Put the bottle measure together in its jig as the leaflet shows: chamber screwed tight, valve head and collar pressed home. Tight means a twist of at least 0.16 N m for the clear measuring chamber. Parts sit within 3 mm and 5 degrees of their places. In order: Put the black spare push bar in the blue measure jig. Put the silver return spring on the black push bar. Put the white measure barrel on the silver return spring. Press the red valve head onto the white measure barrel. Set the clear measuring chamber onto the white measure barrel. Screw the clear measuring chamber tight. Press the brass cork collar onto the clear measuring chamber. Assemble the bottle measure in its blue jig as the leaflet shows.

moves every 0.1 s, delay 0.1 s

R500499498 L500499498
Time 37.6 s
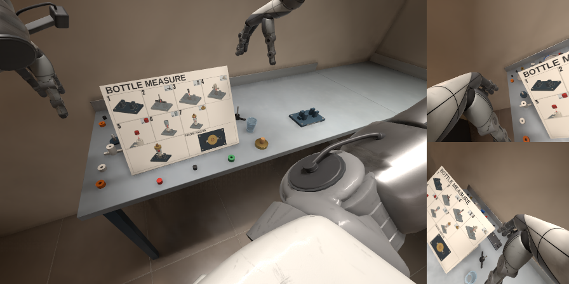C545 R535547386502600499434501575104t509490633i525612635m507613635r489613631e611499303 L413555335499600499566500425104t509510633i525388635m507387635r489387631e376548259

hold
Rr500489501
Rr499455493
Ri501500500r499437468
Rr500445443
Rr501474449
hold
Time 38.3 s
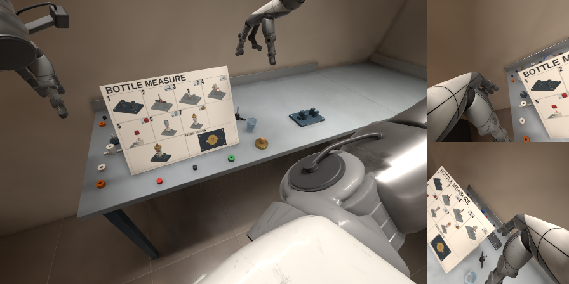C545 R535547386502600499434501575104t509490633i526612635m507613635r488544589e611499303 L413555335499600499566500425104t509510633i525388635m507387635r489387631e376548259

hold
R500499499500499500500t500502501i500499500r500500497
R501504503500495500500t501506501i500496501m500496500
R502510509500490500500t501509501i500493501m500493500
R503514515500486500500t502510500i500490500m500490500
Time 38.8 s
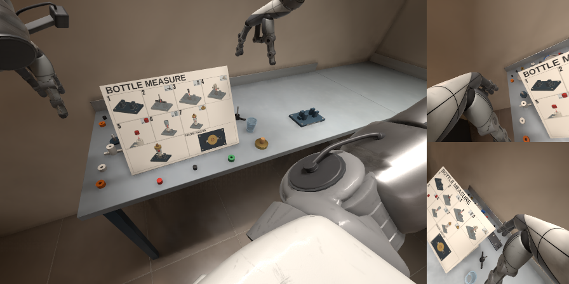C545 R535548388502600500431501572101t509493634i526610636m507611635r489543571e611501305 L413555335499600499566500425104t509510633i525388635m507387635r489387631e377548259

R505516518500483500500t501507500i500489500m500489500
R506517516501481500500i500491499m500489500
R507518512501481500500t500502499i500491500m500489500
R508517509500481500500t501506500i500490500m500489500
R509517508500481500500t501509500i500489500m500489500
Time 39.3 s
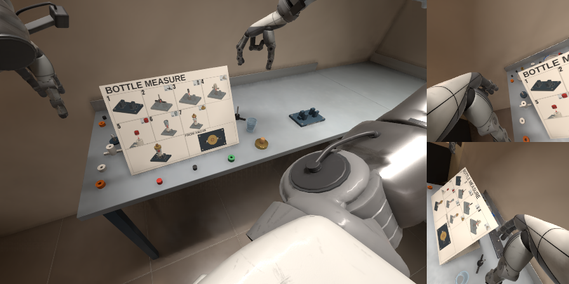C545 R538557395501600500413501550077t511502634i526595635m506595635r489543571e611508313 L413555335499600499566500425104t509510633i525388635m507387635r489387631e376548259

R509518507500482500500t502510500i500489500m500489500
R509518506500482500500t502509500i500495500m500495500
R509517505500481500500t502510500i500496500m500496500
R509516504500481499500t500502500i500497500m500498500
R508516504500481499500t500512498i499491498m500491498r500501498
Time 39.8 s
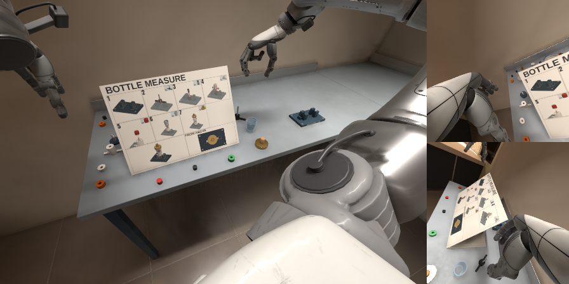C545 R543566400501600501402500518051t513515634i526582636m506583635r489543571e609514322 L413555335499600499566500425104t509510633i525388635m507387635r489387631e376548259

R507517505500481500500t500501500i500499500m500499500r501500500
R507517505500481500500t500503500i500502500
R507517505500481499500
R506516504500482499500r500500501
R506516504500482500500
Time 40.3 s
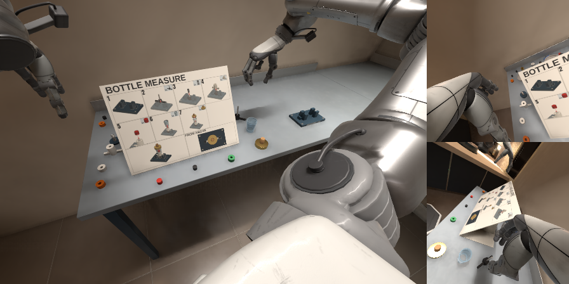C545 R547576404501600501401501484043t514521634i525580635m506580635r490543571e605521331 L413555335499600499566500425104t509510633i525388635m507387635r489387631e376548259

R505517504500481500500
R504518505500481499500
R502517505500481499500
R500516506500481499500
R497516506501481499500
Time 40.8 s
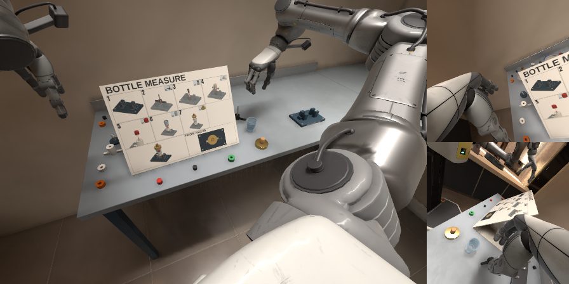C545 R549585407500600501412500452044t514521634i525581635m506580635r490543572e599529341 L413555335499600499566500425104t509510633i525388635m507387635r489387631e376548258

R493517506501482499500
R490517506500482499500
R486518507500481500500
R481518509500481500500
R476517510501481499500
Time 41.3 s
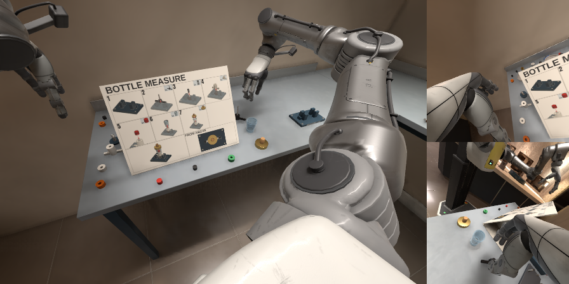C545 R544596412499600501436500423044t514521634i525581635m506580635r490543572e585542353 L413555335499600499566500425104t509510633i525388635m507387635r489387631e376548258

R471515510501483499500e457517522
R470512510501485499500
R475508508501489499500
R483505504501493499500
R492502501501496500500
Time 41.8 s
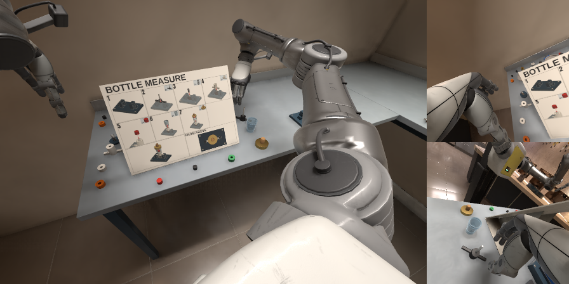C545 R531602418499600501457501410044t514521634i525581635m506580635r490543572e570548360 L413554335499600499566500425104t509510633i525388635m507387635r489387631e377547258

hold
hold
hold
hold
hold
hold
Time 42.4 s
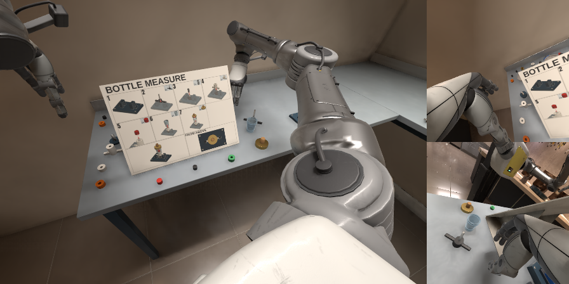C545 R529603418499600502460501408044t514521634i525581635m506580635r490543572e567548362 L413554335499600499566500425104t509510633i525388635m507387635r489387631e377547258

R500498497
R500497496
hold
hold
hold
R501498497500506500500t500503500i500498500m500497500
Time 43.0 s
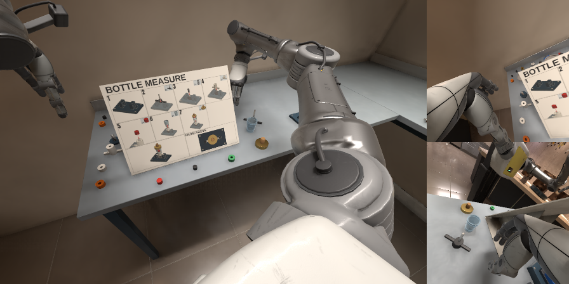C545 R529603418499600502460501408044t514521634i525581635m506580635r490543572e568548361 L413554335499600499566500425104t509510633i525388635m507387635r489387631e377547258

R503496496500512500500t501505500i500495500m500495500
R506494495500516500500
R508493495500518500500t501504500i500496500m500497500
R508493495500519501500t500508499i500497500m500496499r500500499
R507493495500519501500t500499500i500499500m500499500r499500500
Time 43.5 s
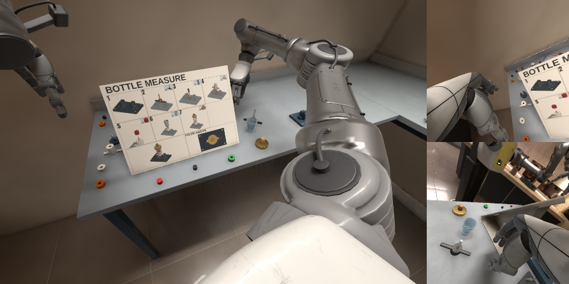C545 R532601417501600501442502418034t514526634i525576635m506576635r490543572e575546358 L413554335499600499566500425104t509510633i525388635m507387635r489387631e377547258

R508494494500519500500t500503500i500498500m500498500
R508495494500519500500t500497500i500501500m500501500
R508495494500519501500t500499500
R507496495500520501500i500501500r501500500
R506496495500520501500e518486486
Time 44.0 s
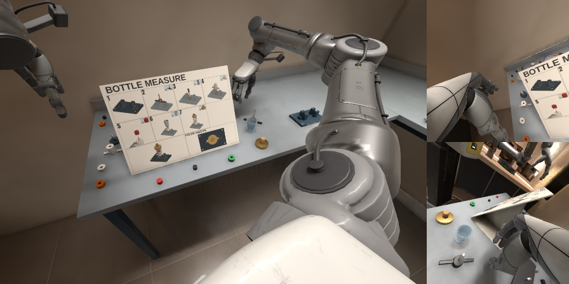C545 R536599415501600501418502443031t515527634i525575635m506574635r489543571e588541352 L413554335499600499566500425104t509510633i525388635m507387635r489387631e377547258

R504497495501519501500
R504497496501519500500
R504497496500519500500
R505497496500519501500
R505498496500518501500
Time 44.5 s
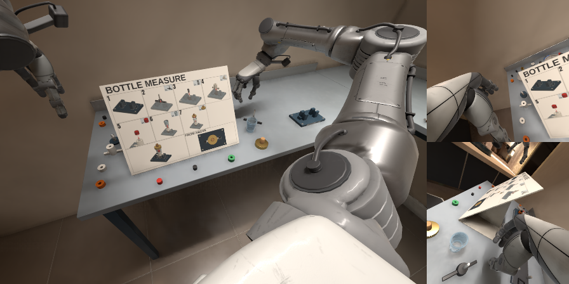C545 R539598413502600501403502475032t515527634i525575635m506574635r490543571e597534344 L413555335499600499566500425104t509510633i525388635m507387635r489387631e376548259

R506498496501518500500
R506498495501519500500
R506498495500519500500
R506498495500519501500
R505499495501519501500
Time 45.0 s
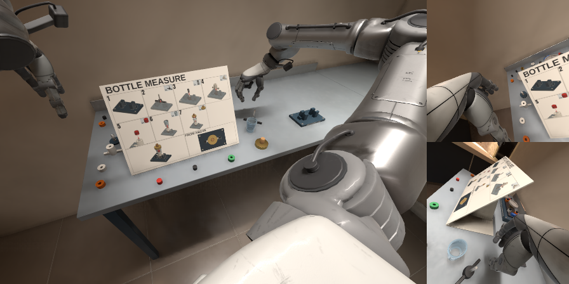C545 R542598411502600500400502508032t515527634i525575635m506574635r490543571e603527336 L413554335499600499566500425104t509510633i525388635m507387635r489387631e376548259

R505500495501519500500
R505501495500519500500
R505501495500519500500
R505500496501519500500
R505499496501519500500
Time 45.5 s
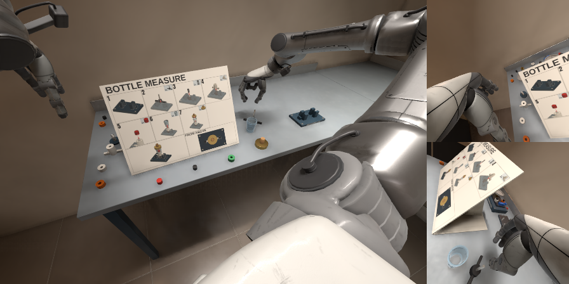C545 R545599409502600500409502542032t515527634i525575635m506574635r490543571e607520328 L413555335499600499566500425104t509510633i525388635m507387635r489387631e376548259

R507499495500519500500
R508501494500519500500
R508502494501519500500
R507502495501519500500
R506502495500519500500
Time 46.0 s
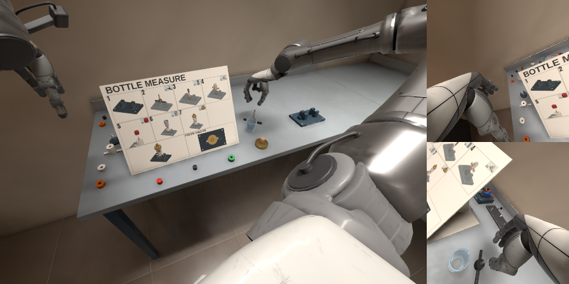C545 R548600407502600500428502570032t515527634i525575635m506574635r490543571e608513322 L413555335499600499566500425104t509510633i525388635m507387635r489387631e376548259

R505502495500519500500
R505503494501519500500
R505503494501518500500
R504502496501514501500
R503501498501510501500
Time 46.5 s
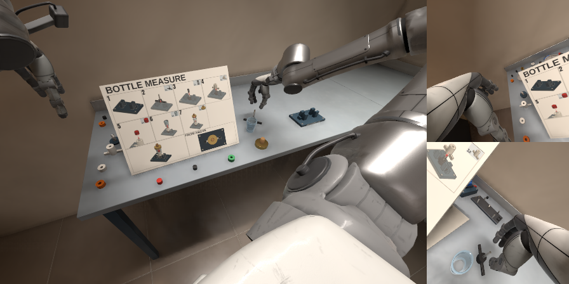C545 R551601404502600499455502589032t515527634i525575635m506574635r490543571e608509319 L413555335499600499566500425104t509510633i525388635m507387635r489387631e376548259

hold
R501500499500502500500
R500499499
hold
hold
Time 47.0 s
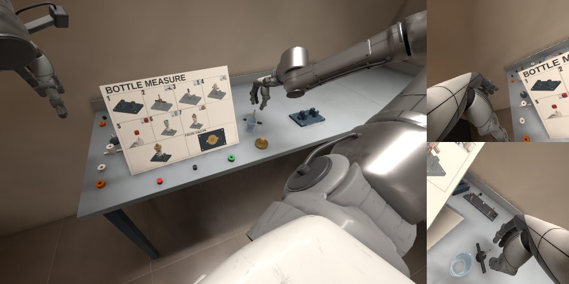C545 R551602404501600499464501593032t515527634i525575635m506574635r490543571e608509319 L413555335499600499566500425104t509510633i525388635m507387635r489387631e376548259

hold
R497508500t500503500i500497500m500498500
R494517502t501504500i500496500m500496500
R495522501i500496500
R498521500t500501500i500499500m501500500
R500517499t500505499i500497499m500498499r500500498
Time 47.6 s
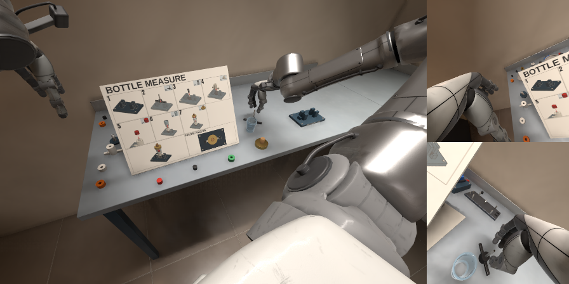C545 R550608405501600499464501593025t515530634i525571635m506571635r490543571e608514323 L413555335499600499566500425104t509510633i525388635m507387635r489387631e376548259

R500513498t500501500i500499500m500499500r499500500
R500507498t500502500
Rt500504499i500498500m500498500r500501498
Rt500498500i500501500m500501500r500500501
Rt500502500i500499500m500499500r501500500
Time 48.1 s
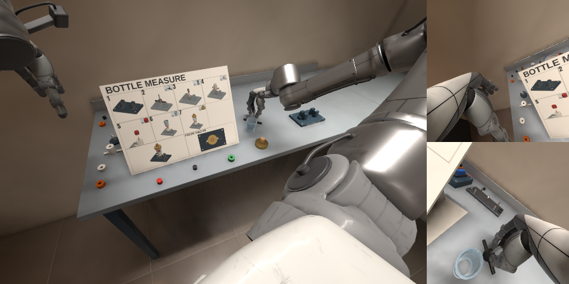C545 R550614405501600499464501593019t516534633i525569635m507569635r489544570e608517325 L413555335499600499566500425104t509510633i525388635m507387635r489387631e376548259

Rt499497501r500500502
Rt500502501i500496501m500496501
Rt500503501
Ri500495500m500496500
Rt501505500i500493499m500495500
Rt501505500i500493500m500495500
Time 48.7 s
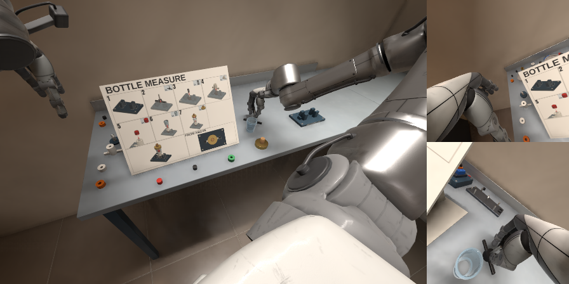C545 R550614405501600499464501593014t516535635i526566636m507566635r489544572e608517325 L413555335499600499566500425104t509510633i525388635m507387635r489387631e376548259

Rt501505500m500495500
Rt501505500i500495500m500495500
Rt501505500i500495500m500495500
Rt501505500m500495500
Rt500503499i499497499m500499499r500500499
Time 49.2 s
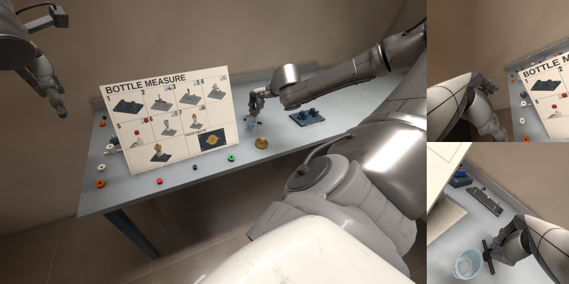C545 R550614405501600499464501593000t517542635i526557636m507559636r489544572e608517325 L413555335499600499566500425104t509510633i525388635m507387635r489387631e376548259

Rt501507497i499496498m500498498r500500497
Rt501507497
Rt501508497i499496498m500495498r500500497
Rt500505499i499497499m500496499r500500497
Rt500505499r500500497
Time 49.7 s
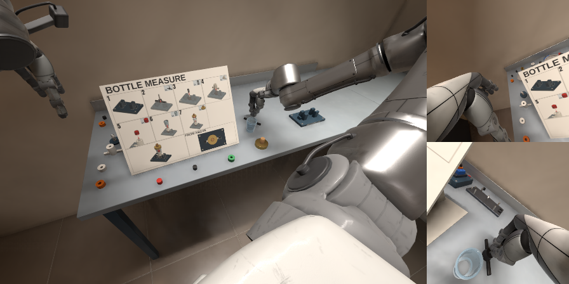C545 R550614405501600499464501593000t518546634i525554635m507558635r489544568e608517325 L413555335499600499566500425104t509510633i525388635m507387635r489387631e376548259

Rt500505499r500500497
R500495499t500506498r500501497
R500491499t500506498
R500489498t500506498r500501498
R500490498t500506498m500496498r500501498
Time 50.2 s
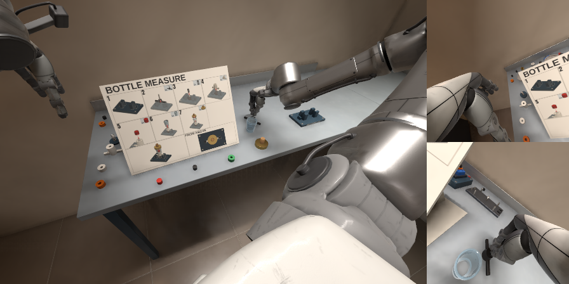C545 R550613405501600499464501593000t518545634i525554635m507557636r489545564e608517325 L413555335499600499566500425104t509510633i525388635m507387635r489387631e376548259

Rt500506498i499496499
Rt500506498
Rt500506498
Rt500507498m499496498
Rr500500499
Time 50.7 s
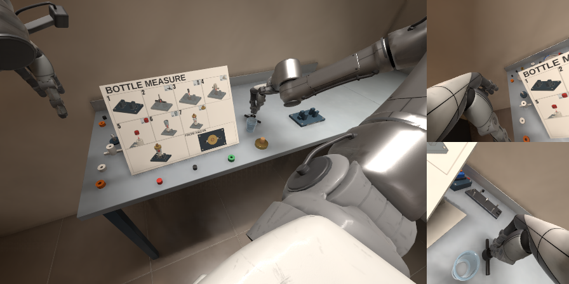C545 R550611405501600499464501593000t518545634i526554636m507557635r489546562e608515324 L413555335499600499566500425104t509510633i525388635m507387635r489387631e376548259

Rt501508497
R500496498t500507497m500496498r500501499
R500483499t500506498i499496499m500497499
R502469499500499500500t500506498
R510462500500495500500t500506498e501483485
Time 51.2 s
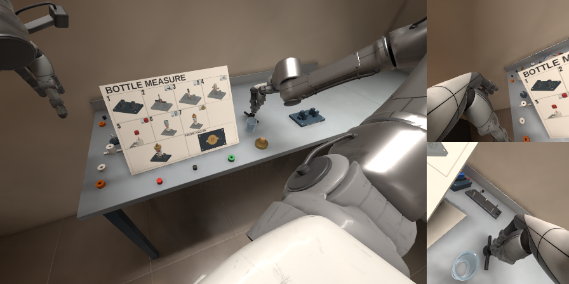C545 R550607405501600499464501593000t518547633i526554636m507555634r489547561e608512321 L413555335499600499566500425104t509510633i525388635m507387635r489387631e376548258

R520464500500491500500t500507498r500500499
R531471502500487500500t500507498
R538479502500484499500t500507498e504492486
R541486503500482499500t500507498e512508491
R540491503499481500500t501507497i499496498m500497499
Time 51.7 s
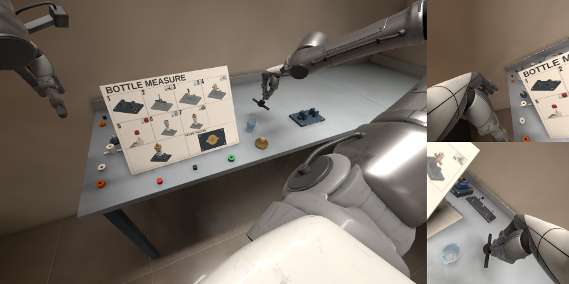C545 R562593407502600500448501586000t518547634i526553635m506554634r489547560e609504314 L413554335499600499566500425104t509510633i525388635m507387635r489387631e377548259

R538494504499480500500t500507498
R535496503499480500500
R535498503499480499500t501508497i499496499
R537500503499480499500t501508497m500497499
R537502502499480499500t501509497i499497499
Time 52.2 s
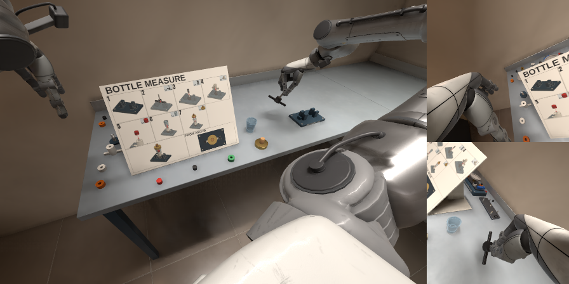C545 R583590409501600501420501560000t518547634i526551635m507553634r489547560e614514314 L413555335499600499566500425104t509510633i525388635m507387635r489387631e376548259

R535503501499480500500t501508498
R537507501499480500500t501508497
R542511501499481499500t501508497
R543516503499481499500t501508497
R540518504499482499500t501508497
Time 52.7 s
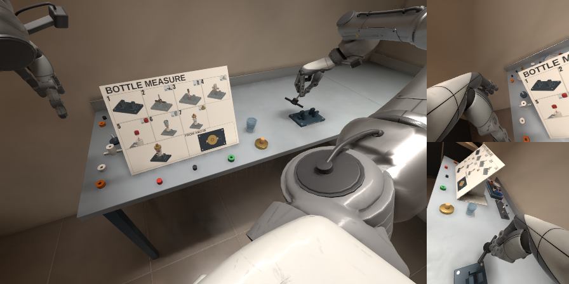C545 R601593411501600501406500533000t518547634i526553635m507553635r489547560e611520323 L413555335499600499566500425104t509510633i525388635m507387635r489387631e376548259

R531515503499486499500t501509498
R521510501499491498500t501509498
R513505498499494498500t501508497
R507503497t501509497i498494498m499496499e492515512
Rt501509497e497510506
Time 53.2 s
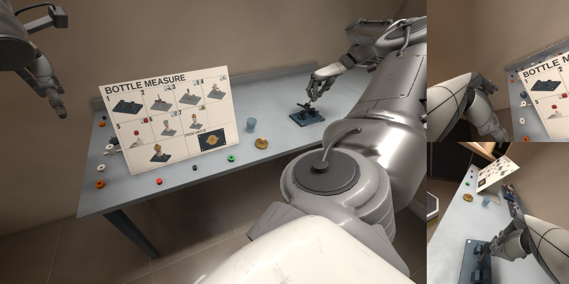C545 R615600413501600501401501511000t518547635i527553636m507553635r489547560e602531338 L413555335499600499566500425104t509510633i525388635m507387635r489387631e376548258

Rt501507498i498495498m500497499
Rt500505499i498496499m500499499r500500501
Rr500499503
R500498498m500498499r500499504
Rt500499499i499502500m500502500r500498505
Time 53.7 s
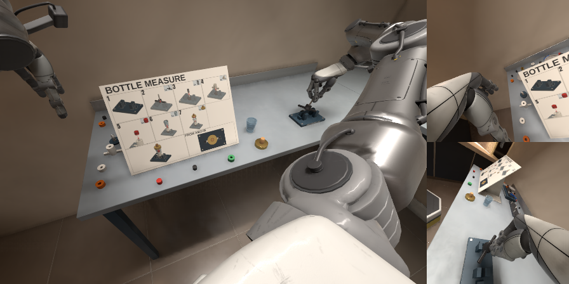C545 R616600413501600501401501511000t518547635i526552635m506553635r489546561e602532339 L413555335499600499566500425104t509510633i525388635m507387635r489387631e376548258

Rt501505498i499499499m500498499r500498505
Rt500499499i500504501m500502500
Rt500501500r500499504
Rr500500503
Rt501505499i500501500m500499500
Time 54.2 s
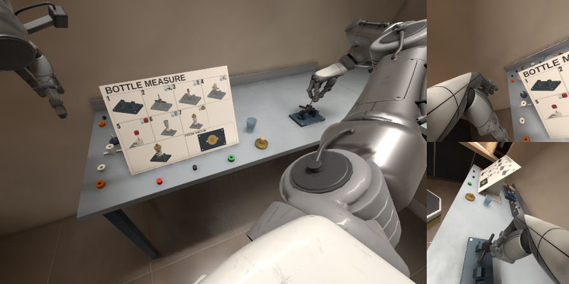C545 R616600413502600501401502511000t517544635i525552635m506554635r489544568e602532339 L413555335499600499566500425104t509510633i525388635m507387635r489387631e376548258

Rt501505498i500501500
Rt501504499i500502500m500499500
hold
Rt501505499i500501500m500499499
Rt501504498i501502500m500500499
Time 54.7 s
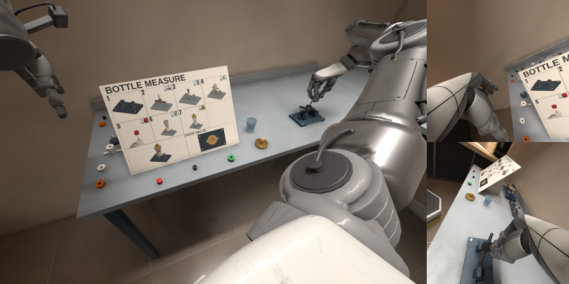C545 R616600413502600501401502511000t517543635i525552635m507555636r489544570e602532339 L413555335499600499566500425104t509510633i525388635m507387635r489387631e376548258

Rt501503499r500500501
Rt501505499i500501500m500499500
Rt501508498i500500499m500498500r500500499
Rt501506498i500501500
Rt501503499i500502500m501500500r500500499
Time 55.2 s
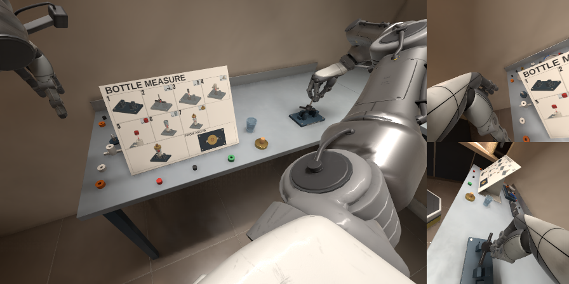C545 R616600413502600501401502511000t517544635i525552635m507555635r489544570e602532339 L413555335499600499566500425104t509510633i525388635m507387635r489387631e376548258

Rt500502499r500500501
Rt501504499m500500499
hold
Rt501506498i500501500m499498499
Rt501507498r500500499
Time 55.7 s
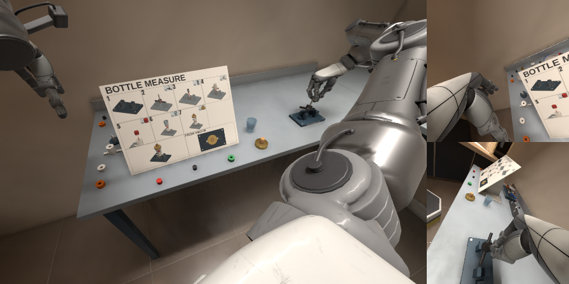C545 R616600413502600501401502511000t517543635i525552635m507555635r489544570e602532339 L413555335499600499566500425104t509510633i525388635m507387635r489387631e376548258

hold
Rt501507498
Rt501506498r500500499
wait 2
Rt501507498i500500499
Rt501507498r500500499
Rt501507498
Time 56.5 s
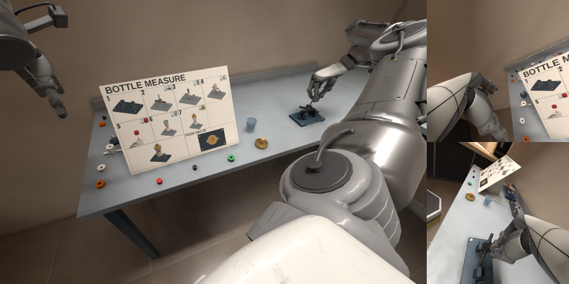C545 R616600413502600501401502511000t517544635i525552635m506554635r489544568e602532339 L413555335499600499566500425104t509510633i525388635m507387635r489387631e376548258

hold
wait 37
R494495495
R487492492
R477492489
R469495487
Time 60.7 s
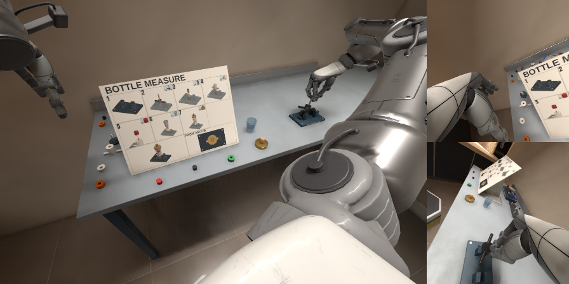C545 R611599411502600500401502511000t517544635i525552635m506554635r489544568e605527334 L413555335499600499566500425104t509510633i525388635m507387635r489387631e376548258

R465498486
R465499485
R467500486
R469502487
R474507488
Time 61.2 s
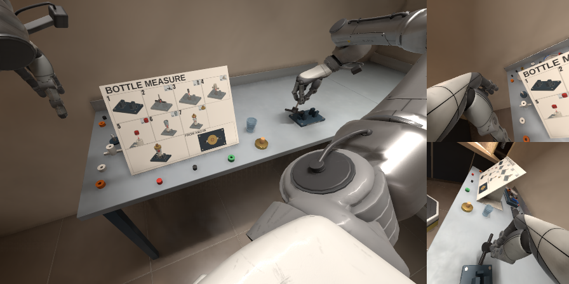C545 R594599405502600501401502511000t517544635i525552635m506554635r489544568e610520324 L413555335499600499566500425104t509510633i525388635m507387635r489387631e376548259

R480512490
R487517494
R494520497
R499520498
R501517498
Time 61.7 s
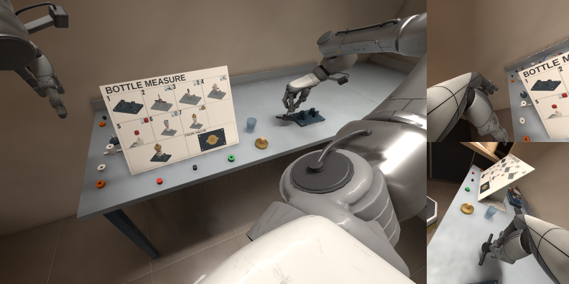C545 R588607403502600500401502511000t517544635i525552635m506554635r489544568e610520325 L413555335499600499566500425104t509510633i525388635m507387635r489387631e376548259

R500512498
R500509498
R499507498
R499506498
R500503499
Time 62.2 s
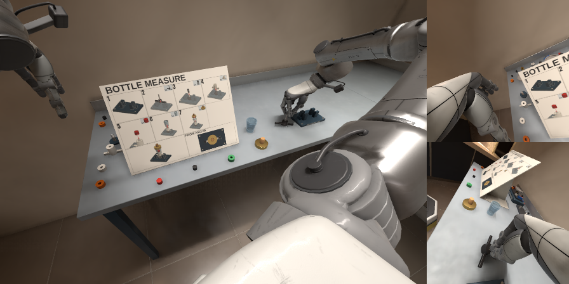C545 R588614402502600500401502511000t517544635i525552635m506554635r489544568e609522327 L413555335499600499566500425104t509510633i525388635m507387635r489387631e376548259

hold
hold
R500499498
Rr500500501
hold
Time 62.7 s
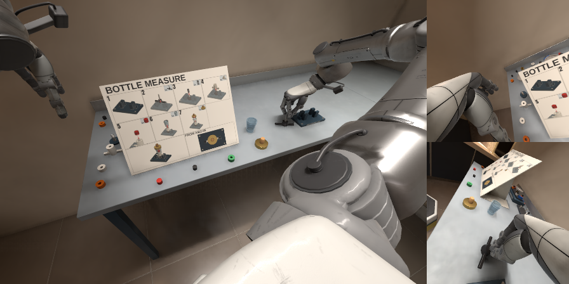C545 R588614403502600501401502511000t517544635i525552635m506554635r489544568e609522327 L413555335499600499566500425104t509510633i525388635m507387635r489387631e376548259

hold
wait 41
R500500495
R500501492t501506499i501503501
R499503492t500499500i501508502m501506501
R498504495t498486500i501518502m501513501r500500502
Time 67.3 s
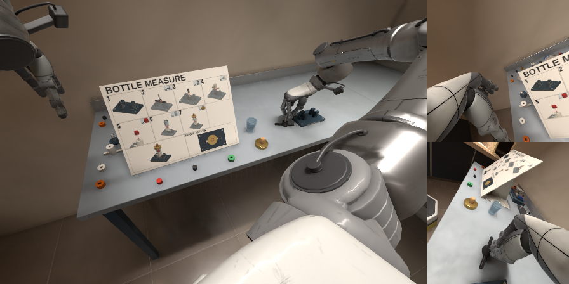C545 R588615401502600501401502511000t517544635i525553635m506554635r489544569e609522326 L413555335499600499566500425104t509510633i525388635m507387635r489387631e376548259

R497506498t496478499i500523501m500524501
R496505500t497479499i501523499m500521500r500500502
R497503500i500519497m499518499
Ri499513496m500511498
Ri498508497m500507499
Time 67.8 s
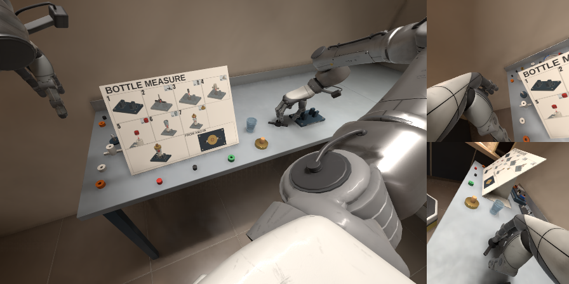C545 R587618401502600500401502511041t514523634i527580636m507580635r489544571e609522327 L413555335499600499566500425104t509510633i525388635m507387635r489387631e376548259

hold
Ri499501500m501500500
Ri500499501m501498500
Ri500497501m501497500
Ri500497502m500496500
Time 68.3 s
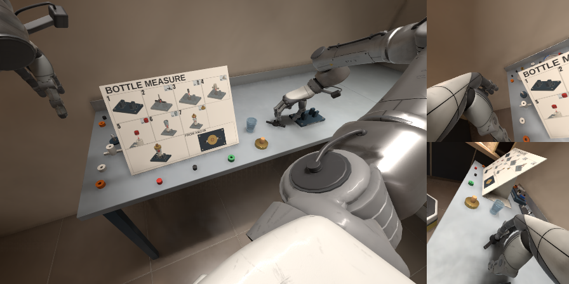C545 R587618401502600501401502511049t514521634i525586634m507586634r489544571e609522327 L413555335499600499566500425104t509510633i525388635m507387635r489387631e376548259

Ri500496501m500495500
Ri499497501
Ri499497501m501496501
R499499499
Ri500498501
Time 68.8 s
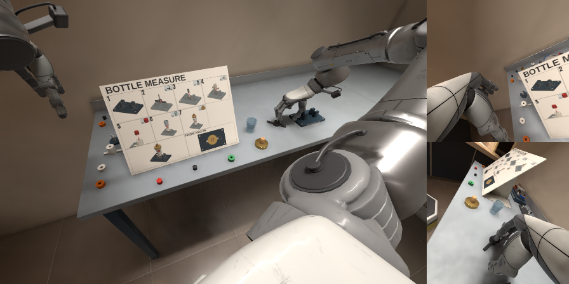C545 R587618401502600501401501511044t514521634i525581636m507581635r489544571e609522327 L413555335499600499566500425104t509510633i525388635m507387635r489387631e376548259

R500499499
Ri500499500
hold
hold
Ri500500499
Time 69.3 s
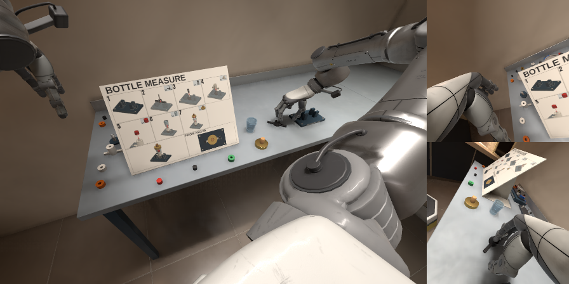C545 R587617401501600501401501511043t514521634i526580636m507580636r489544571e609523327 L413555335499600499566500425104t509510633i525388635m507387635r489387631e376548259

hold
Ri500501499m500501500
R499498498500499496500
R498496497499499491500
R497493496499500487500
R496491495499500486500i499501501
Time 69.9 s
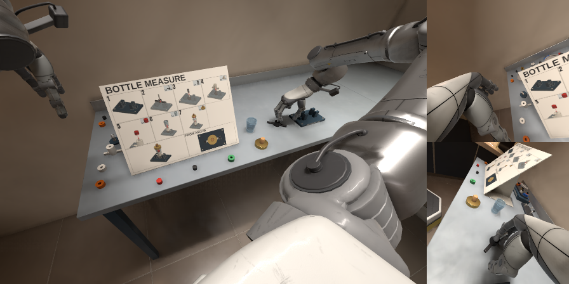C545 R587617400509600499401510510043t514521634i526580635m507581636r489544571e609522327 L413555335499600499566500425104t509510633i525388635m507387635r489387631e376548259

R496489496499500487500
R497488498499500489500m500500499
R498487499500500494500
R499488499
R500491499m500499500
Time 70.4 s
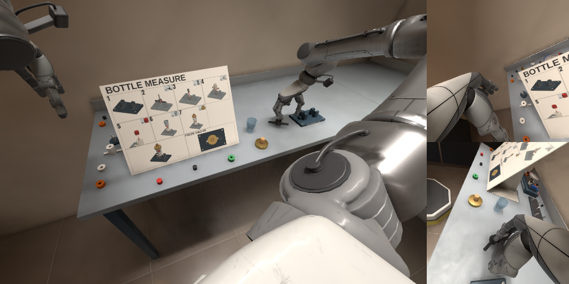C545 R586611400527596498404527510044t514521634i525581636m507581635r489544571e610519324 L413555335499600499566500425104t509510633i525388635m507387635r489387631e376548259

Ri500499500
hold
hold
hold
R501503497506500503500m501500500
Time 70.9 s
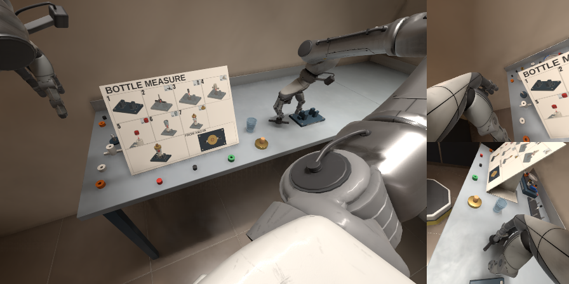C545 R586610400527596498404527510043t514521634i525580636m506580635r489544571e610519324 L413555335499600499566500425104t509510633i525388635m507387635r489387631e376548259

R503507495512500507500
R504509493513500507500i500500499
R503508493511500506500
R501508496506500504500
R500507498i500501500m500500501
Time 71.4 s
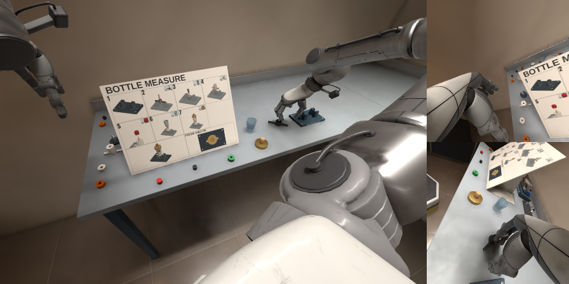C545 R587614399518597514402516513043t514521634i526580635m507581635r489544571e612515318 L413554335499600499566500425104t509510633i525388635m507387635r489387631e376548259

hold
R500500499
Rm500499500
Ri500501501
Rm500499499
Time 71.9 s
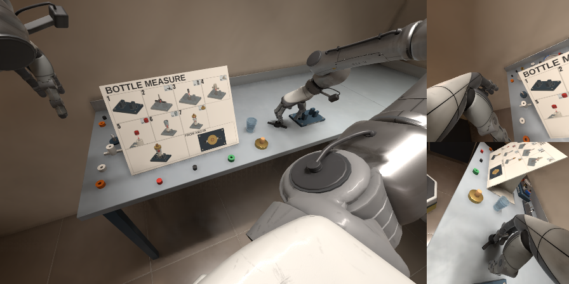C545 R587616399517597515402515513044t514521634i526580635m507581636r489544571e612516318 L413555335499600499566500425104t509510633i525388635m507387635r489387631e376548259

hold
hold
hold
Re502505501
hold
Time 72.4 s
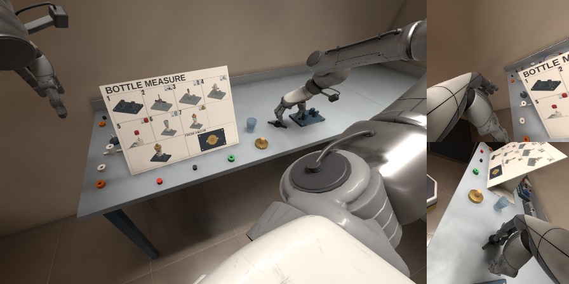C545 R587616399517597515402515513044t514521634i526581636m507581635r489544571e612516318 L413555335499600499566500425104t509510633i525388635m507387635r489387631e376548259

Re504507499
hold
Re504508499
R500492498i499500499
R500480498e506502491
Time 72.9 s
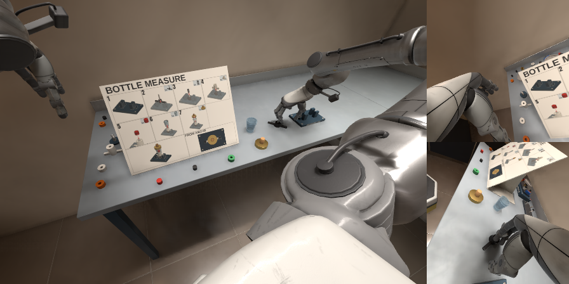C545 R587616399517597515402515513044t514521634i526581636m507581635r489544571e614518317 L413555335499600499566500425104t509510633i525388635m507387635r489387631e376548259

R502477497501505500500e507498487
R502481496503512500500m501499500
R503486494504517499500
R503488493504518499500
R503489493504518500500i500501501
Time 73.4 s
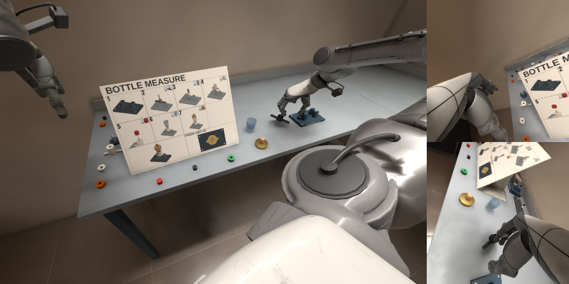C545 R588607397521597515406515531043t514521634i525580635m507581635r489544571e618516309 L413555335499600499566500425104t509510633i525388635m507387635r489387631e376548259

R504490494503519500500
R505491495501519500500
R505492497500519500500
R505493498501519500500
R504493497501519500500
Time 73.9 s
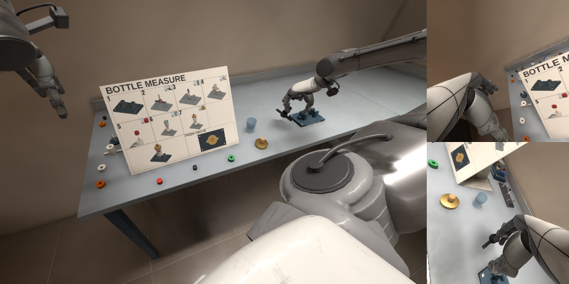C545 R590603395525596509422515561044t514521634i526581636m507580635r489544571e616508303 L413555335499600499566500425104t509510633i525388635m507387635r489387631e376548259

R504494497501519500500
R504495498500519500500m499500500
R505496499500519500500
R506496500501519500500
R505497500501519500500
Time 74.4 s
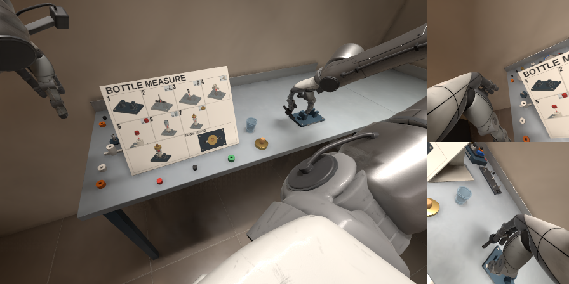C545 R593601394528596500447515583044t514521634i525581636m506581635r489544571e611499303 L413555335499600499566500425104t509510633i525388635m507387635r489387631e376548259

R505498500501519500500i500500499m501500500
R505498501501519500500
R505498502501519500500
R505498503500519500500
R506497503500519500500
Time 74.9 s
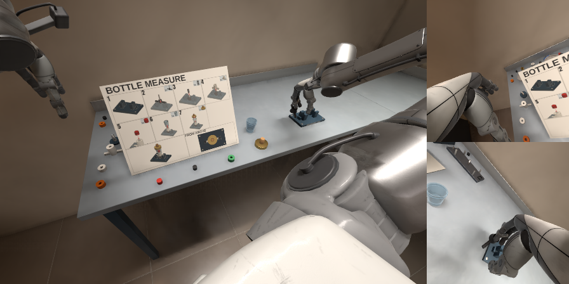C545 R595601394526596492478514596044t514521634i526581635m507581635r489544571e611500303 L413555335499600499566500425104t509510633i525388635m507387635r489387631e376548259

R506498503500519500500i500500501
R506498502500519500500
R506499503500519500500
R507499504501519500500
R507500504500518499500
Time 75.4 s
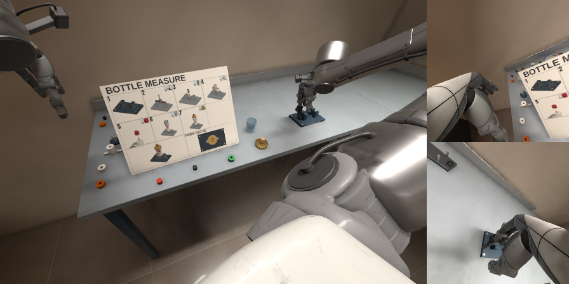C545 R598600396521596483512515598044t514521634i526581636m507581635r489544571e611503307 L413555335499600499566500425104t509510633i525388635m507387635r489387631e376548259

R507499505500518499500
R507499505500519499500
R507500506500519500500
R508500506500519500500
R509500507500519499500
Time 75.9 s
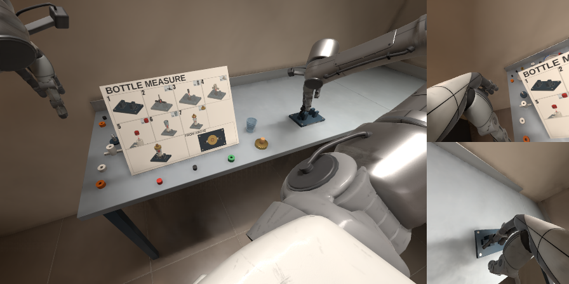C545 R601601399514596477544515589044t514521634i526581636m507581635r489544571e611506312 L413555335499600499566500425104t509510633i525388635m507387635r489387631e376548259

R510500508500519499500
R510501508500519499500i499500499
R508501508500518499500
R508501507500516499500
R506500504501512500500
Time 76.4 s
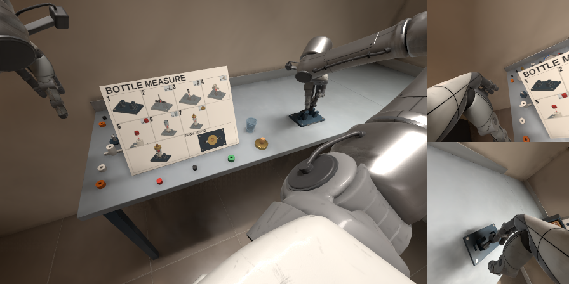C545 R605602403506596473571515569043t514521634i525580635m507581635r489544571e610513320 L413555335499600499566500425104t509510633i525388635m507387635r489387631e376548259

R505499502501508500500
R503499500500505499500
R502499500500503499500i500501501
hold
R500498499
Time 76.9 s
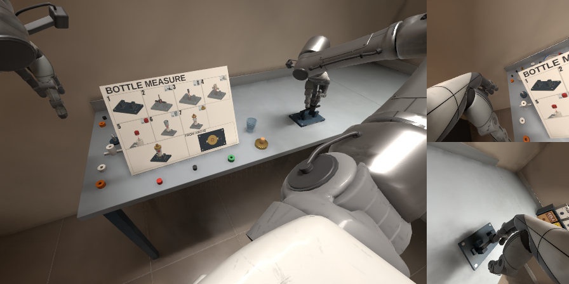C545 R607602405503596473579514560044t514521634i525581635m507581635r489544571e609516323 L413555335499600499566500425104t509510633i525388635m507387635r489387631e376548259

Rm500499499
hold
hold
hold
hold
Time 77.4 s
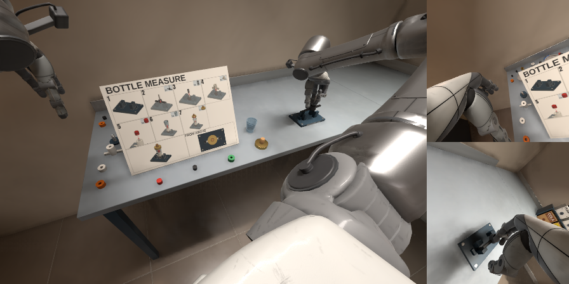C545 R607602405504596473579514560043t514521634i525581636m507580635r489544571e609515323 L413555335499600499566500425104t509510633i525388635m507387635r489387631e376548259

Rm501500501
hold
hold
hold
R500500499499499505500m500499500
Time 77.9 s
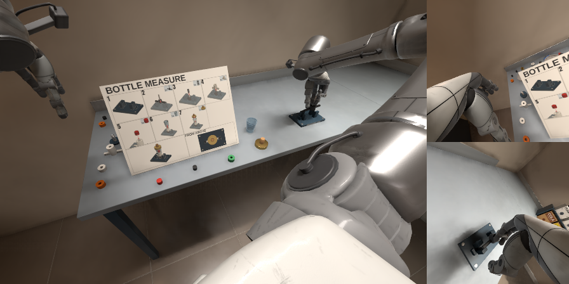C545 R607602405504596473579514560044t514521634i526581636m507581636r489544571e609515323 L413555335499600499566500425104t509510633i525388635m507387635r489387631e376548259

R500502499498498510500
R500504498498498508500
R500507498i500500499
R500509498
R500510498
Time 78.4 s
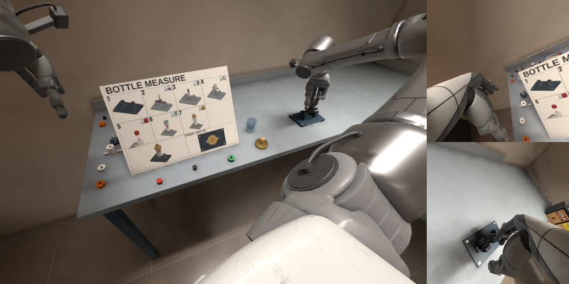C545 R607605405495595470575523562043t514521634i526580635m507581636r489544571e609515322 L413555335499600499566500425104t509510633i525388635m507387635r489387631e376548259

R500511498m500500499
R501511498
R501511499i500501501
R501510499
R500507499m500499500
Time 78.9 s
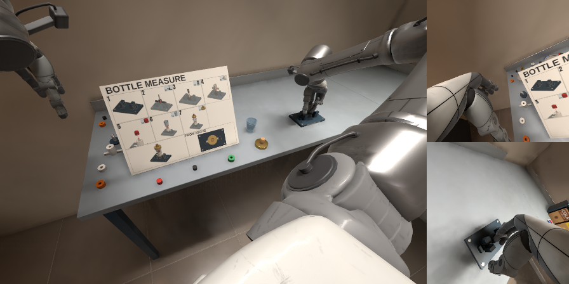C545 R607611405495595470575523562044t514521634i526581635m507581635r489544571e609517324 L413555335499600499566500425104t509510633i525388635m507387635r489387631e376548259

hold
hold
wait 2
R502499501i499500500
R504499502m500500501
R505499503
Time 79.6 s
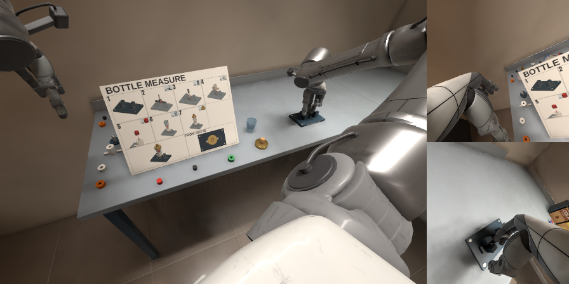C545 R607613405495595470575523562043t514521634i526581636m507580635r489544571e609518325 L413555335499600499566500425104t509510633i525388635m507387635r489387631e376548259

R506498503i500501500m501501501
R506498503
R507498504i500502500
R506499504i500504500
R506500505i500506501m501502500
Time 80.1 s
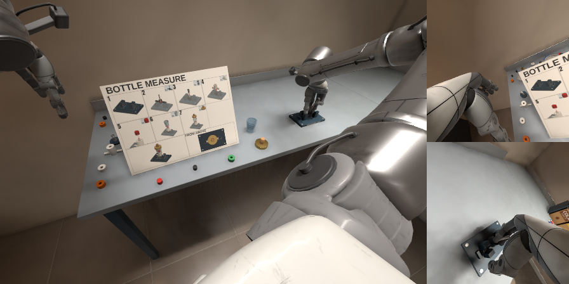C545 R610612408495595470575523562040t514521634i525575635m507579636r489544571e609520327 L413555335499600499566500425104t509510633i525388635m507387635r489387631e376548259

Ri500508501
Ri500511502
Ri500512502
Ri500502500
Ri500497499m499501500
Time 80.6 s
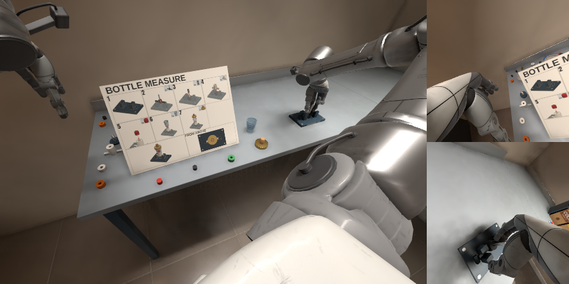C545 R612613409495595470575523562045t514521634i525584636m508580635r489544571e608520327 L413555335499600499566500425104t509510633i525388635m507387635r489387631e376548259

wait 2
Ri500499500
hold
Lr500502500
Lr499521500
Li501500500r499555485
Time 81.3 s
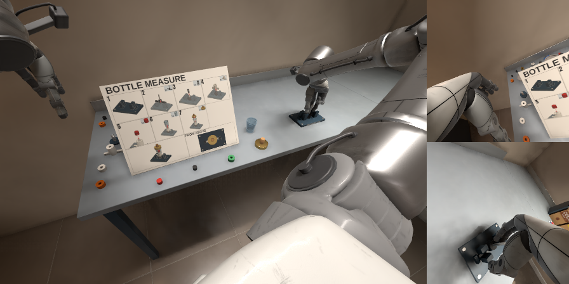C545 R611613409495595470575523562044t514521634i525581635m507581635r489544571e608520327 L413555335499600499566500425104t509510633i525388635m507387635r489388631e376548259

Rm499500500 Lr500563458
Lr501545444
Lr502517456
hold
hold
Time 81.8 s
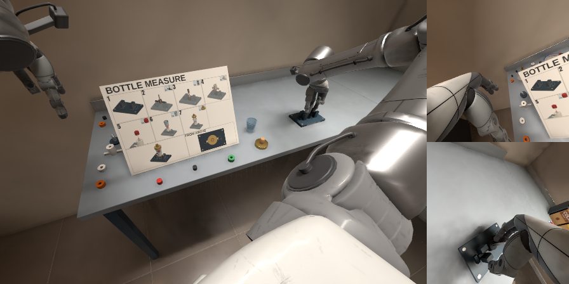C545 R611613409495595470575523562044t514521634i525581635m506581635r489544571e608520327 L413555335499600499566500425104t509510633i526388635m507387635r489457573e376548259

R501485499 L496509507500506500500t501496501i500502501m500502500r500500498e495497494
R502471499m501500500 L493520517500511500500t501493501i500506501m500505500e490490487
R499462499 L489529523500516500500t502490501i500509501m500508500e490495487
R495462497 L487532526501519500500t502490500i500509500m500510500e493510492
R484466492502498500500 L486534529501520499500t502491500i500503498m500511500
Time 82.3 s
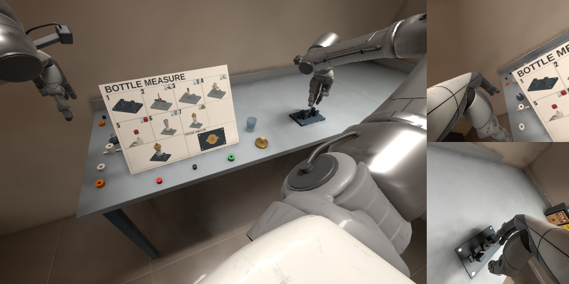C545 R611601409495595471575523562044t514521634i525581635m507581635r489544571e609517324 L410563343498600498553500415089t510501634i525398638m506394635r489457571e373545255

R472473484505496500500e504484482 L487535528501520499500t502491500m500511500e501530502
R462476478507495500500 L488534525502520500500t502490500i500502498m500511500e502531501
R458476474508494500500 L489532522502520500500t502490500i500506500m500511500e503526502
R456475474508494500500 L491529520502520500500t502490500i500509500m500511500
R456476474507494501500 L491531519501519500500t502491500i500511500m500511500
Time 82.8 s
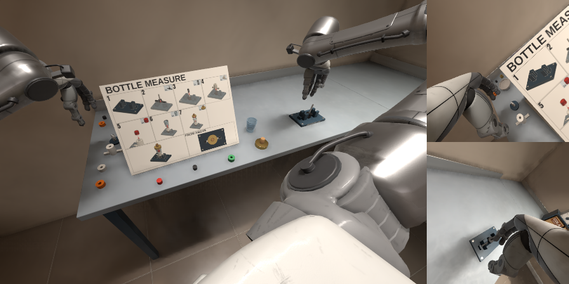C545 R595588400498598481570514570044t514521634i525581635m507581635r489544571e611508314 L404580357499600499520499402063t512487634i526404635m506411635r489457571e373556255

R455476475507494501500 L489535522501517500500t501491500i500511500m500511500
R455476476507494501500 L487542526501515500500t501492500i500511500m500505500
R458479478507494500500 L488544526501513500500t500498500i500511500m500505500
R463482480506495500500 L490543523501513500500t500498500i500505500
R471486484504496501500 L492535517502511500500t500498500i500505500
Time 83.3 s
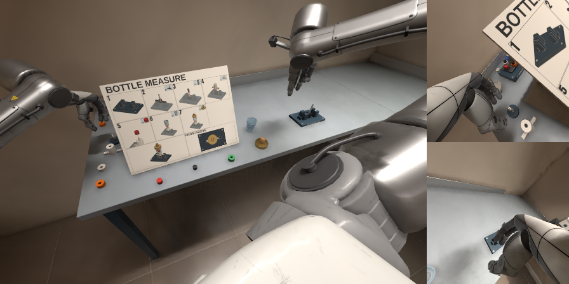C545 R573577390501600495563503578044t514521634i525581635m507581635r489544571e611501305 L399600370499600499492499400038t514476634i526421635m506423635r489457571e379565260

R480490488502497501500 L494525512502508500500t500493499m500503499r500500499
R490495492 L497513506t500499500i500501500m501500500r500499500
Li500501500m500499500r500499500
Lr500500501
Lt500501500
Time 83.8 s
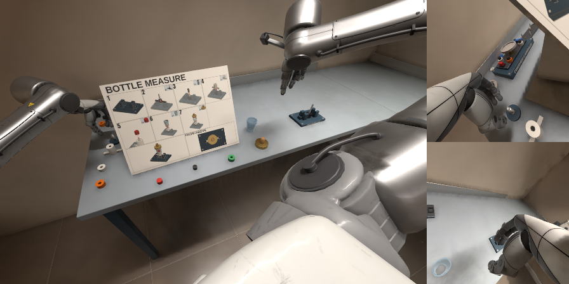C545 R566574386500600498560501580044t514521634i525581635m507581635r489544571e611501304 L397609375499600500482500402033t515474634i526424635m507425635r489456571e383569263

L499499498
R500499499501500500500
hold
R500499498
hold
hold
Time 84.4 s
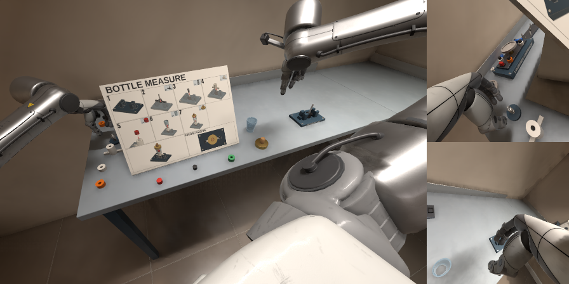C545 R566574386500600498560501580044t514521634i525581635m507581635r489544571e611501304 L396609375499600501482500402034t514474634i525425635m506424635r489457572e383569263

L500498498
L500498497
hold
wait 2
L505508501t501497500i500504500m500503500
L509517502t501495500i500505500m500505500
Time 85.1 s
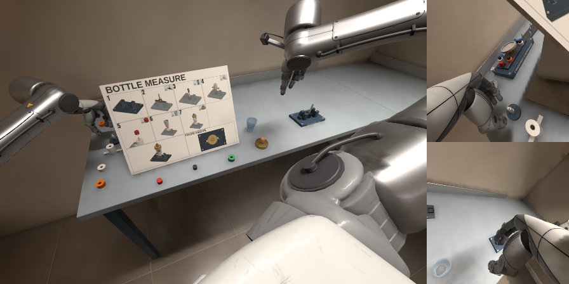C545 R566574386500600498560501580044t514521634i525581635m507581635r489544571e611501304 L396609374499600501483500402034t514474634i525425635m506424635r489457572e383569263

L508523501
L504522500t500497499m500501499r500500499
L501519499t500501500m500501500
L500515498t500499500i500501500
L500508498t500495499i500503499m500503499r500500498
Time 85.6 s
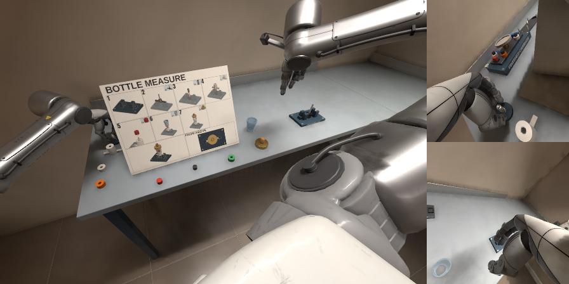C545 R566574386500600498560501580044t514521634i525581635m507581635r489544571e611501304 L399621375499600500482500402025t515470634i525430635m506429635r489457571e386576263

Lt500492499i500504499m500504499r500500497
Lt500501500i500499500m500499500r500500501
Lt499503501i500499501m500499501r500500502
Lt500501501i500503501m500502501
Lt500498501
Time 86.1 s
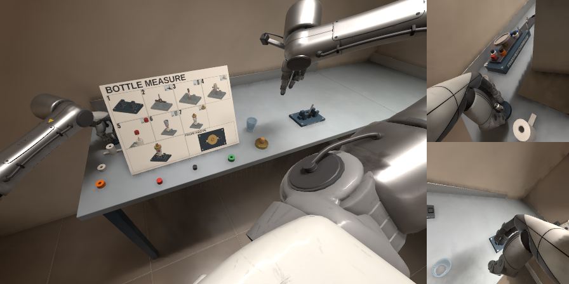C545 R566574386500600498560501580044t514521634i525581635m507581635r489544571e611501304 L399622375499600501482500402022t516468634i526431636m506430635r489457571e386576263

Lt501496500i500506499m500505500
Lt501496500i500506500m500505500
Lt501495500i500505500m500505500
Li500505500m500505500
Lt501496500i500506500m500505500
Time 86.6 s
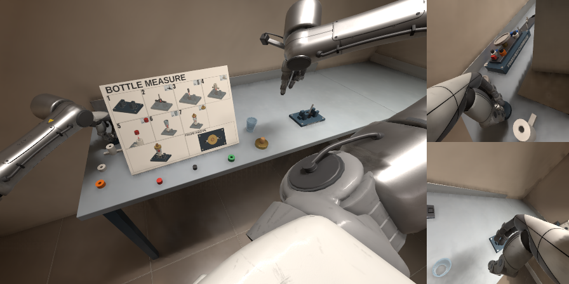C545 R566574386500600498560501580044t514521634i525581635m507581635r489544571e611501304 L399622375499600501482500402008t516462634i526439636m506437635r489457571e386576263

Lt501496500m500505500
Lt500498499i500501499m500501499
Lt501493498i499502498m500502498r500500498
Lt501491497i499502498m500503498r500500497
Lt501492497r500500497
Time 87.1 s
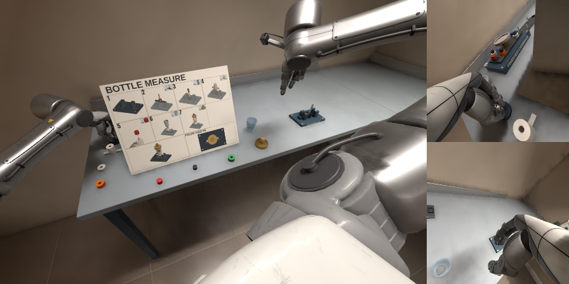C545 R566574386500600498560501580044t514521634i525581635m507581635r489544571e611501304 L399622375499600501482500402003t517460634i526442635m506439635r489456570e386576263

Lt500492498i499504499m500504498r500500497
L500497499t500493498m500505498r500500497
L500489499t500494498r500500497e500491503
L500480499t500493498r500500497
L499471499
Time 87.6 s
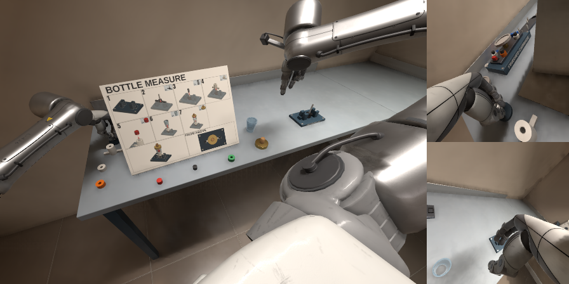C545 R566574386500600498560501580044t514521634i525581635m507581635r489544571e611501304 L399619375499600501482500402002t517460634i526443635m507440635r489456566e386575263

L498467499t500493498r500499497
L499469498
L499475497
L500486497t500493498r500499498
L500494498
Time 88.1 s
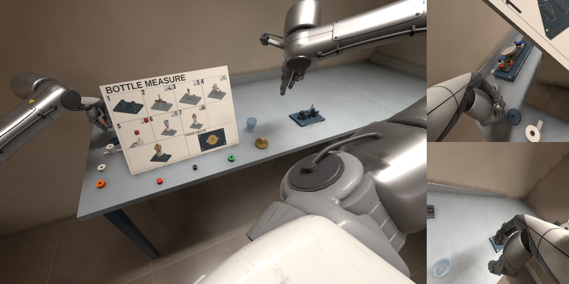C545 R566574386500600498560501580044t514521634i525581635m507581635r489544571e611501304 L398605375499600501482500402002t517460634i526443635m507440635r489455562e384567264

hold
Lt500493498r500499499
Lt500493498e501496502
Lt500493498e497484501
Lt500493498e494471500
Lt500493498e495466501
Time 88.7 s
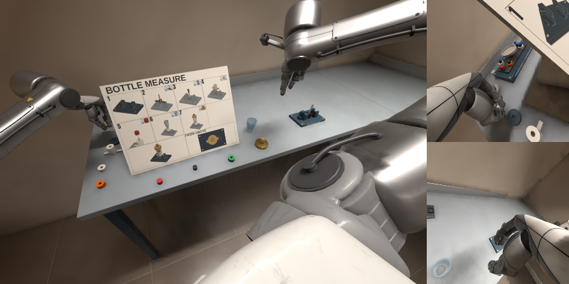C545 R566574386500600498560501580044t514521634i525581635m507581635r489544571e611501304 L399606375499600500482500402002t517460634i526443635m507440635r489454560e382561263

Re501504504 Lt500493498e498463502
Lt500493498e502462504
Lt500493498e505464504
Lt500493498e508457506
Lt500493498e511459507
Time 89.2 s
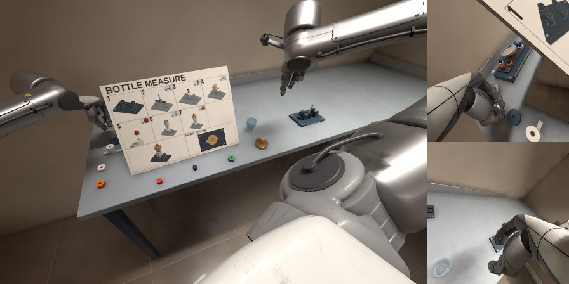C545 R566574386500600498560501580044t514521634i525581635m507581635r489544571e612501304 L399606375499600500482500402002t517460634i526443635m507440635r489454560e381548264

Lt500493498e509478505
Lt500493498
Lt500493498
Lt500493498
Lt500493498
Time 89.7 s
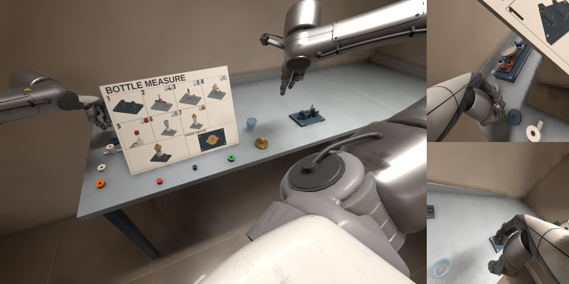C545 R566574386500600498560501580044t514521634i525581635m507581635r489544571e612501304 L398606375499600501482500402002t517460634i526443635m507440635r489454560e384536265

L500498497t500493498
L499493490500496500500t500493498
L498487482500491500500t500493498
L499482472500486500500t500493498e491466480
L501479465500483500500t500493498e490463476
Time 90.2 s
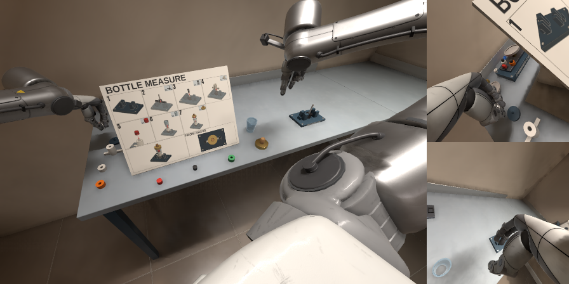C545 R566574386500600498560501580044t514521634i525581635m507581635r489544571e612501304 L398601369499600500494500400002t517460634i526443635m507440635r489454560e381527259

L506479461500482500500t500493498
L512481460500481499500t500493498
L517482458499481499500t500493498
L521481457499482500500t500493498i499503499
L525481456499482500500t500493498e500477483
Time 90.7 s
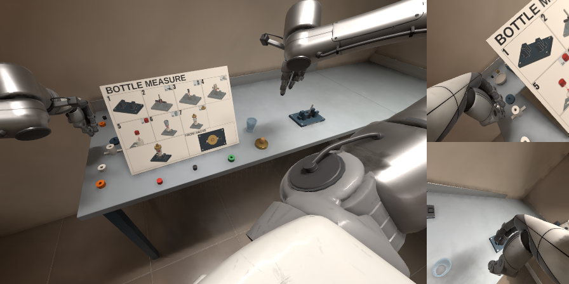C545 R566574386500600498560501580044t514521634i525581635m507581635r489544571e612501304 L403593351499600501524501403002t517460634i526443635m507440635r489454560e376516248

L528481456499483500500t500493498e504476487
L531482457499483500500t500493498e508475491
L532482458499483500500t500493498e511475495
L534482459498484500500t500493498e516474499
L535482461498485500500t500493498e519473501
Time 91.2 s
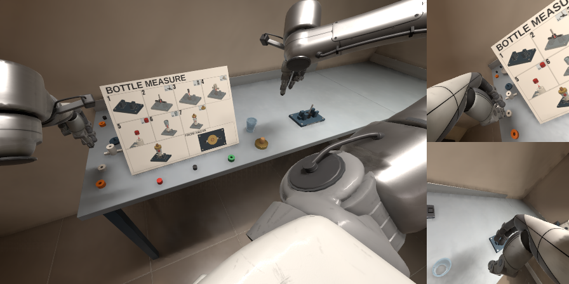C545 R566574386500600498560501580044t514521634i525581635m507581635r489544571e612502304 L418583329499600501552502415002t517460634i526442636m507440635r489454560e377504240

L531484464498486500500t500493498e520475502
L526485468498487500500t499493498e519477502
L519489475498490500500t499493498
L513493482498494500500t499493498
L507496490499497500500t499493498
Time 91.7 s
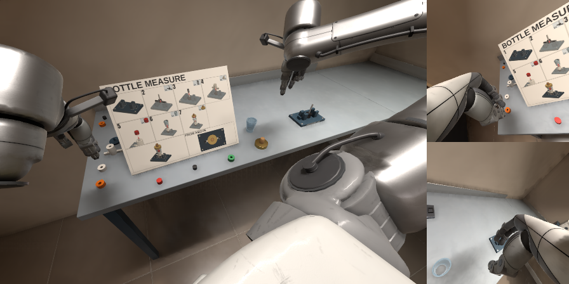C545 R566574387500600498560501580044t514521634i525581635m507581635r489544571e611502304 L430576314499600500569501428002t517460634i526442636m507440635r489454560e385491239

L503498496499499500500t499493498
Lt499493498
Lt499493498
Lt499493498
Lt499493498 B500496496
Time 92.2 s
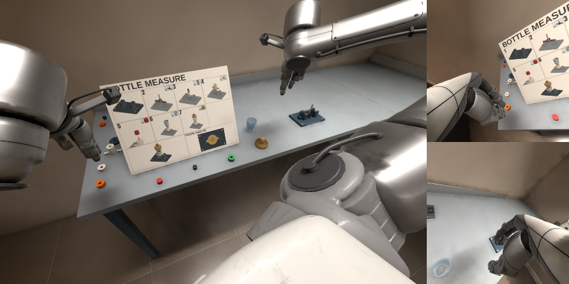C545 R566574387500600498560501580044t514521634i525581635m507581635r489544571e612501304 L432576312499600499570500429002t517460634i526442636m507440635r489454560e386490239

Lt499493498 B501489489
Lt499493498 B502480480
Lt499493498 B503472472
Lt499493498 B503464465
Lt499493498 B503457458
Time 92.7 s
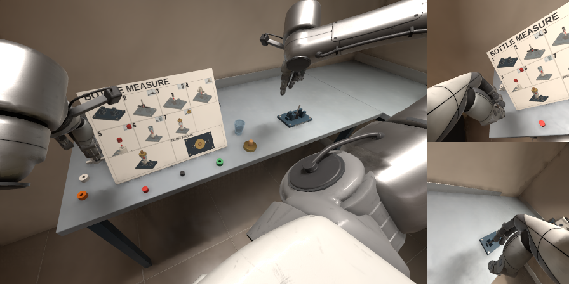C545 R566574387501600499560501580044t514521634i525581635m507581635r489544571e612502305 L432576312499600499570500429002t517460634i526442636m507440635r489454560e387490240

L501499499t499493498 B504451452
Lt499493498 B504445446
Lt499493498 B504441441
Lt499493498 B503437437
Lt499493498 B504434435
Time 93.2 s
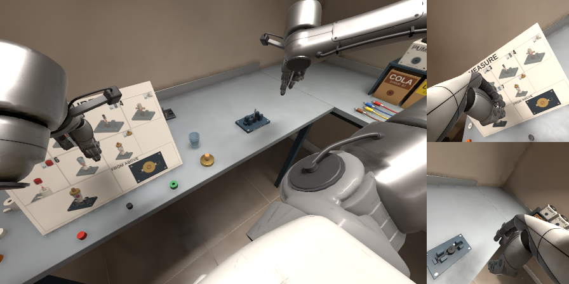C545 R566574387500600498560501580044t514521634i525581635m507581635r489544571e608501304 L432576312499600499570500429002t517460634i526442636m507440635r489454560e384490234

Lt499493498 B504433434
Lt499493498 B504432433
Lt499493498 B503432433
Lt499493498 B503434435
Lt499493498 B504438437
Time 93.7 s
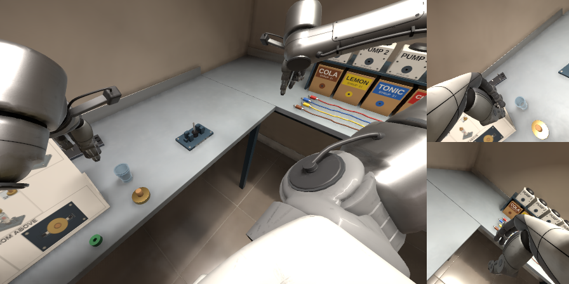C545 R566574386500600498560501580044t514521634i525581635m507581635r489544571e612501303 L432576312499600499570500429002t517460634i526442636m507440635r489454560e386490239

Lt499493498 B504441441
Lt499493498 B504446447
Lt499493498 B503452452
Lt499493498 B503458458
Lt499493498 B503466466
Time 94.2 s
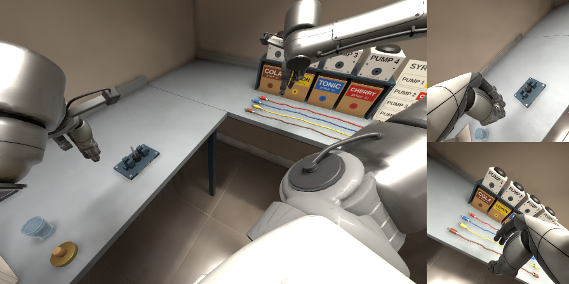C545 R566574386500600498560501580044t514521634i525581635m507581635r489544571e608501303 L432576312499600499570500429002t517460634i526442636m507440635r489454560e384490235

Lt499493498 B502473473
Lt499493498 B502481481
Lt499493498 B501489490
Lt499493498
Lt499493498
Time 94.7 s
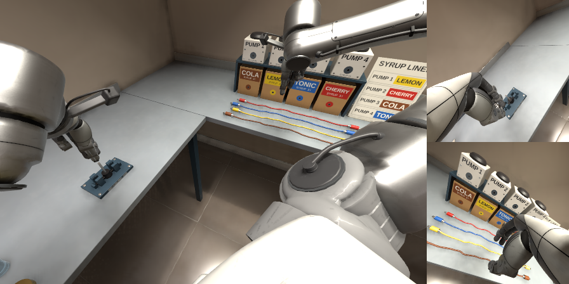C545 R565574386500600498560501580044t514521634i525581635m507581635r489544571e611501304 L431576312499600499570500429002t517460634i526442636m507440635r489454560e385490238

Lt499493498
Lt499493498
Lt499493498
Lt499493498
Lt499493498
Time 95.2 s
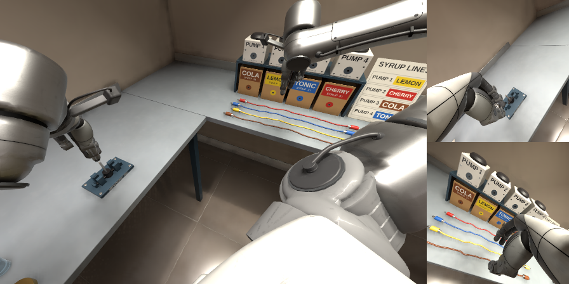C545 R566574387500600498560501580044t514521634i525581635m507581635r489544571e612501304 L432576312499600499570500429002t517460634i526442636m507440635r489454560e386490239

Lt499493498
Lt499493498
Lt498493498i499503499
L499499501t498493498
L492499512t498493498
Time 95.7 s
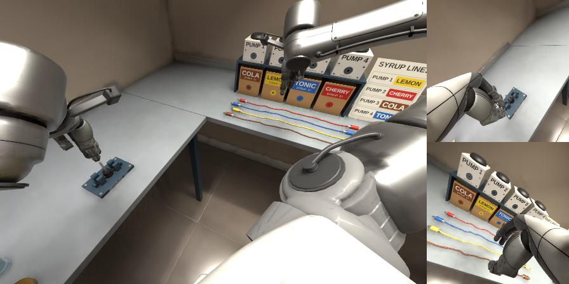C545 R566574387500600498560501580044t514521634i525581635m507581635r489544571e612501304 L432576312499600499570500429002t517460634i526442636m507440635r489454560e386490239

L483501524t498493498
L473510528t498493498
L466520526t498493498e488522508
L467532521t498493498e487527510
L473539516t498493498e487531513
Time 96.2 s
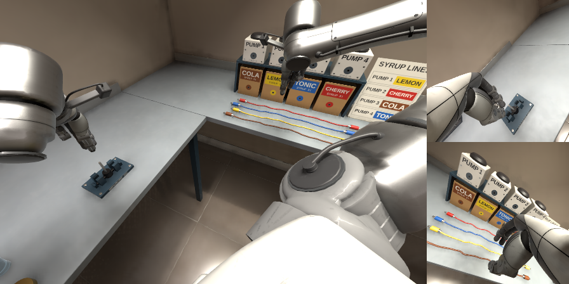C545 R566574387500600498560501580044t514521634i525581635m507581635r489544571e612501304 L420581325499600498570499429002t517460634i526442636m507440635r489454560e383496242

L478540513t498493498e488532513
L482534510t498493497m500505497e491528511
L488526507t498493497
L493517503t498493498
L497510501t498493498
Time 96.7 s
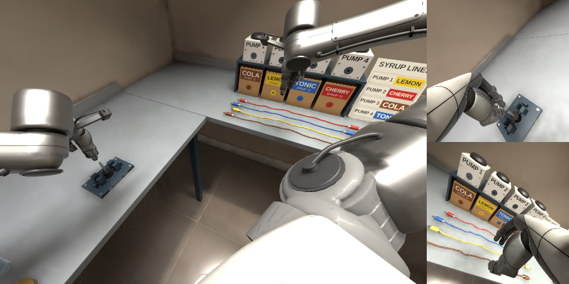C545 R566574386500600498560501580044t514521634i525581635m507581635r489544571e612501304 L411599331499600498570500429002t517460634i526442636m507440635r489454560e378510248

L499505499t498493498i500502499m499504498
Lt498493497
Lt498493497
Lt498493497
Lt498493498
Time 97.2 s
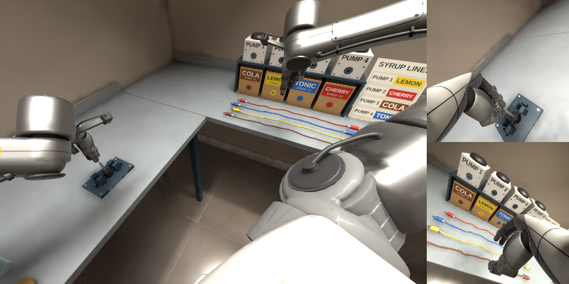C545 R566574386500600498560501580044t514521634i525581635m507581635r489544571e612501304 L411601331499600499570500429002t517459634i526442635m506440635r489454560e377512248

Lt498494498i499503499
Lt498494498
Lt498494498
Lt498493498
L500500499t498493498
L501504500t498493498
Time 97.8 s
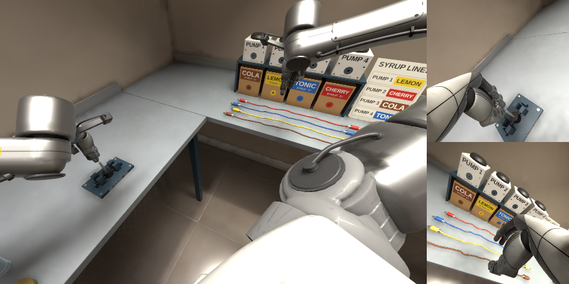C545 R566574386500600498560501580044t514521634i525581635m507581635r489544571e612501304 L411601331499600499570500429002t517460634i526443635m506440635r489454560e377512248

L503507500t498493498
L501507499t498493498
L498504498t497493498
L498502499t497493498
L500501500t497493498m500504499
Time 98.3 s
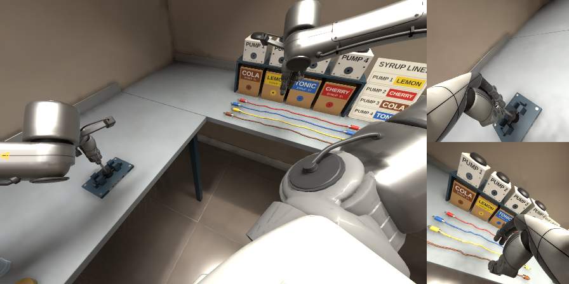C545 R566574386500600498560501580044t514521634i525581635m507581635r489544571e612501304 L411604332499600499570500429002t517459634i526442635m506440635r489454560e377514250

Lt497493498
L502500500t497493498
L503500499t497494498
L503500498t497494498
L501500496t497493498
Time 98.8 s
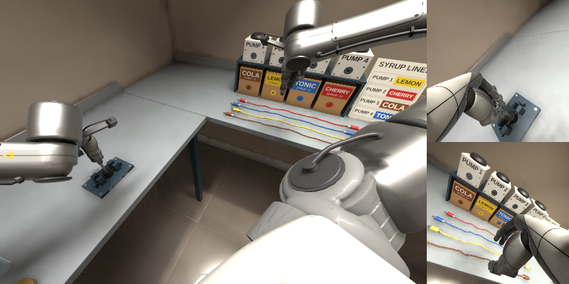C545 R566574386500600498560501580044t514521634i525581635m507581635r489544571e612501304 L412604332499600499570500429002t517460634i526442635m506440635r489454560e378515251

Lt497493498
L498500497t497493498
L498501498t497493498
L499502499t497493498
L500503500t497493498
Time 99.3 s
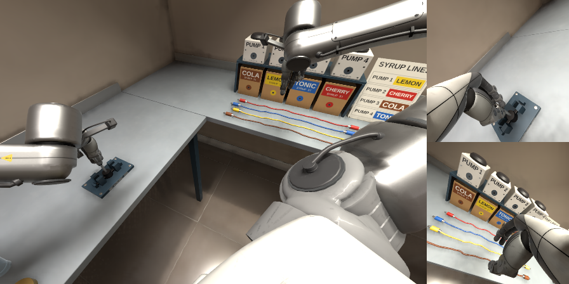C545 R566574386500600498560501580044t514521634i525581635m507581635r489544571e612501304 L411605332499600499570500429002t517459634i526442635m506440635r489454560e377515250

Lt497493498
Lt497493498
Lt497493498
Lt497493498
Lt497493498
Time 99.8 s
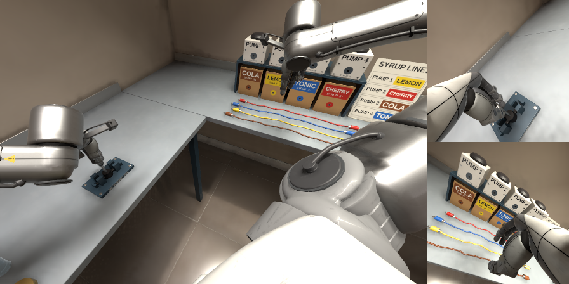C545 R566574386500600498560501580044t514521634i525581635m507581635r489544571e612501304 L412606332499600499570500429002t517459634i526442635m506440635r489454560e377516251

Lt497493497
Lt497493497
Lt497493498
L500501498t497493498
L500511499t497493498e501507505
L500522499t497493498e501514509
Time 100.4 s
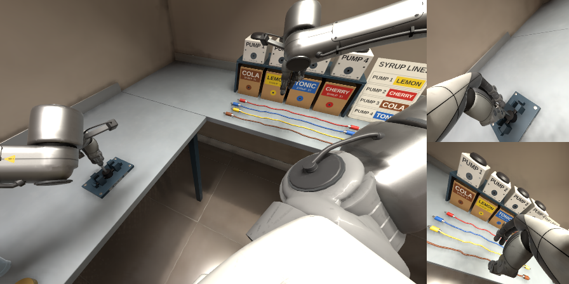C545 R566574386500600498560501580044t514521634i525581635m507581635r489544571e612501304 L412606332499600499570500429002t517459634i526442635m506440635r489454560e377516251

L500524499t497493498
L499519498t497495498m500503498
L500511498t499498500i500501500m500501500
L500504498t500501500i500499500m500499500
hold
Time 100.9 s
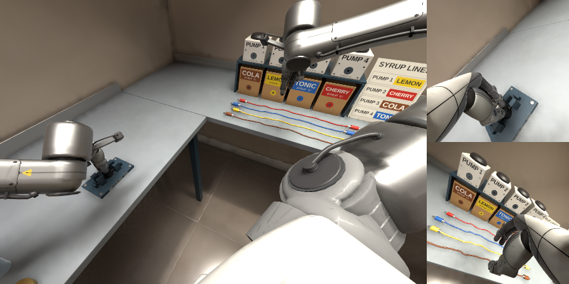C545 R566574386500600498560501580044t514521634i525581635m507581635r489544571e612501304 L411616332499600499570500429002t517460634i526442635m506440635r489454560e377523253

Li500499500m500499500
Lt500501500i500498500m500499500
Lt500503500i500496500m500497500
Lt499507500i500489500m500492500r500501503
Lt499509500i500488500m500490500r500502506
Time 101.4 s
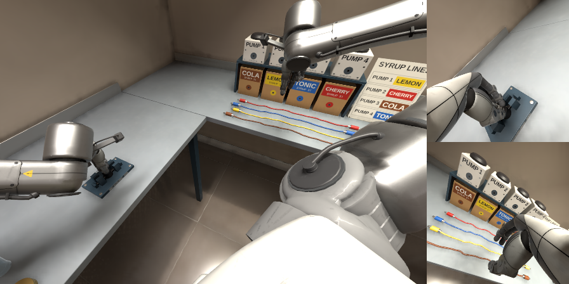C545 R566574386500600498560501580044t514521634i525581635m507581635r489544571e612501304 L411616332499600499570500429009t516463634i526439635m506437635r489454560e377523253

Lr500503507
Li500494500m501497500r500502507
Lr500501505
L500497499i500496501
L500488499r500500502
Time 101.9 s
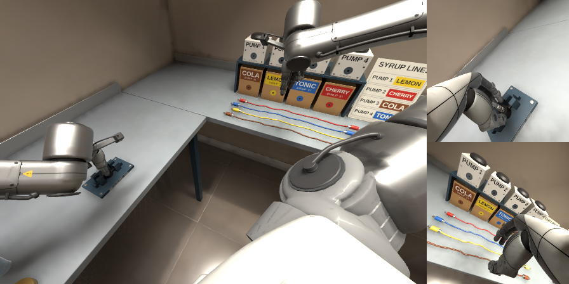C545 R566574386500600498560501580044t514521634i525581635m507581635r489544571e612501304 L411616332499600499570500429025t515471634i525430635m507428635r489457570e377523253

L499478499
L499471499i500501500e504480494
L500470498e505478494
L501475498
L501482498
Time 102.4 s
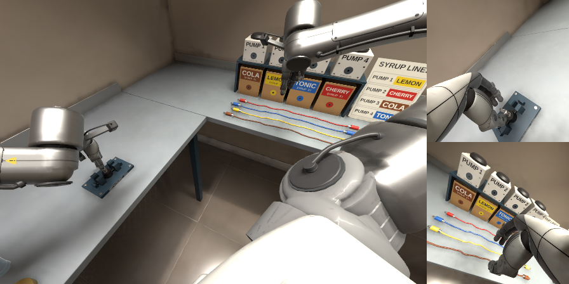C545 R566574386500600498560501580044t514521634i525581635m507581635r489544571e612501304 L411606332499600499570500429027t515471634i526427636m507428635r489457571e377515250

L500491498
hold
L500499499
hold
L498499497t500501500i500499500m500498500
L487497491500499500500t499504500i500496500m500495500
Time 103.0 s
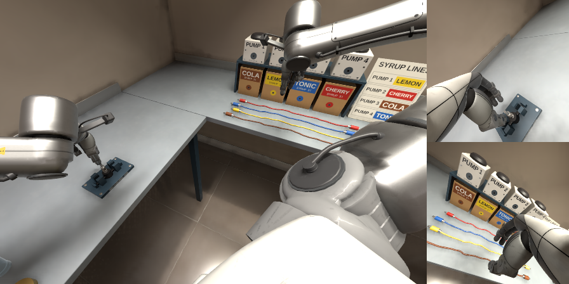C545 R566574386500600498560501580044t514521634i525581635m507581635r489544571e612501304 L411601332499600499570500429027t515471634i526428636m507428635r489457571e378512249

L474494484500498500500t499508500i500492500m500492500
L462491477501497500500t499508500i500492500m500492500e483495468
L454489473501497500500e482494461
L451488471500497500500e482495458
L452489470499497500500e483497457
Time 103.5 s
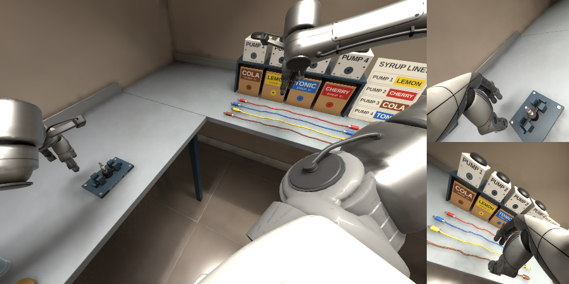C545 R566574386500600498560501580044t514521634i525581635m507581635r489544571e612501304 L397598324499600500573501431043t514479634i526419636m507419635r489457571e371510236

L452489469500496500500e486497457
L452489469500496500500e488498456
L453489470500497500500e491499459
L453490471500497500500e493500462
L452490472500497500500
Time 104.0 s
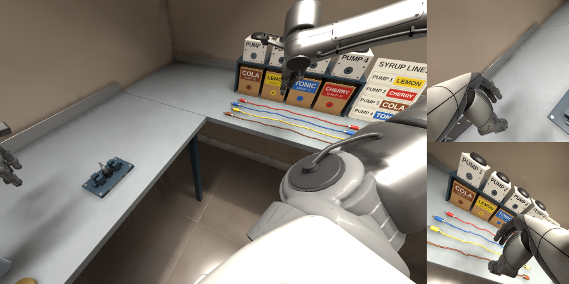C545 R566574387500600498560501580044t514521634i525581635m507581635r489544571e612501304 L370592308499600500577500436045t514480634i526419636m507419635r489457571e363508209

L451490471500496501500
L451491470500496501500
L450491469500497500500e500501468
L451490469500497500500
L453489470500497500500
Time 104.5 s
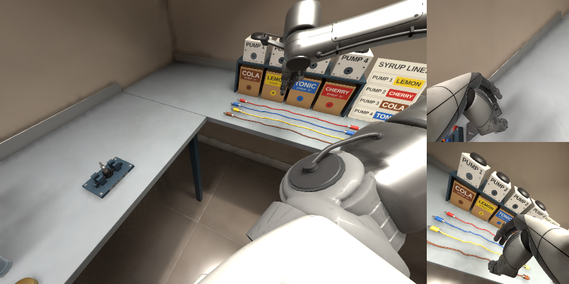C545 R566574387500600498560501580044t514521634i525581635m507581635r489544571e612501305 L347588296499600499580500440045t514480634i526419636m507419635r489457571e361510194

L454490468500497501500
L454490466500497501500e503501475
L457492462
L461493459500498500500
L465494455500498500500
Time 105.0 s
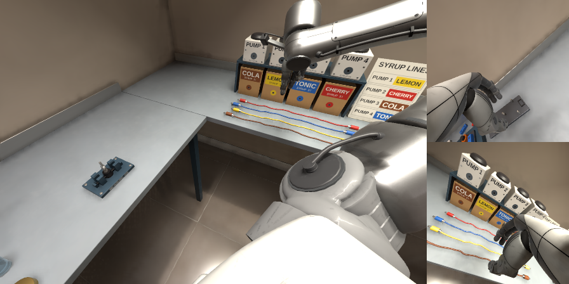C545 R566574387500600498560501580044t514521634i525581635m507581635r489544571e612501305 L321583277499600499583500444045t514480634i526419636m507419635r489457571e363512176

L468494453500498501500
L469495451
L471497450e509504472
L473498449
L475498449
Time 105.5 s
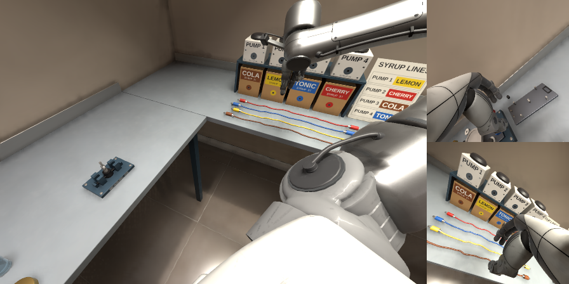C545 R566574387500600498560501580044t514521634i525581635m507581635r489544571e612502305 L305581256499600500584501446045t514480634i526419636m507419635r489457571e366515162

L475499448
L474500448
L475501450
L475502450499501500500
L477501449
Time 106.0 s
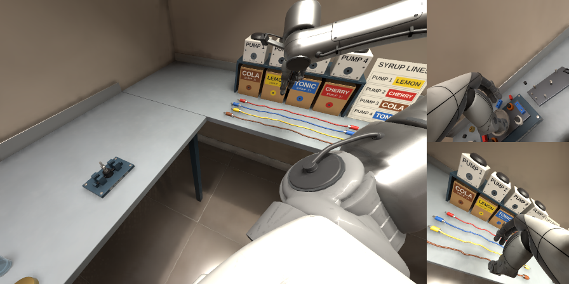C545 R566574387500600499560501580044t514521634i525581635m507581635r489544571e612502305 L291582230499600500584501445045t514480634i526419636m507419635r489457571e370519149

L478499448500502500500
L480499446500502500500
L482499446500502500500
L484502445499502500500
L486504445499502501500
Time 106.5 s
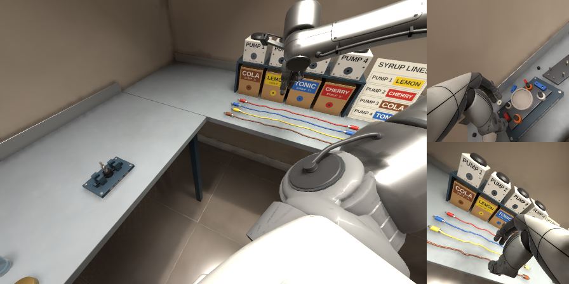C545 R566574387500600499560501580044t514521634i525581635m507581635r489544571e612502305 L280582204499600500582500443045t514480634i526419636m507419635r489457571e374522143

L488505443500502501500
L490504443500502500500
L495506444
L502510446
L513516451499498500500
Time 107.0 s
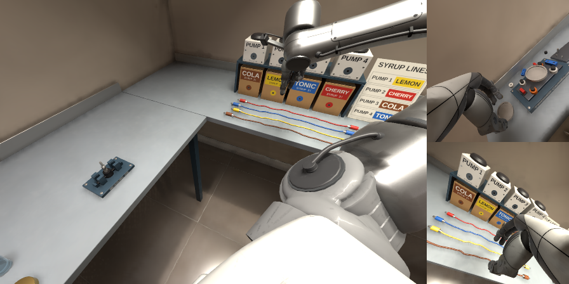C545 R566574387500600499560501580044t514521634i525581635m507581635r489544571e612502305 L273585175499600500580501440045t514480634i526419636m507419635r489457571e376523139

L523522456499497500500e523510472
L531528463500495500500
L535532469500494500500
L534532474500493500500
L529528480500494500500
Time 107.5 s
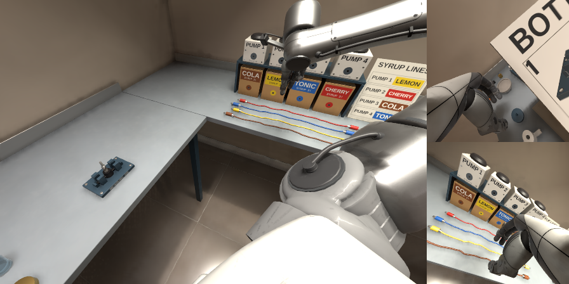C545 R566574387500600499560501580044t514521634i525581635m507581635r489544571e612502306 L284598153499600499584500445045t514480634i526419636m507419635r489457571e387528125

L523521486500495500500
L517513490500496500500
L510506494
hold
hold
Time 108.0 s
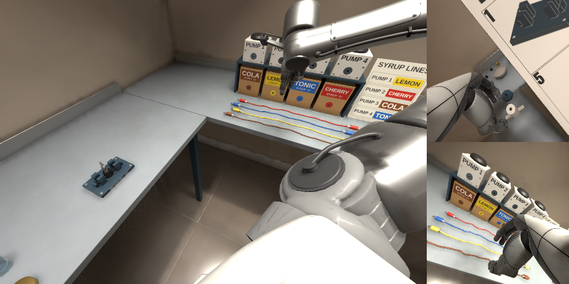C545 R566574387500600499560501580044t514521634i525581635m507581635r489544571e612502306 L294608146499600499588501452045t514480634i526419636m507419635r489457571e396529118

hold
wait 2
L502499501
hold
L502499500
hold
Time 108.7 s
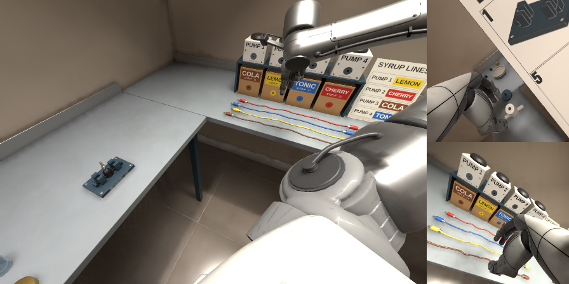C545 R566574387500600499560501580044t514521634i525581635m507581635r489544571e612502306 L294608146499600499588500452045t514480634i526419636m507419635r489457571e396529118

hold
L501507505t501496500i500503500m500502500
L501516510i500502500m500501500
L501521509t501492499i500504499m500503499r500499499e490501506
L501519505t500499500i500502500m500502500r500499500e492502505
L501516501t500498500m500501500e493500505
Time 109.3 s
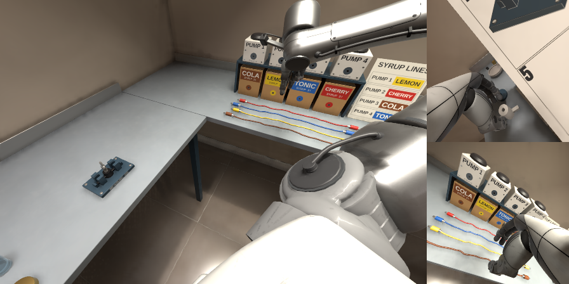C545 R566574387500600498560501580044t514521634i525581635m507581635r489544571e612502306 L294615149499600499588500452037t515474634i526422635m507421635r489457571e394529120

L501512499t500502500m500502500r500500501e493499505
L501506499
Lm500501500
hold
Lt500499500i500503500m500501500
Lt501496500i500506500m500505500
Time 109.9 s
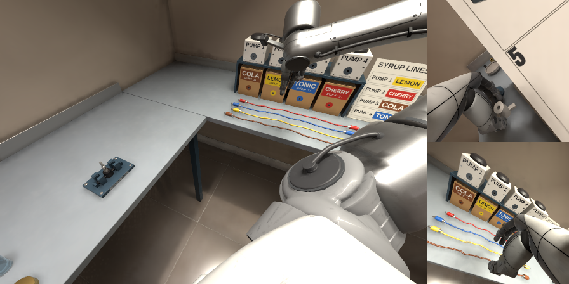C545 R566574387500600499560501580044t514521634i525581635m507581635r489544571e612502306 L294620150499600499588500452037t514475634i526423636m507423635r489456571e392529122

Li500506500
Lt501496500i500506500m500505500
Lt501497500i500506500m500505500
Lt500497500i500506499m500505500
Lt501497500i500506499m500505500
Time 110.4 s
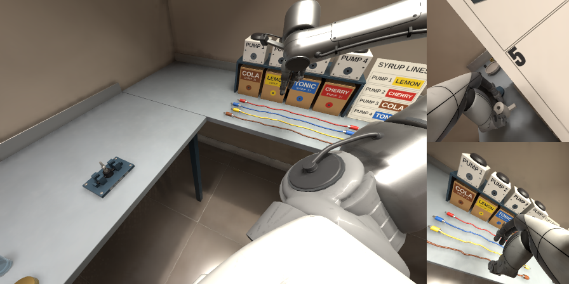C545 R566574387500600499560501580044t514521634i525581635m507581635r489544571e612502306 L294619150499600499588500452023t515470634i526432636m507431635r489456571e392529122

Lt500501500i500501500m500505500
Lm500505500
Lt500496499i499502499m500501499
L501498500t501490498i499504499m500501499r500500497
L501492500t501490498
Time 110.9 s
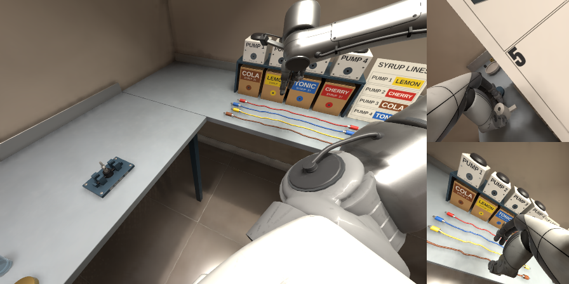C545 R566574387500600499560501580044t514521634i525581635m507581635r489544571e612502306 L294619150499600499588500452021t515471634i525434635m507433635r489456571e392529122

L500485500t501493499i500502499r500500497
L500479500t500494499i499504499m499503499r500500497
L500475500t500493498i499505498m499504498r500500497
L500471501t501492498r500500497
L501471501t501491498r500500497
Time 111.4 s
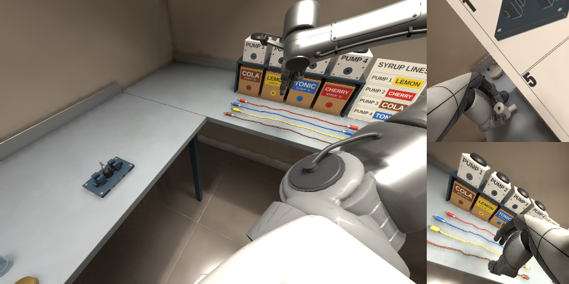C545 R566574387500600499560501580044t514521634i525581635m507581635r489544571e612502306 L294609150499600499588500452020t515470634i525434635m506434635r489456566e395528119

L502476501t501491498r500499497
L501483500t501491498i500505499r500499497
L500490500t500491498m500504499r500499497
Lt500490498r500499498
Lt500490498
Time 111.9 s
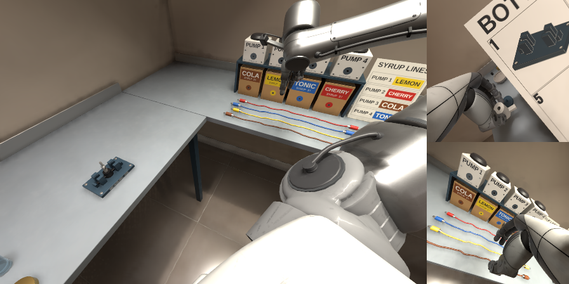C545 R566574387500600499560501580044t514521634i525581635m507581635r489544571e612502306 L294602150499600499588500452019t515469634i526434635m506434635r489455561e397528118

Lt500490498i499506498r500498499
L500498498t500490498
L489492493500501500500t500490497m500505498
L476485490500502500500t500489497
L465476501500503500500t500488497
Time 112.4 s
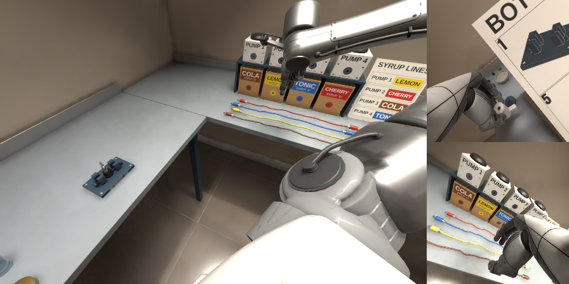C545 R566574387500600499560501580044t514521634i525581635m507581635r489544571e612502306 L289599148499600499587500451019t515469634i526434635m507434635r489453560e393528121

L461472515500503500500t500488497i498506498
L466472532500503500500t500488497
L475477543499502501500t500489497
L486482552499502501500t500489497
L495486556t500489497
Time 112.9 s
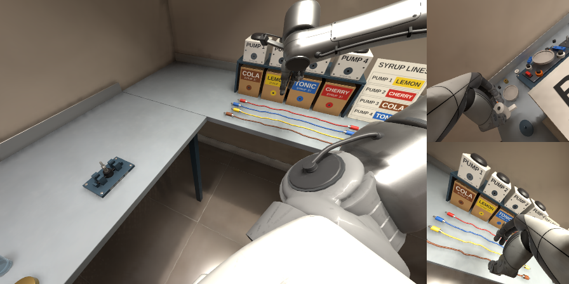C545 R566574387501600498560501580044t514521634i525581635m507581635r489544571e612502306 L274588162499600499585500447019t515469634i525434635m507434635r489453560e380525133

L502489557t500489497
L506490557500499501500t500489497
L511492557t500489497
L516495557501498500500t500489497
L520498556t500489497
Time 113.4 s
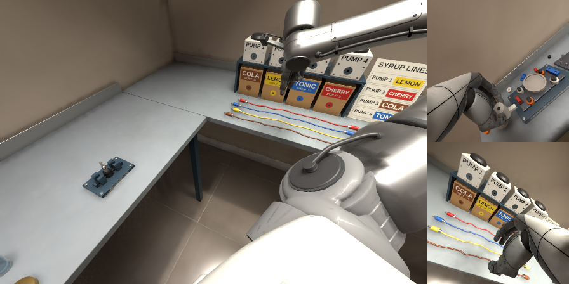C545 R566574387500600499560501580044t514521634i525581635m507581635r489544571e612502305 L277583191499600499585500448019t515469634i525434635m507434635r489453560e376523139

L522500554501498500500t500489497
L523498554t500489497
L524496554500499500500t500489497e492493515
L525495553500499500500t500489497e491493517
L526495552501498500500t500489497e490494518
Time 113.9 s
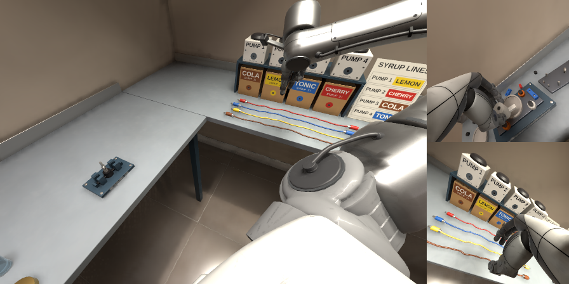C545 R566574387500600499560501580044t514521634i525581635m507581635r489544571e612502305 L289582222499600499587501450019t515469634i525434635m507434635r489453560e372521146

L528499551t499489497e489495520
L528499553501499500500t499489497e488492525
L527499553500499500500t499489497e486493530
L525499553500499500500t499489497e486493532
L526500550t499489497
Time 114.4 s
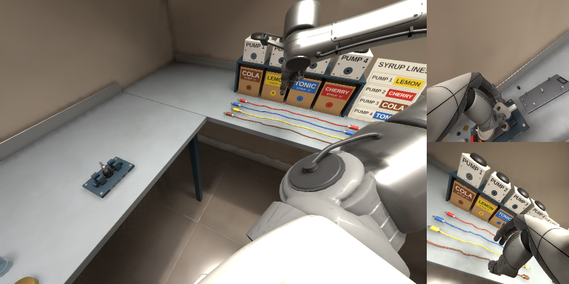C545 R566574387500600499560501580044t514521634i525581635m507581635r489544571e612502305 L302582247499600499588500453019t515469634i525434635m507434635r489453560e368518155

L528499549501499500500t499489497
L531501548t499489497
L534503549500499500500t499489497e490494539
L537502547500499500500t499489497e492492541
L540499545500499500500t499489498e495490540
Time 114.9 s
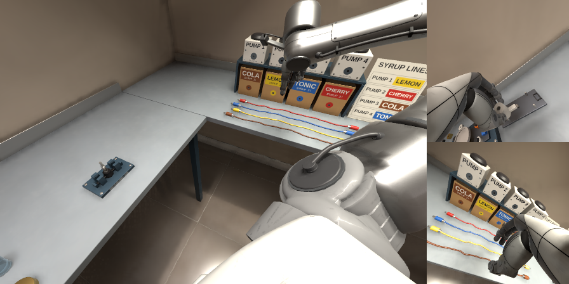C545 R566574387500600499560501580044t514521634i525581635m507581635r489544571e612501305 L318583272499600499589500454019t515469634i525434635m507434635r489453560e362515172

L541500540t499489498
L543503536500499500500t499489497
L545506533t499488497
L546508532t499488497e499496538
L549508533t499489497e501496541
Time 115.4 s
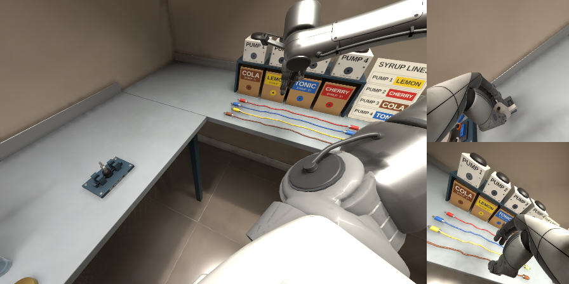C545 R566574387500600499560501580044t514521634i525581635m507581635r489544571e612501305 L340585292499600499590501456019t515469634i525434635m507434635r489453560e360512191

L552506533500500499500t498489497e504495545
L552506531t498489497e506496545
L552506530t498489497e508497547
L552508530t498489497e510499549
L552508530t498489497e513500551
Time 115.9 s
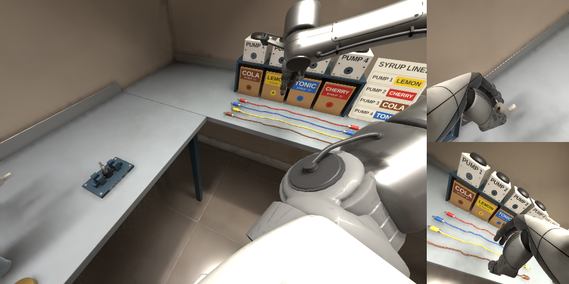C545 R566574387500600498560501580044t514521634i525581635m507581635r489544571e612502304 L367589308499600499590500456019t515469634i525434635m507434635r489453560e363510212

L551509528500499500500t498489497e515501549
L549508526t498489497e518502548
L550508527t498489497e521503548
L550509528t498489497e524505548
L548509527t498489497e525506545
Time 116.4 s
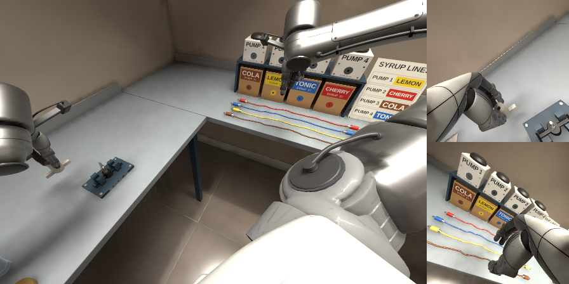C545 R566574387500600498560501580044t514521634i525581635m507581635r489544571e612501304 L396594325499600499590500457019t515469634i525434635m507434635r489453560e374510242

L542508523t498489497e524506539
L532505516t498489497e519505529
L522503510t498489497e513504519
L511501504t498489497
L503500500t498489497
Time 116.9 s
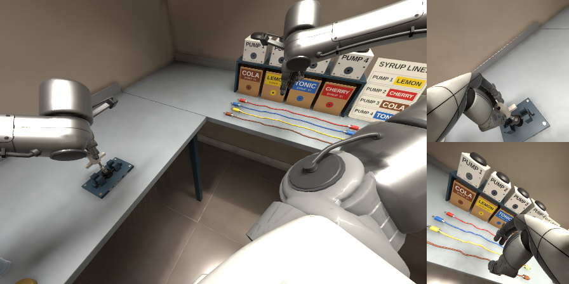C545 R566574386500600498560501580044t514521634i525581635m507581635r489544571e612501304 L411598333499600498590500457019t515469634i525434635m507434635r489453560e383512255

Lt497489497
Lt497489497
Lt497489497
Lt497489497
Lt497489497
Lt497489497
L499499498t497489497
Lt497489497
L499499498t497489497
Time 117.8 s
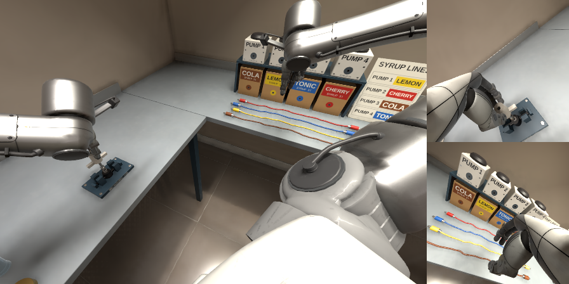C545 R566574386500600498560501580044t514521634i525581635m507581635r489544571e612501304 L411598333499600499590500457019t515469634i525434635m507434635r489453560e383512255

Lt497489497
Lt497489497
Lt497489497
L500502498t497489497
L501505497501499500500t497489497
L501508497t497489497
L501509497500499500500t497489497
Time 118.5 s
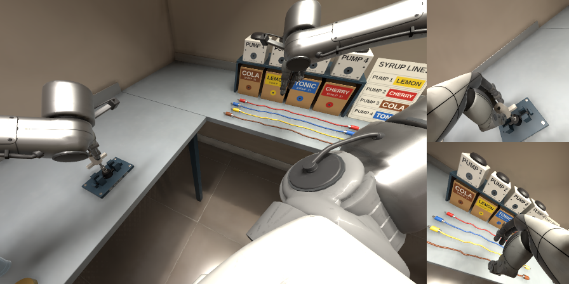C545 R566574386500600498560501580044t514521634i525581635m507581635r489544571e612501304 L411599332499600499591500457019t515469634i525434635m507434635r489453560e382513255

L501510498t496489497
L501513498t496489497
L501516499t496489497
L501517499t496489497
L501515500t496489497
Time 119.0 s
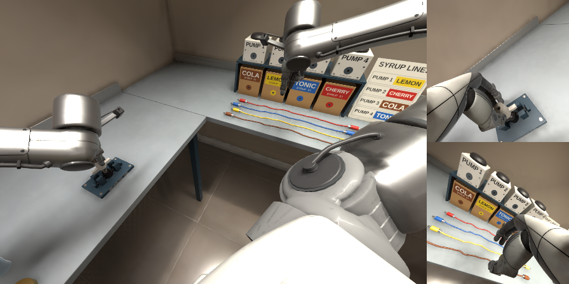C545 R566574386500600498560501580044t514521634i525581635m507581635r489544571e612501304 L411606332499600499591500458019t515469634i525434635m507434635r489453560e382518257

L500514499t496489497e502509506
L500510499t496489497
Lt496489497
Lt496489497
Lt496488497
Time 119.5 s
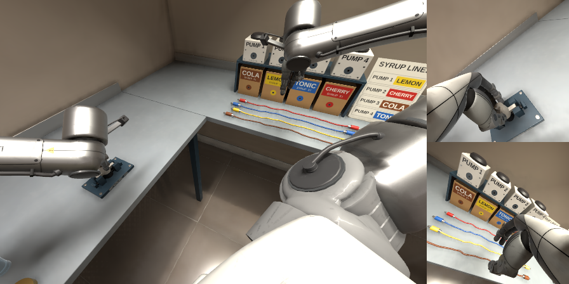C545 R566574386500600498560501580044t514521634i525581635m507581635r489544571e612501304 L411611332499600499591500458019t515469634i525434635m506434635r489453560e382521259

Lt496488497
Lt496489497
Lt496489497
Lt496488497
Lt496488497
Lt498494498i500503499m500502499
Lt500501500i500501500m500501500
Li500499500m500499500
hold
Lt500501500i500499500m500498500
Li500498500
Lt499505500i500494500m500494500
Lt499507500i500490500m500490500r500502505
Li500491500
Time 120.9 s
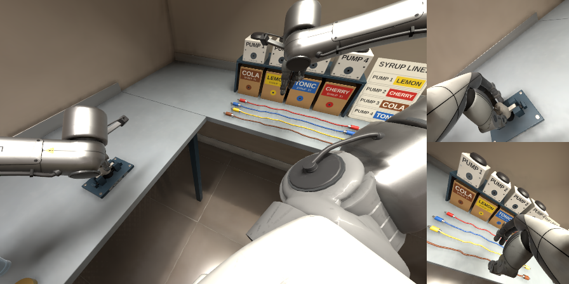C545 R566574386500600498560501580044t514521634i525581635m507581635r489544571e612501304 L411612332499600499591500458028t515474634i526429635m507429635r489453560e382521259

Lt500502500r500501506
Lm500498500r500501506
Li500499500r500501505
L500491498r500502504
L500475497r500501502
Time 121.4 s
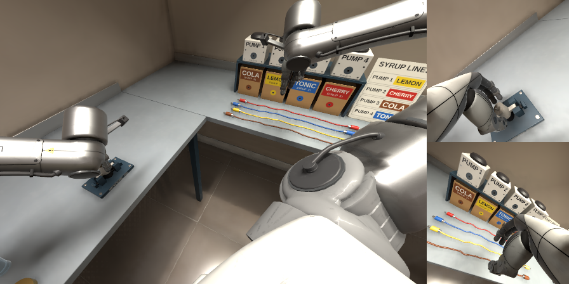C545 R566574386500600498560501580044t514521634i525581635m507581635r489544571e612501304 L411611332499600499591500458039t514477634i526422635m507421635r489456570e382521259

L496462492500504500500t500498500m500501500
L489458483500510500500t501494499i500503500m500503499r500500499e488472469
L483461476500515500500t500498500i500501500m500501500r500500501
L479468472500518500500t500497500i500501500m500501500r500500501
L478476471500519500500t500502500r500500501
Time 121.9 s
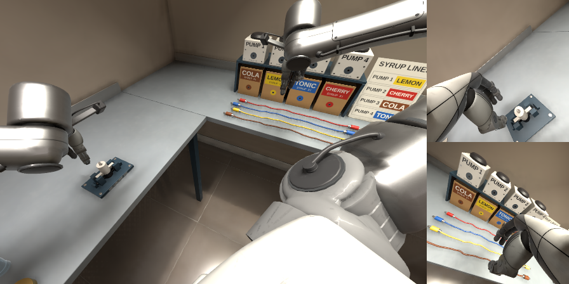C545 R566574386500600498560501580044t514521634i525581635m507581635r489544571e612501304 L405592324498600499581501442035t515474634i526423635m507423635r489457571e374508242

L478483471500520500500
L479488470500520499500e479498447
L479490470500520499500
L479490469500520499500
L478492467499519500500
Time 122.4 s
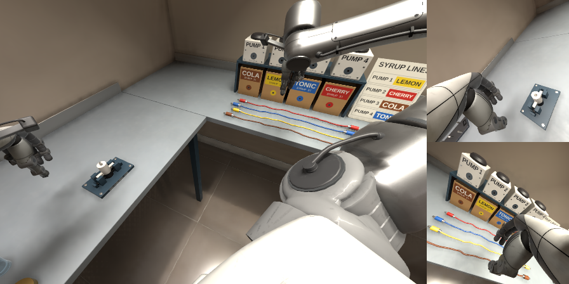C545 R566574387500600498560501580044t514521634i525581635m507581635r489544571e612501304 L395586311498600500558501419036t514475634i526423635m507423635r489457572e365507219

L478492466500519500500
L480492466500520499500
L481492466500520499500e501500447
L481493465500519500500e505498450
L482494462500519500500
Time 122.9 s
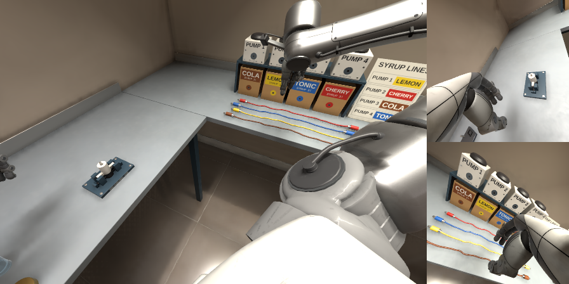C545 R566574387500600498560501580044t514521634i525581635m507581635r489544571e612502305 L383582293498600501524501403036t514475634i526423635m507423635r489457572e362509185

L482495458499520500500
L482496454499520500500
L484497452499519499500
L485499448499519499500
L486500444499518500500
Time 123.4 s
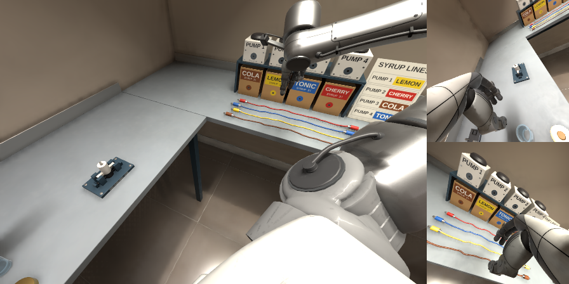C545 R566574387500600498560501580044t514521634i525581635m507581635r489544571e612502305 L375580273499600501492501400036t514475634i526423635m507423635r489457572e366512164

L488502442499517500500
L490503443499516499500
L490503443498514499500
L490503442498512500500
L489505442498510500500
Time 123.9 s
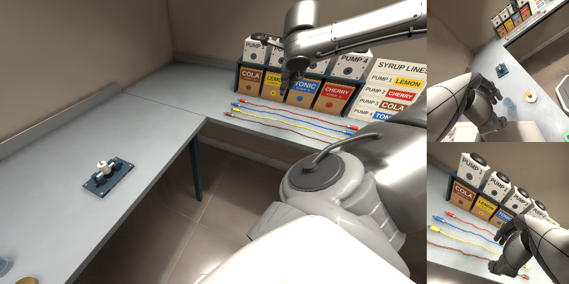C545 R566574387500600498560501580044t514521634i525581635m507581635r489544571e612502305 L367582241498600503464502407036t514475634i526423635m507423635r489457572e379522135

L486509442498509499500e523520470
L484512443498508499500e521520475
L483511445498507499500e520516479
L483511446497506500500e519513482
L482512446497505500500e518512484
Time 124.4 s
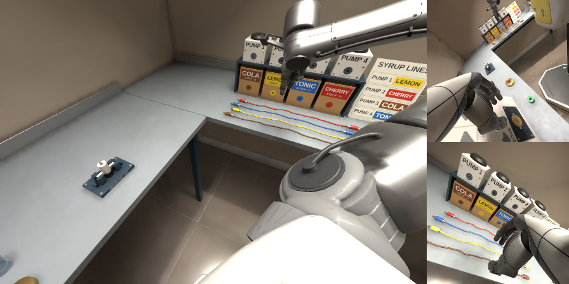C545 R566574387500600498560501580044t514521634i525581635m507581635r489544571e612502306 L360587216499600503452502412036t514475634i526423635m507423635r489457572e389530123

L481514445498503500500e517511486
L481514445e516509488
L484516445e517509488
L490519445498498500500e520510487
L496522445498495500500e523512486
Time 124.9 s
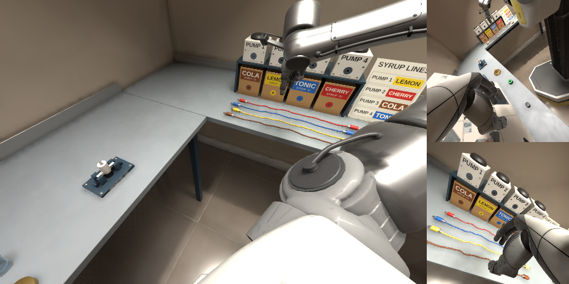C545 R566574387500600498560501580044t514521634i525581635m507581635r489544571e612502306 L350595189499600503449502414036t514475634i526423635m507423635r489457572e400537115

L501525446498493500500e526509486
L504527450498492499500e525496489
L505528457498491499500e521484493
L505525467498492500500e513482497
L504518477499494501500e508485499
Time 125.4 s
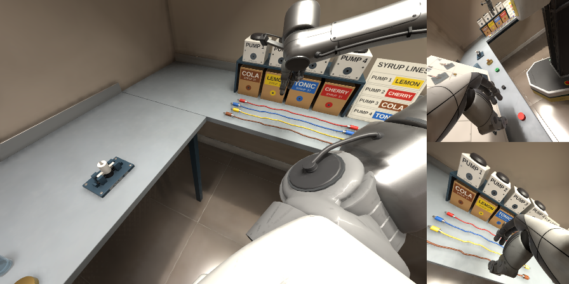C545 R566574387500600499560501580044t514521634i525581635m507581635r489544571e612502306 L350608164499600502462501408036t514475634i526423635m507423635r489457572e412538108

L504511486499496500500e505489500
Le502495500
hold
L500499500
hold
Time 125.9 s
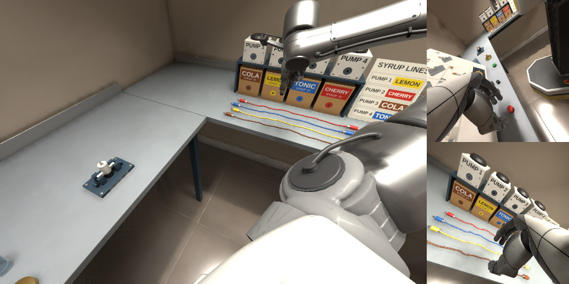C545 R566574387500600499560501580044t514521634i525581635m507581635r489544571e612502306 L351613159499600501466500406036t514475634i526423635m507423635r489457572e414534108

hold
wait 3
L502500501
hold
hold
hold
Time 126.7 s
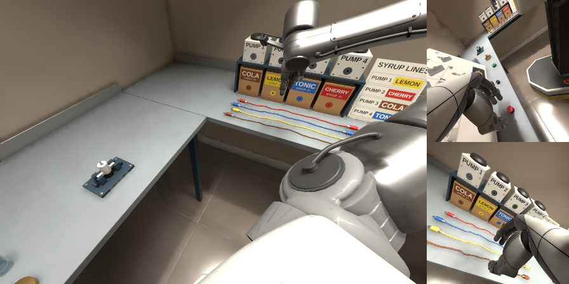C545 R566574387500600499560501580044t514521634i525581635m507581635r489544571e612502306 L351613160499600500466500406036t514475634i526423635m507423635r489457572e414533108

L505508501t500498500i500503500m500503500
L509518503t500499500i500501500m500501500e498494502
L509522503t500493499i500504499m500503499r500500498e495490504
L507520501t500499500i500502500m500502500r500500499e494492504
L504515501t500499500i500501500m500501500
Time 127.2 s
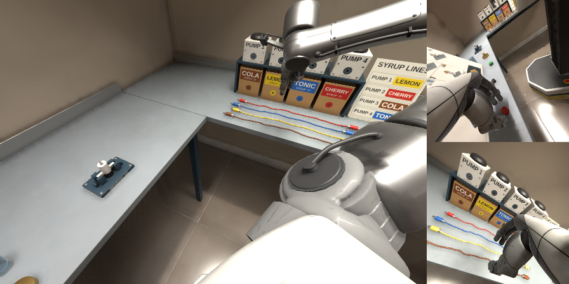C545 R566574387500600499560501580044t514521634i525581635m507581635r489544571e612502306 L354620161499600500466500406030t515472633i526426635m507426635r489457571e413531109

L502511500t500493499i499504500m500504500r500500499
L500506500t500499500i500501500m500501500r500500501
Lt500496500i500502500m500502500r500499500
Lt499503501i500499500m500499500r500500501
Li500500501m500501501
Lt500499500i500504500m500504500
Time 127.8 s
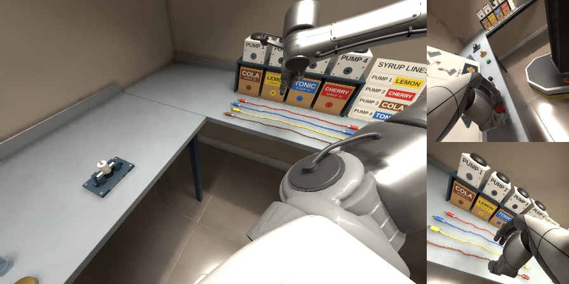C545 R566574387500600499560501580044t514521634i525581635m507581635r489544571e612502306 L355624161499600500466500406026t515470634i525428635m507428635r489457571e411531110

Lt501496500m500504500
Li500506500m500505500
Lt501497500i500505500m500505500
Lt500497500i500505500
Li500506500m500505500
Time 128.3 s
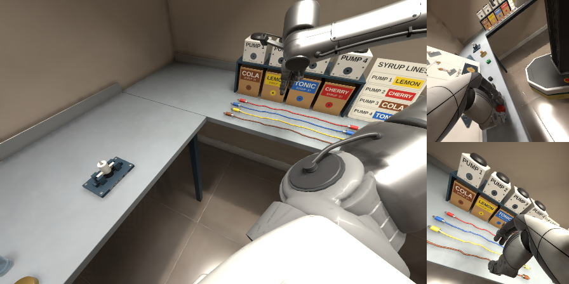C545 R566574387500600499560501580044t514521634i525581635m507581635r489544571e612502306 L355624161499600500466500406014t516466634i525436635m506436635r489457571e411531110

Lt500497500i500505500m500505500
Lt500499500i500501500m500501500
L501500499t501492498i499502498m500502498r500500499
L501499499t502484495i499505497m500505496r500500497
L501493499t502481494i498508497m500508496
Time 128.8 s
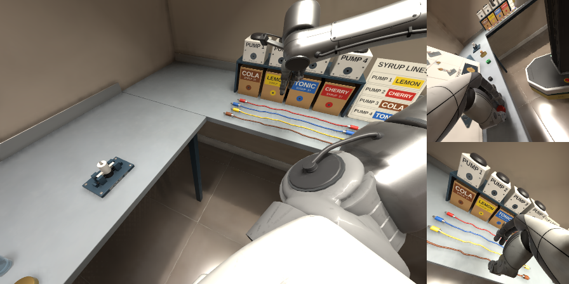C545 R566574387500600499560501580044t514521634i525581635m507581635r489544571e612502306 L355624161499600500466500406011t516465634i525438635m507437635r489457571e411531110

L501485500t501483494r500500497
L501479500t501484495i498509497r500500497
L500476499t501484495r500500497
L500473498t501484495r500500497
L501471499t501484495r500499497
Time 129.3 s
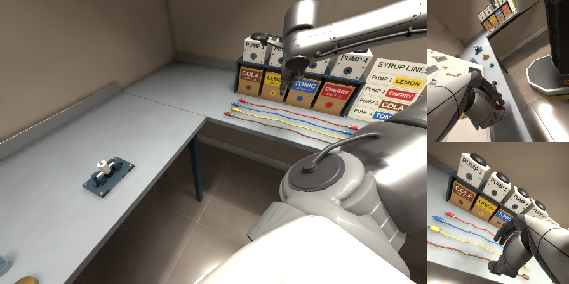C545 R566574387500600499560501580044t514521634i525581635m507581635r489544571e612502306 L355614160499600500466500406009t516463634i526438635m507437635r489457565e415529108

L501475500t501484495r500499497
L500482500t501484495r500499497
L500491500t501484494
Lt501484494r500499498
Lt501484494
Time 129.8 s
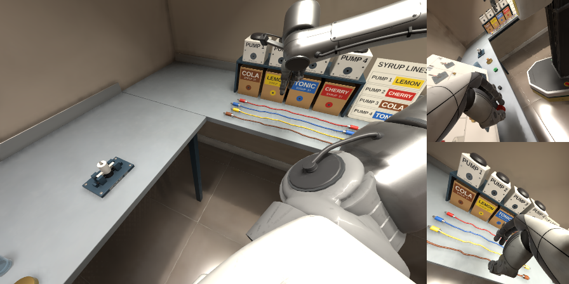C545 R566574387500600499560501580044t514521634i525581635m507581635r489544571e612502306 L355606161499600500466500406009t516463634i526438635m507437635r489455561e418528108

Lt501485495r500498499
L501499502t501485495
L504493514t501485495
L506487528t501485495
L509483541t501485495
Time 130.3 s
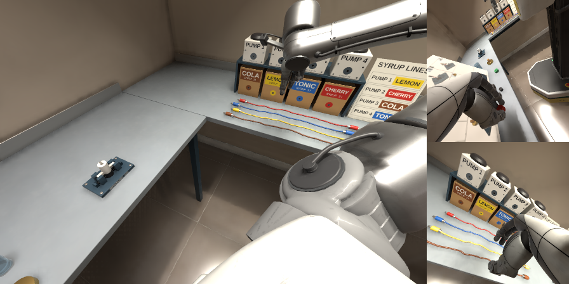C545 R566574387500600499560501580044t514521634i525581635m507581635r489544571e612502306 L356604164499600500466500406009t516463634i526438635m507437635r489453560e417528108

L511481549t501485495
L512483552t501485495e487499505
L511486552t501485495
L509488555t501485495
L509491557t501485495
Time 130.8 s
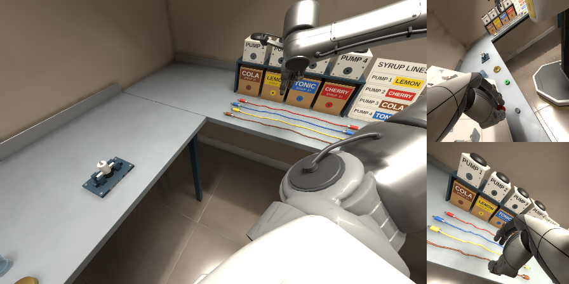C545 R566574387500600499560501580044t514521634i525581635m507581635r489544571e612502306 L361596190499600499466499406009t516463634i526438635m507437635r489453560e411526111

L509494557t501485495
L510496556t501485495
L510498555t501485495
L510500555t501485495
L512501554t501485495
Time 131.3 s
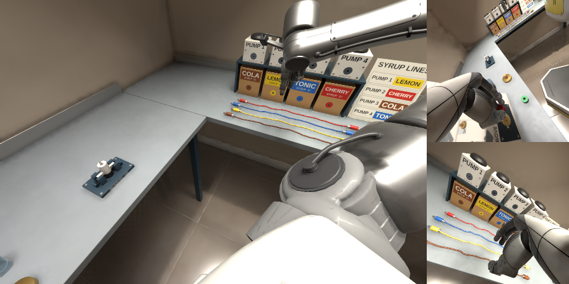C545 R566574387500600499560501580044t514521634i525581635m507581635r489544571e612502306 L366594221499600499466499406009t516463634i526438635m507437635r489453560e391522124

L514500553t501485495
L515499553t500485495m499509496
L514498554502500501500t500485495
L513498555t500485495
L512498555t500485495
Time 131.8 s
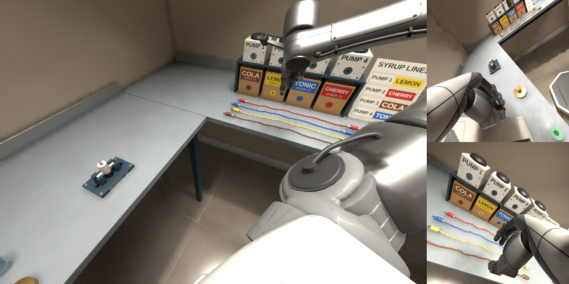C545 R566574387500600499560501580044t514521634i525581635m507581635r489544571e612502305 L373594246499600500466499406009t516463634i526438635m506438635r489453560e376522139

L513500556t500485495e469501551
L514501556t500485495
L516500555t500485495
L517499553t500485495m500508497
L518498552t500485495
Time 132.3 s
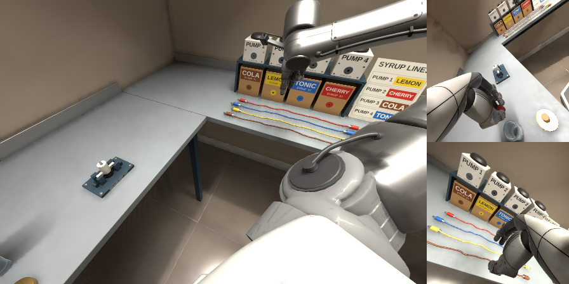C545 R566574387500600499560501580044t514521634i525581635m507581635r489544571e612502305 L381594274499600500466499406009t516463634i526438635m506438635r489453560e362523165

L519498552t500485495
L521498552t500485495m500508496e490503557
L523499551t500485495e494502557
L525502549t500485495e497505556
L526505548t500485495e500508556
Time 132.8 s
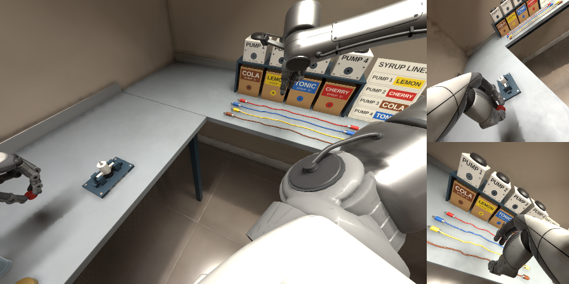C545 R566574387500600498560501580044t514521634i525581635m507581635r489544571e612502305 L394595303499600500466499406009t516463634i526438635m507438635r489453560e356525199

L526508547t500485495e503510556
L526511547t500485495e506512555
L525513544t500485495e508514551
L522512539t500485495e510514546
L516509529t500485495
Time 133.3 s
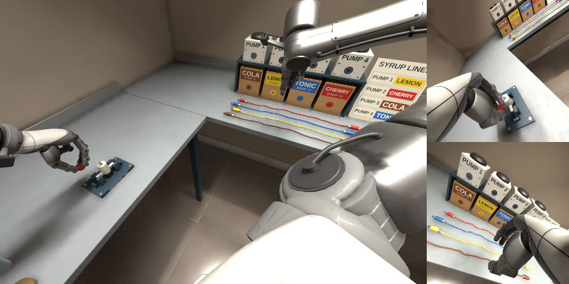C545 R566574387500600498560501580044t514521634i525581635m507581635r489544571e612501304 L406600324499600500466499406009t516463634i526438635m507438635r489453560e358529221

L510505519t500485495
L505502509t499485495
L502500504t499485495
Lt499485495
Lt499485495
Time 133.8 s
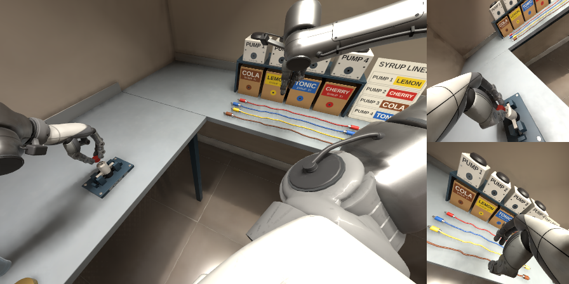C545 R566574386500600498560501580044t514521634i525581635m507581635r489544571e612501304 L410602332499600500466500406009t516463634i526438635m507438635r489453560e361532232

Lt499485495
Lt499485495
Lt499485495
Lt499485495
Lt499485495
Lt499485495
Lt499485495
Lt499485495
L500499498t499485495
L500499497t499485495
Lt499485495
Lt499485495
Lt499485495
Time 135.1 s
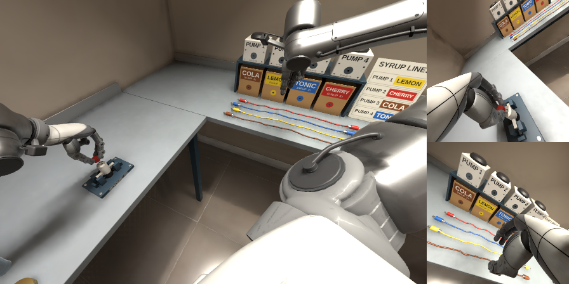C545 R566574387500600498560501580044t514521634i525581635m507581635r489544571e612501304 L410602332499600501466500406009t516463634i526438635m507438635r489453560e361532232

Lt499485495
L501502499t499485495
L502506498t499485495
L503509498t499485495
L502509499t498485495
L500507499t498485495
Lt498485495
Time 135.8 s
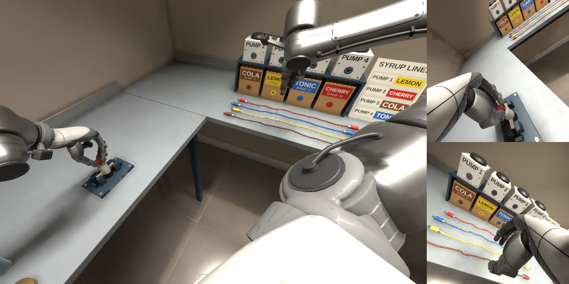C545 R566574387500600498560501580044t514521634i525581635m507581635r489544571e612501304 L411605332499600501466500406009t516463634i526438635m507438635r489453560e361535232

Lt498485495
Lt498485495
Lt498485495
Lt498485495
Lt498485495
Lt498485495
Lt498485495
L500501499t498485495
L500503499t498485495
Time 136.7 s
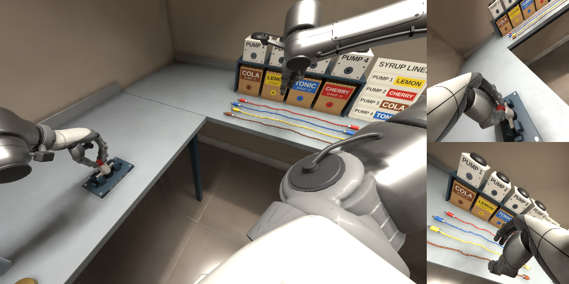C545 R566574387500600498560501580044t514521634i525581635m507581635r489544571e612501304 L411606332499600501466500406009t516463634i526438635m507438635r489453560e361536232

L500505499t498485495
L500507498t498484495
L500508498t498484494m500507497
Lt498484494
Lt498484495
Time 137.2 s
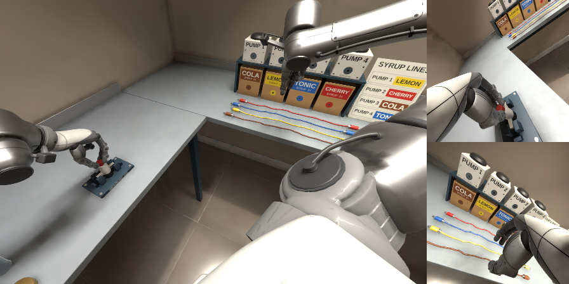C545 R566574387500600498560501580044t514521634i525581635m507581635r489544571e612502305 L411607332499600501466501406009t516463634i525439635m507438634r489453560e361537233

Lt498484495i499507498
L500503498t498484495
L500499498t498483495
L500497499t498483495
L500495499t498484494
L500494499t498484494
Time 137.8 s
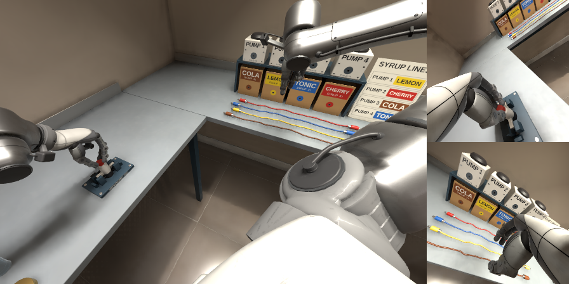C545 R566574387500600498560501580044t514521634i525581635m507581635r489544571e612501304 L411606332499600501466500406009t516463634i526439635m507438635r489453560e361536233

Lt498484494
Lt498484495
L500499498t498484495i498508497
Lt498484495
Lt498484494
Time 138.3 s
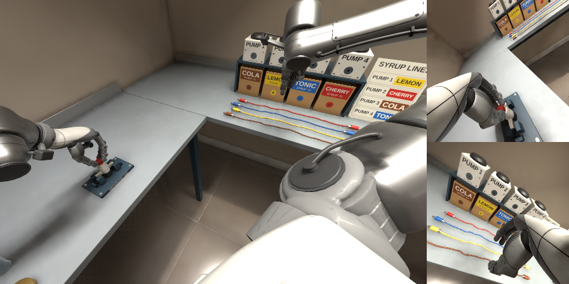C545 R566574386500600498560501580044t514521634i525581635m507581635r489544571e612501304 L411605332499600501466500406009t516463634i526439635m507438635r489453560e361535232

Lt498484494
Lt498484494
Lt498484494
L500500499t498484495
L500502498t498484495
L500503498t498484495
L500503498t498484494
Lt499492498i499504499m500504499
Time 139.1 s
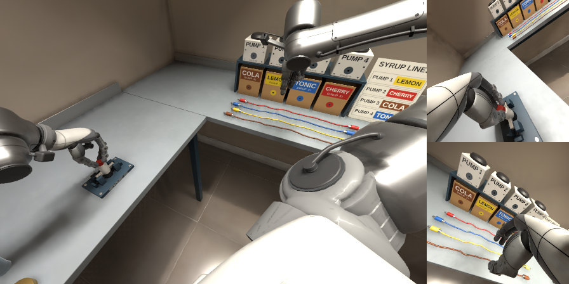C545 R566574386500600498560501580044t514521634i525581635m507581635r489544571e612501304 L411606332499600501466500406009t516463634i526439635m507438635r489453560e361536232

Lt500499500i500499500m500501500
Lt500501500m500499500
Li500499500
Lt500500499i500499500m500499500
Lt500501500i500499500m500498500
L500500498t499505500i500494500m500494500
Lt498509500i500488500m500489500r500502505
Lt499507500i499490500m500490500r500503507
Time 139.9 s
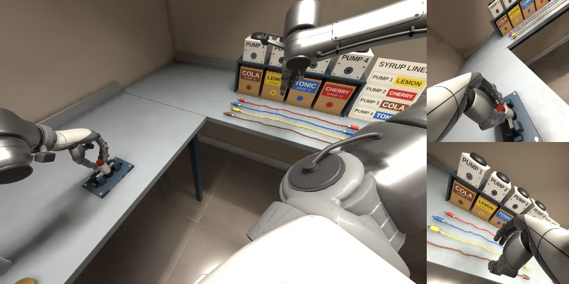C545 R566574387500600498560501580044t514521634i525581635m507581635r489544571e612501304 L411607332499600501466500406015t516466634i526436635m507434635r489453560e361536233

Lt499503500m500495500r500502508
Li499499500r500501506
hold
L499493496r500500502
L497482491r500500501e500484493
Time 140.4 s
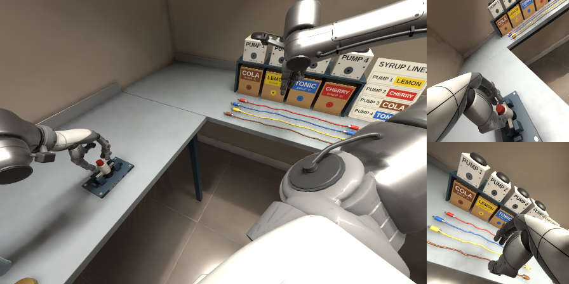C545 R566574386500600498560501580044t514521634i525581635m507581635r489544571e612501304 L411607332499600501466500406031t515473634i525426635m507426635r489456570e361536232

L490477479500498500500t499504500i500496500m500496500r500500501
L480482463500495500500t499507500i500493500m500493500
L472491452500492500500t498510500i500490500m500490500
L469497448500492500500t498511500i500489500m500489500
L470500449499493499500t498510500i500490500m500490500
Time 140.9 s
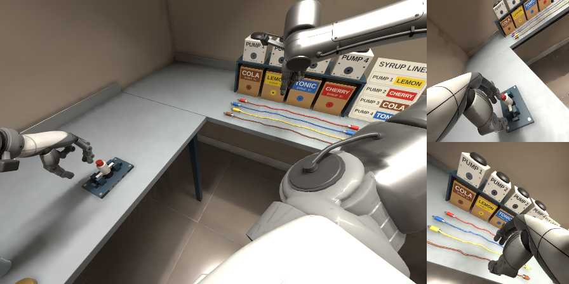C545 R566574386500600498560501580044t514521634i525581635m507581635r489544571e612501304 L402599317498600501474501404047t513480634i525418635m507417635r489456571e356530211

L471501451499493499500e497495447
L471502451499492500500e500495446
L471502449499490500500e503497443
L470502447499491500500e507496442
L469502447499493500500e511494441
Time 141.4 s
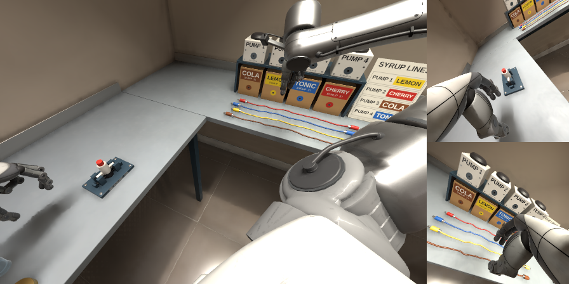C545 R566574387500600498560501580044t514521634i525581635m507581635r489544571e612501304 L387600292499600501488501401063t512489634i525410635m507409635r489456571e356529181

L471503449499495500500e515493447
L475505454499495500500
L479504462500496500500
L485505471500497500500
L490504482499498500500
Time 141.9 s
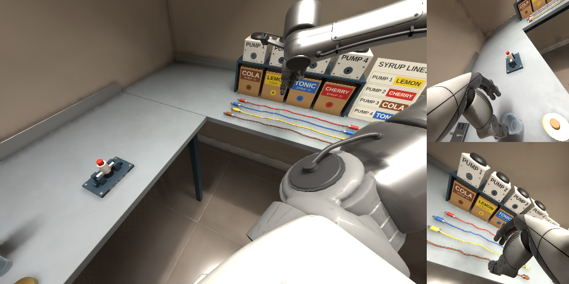C545 R566574387500600498560501580044t514521634i525581635m507581635r489544571e612502305 L374601271499600501496501400063t512489634i525410635m507409635r489456571e362527161

L495501492
hold
hold
L501499499
hold
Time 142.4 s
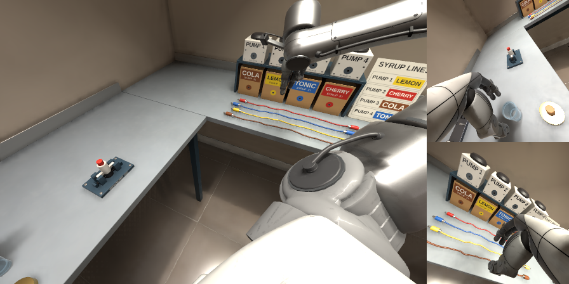C545 R566574387500600498560501580044t514521634i525581635m507581635r489544571e612502305 L371603266499600500498500400063t512489634i525410635m507409635r489456571e364526157

hold
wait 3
L500500500
hold
hold
hold
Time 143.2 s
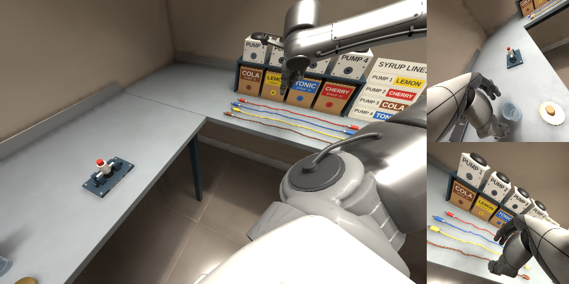C545 R566574387500600498560501580044t514521634i525581635m507581635r489544571e612502305 L371603266499600500498500400063t512489634i525410635m507409635r489456571e364526157

L504508502t501496500i500503500m500503500
L507517504i500501500m500501500
L506521504t501491500i500503500m500503500r500500499
L504519502t500498500r500501500
L502516499t500498500
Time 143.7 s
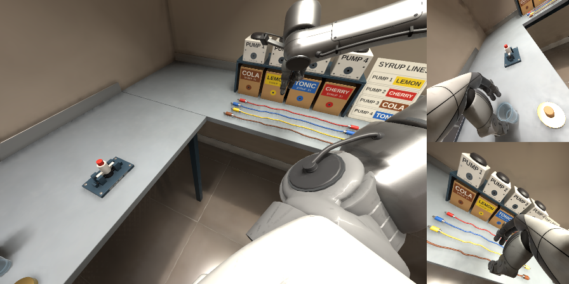C545 R566574387500600498560501580044t514521634i525581635m507581635r489544571e612502305 L373609268499600500498500400055t513483634i525412635m507412635r489456571e362529160

L501513497t500503500i500502500m500502500r500500501
L500507497
hold
L500500499
Lt500498500i500502500m500501500
Lt501495500i500505500m500505500
hold
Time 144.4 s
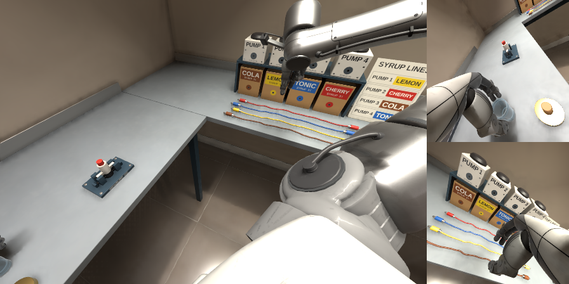C545 R566574387500600498560501580044t514521634i525581635m507581635r489544571e612502305 L373614268499600500498500400053t513484634i525415635m507414635r489456572e361532161

Lt501496500i500505500m500505500
Lt501496500i500505500m500504500
Li500505500m500504500
Lt501496500i500505500m500504500
Lt500501500i501500500m500501500
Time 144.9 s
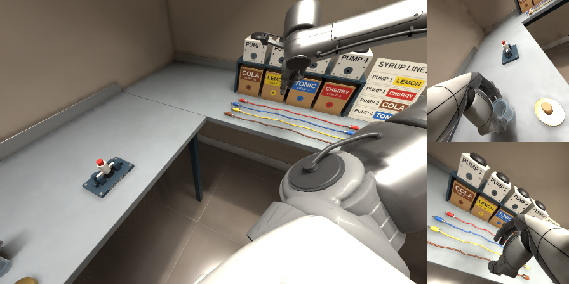C545 R566574387500600498560501580044t514521634i525581635m507581635r489544571e612502305 L373614268499600500498500400041t514479634i525422636m507421635r489456572e361532161

Lt500495499i500502499m500501499r500500499
Lt501489498i499504499m500503499r500500497
Lt501484497i499507498m500506498
Lt501486498i499507499r500500497
L500498499t501487498i499508499m500507499r500500497
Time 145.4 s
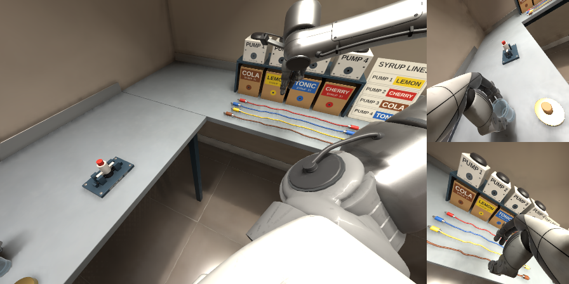C545 R566574387500600498560501580044t514521634i525581635m507581635r489544571e612502305 L373614268499600500498500400038t514477634i526423635m507422635r489456569e361532161

L500492500t501487498r500500497
L501485500t501487497r500500497
L501478499t501486497r500500497
L500475499t501486497r500499497
L499471500t500486497m500507498r500499497
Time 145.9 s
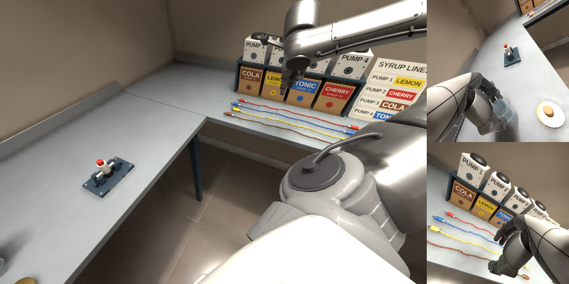C545 R566574387500600498560501580044t514521634i525581635m507581635r489544571e612502305 L373606268499600500498500400038t514477634i525423636m507422635r489456564e362529159

L499470501t500486497
L500475500t500486497r500499498
L501482499t500486497
L501491498t500486497r500499499
Lt500486497r499499499
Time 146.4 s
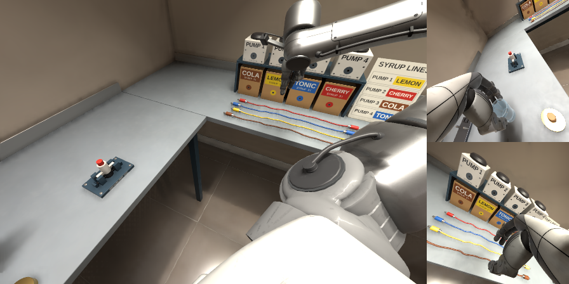C545 R566574387500600498560501580044t514521634i525581635m507581635r489544571e612502305 L373596268499600500498500400038t514477634i525423636m507422635r489455561e364525157

Lt500486497
Lt500486497
L501498502500499500500t500486497
L504494514500496500500t500486497e494496516
L507490529500492500500t500486497e488497530
L508487541500489501500t500486497
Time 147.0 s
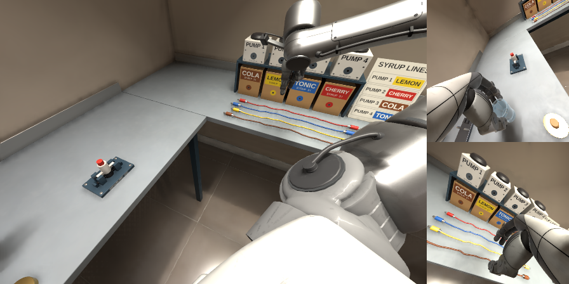C545 R566574387500600499560501580044t514521634i525581635m507581635r489544571e612502305 L374594272499600500502500400038t514477634i525423636m507422635r488454560e363524160

L508486547500487501500t500486497
L510487550501486500500t500487497i500507498
L512490552501486500500t500487497
L516495551501485501500t500486497
L521498549501485501500t500486498e496504565
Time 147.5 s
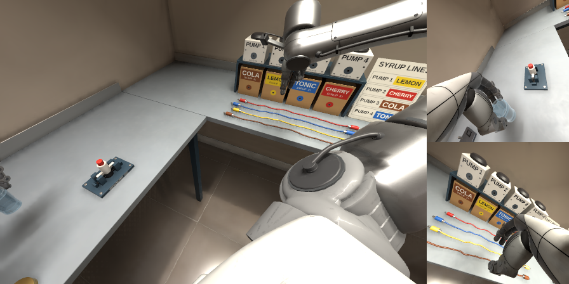C545 R566574387500600499560501580044t514521634i525581635m507581635r489544571e612502305 L379589297499600499525499403038t514477634i526424635m507422635r488454560e356524185

L529499545501485501500t500486498i499506499e501501565
L536498540501486501500t500486497e507499565
L539498537501486501500t500486497
L538499536500486500500t500486497
L536500534500486500500t500486498
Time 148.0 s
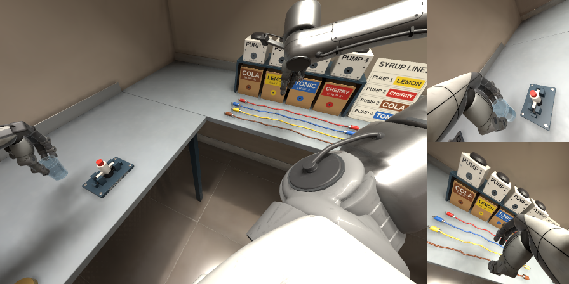C545 R566574387500600498560501580044t514521634i525581635m507581635r489544571e612501304 L396588318499600499550500413038t514477634i526424635m507422635r488454560e358525218

L534502530501488500500t500486498e522499554
L526502522501491501500t500486497
L518502514501494501500t500486497
L510500507t500486497
L505499503500499500500t500486497
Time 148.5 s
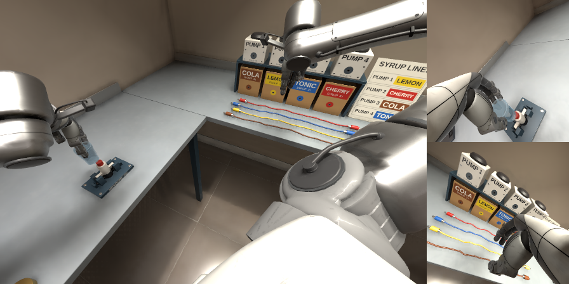C545 R566574386500600498560501580044t514521634i525581635m507581635r489544571e612501304 L410590331499600499564500423038t514477634i526424635m507422635r488454560e368524241

Lt500486497
Lt500486497
L500499499501500500500t500486497
Lt500486497
Lt500486497m499507497
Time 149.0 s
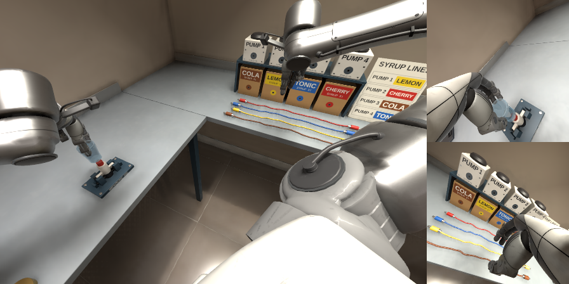C545 R566574386500600498560501580044t514521634i525581635m507581635r489544571e612501304 L410589332499600500564501423038t514477634i526424635m507422635r488454560e369525243

Lt500486497
Lt500486497
Lt500486497m500507498
Lt500486497
Lt500486497
L500499498t500486497
L500499497t500486497
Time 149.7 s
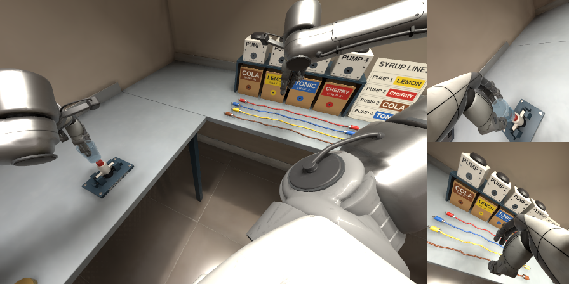C545 R566574386500600498560501580044t514521634i525581635m507581635r489544571e612501304 L410589332499600500564501423038t514477634i526424635m507422635r488454560e369525243

Lt500486497
Lt500486497
Lt500486497
Lt500486497
L501503499t500486497
L503509500t500486497
L504512500t500486497
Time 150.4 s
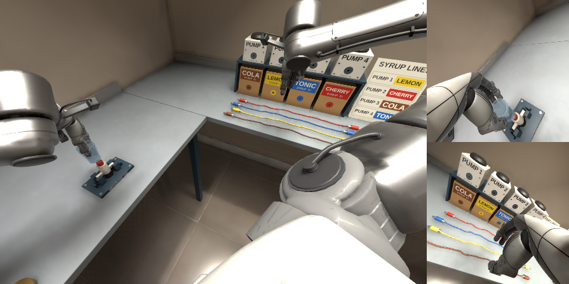C545 R566574386500600498560501580044t514521634i525581635m507581635r489544571e612501304 L411590332499600500564501423038t514477634i526424635m507422635r488454560e369525243

L503511500t500486497
L501511499t500486497
L501513498t500486497
L501511497t500486497
L500506498t500486497
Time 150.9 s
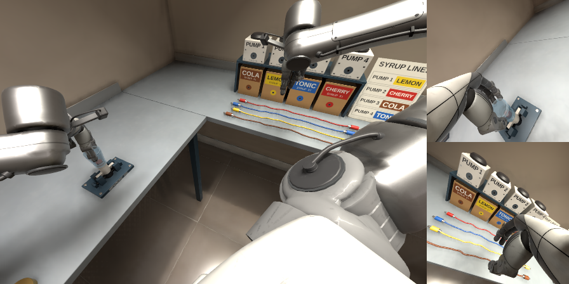C545 R566574386500600498560501580044t514521634i525581635m507581635r489544571e612501304 L412597332499600500564501423038t514477634i526424635m507422635r488454560e369530245

Lt500486497
Lt500487497
Lt500487497
Lt499486497
Lt499486497
Lt499486497
Lt499487497
L500500498500505500500t499487497
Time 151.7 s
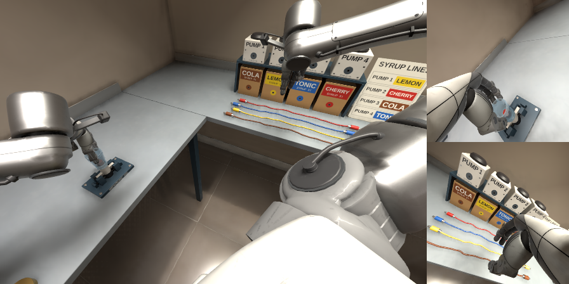C545 R566574386500600498560501580044t514521634i525581635m507581635r489544571e612501304 L412598332499600500564501423038t514477634i526424635m507422635r488454560e369531246

L500500498500516500500t499487497e494499489
L499500498499530500500t499486497
L499500497499542499500t499486497
L498500497500550499500t499486497e485499469
L498500497501553499500t499487498
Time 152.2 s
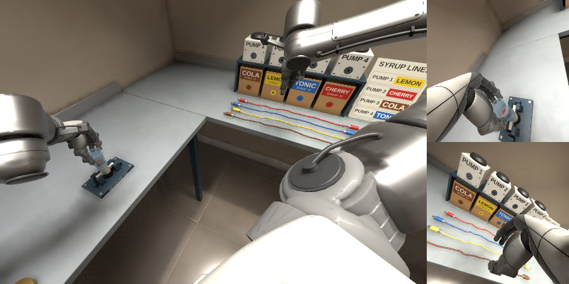C545 R566574386500600498560501580044t514521634i525581635m507581635r489544571e612501304 L412598332498600499523500403038t514477634i526423635m507422635r488454560e364531238

L498500498500550499500t499487498
L498500498500546499500t499487498
L498501499500543499500t499486497e501504505
L498501499500544499500t499486497e497534511
L499501498500547499500t499486497
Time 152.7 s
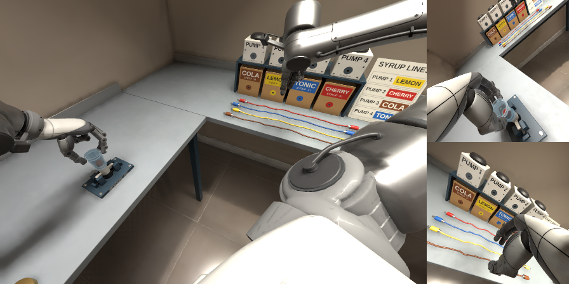C545 R566574387500600498560501580044t514521634i525581635m507581635r489544571e611502304 L410598332498600501443499418038t514477634i526424635m507422635r488454560e363527233

L499501497500550499500t499486497
L500500498499553499500t499487497
L500500498498554499500t499487497
L500501498499555500500t499487497i499507499e531514551
L500501498499555500500t499487497
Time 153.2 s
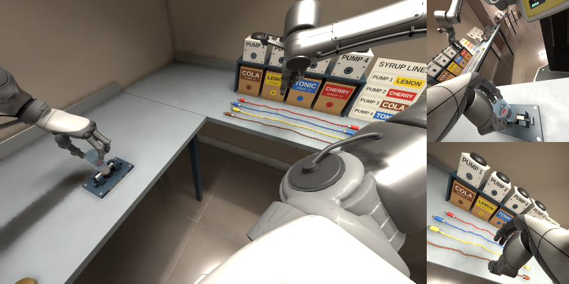C545 R566574386500600498560501580044t514521634i525581635m507581635r489544571e612501304 L410598332500600502400501494037t514477634i526424635m507422635r488454560e367544247

L500501499499555501500t499487498
L500501499499554501500t499487498e543495547
L500501499499554501500t499486498e544478540
L500501499499554502500t499486497i499506499e545467536
L500501500499555502500t499486497e545463528
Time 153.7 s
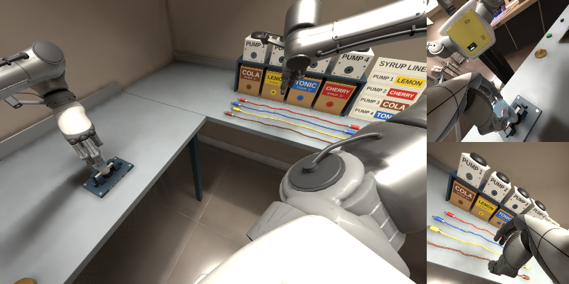C545 R566574386500600499560501580044t514521634i525581635m507581635r489544571e612502304 L411599332502600501438500579037t514477634i526424635m507422634r488454560e386543268

L500501499500554501500t499486497e534472519
L499500499500554501500t499486497e525476512
L499501499500548501500t499486497e516482507
L500500499499538501500t498486497
L500500499500524501500t498486497
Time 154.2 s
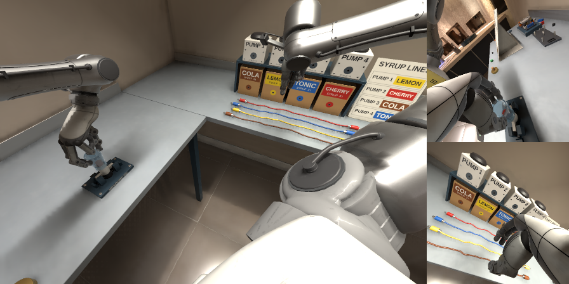C545 R566574386500600498560501580044t514521634i525581635m507581635r489544571e611501304 L411599332502600500523500597037t514477634i526424635m507422634r488454560e400528275

Lt498486497
Lt498486498
Lt498486497
Lt498487498m500506499
Lt499494499i500503500m500503500
Lt500500499i500499500m500501500
L500501498t500501500m500499500
Li500499500
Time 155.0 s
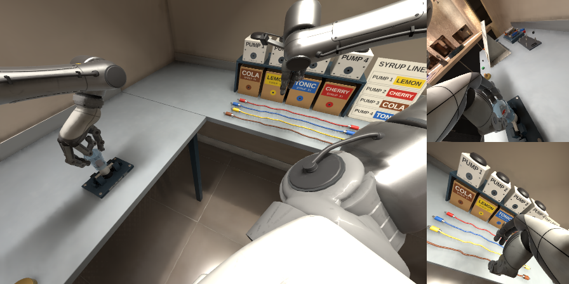C545 R566574386500600498560501580044t514521634i525581635m507581635r489544571e612501304 L411599332501600499537500593040t514478634i526423636m507422635r488454560e400526275

Lt500501500i500499500m500499500
Lt500501500i500498500m500498500
Lt499505500i500494500m500494500r500500501
Lt499505500i500493500m500493500r500502505
Lm500496500r501503507
Lr501503507
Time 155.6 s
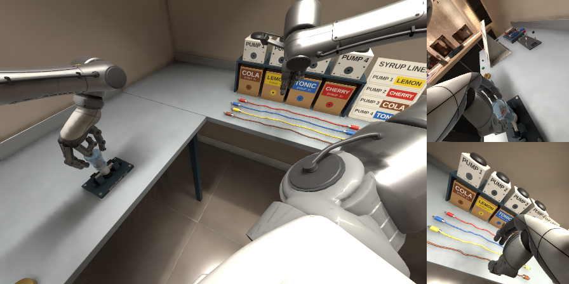C545 R566574386500600498560501580044t514521634i525581635m507581635r489544571e612501304 L411599332501600499537500593050t513482634i526417636m507416635r488454562e400526275

Lr501501506
Lr500500504
L500499498500494500500
L500499498500484500500
L500499498500470500500r500500501e505506505
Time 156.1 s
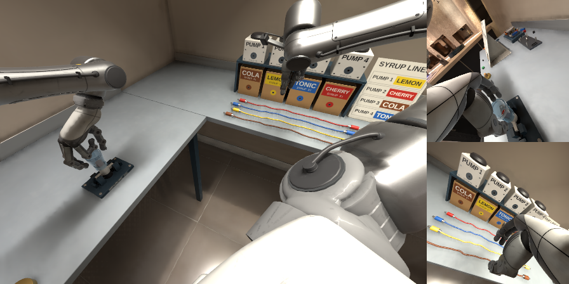C545 R566574386500600498560501580044t514521634i525581635m507581635r489544571e612501304 L411599332501600499531500595053t513484634i526415636m507414635r489457571e400527275

L500499498500458500500
L501499498500451500500e498506500
L501500497500448499500
L500499497500448499500e482501488
L500499497500448499500
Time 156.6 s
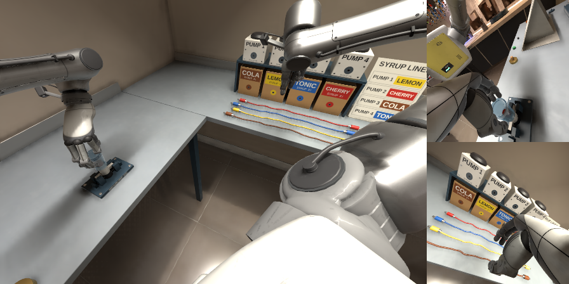C545 R566574386500600498560501580044t514521634i525581635m507581635r489544571e612501304 L411599332501600500463500593053t513484634i526415636m507414635r489457571e398529274

L500499498501448500500e467499474
L500499498501447499500e456510464
L500498498501447499500e455510458
L499497498501447499500
L500497498501448499500e473482459
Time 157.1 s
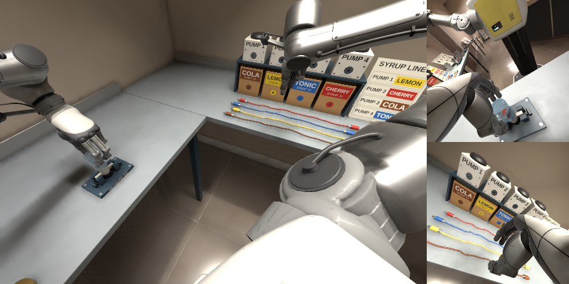C545 R566574386500600498560501580044t514521634i525581635m507581635r489544571e612501304 L411599332499600500401499516053t513484634i526415636m507414635r489457571e376528255

L501498499502448499500i500501500e483469462
L501499499502448499500t500499500
L501499498502448499500t500494500i499503500m500502500r500500499e510445478
L501500498502448500500t500498500i500501500m500501500r500499500
L502499498501448500500t500497500i500502500m500501500
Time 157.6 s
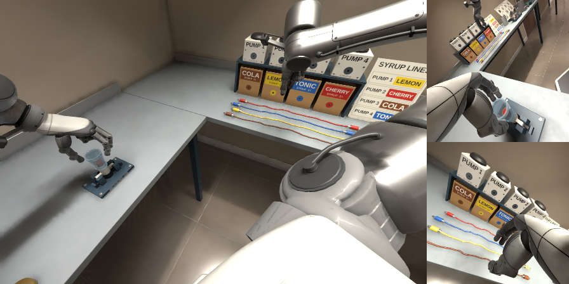C545 R566574386500600498560501580044t514521634i525581635m507581635r489544571e612501304 L411599332499600500422499438051t513483634i526416636m507415635r489457571e374512243

L502498498501455500500t500501500i501500500m500501500r500500501
L498496498502465501500i499500500
L496497498502478502500i500499500
L496499497501490502500
hold
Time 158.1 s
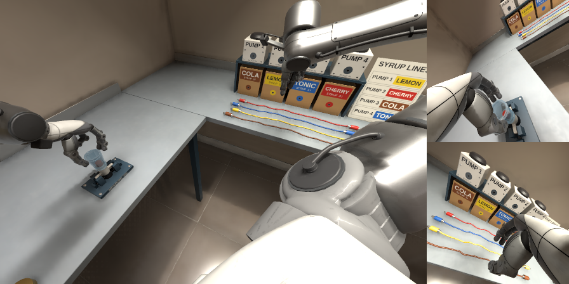C545 R566575386500600498560501580044t514521634i525581635m507581635r489544571e611501304 L411599332500600501481501402049t513482634i525417636m507417635r489457572e409481252

hold
hold
hold
hold
L501499499
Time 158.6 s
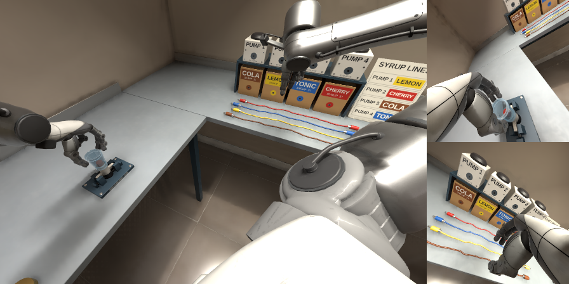C545 R566574386500600498560501580044t514521634i525581635m507581635r489544571e612501304 L411599332499600501483501402049t513482634i526416636m507417635r489457572e413480254

hold
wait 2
L500499499
L499499500t500498500i500502500m500501500
Lt501495500i500505500m500504500
Li500505500m500504500
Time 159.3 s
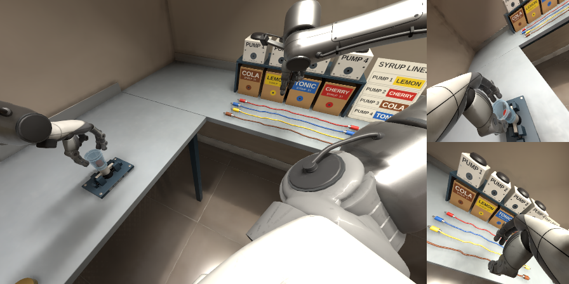C545 R566574386500600498560501580044t514521634i525581635m507581635r489544571e612501304 L411599332499600501483500402046t514480634i526418636m507418635r489457572e413480254

Lt501496500i500506500m500504500
L500499498t501496500i500506500m500504500
Lt500501500i500501500m500504500
L500499498500501500500m500504501
L501500499500510500500t500498499i499503499m500499500
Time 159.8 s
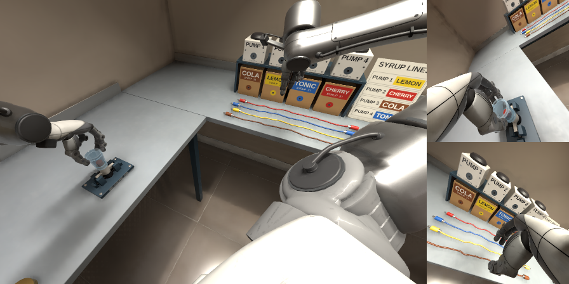C545 R566574386500600498560501580044t514521634i525581635m507581635r489544571e612501304 L411599332499600501482500402040t514480634i526422636m506423635r489457572e412480254

L502501499500521499500t501491499i499506499m500501499r500500498
L502501498499534499500t501486498i499507499m500503498r500500497
L499500498500543500500t501483497i499508499m500507498r500500497e399584464
L494499498501548500500t501484497r500500497e422595478
L497499498501551499500t501485497r500500497e455587500
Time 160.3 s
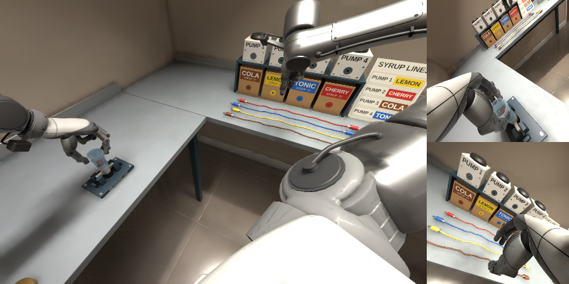C545 R566574387500600499560501580044t514521634i525581635m507581635r489544571e612501305 L412599333497600501429499429037t514477634i526424636m506423635r489457569e375508242

L500499498500552498500t501486497i499508498r500500497
L501499498500553498500t501486497r500500497e502553532
L500500497499553499500t501486497r500499497
L500499497499553499500t501486497r500499497e527526545
L500500498499552500500t501486497r500499497
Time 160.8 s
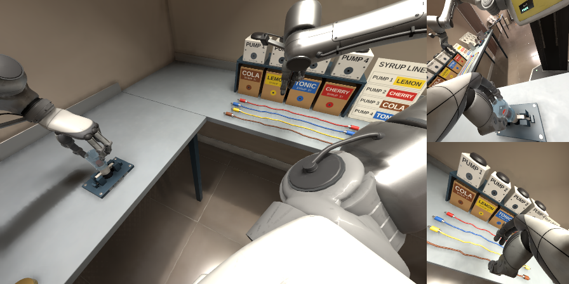C545 R566574386500600498560501580044t514521634i525581635m507581635r489544571e612501304 L411599332500600502400500505037t514477634i526424635m506423635r489456564e373531251

L501499499499553500500t501486497r500499497e539512544
L501499498499553501500t501486497e541505542
L501498498499553501500t501486497r500499499
L501499499500553501500t500486497r500499499e537497529
L501500499500553501500t500486497e536485524
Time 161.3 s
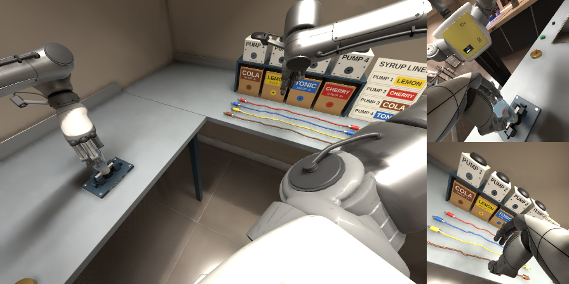C545 R566574386500600498560501580044t514521634i525581635m507581635r489544571e612501304 L411599332502600501444500583037t514477634i526424635m506423635r489454561e389536269

L500499499500553502500t500486497e529482517
L500499499499552502500t500486497e522483510
L500500499499545501500t500485497e515484505
L500500499500534501500t500485497
L501500499500520501500t500485497
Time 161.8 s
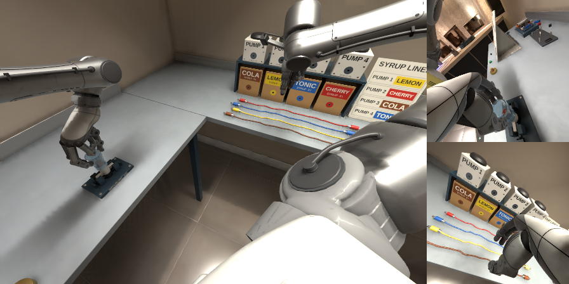C545 R566574386500600498560501580044t514521634i525581635m507581635r489544571e611501304 L411599332502600499526500597037t514477634i526424635m506423635r489454560e400528275

Lt500485497
Lt500485497
Lt500485497
L500500498t500488498i499506499m500505498
Lt500495499i500503499m500502499
Lt500501500i500499500m500499500
hold
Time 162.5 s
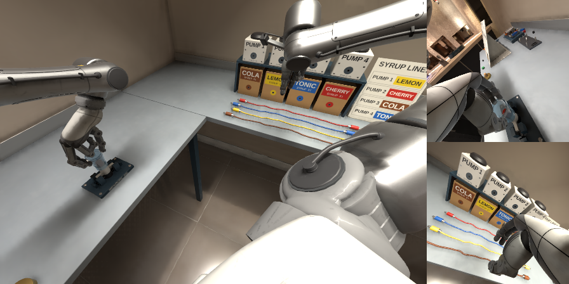C545 R566574386500600498560501580044t514521634i525581635m507581635r489544571e612501304 L411600332501600499537501593039t514478634i526424635m506423635r489454560e400527275

Li500499500m500499500
Lt500501500i500499500m500499500
Lt500502500i500498500m500497500
Lt499506500i500493500m500493500r500501502
Li500493500r500501506
Lt499503500r500503507
Lr500502507
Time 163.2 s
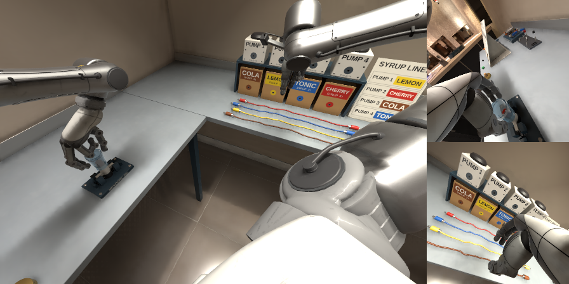C545 R566574386500600498560501580044t514521634i525581635m507581635r489544571e612501304 L411600332501600499537501593053t513484634i526415635m506415635r489455565e400527275

Lr500501505
Lr500500504
L500499498500492500500
L500499498501481500500
L500499498501467500500e503506504
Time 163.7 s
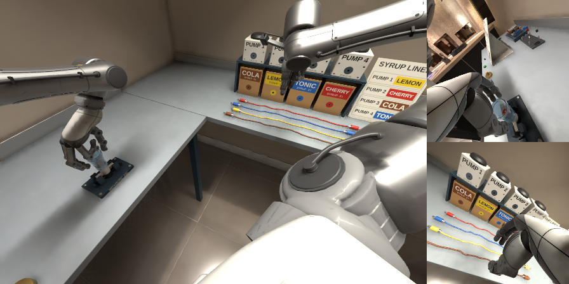C545 R566574386500600498560501580044t514521634i525581635m507581635r489544571e612501304 L411600332501600499525500597053t513484634i526415635m506415635r489457571e400527275

L500500498500456500500
L501500498500450500500e497506500
L500500498500448499500
L499498499500448499500e483499487
L499498498500447499500
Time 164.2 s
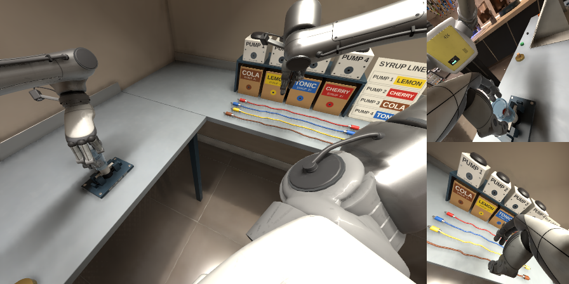C545 R566574386500600498560501580044t514521634i525581635m507581635r489544571e612501304 L411600332501600500451500587053t513484634i526415635m506415635r489457571e398529274

L500498498501447500500e464500472
L500498498501448499500e454513463
L500498498501448499500
L499498498501448499500
L501498499502448499500
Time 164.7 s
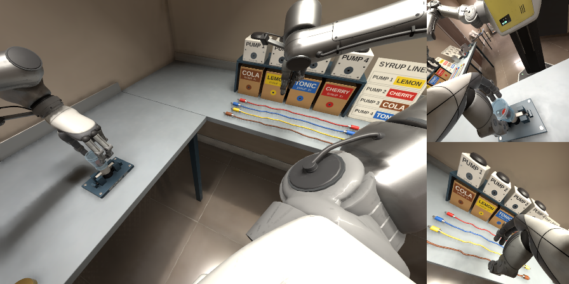C545 R566574386500600498560501580044t514521634i525581635m507581635r489544571e612501304 L411600332499600500401499513053t513484634i526415635m506415635r489457571e380529259

L501499499502447499500t500499500i499501500e483470463
L500498498502447499500t500498500e497455470
L500498498502448499500t500493500i499503500m500502500r500500499
L501499498502448500500t500498500i500501500r500500501
L503499498501450500500t500496500i500502500r500500499
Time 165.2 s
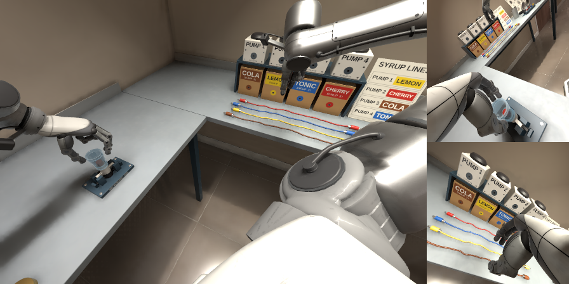C545 R566574386500600498560501580044t514521634i525581635m507581635r489544571e612501304 L411600333499600500431499428048t513481634i525417635m506416635r489457571e375510243

L501497497501457500500t500502500i501500500r500500501
L498496498502466501500
L496498498501480502500
L496499498501492502500
hold
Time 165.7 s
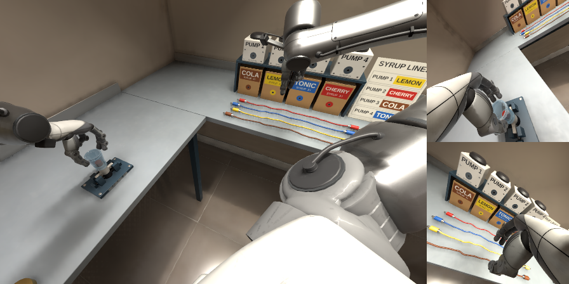C545 R566574386500600498560501580044t514521634i525581635m507581635r489544571e611501304 L411599332499600501483500401049t513482634i526417635m506417635r489457572e411481253

hold
hold
L501499498
Lt500497500i500503500m501502500
Lt501495500i500505500m501504500
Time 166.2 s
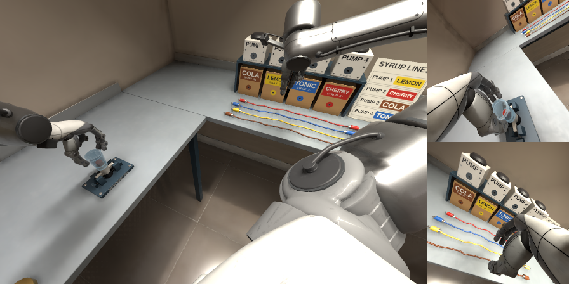C545 R566574386500600498560501580044t514521634i525581635m507581635r489544571e611501304 L411599332499600501483501401049t513482634i526417635m506417635r489457572e413480254

hold
Lt501496500i500505500m500504500
Lt500501500i500505500m500504500
L501499499i499500500m500504500
L501500499500504500500m500504500
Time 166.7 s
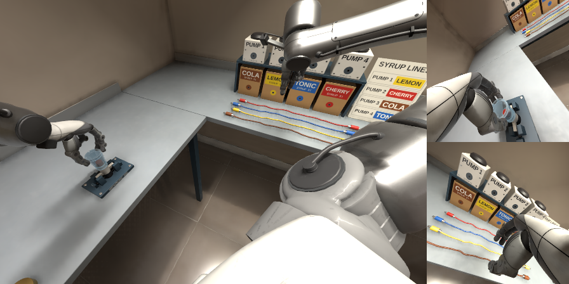C545 R566574386500600498560501580044t514521634i525581635m507581635r489544571e612501304 L411599332499600501483501401040t514479634i526423636m507422635r489457572e413480254

L501500498500513500500t500499500i499501500m500499500
L501500498499525499500t501493499i500505499m500501499r500500499
L501501498500537499500t501487498i500507499m499503499r500500497e400564464
L496499499501544500500t501484497i500508498m499507498e404588468
L495498499501549499500t501485498i499507499r500500497e430595484
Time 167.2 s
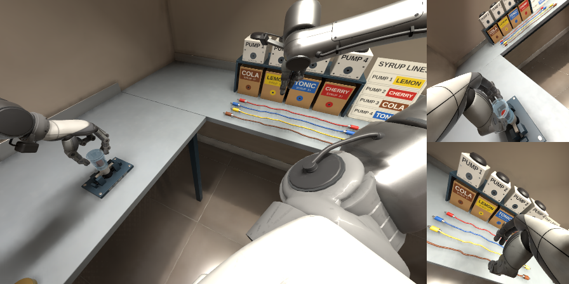C545 R566574386500600498560501580044t514521634i525581635m507581635r489544571e611501304 L412600332498600500445499416038t514478634i526424635m507423635r489457570e389492246

L496498499500551499500t501486498r500500497e463582505
L500498499500552498500t501486498r500500497e490562523
L501498499500552498500t501486497i499508498r500500497
L501499498499553499500t500487497r500500497e520536542
L500500497499553500500t500487497m501507498r500499497
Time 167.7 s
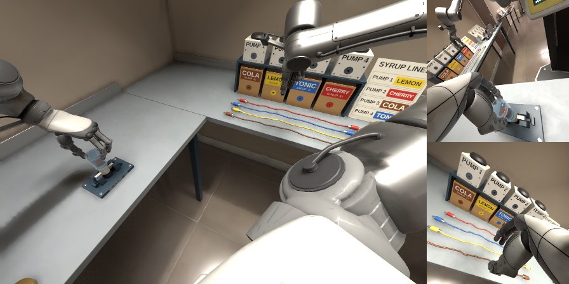C545 R566574386500600498560501580044t514521634i525581635m507581635r489544571e612501304 L411599333500600502400500501037t514477634i526424635m506424635r489457565e374531252

L501500498499553500500t500486497r500499497e535519545
L501500499499553500500t500486497e541510545
L502499499499553501500t500486497i499507499r500499498e542504540
L502499499500553501500t500486497e538503533
L502499498500552501500t500486497r500499499e536493528
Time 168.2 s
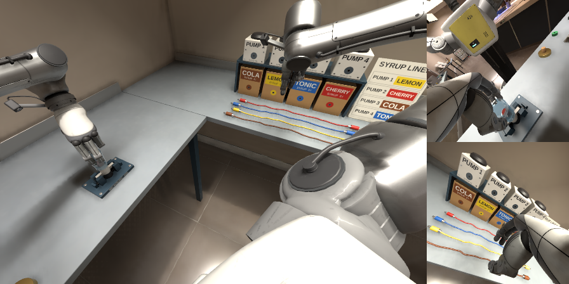C545 R566574386500600498560501580044t514521634i525581635m507581635r489544571e612501304 L411600332502600501434501575037t514477634i526424635m507424635r489455561e387536268

L501499498500552502500t500486497r500498499e533483521
L500498498500553502500t500486497e525484515
L501498498499551502500t500486497e518484507
L501499498500542501500t500486497e513483505
L501499499500530501500t500486497
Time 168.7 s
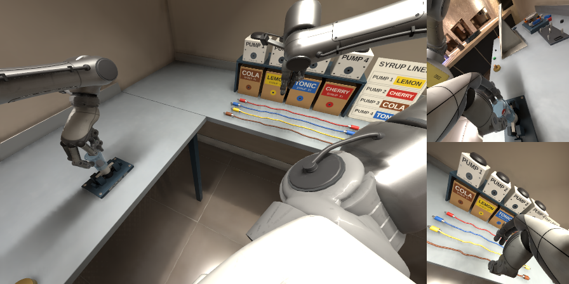C545 R566574386500600498560501580044t514521634i525581635m507581635r489544571e612501304 L411600332502600499518500598037t514477634i526424635m507424635r489453560e399530275

L500499499500516501500t500486497
Lt500489498m500506499
Lt500491499i499506499m500505499
Lt500491499
Lt500490499
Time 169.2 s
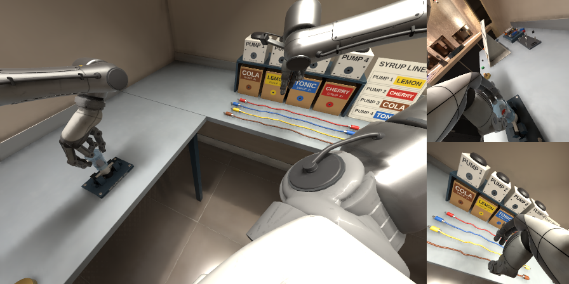C545 R566574386500600498560501580044t514521634i525581635m507581635r489544571e612501304 L411600332501600499537501593038t514478634i526425636m507424635r489453560e400526275

Lt500490498i499505499
L499499498t500490498
Lt500490498
L499499497t500490498
Lt500490499
L500499498t500490499
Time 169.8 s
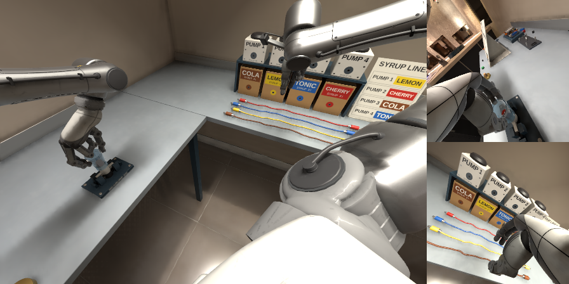C545 R566574386500600498560501580044t514521634i525581635m507581635r489544571e612501304 L411600332501600499537500593038t514478634i526425636m507424635r489453560e400526275

Lt500490499m500504499
Lt500495499i499502499m500502499
Lt500500499i500499500m500499500
Lt500501500
Li500499500m500499500
Lt500501500i500499500m500499500
Lt500501500i500498500m500498500
Lt499505500i500495500m500494500r500501501
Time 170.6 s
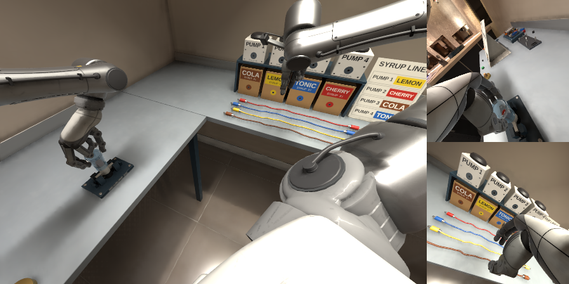C545 R566574386500600498560501580044t514521634i525581635m507581635r489544571e612501304 L411600332501600499537500593042t513480634i526423635m507422635r489453560e400526275

Lt499506500i500492500m500493500r500502505
Lt499504500r500503507
Lt500501500r500503507
Lt500499500r500501506
hold
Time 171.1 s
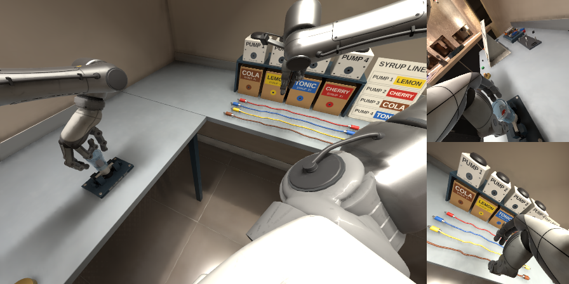C545 R566574386500600498560501580044t514521634i525581635m507581635r489544571e612501304 L411600332501600499537500593054t513485634i526415636m507415635r489456567e400526275

L500499499500494500500
L500499499500484500500r500500501
L500499499500471500500e504508504
L500499498500459500500e503506503
L500499498500451500500
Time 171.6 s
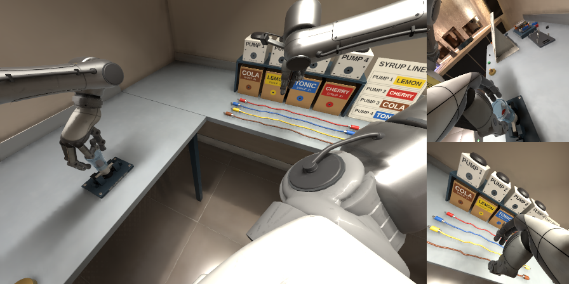C545 R566574386500600498560501580044t514521634i525581635m507581635r489544571e612501304 L411600332501600499508501600054t513484634i526415635m507415635r489456571e401528276

L500499498501450500500e490504495
L500499498501449499500
L500498498501449499500t500499500i500501500e477496482
L500499498500449499500t500498500m500501500e469501475
L500498499500449499500t500494500i499503500m500503500r500500499e458513466
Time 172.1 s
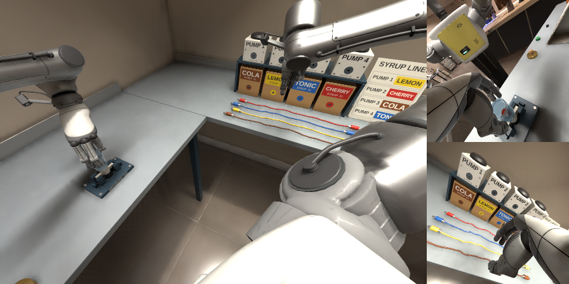C545 R566574386500600498560501580044t514521634i525581635m507581635r489544571e612501304 L411600332500600501427499569053t513484634i526415636m507415635r489456571e390527268

L499498499501448499500t500498500i500502500m500502500r500500501
L498498498502449499500t500496500i500503500m500502500r500500501
L500498498502455499500t500501500i501500500m499500500r500500501
L501498498501465498500i500499500m499500500e479496471
L502498499501479498500i500499500m500499500e486503481
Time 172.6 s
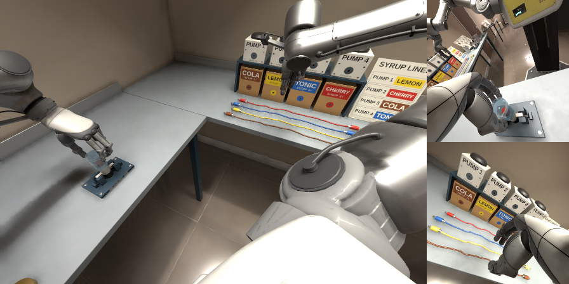C545 R566574386500600498560501580044t514521634i525581635m507581635r489544571e612501304 L411600332499600500400499496046t514480634i526418636m507417635r489456572e376526253

L501500499501491499500m501500500
hold
hold
L500499498501500500500t500499500i500501500
Lt501496500i500504500m500504500
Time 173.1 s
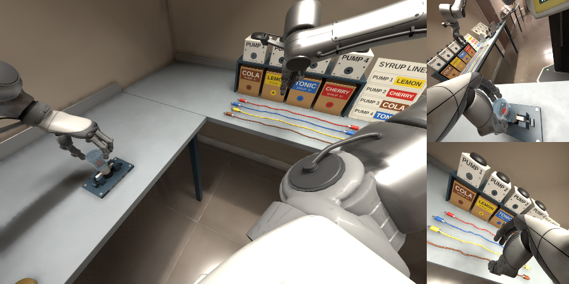C545 R566574386500600498560501580044t514521634i525581635m507581635r489544571e612501304 L411600332500600501403500477048t513481634i526417636m507417635r489456572e372527248

L500499497t501495500i500505500m500505500
Lt501495500i500505500m500505500
Lt501495500i500505500m500505500
Lt500500499i500501500m500502500
Lt501489498i499505499m499505499r500500498
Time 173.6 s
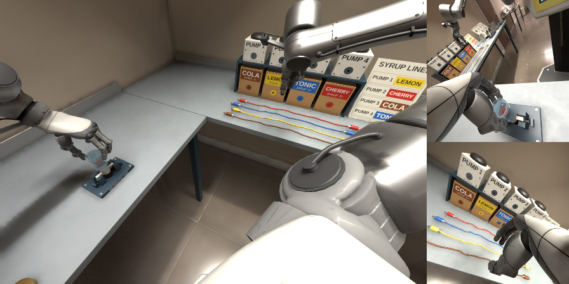C545 R566574386500600498560501580044t514521634i525581635m507581635r489544571e612501304 L411600332500600501403500477039t514478635i526422636m507422636r489456572e371526248

Lt502478495i498510498m499509497r500500497
Lt503470491i498514496m499513495r500500497
Lt502472492r500500497
Lt502472491i498516496m500514495r500500497
L500498499500506500500t502472492r500500497
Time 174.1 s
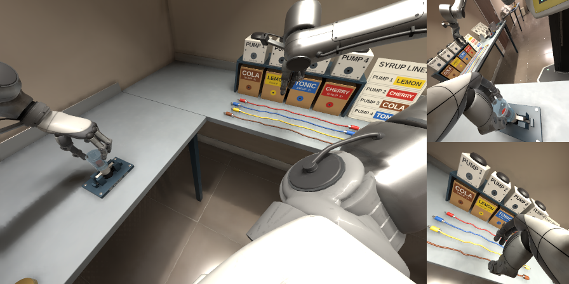C545 R566574386500600498560501580044t514521634i525581635m507581635r489544571e612501304 L411600332500600501403500477036t514475634i526423635m506423635r489456568e371526248

L500499498500516500500t502472492r500500497
L500499499500530500500t502472492r500499497
L500499499500542500500t502472492r500499497e523521537
L500500499500550500500t502472492m500513496r500499497
L501500499499552501500t502472492e538514544
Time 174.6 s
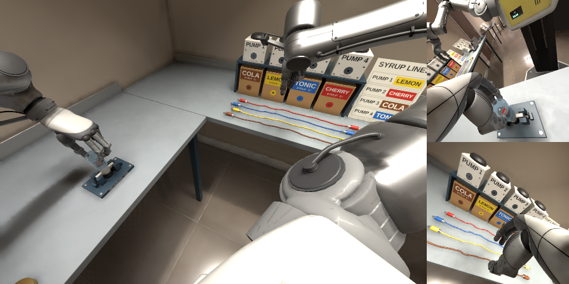C545 R566574386500600499560501580044t514521634i525581635m507581635r489544571e612501304 L411599332501600502401500515036t514475634i526423635m506423635r489456563e376533256

L501500498499552501500t502472492r500499498
L501500498499552501500t501472492e538506534
L501500498500552501500t501472492r500498499e536496529
L500499498500552501500t501472492e535483523
L500499498499545502500t501472492
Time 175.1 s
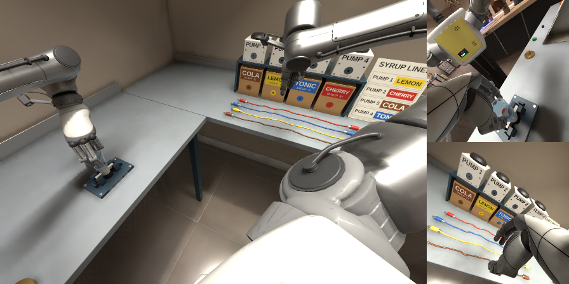C545 R566574386500600498560501580044t514521634i525581635m507581635r489544571e612501304 L411600332502600501452500588036t514475634i526423635m506423635r489454560e392536272

L500499499499534502500t501472492e518491510
L500500499500524501500t501472492e514489507
L499500498500518501500t501472492
L500500498500512501500t501472492
Lt501472492e505499503
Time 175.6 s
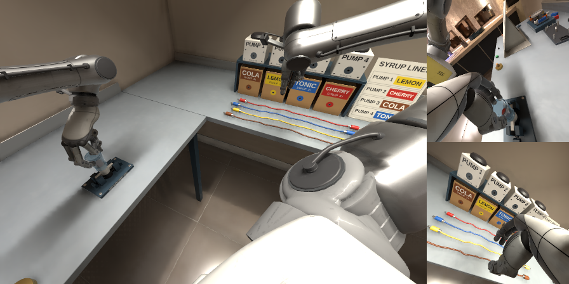C545 R566574386500600498560501580044t514521634i525581635m507581635r489544571e612501304 L411600332501600500507500600036t514475634i525423635m506424635r489453560e400529276

Lt500472492
Lt500472492
Lt500472492
L500499498500503500500t500472492
L500499498500507500500t500472492
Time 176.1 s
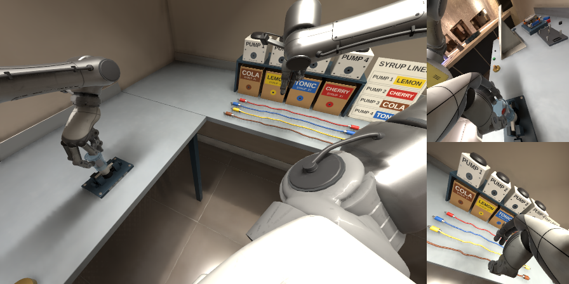C545 R566574386500600498560501580044t514521634i525581635m507581635r489544571e612501304 L411600332501600499512500599036t514475634i525423635m506424635r489453560e401528276

L499499498500510500500t500472492
L499499498500510500500t499472492
L500500498500508500500t499472492
Lt499472492
Lt499472492
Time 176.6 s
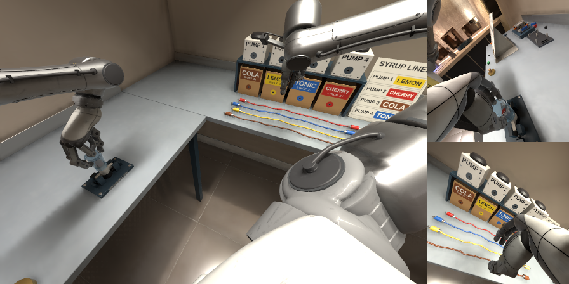C545 R566574386500600498560501580044t514521634i525581635m507581635r489544571e612501304 L411600332501600499525501597036t514475634i525423635m506424635r489453560e400528275

L499499498t499472492
Lt499473492i499514497
Lt499487497i500507499m501506498
Lt500501500i499500500m500501500
Li499499500m500499500
hold
Lt500499500i500499500m500499500
Lt500501500i500498500m500498500
Lt499505500i500495500m500494500r500501501
Lt499508500i501493500m501491500r500502505
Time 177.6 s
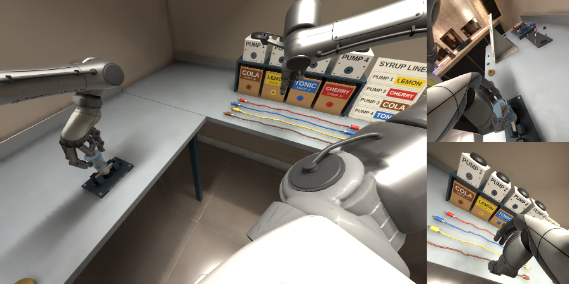C545 R566574386500600498560501580044t514521634i525581635m507581635r489544571e612501304 L411600332501600499525501597041t514478634i525421636m505421635r489453560e400528275

Lt499506500i501495500m501494500r500503507
Lt500502500r500503507
Lr500501506
hold
Lr500500503
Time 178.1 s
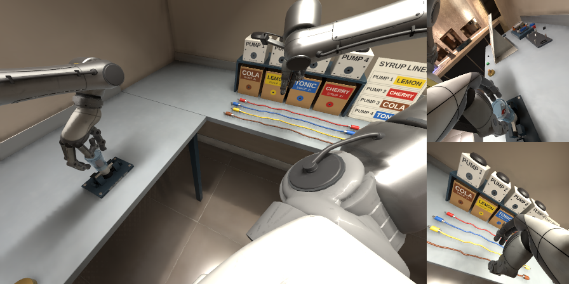C545 R566574386500600498560501580044t514521634i525581635m507581635r489544571e612501304 L411600332501600499525501597054t513484634i526415636m506414635r489457569e400528275

hold
hold
L500486497
L499473492t500498500i500502500m500502500e499483495
L496474476500496500500t501495500i500505500m500505500e486478484
L493485459500492500500i500505500e473479473
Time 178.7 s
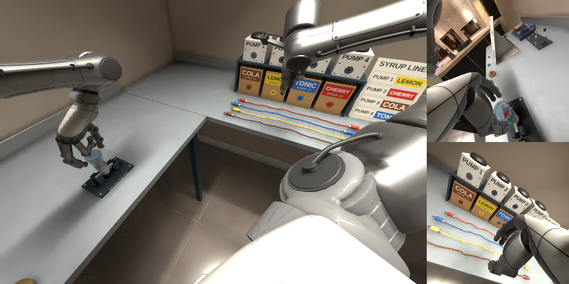C545 R566574386500600498560501580044t514521634i525581635m507581635r489544571e612501304 L411595331501600499526501597053t513484634i526415636m506414635r489457571e399524274

L491495448500490499500t501495500i500505500m500505500e466483466
L490499444500490499500t501496500i500505500m500505500e466485463
L490501444499490499500t501496500e468488462
L491501446499489499500m500501500e472490463
L491501446499488499500t501489498i499506499m500505499r500499498e474491461
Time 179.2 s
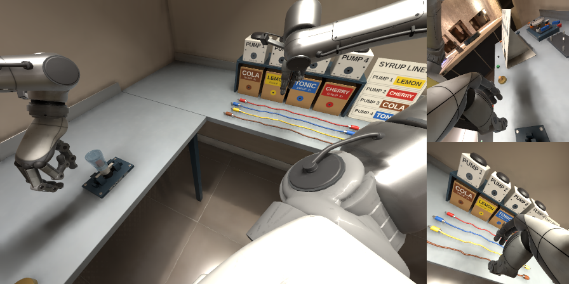C545 R566574386500600498560501580044t514521634i525581635m507581635r489544571e612501304 L406592305501600501509499600038t514477634i526423636m506422635r489457571e380513252

L491504445499488500500t500500499i500501500m501500500r500499500
L489508446499488500500t500501500i500499500m501501500
L488512449499489499500r500500501
L489516452499490499500e481504464
L490519454499492499500r500501500e484505466
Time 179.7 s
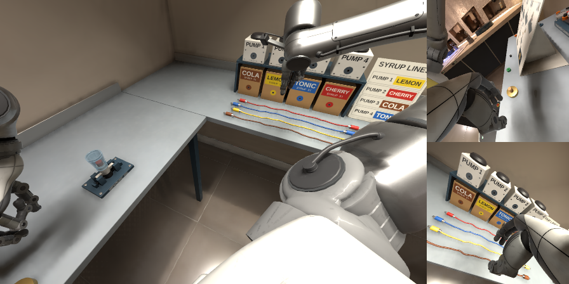C545 R566574386500600498560501580044t514521634i525581635m507581635r489544571e612501304 L401595281501600501490499600035t514475634i526424635m507424635r489456571e369512235

L491522457499494500500e486508470
L492524461499494500500e487511472
L494520470499495500500
L496515479499497499500
L498507490
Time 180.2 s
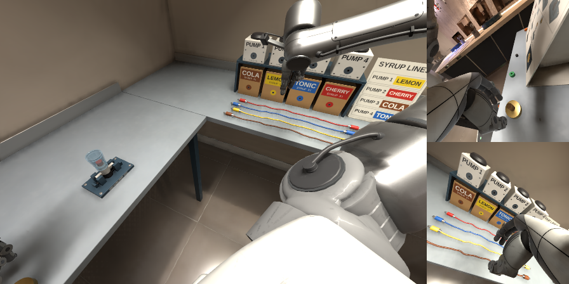C545 R566574387500600498560501580044t514521634i525581635m507581635r489544571e612501304 L396606261501600500479500598036t514475634i526423635m507424635r489457571e362515219

L500502496500499500500
hold
hold
hold
L499509495t500497500i500504500m500503500
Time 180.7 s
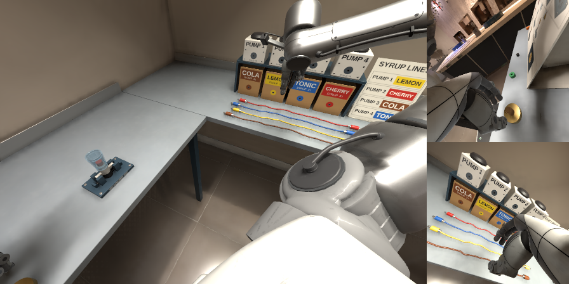C545 R566574387500600498560501580044t514521634i525581635m507581635r489544571e612501304 L396608259501600500477500597036t514475634i526423635m507424635r489457571e361516217

L499518493t500498500i500501500m500501500
L499522494t500494499i500503499m499503499r500499498
L499520497t500499500i500502500m500502500r500499500
L499517498i500501500m500501500e498509505
L499513498t500496500i500503500m500502500r500500499e499506505
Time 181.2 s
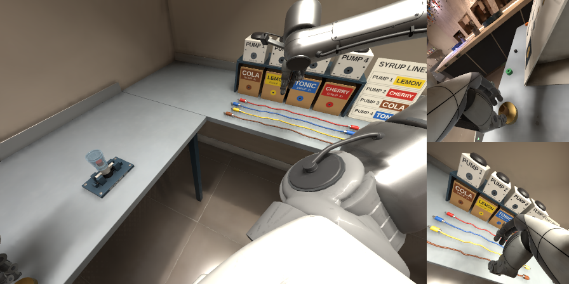C545 R566574387500600498560501580044t514521634i525581635m507581635r489544571e612501304 L395617257501600499477501597028t515471634i526427635m507427635r489456570e359521218

L500507499t500500501i500501500m500500501r500501501
Lt500498500i500502500m500501500r500501500
Lt500502500i500499500m500499500r500500501
Lt500499500i500501500m500502500
Lt501496500i500504500m500505500
Lm500505500
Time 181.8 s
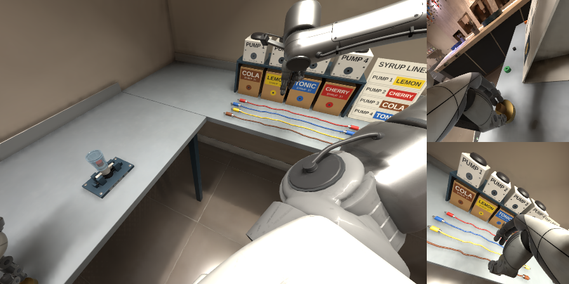C545 R566574387500600498560501580044t514521634i525581635m507581635r489544571e612501304 L395620257501600500477501597024t515470634i526429635m507429635r489456571e359523219

Lt501496500i500504500m500505500
Lt501497500i500504500m500505500
Lt500497500i500504500m500505500
Lt501497500i500505500m500505500
Lt501496500i499500500m500505500
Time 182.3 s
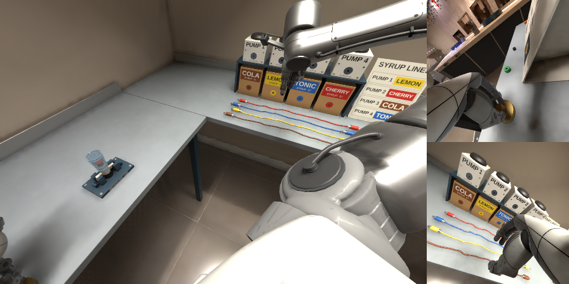C545 R566574387500600498560501580044t514521634i525581635m507581635r489544571e612501304 L395620257501600500477500597013t516465634i526435636m507436635r489456571e359523219

Lt500501500i500499500m500505500
Lt500496499i499503499m500501499
L500499498t501492498i500506499m499503498r500500497
L499494498t501492498i500504499m500501498
L499486498t501492498m500502499r500500497
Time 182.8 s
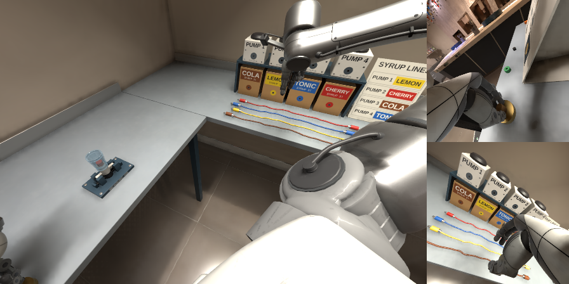C545 R566574387500600498560501580044t514521634i525581635m507581635r489544571e612501304 L395620257501600500477501597011t516464634i526436636m507439635r489456570e359523219

L500479498t500493498i499504499m500502499r500500497
L501475498t500493498r500500497
L501472499t500493498r500500497
L501472499t500493498i499506498m500503499r500499497e505483494
L500477498t500492497m500504498r500499497e505485496
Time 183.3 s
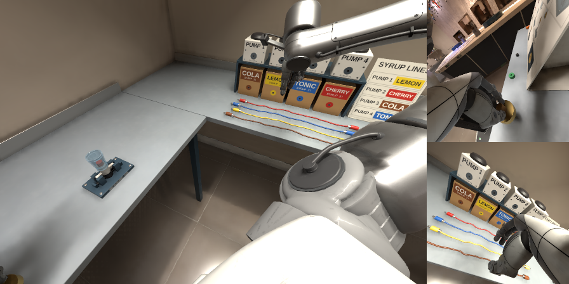C545 R566574387500600498560501580044t514521634i525581635m507581635r489544571e612501305 L395607257501600500477500597010t516463634i526435636m507438635r489456565e361515215

L500483498t501491497i499507497r500499497
L500491499t501490497r500499497
Lt501490497
L499499499t501490497r500499499
hold
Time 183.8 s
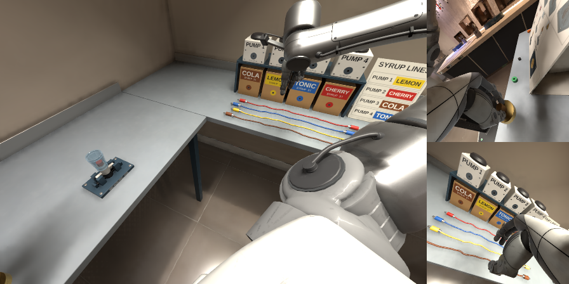C545 R566574387500600498560501580044t514521634i525581635m507581635r489544571e612502305 L395602257501600500477500597010t516463634i526436635m507439635r489454561e362513213

hold
hold
L503494513500499500500
L506488528500498500500
L509485542500497500500
L510484549500497500500e515496542
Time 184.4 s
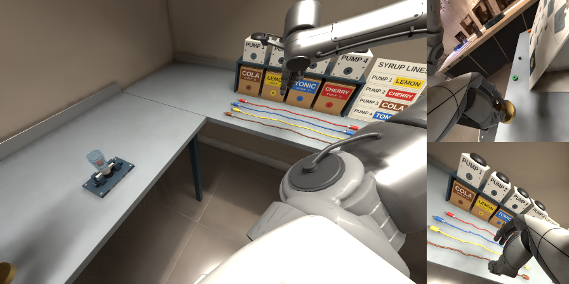C545 R566574387500600499560501580044t514521634i525581635m507581635r489544571e612502305 L396600263501600500476501597009t516463634i526436635m507439635r489454561e363512218

L511483551500496500500e518496543
L511482551501496500500e519497542
L510484550501496500500e519501540
L510486551501495500500e521504541
L511489550501495500500e523507541
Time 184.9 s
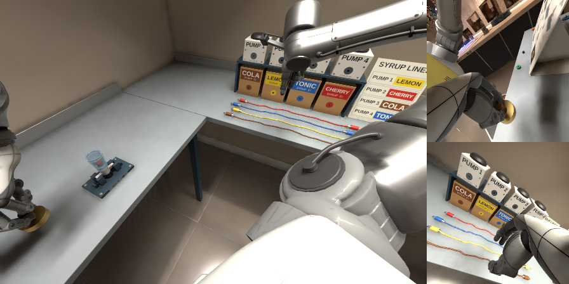C545 R566574387500600499560501580044t514521634i525581635m507581635r489544571e612502304 L402591292501600499468501595009t516463634i526436635m507439635r489454561e374511243

L512491550501495500500e526508541
L512494552501496500500e529512543
L511496553501496501500e532516544
L509498551501496501500e535518543
L508499546e536520539
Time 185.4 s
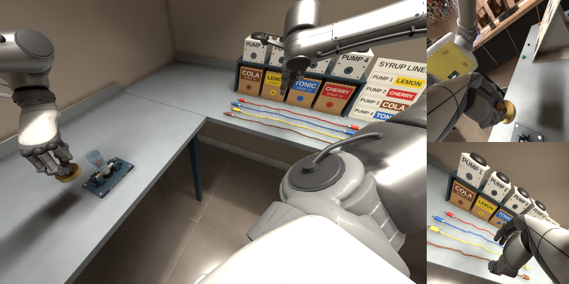C545 R566574386500600499560501580044t514521634i525581635m507581635r489544571e612501304 L408587316502600499461502592009t516463634i526436635m507439634r489454561e386516260

L506500534502498501500e530517530
L505501522502498501500e523512521
L502500510e513507511
hold
hold
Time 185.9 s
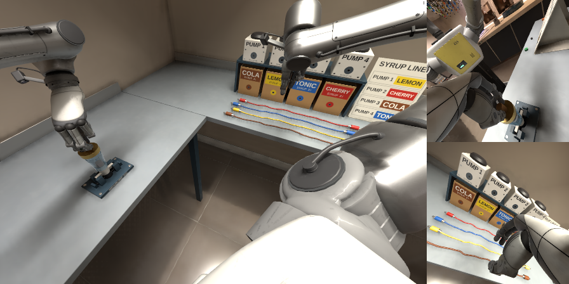C545 R566574386500600498560501580044t514521634i525581635m507581635r489544571e612501304 L412587332501600500457501591009t516463634i526436635m507439634r489454561e400522273

hold
Lt501490497i498507498m500502499
hold
hold
hold
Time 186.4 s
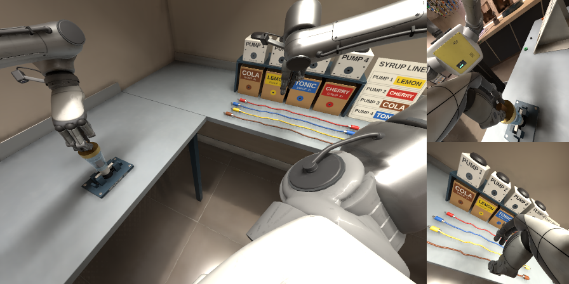C545 R566574386500600498560501580044t514521634i525581635m507581635r489544571e612501304 L412587333501600500458500591009t516463634i526436635m507439635r489454561e399522273

L501505498
L503511499
L502512499
L500508499
L500504498
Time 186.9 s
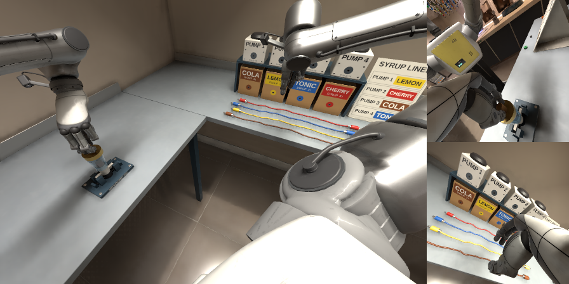C545 R566574386500600498560501580044t514521634i525581635m507581635r489544571e612501304 L412591333501600500458500591009t516463634i526436635m507439634r489454561e399524274

hold
hold
L499502498
hold
Lt501490497m500501500
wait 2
L501502498
L501501497
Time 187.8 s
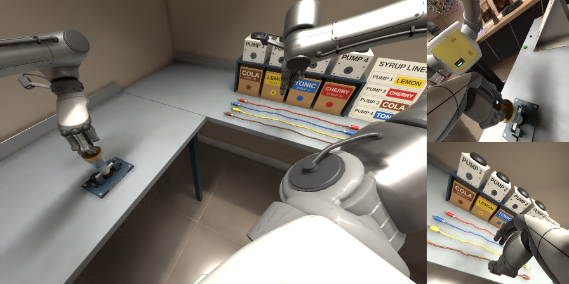C545 R566574386500600498560501580044t514521634i525581635m507581635r489544571e611501304 L412591333501600500458500591009t516463634i526436635m507439634r489454561e399524274

L501501496
L499502495
L498502495
L497502496
L498499498t501490497i498508497
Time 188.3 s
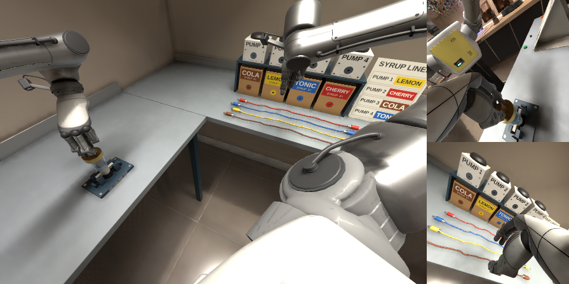C545 R566574386500600498560501580044t514521634i525581635m507581635r489544571e612501304 L412592332501600500458500591010t516463634i526436635m507439635r489454561e398524273

L500499500
L501499501
L501499500
L502499499
L502499498t501490497
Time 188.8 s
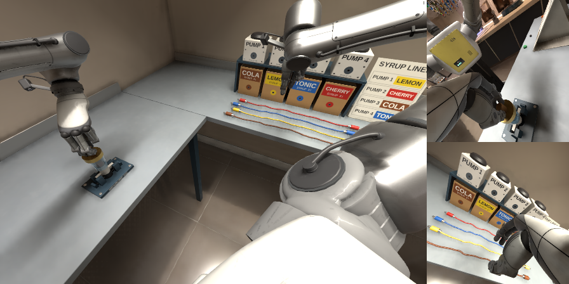C545 R566574386500600498560501580044t514521634i525581635m507581635r489544571e612501304 L412592333501600500458500591010t516463634i525436635m507439635r489454561e398525273

L501499497t501490497
Lt501490497
Lt500490497
Lt500490497
Lt500490497m500501500
Lt500490497
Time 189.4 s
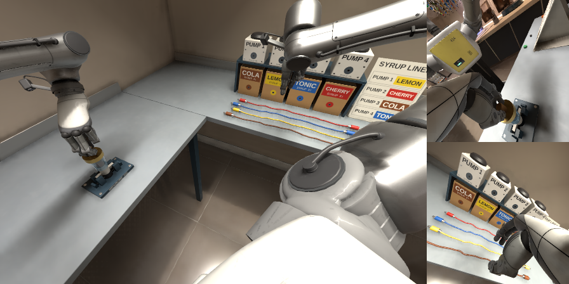C545 R566574386500600498560501580044t514521634i525581635m507581635r489544571e612501304 L412592332501600500458500591010t516463634i525436635m507439635r489454561e398525273

Lt500490497
Lt500490497
Lt500490497
Lt500490497
Lt500489497i498509497m500502499
L500501498t500488497i498510497m500503499
L500503498t500487497
L500504498t500487496
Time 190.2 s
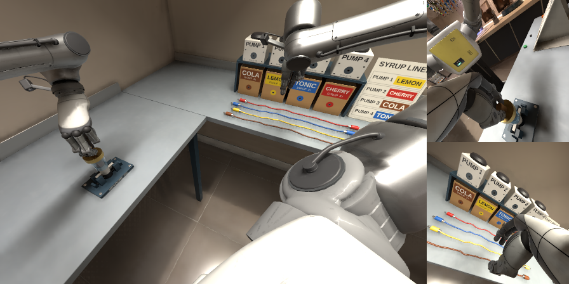C545 R566574386500600498560501580044t514521634i525581635m507581635r489544571e612501304 L412593332501600500458500591009t516463634i525436635m507439635r489454561e398525273

L500505499t500487496m500502499
Lt500487496
Lt500488496
L499502498t500488496
L499499497t500488496e503499503
L499495497t500487496e503497502
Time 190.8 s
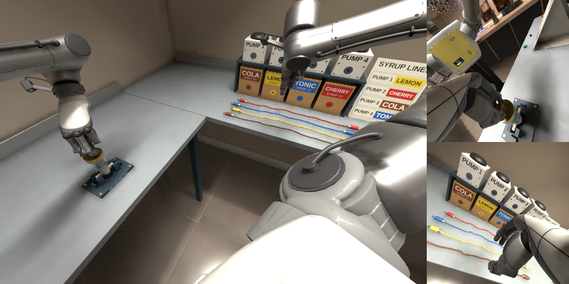C545 R566574386500600498560501580044t514521634i525581635m507581635r489544571e611501304 L412593332501600500458500591009t516463634i525436636m507439635r489454561e398525274

L500492498t500487496e504497502
L500492498t500487496
Lt500487496
Lt500487496
Lt500488496
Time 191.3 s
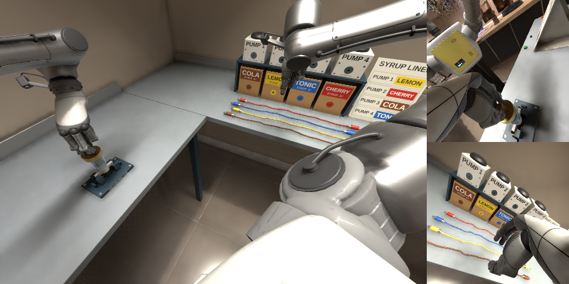C545 R566574386500600498560501580044t514521634i525581635m507581635r489544571e612501304 L412590332501600500458500591009t516463634i525436636m507439635r489454561e398523273

Lt500488496
Lt500488496
Lt500488496
Lt500488496m500502500
L500500498t500488496i498510496
L500502499t500488496
L500505500t500488496m500502499
L501504499t500487496
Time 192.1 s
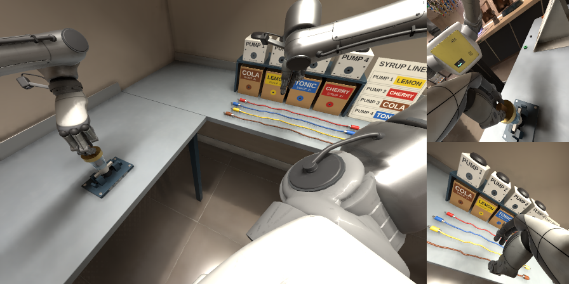C545 R566574386500600498560501580044t514521634i525581635m507581635r489544571e612501304 L412591332501600500458500591009t516463634i525436635m507439635r489454561e399524273

L501502498t500490497i499508497m500501499
L500500498t500497499i500503499m500501500
Lt500501500i500499500m500500501
Lm500499500
Lt500501500i499499500m500498500
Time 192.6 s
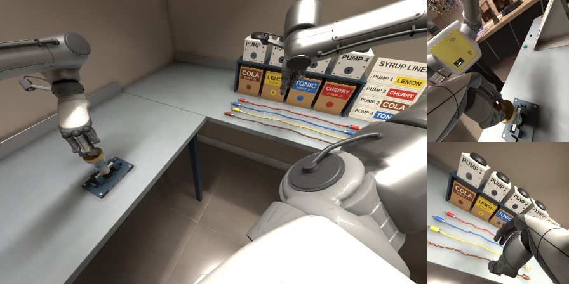C545 R566574386500600498560501580044t514521634i525581635m507581635r489544571e612501304 L412592333501600500458500591012t516465634i525435635m507439636r489454561e399525274

Li500499500
Lt500503500i500497500m500496500
Lt499507500i500493500m500491500r500501503
Lt499509500i500492500m500488500r500501506
Lm500491500r500501506
Lt500503500r500501506
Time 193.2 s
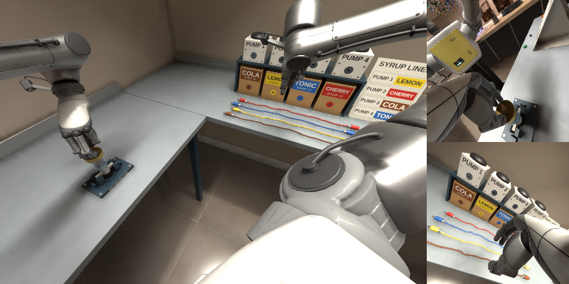C545 R566574386500600498560501580044t514521634i525581635m507581635r489544571e612501304 L412593333501600500458500591031t515474634i525426635m507426635r489455566e399525273

Lt500499500r500501505
L500497498t500499500r500501504
L500487498
L501475498
L505464495e506481498
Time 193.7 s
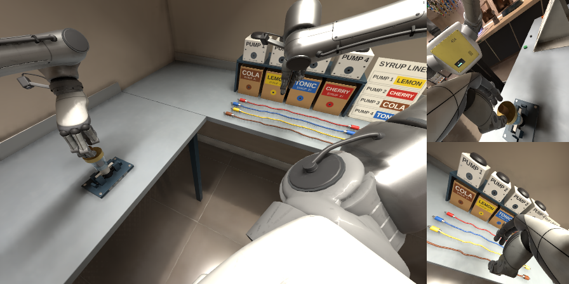C545 R566574386500600498560501580044t514521634i525581635m507581635r489544571e612501304 L412589332501600500458500591032t515473634i525425635m507425635r489456571e399524273

L511460491e506476496
L518465489e505478495
L522475489e505484496
L518483491e504488497
L513489492e503493499
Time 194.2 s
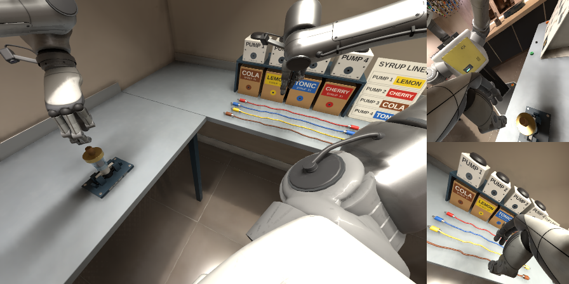C545 R566574386500600498560501580044t514521634i525581635m507581635r489544571e612501304 L420573328500600501458500591032t515473634i525425635m507425635r489456571e400511269

L506494494
L502498496
hold
hold
hold
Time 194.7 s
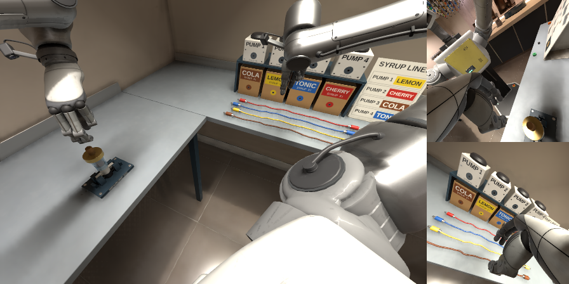C545 R566574386500600498560501580044t514521634i525581635m507581635r489544571e612501304 L422572327501600500458500591032t515473634i525425635m507425635r489456571e400510268

hold
hold
hold
hold
hold
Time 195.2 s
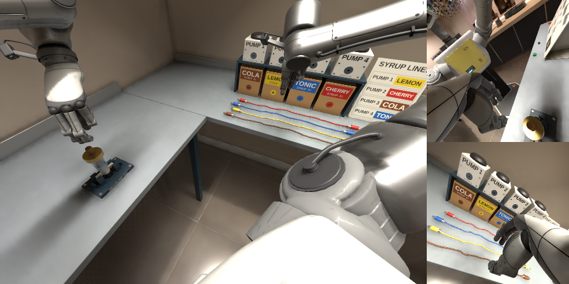C545 R566574386500600498560501580044t514521634i525581635m507581635r489544571e612501304 L422572327501600500458500591032t515473634i525425635m507425635r489456571e400510269

hold
hold
hold
hold
hold
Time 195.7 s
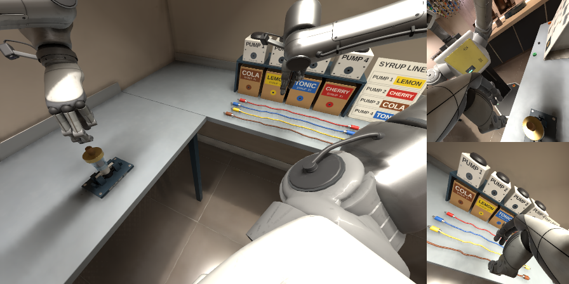C545 R566574386500600498560501580044t514521634i525581635m507581635r489544571e612501304 L422572327501600500458500591032t515473634i525425635m507425635r489456571e400510269

done
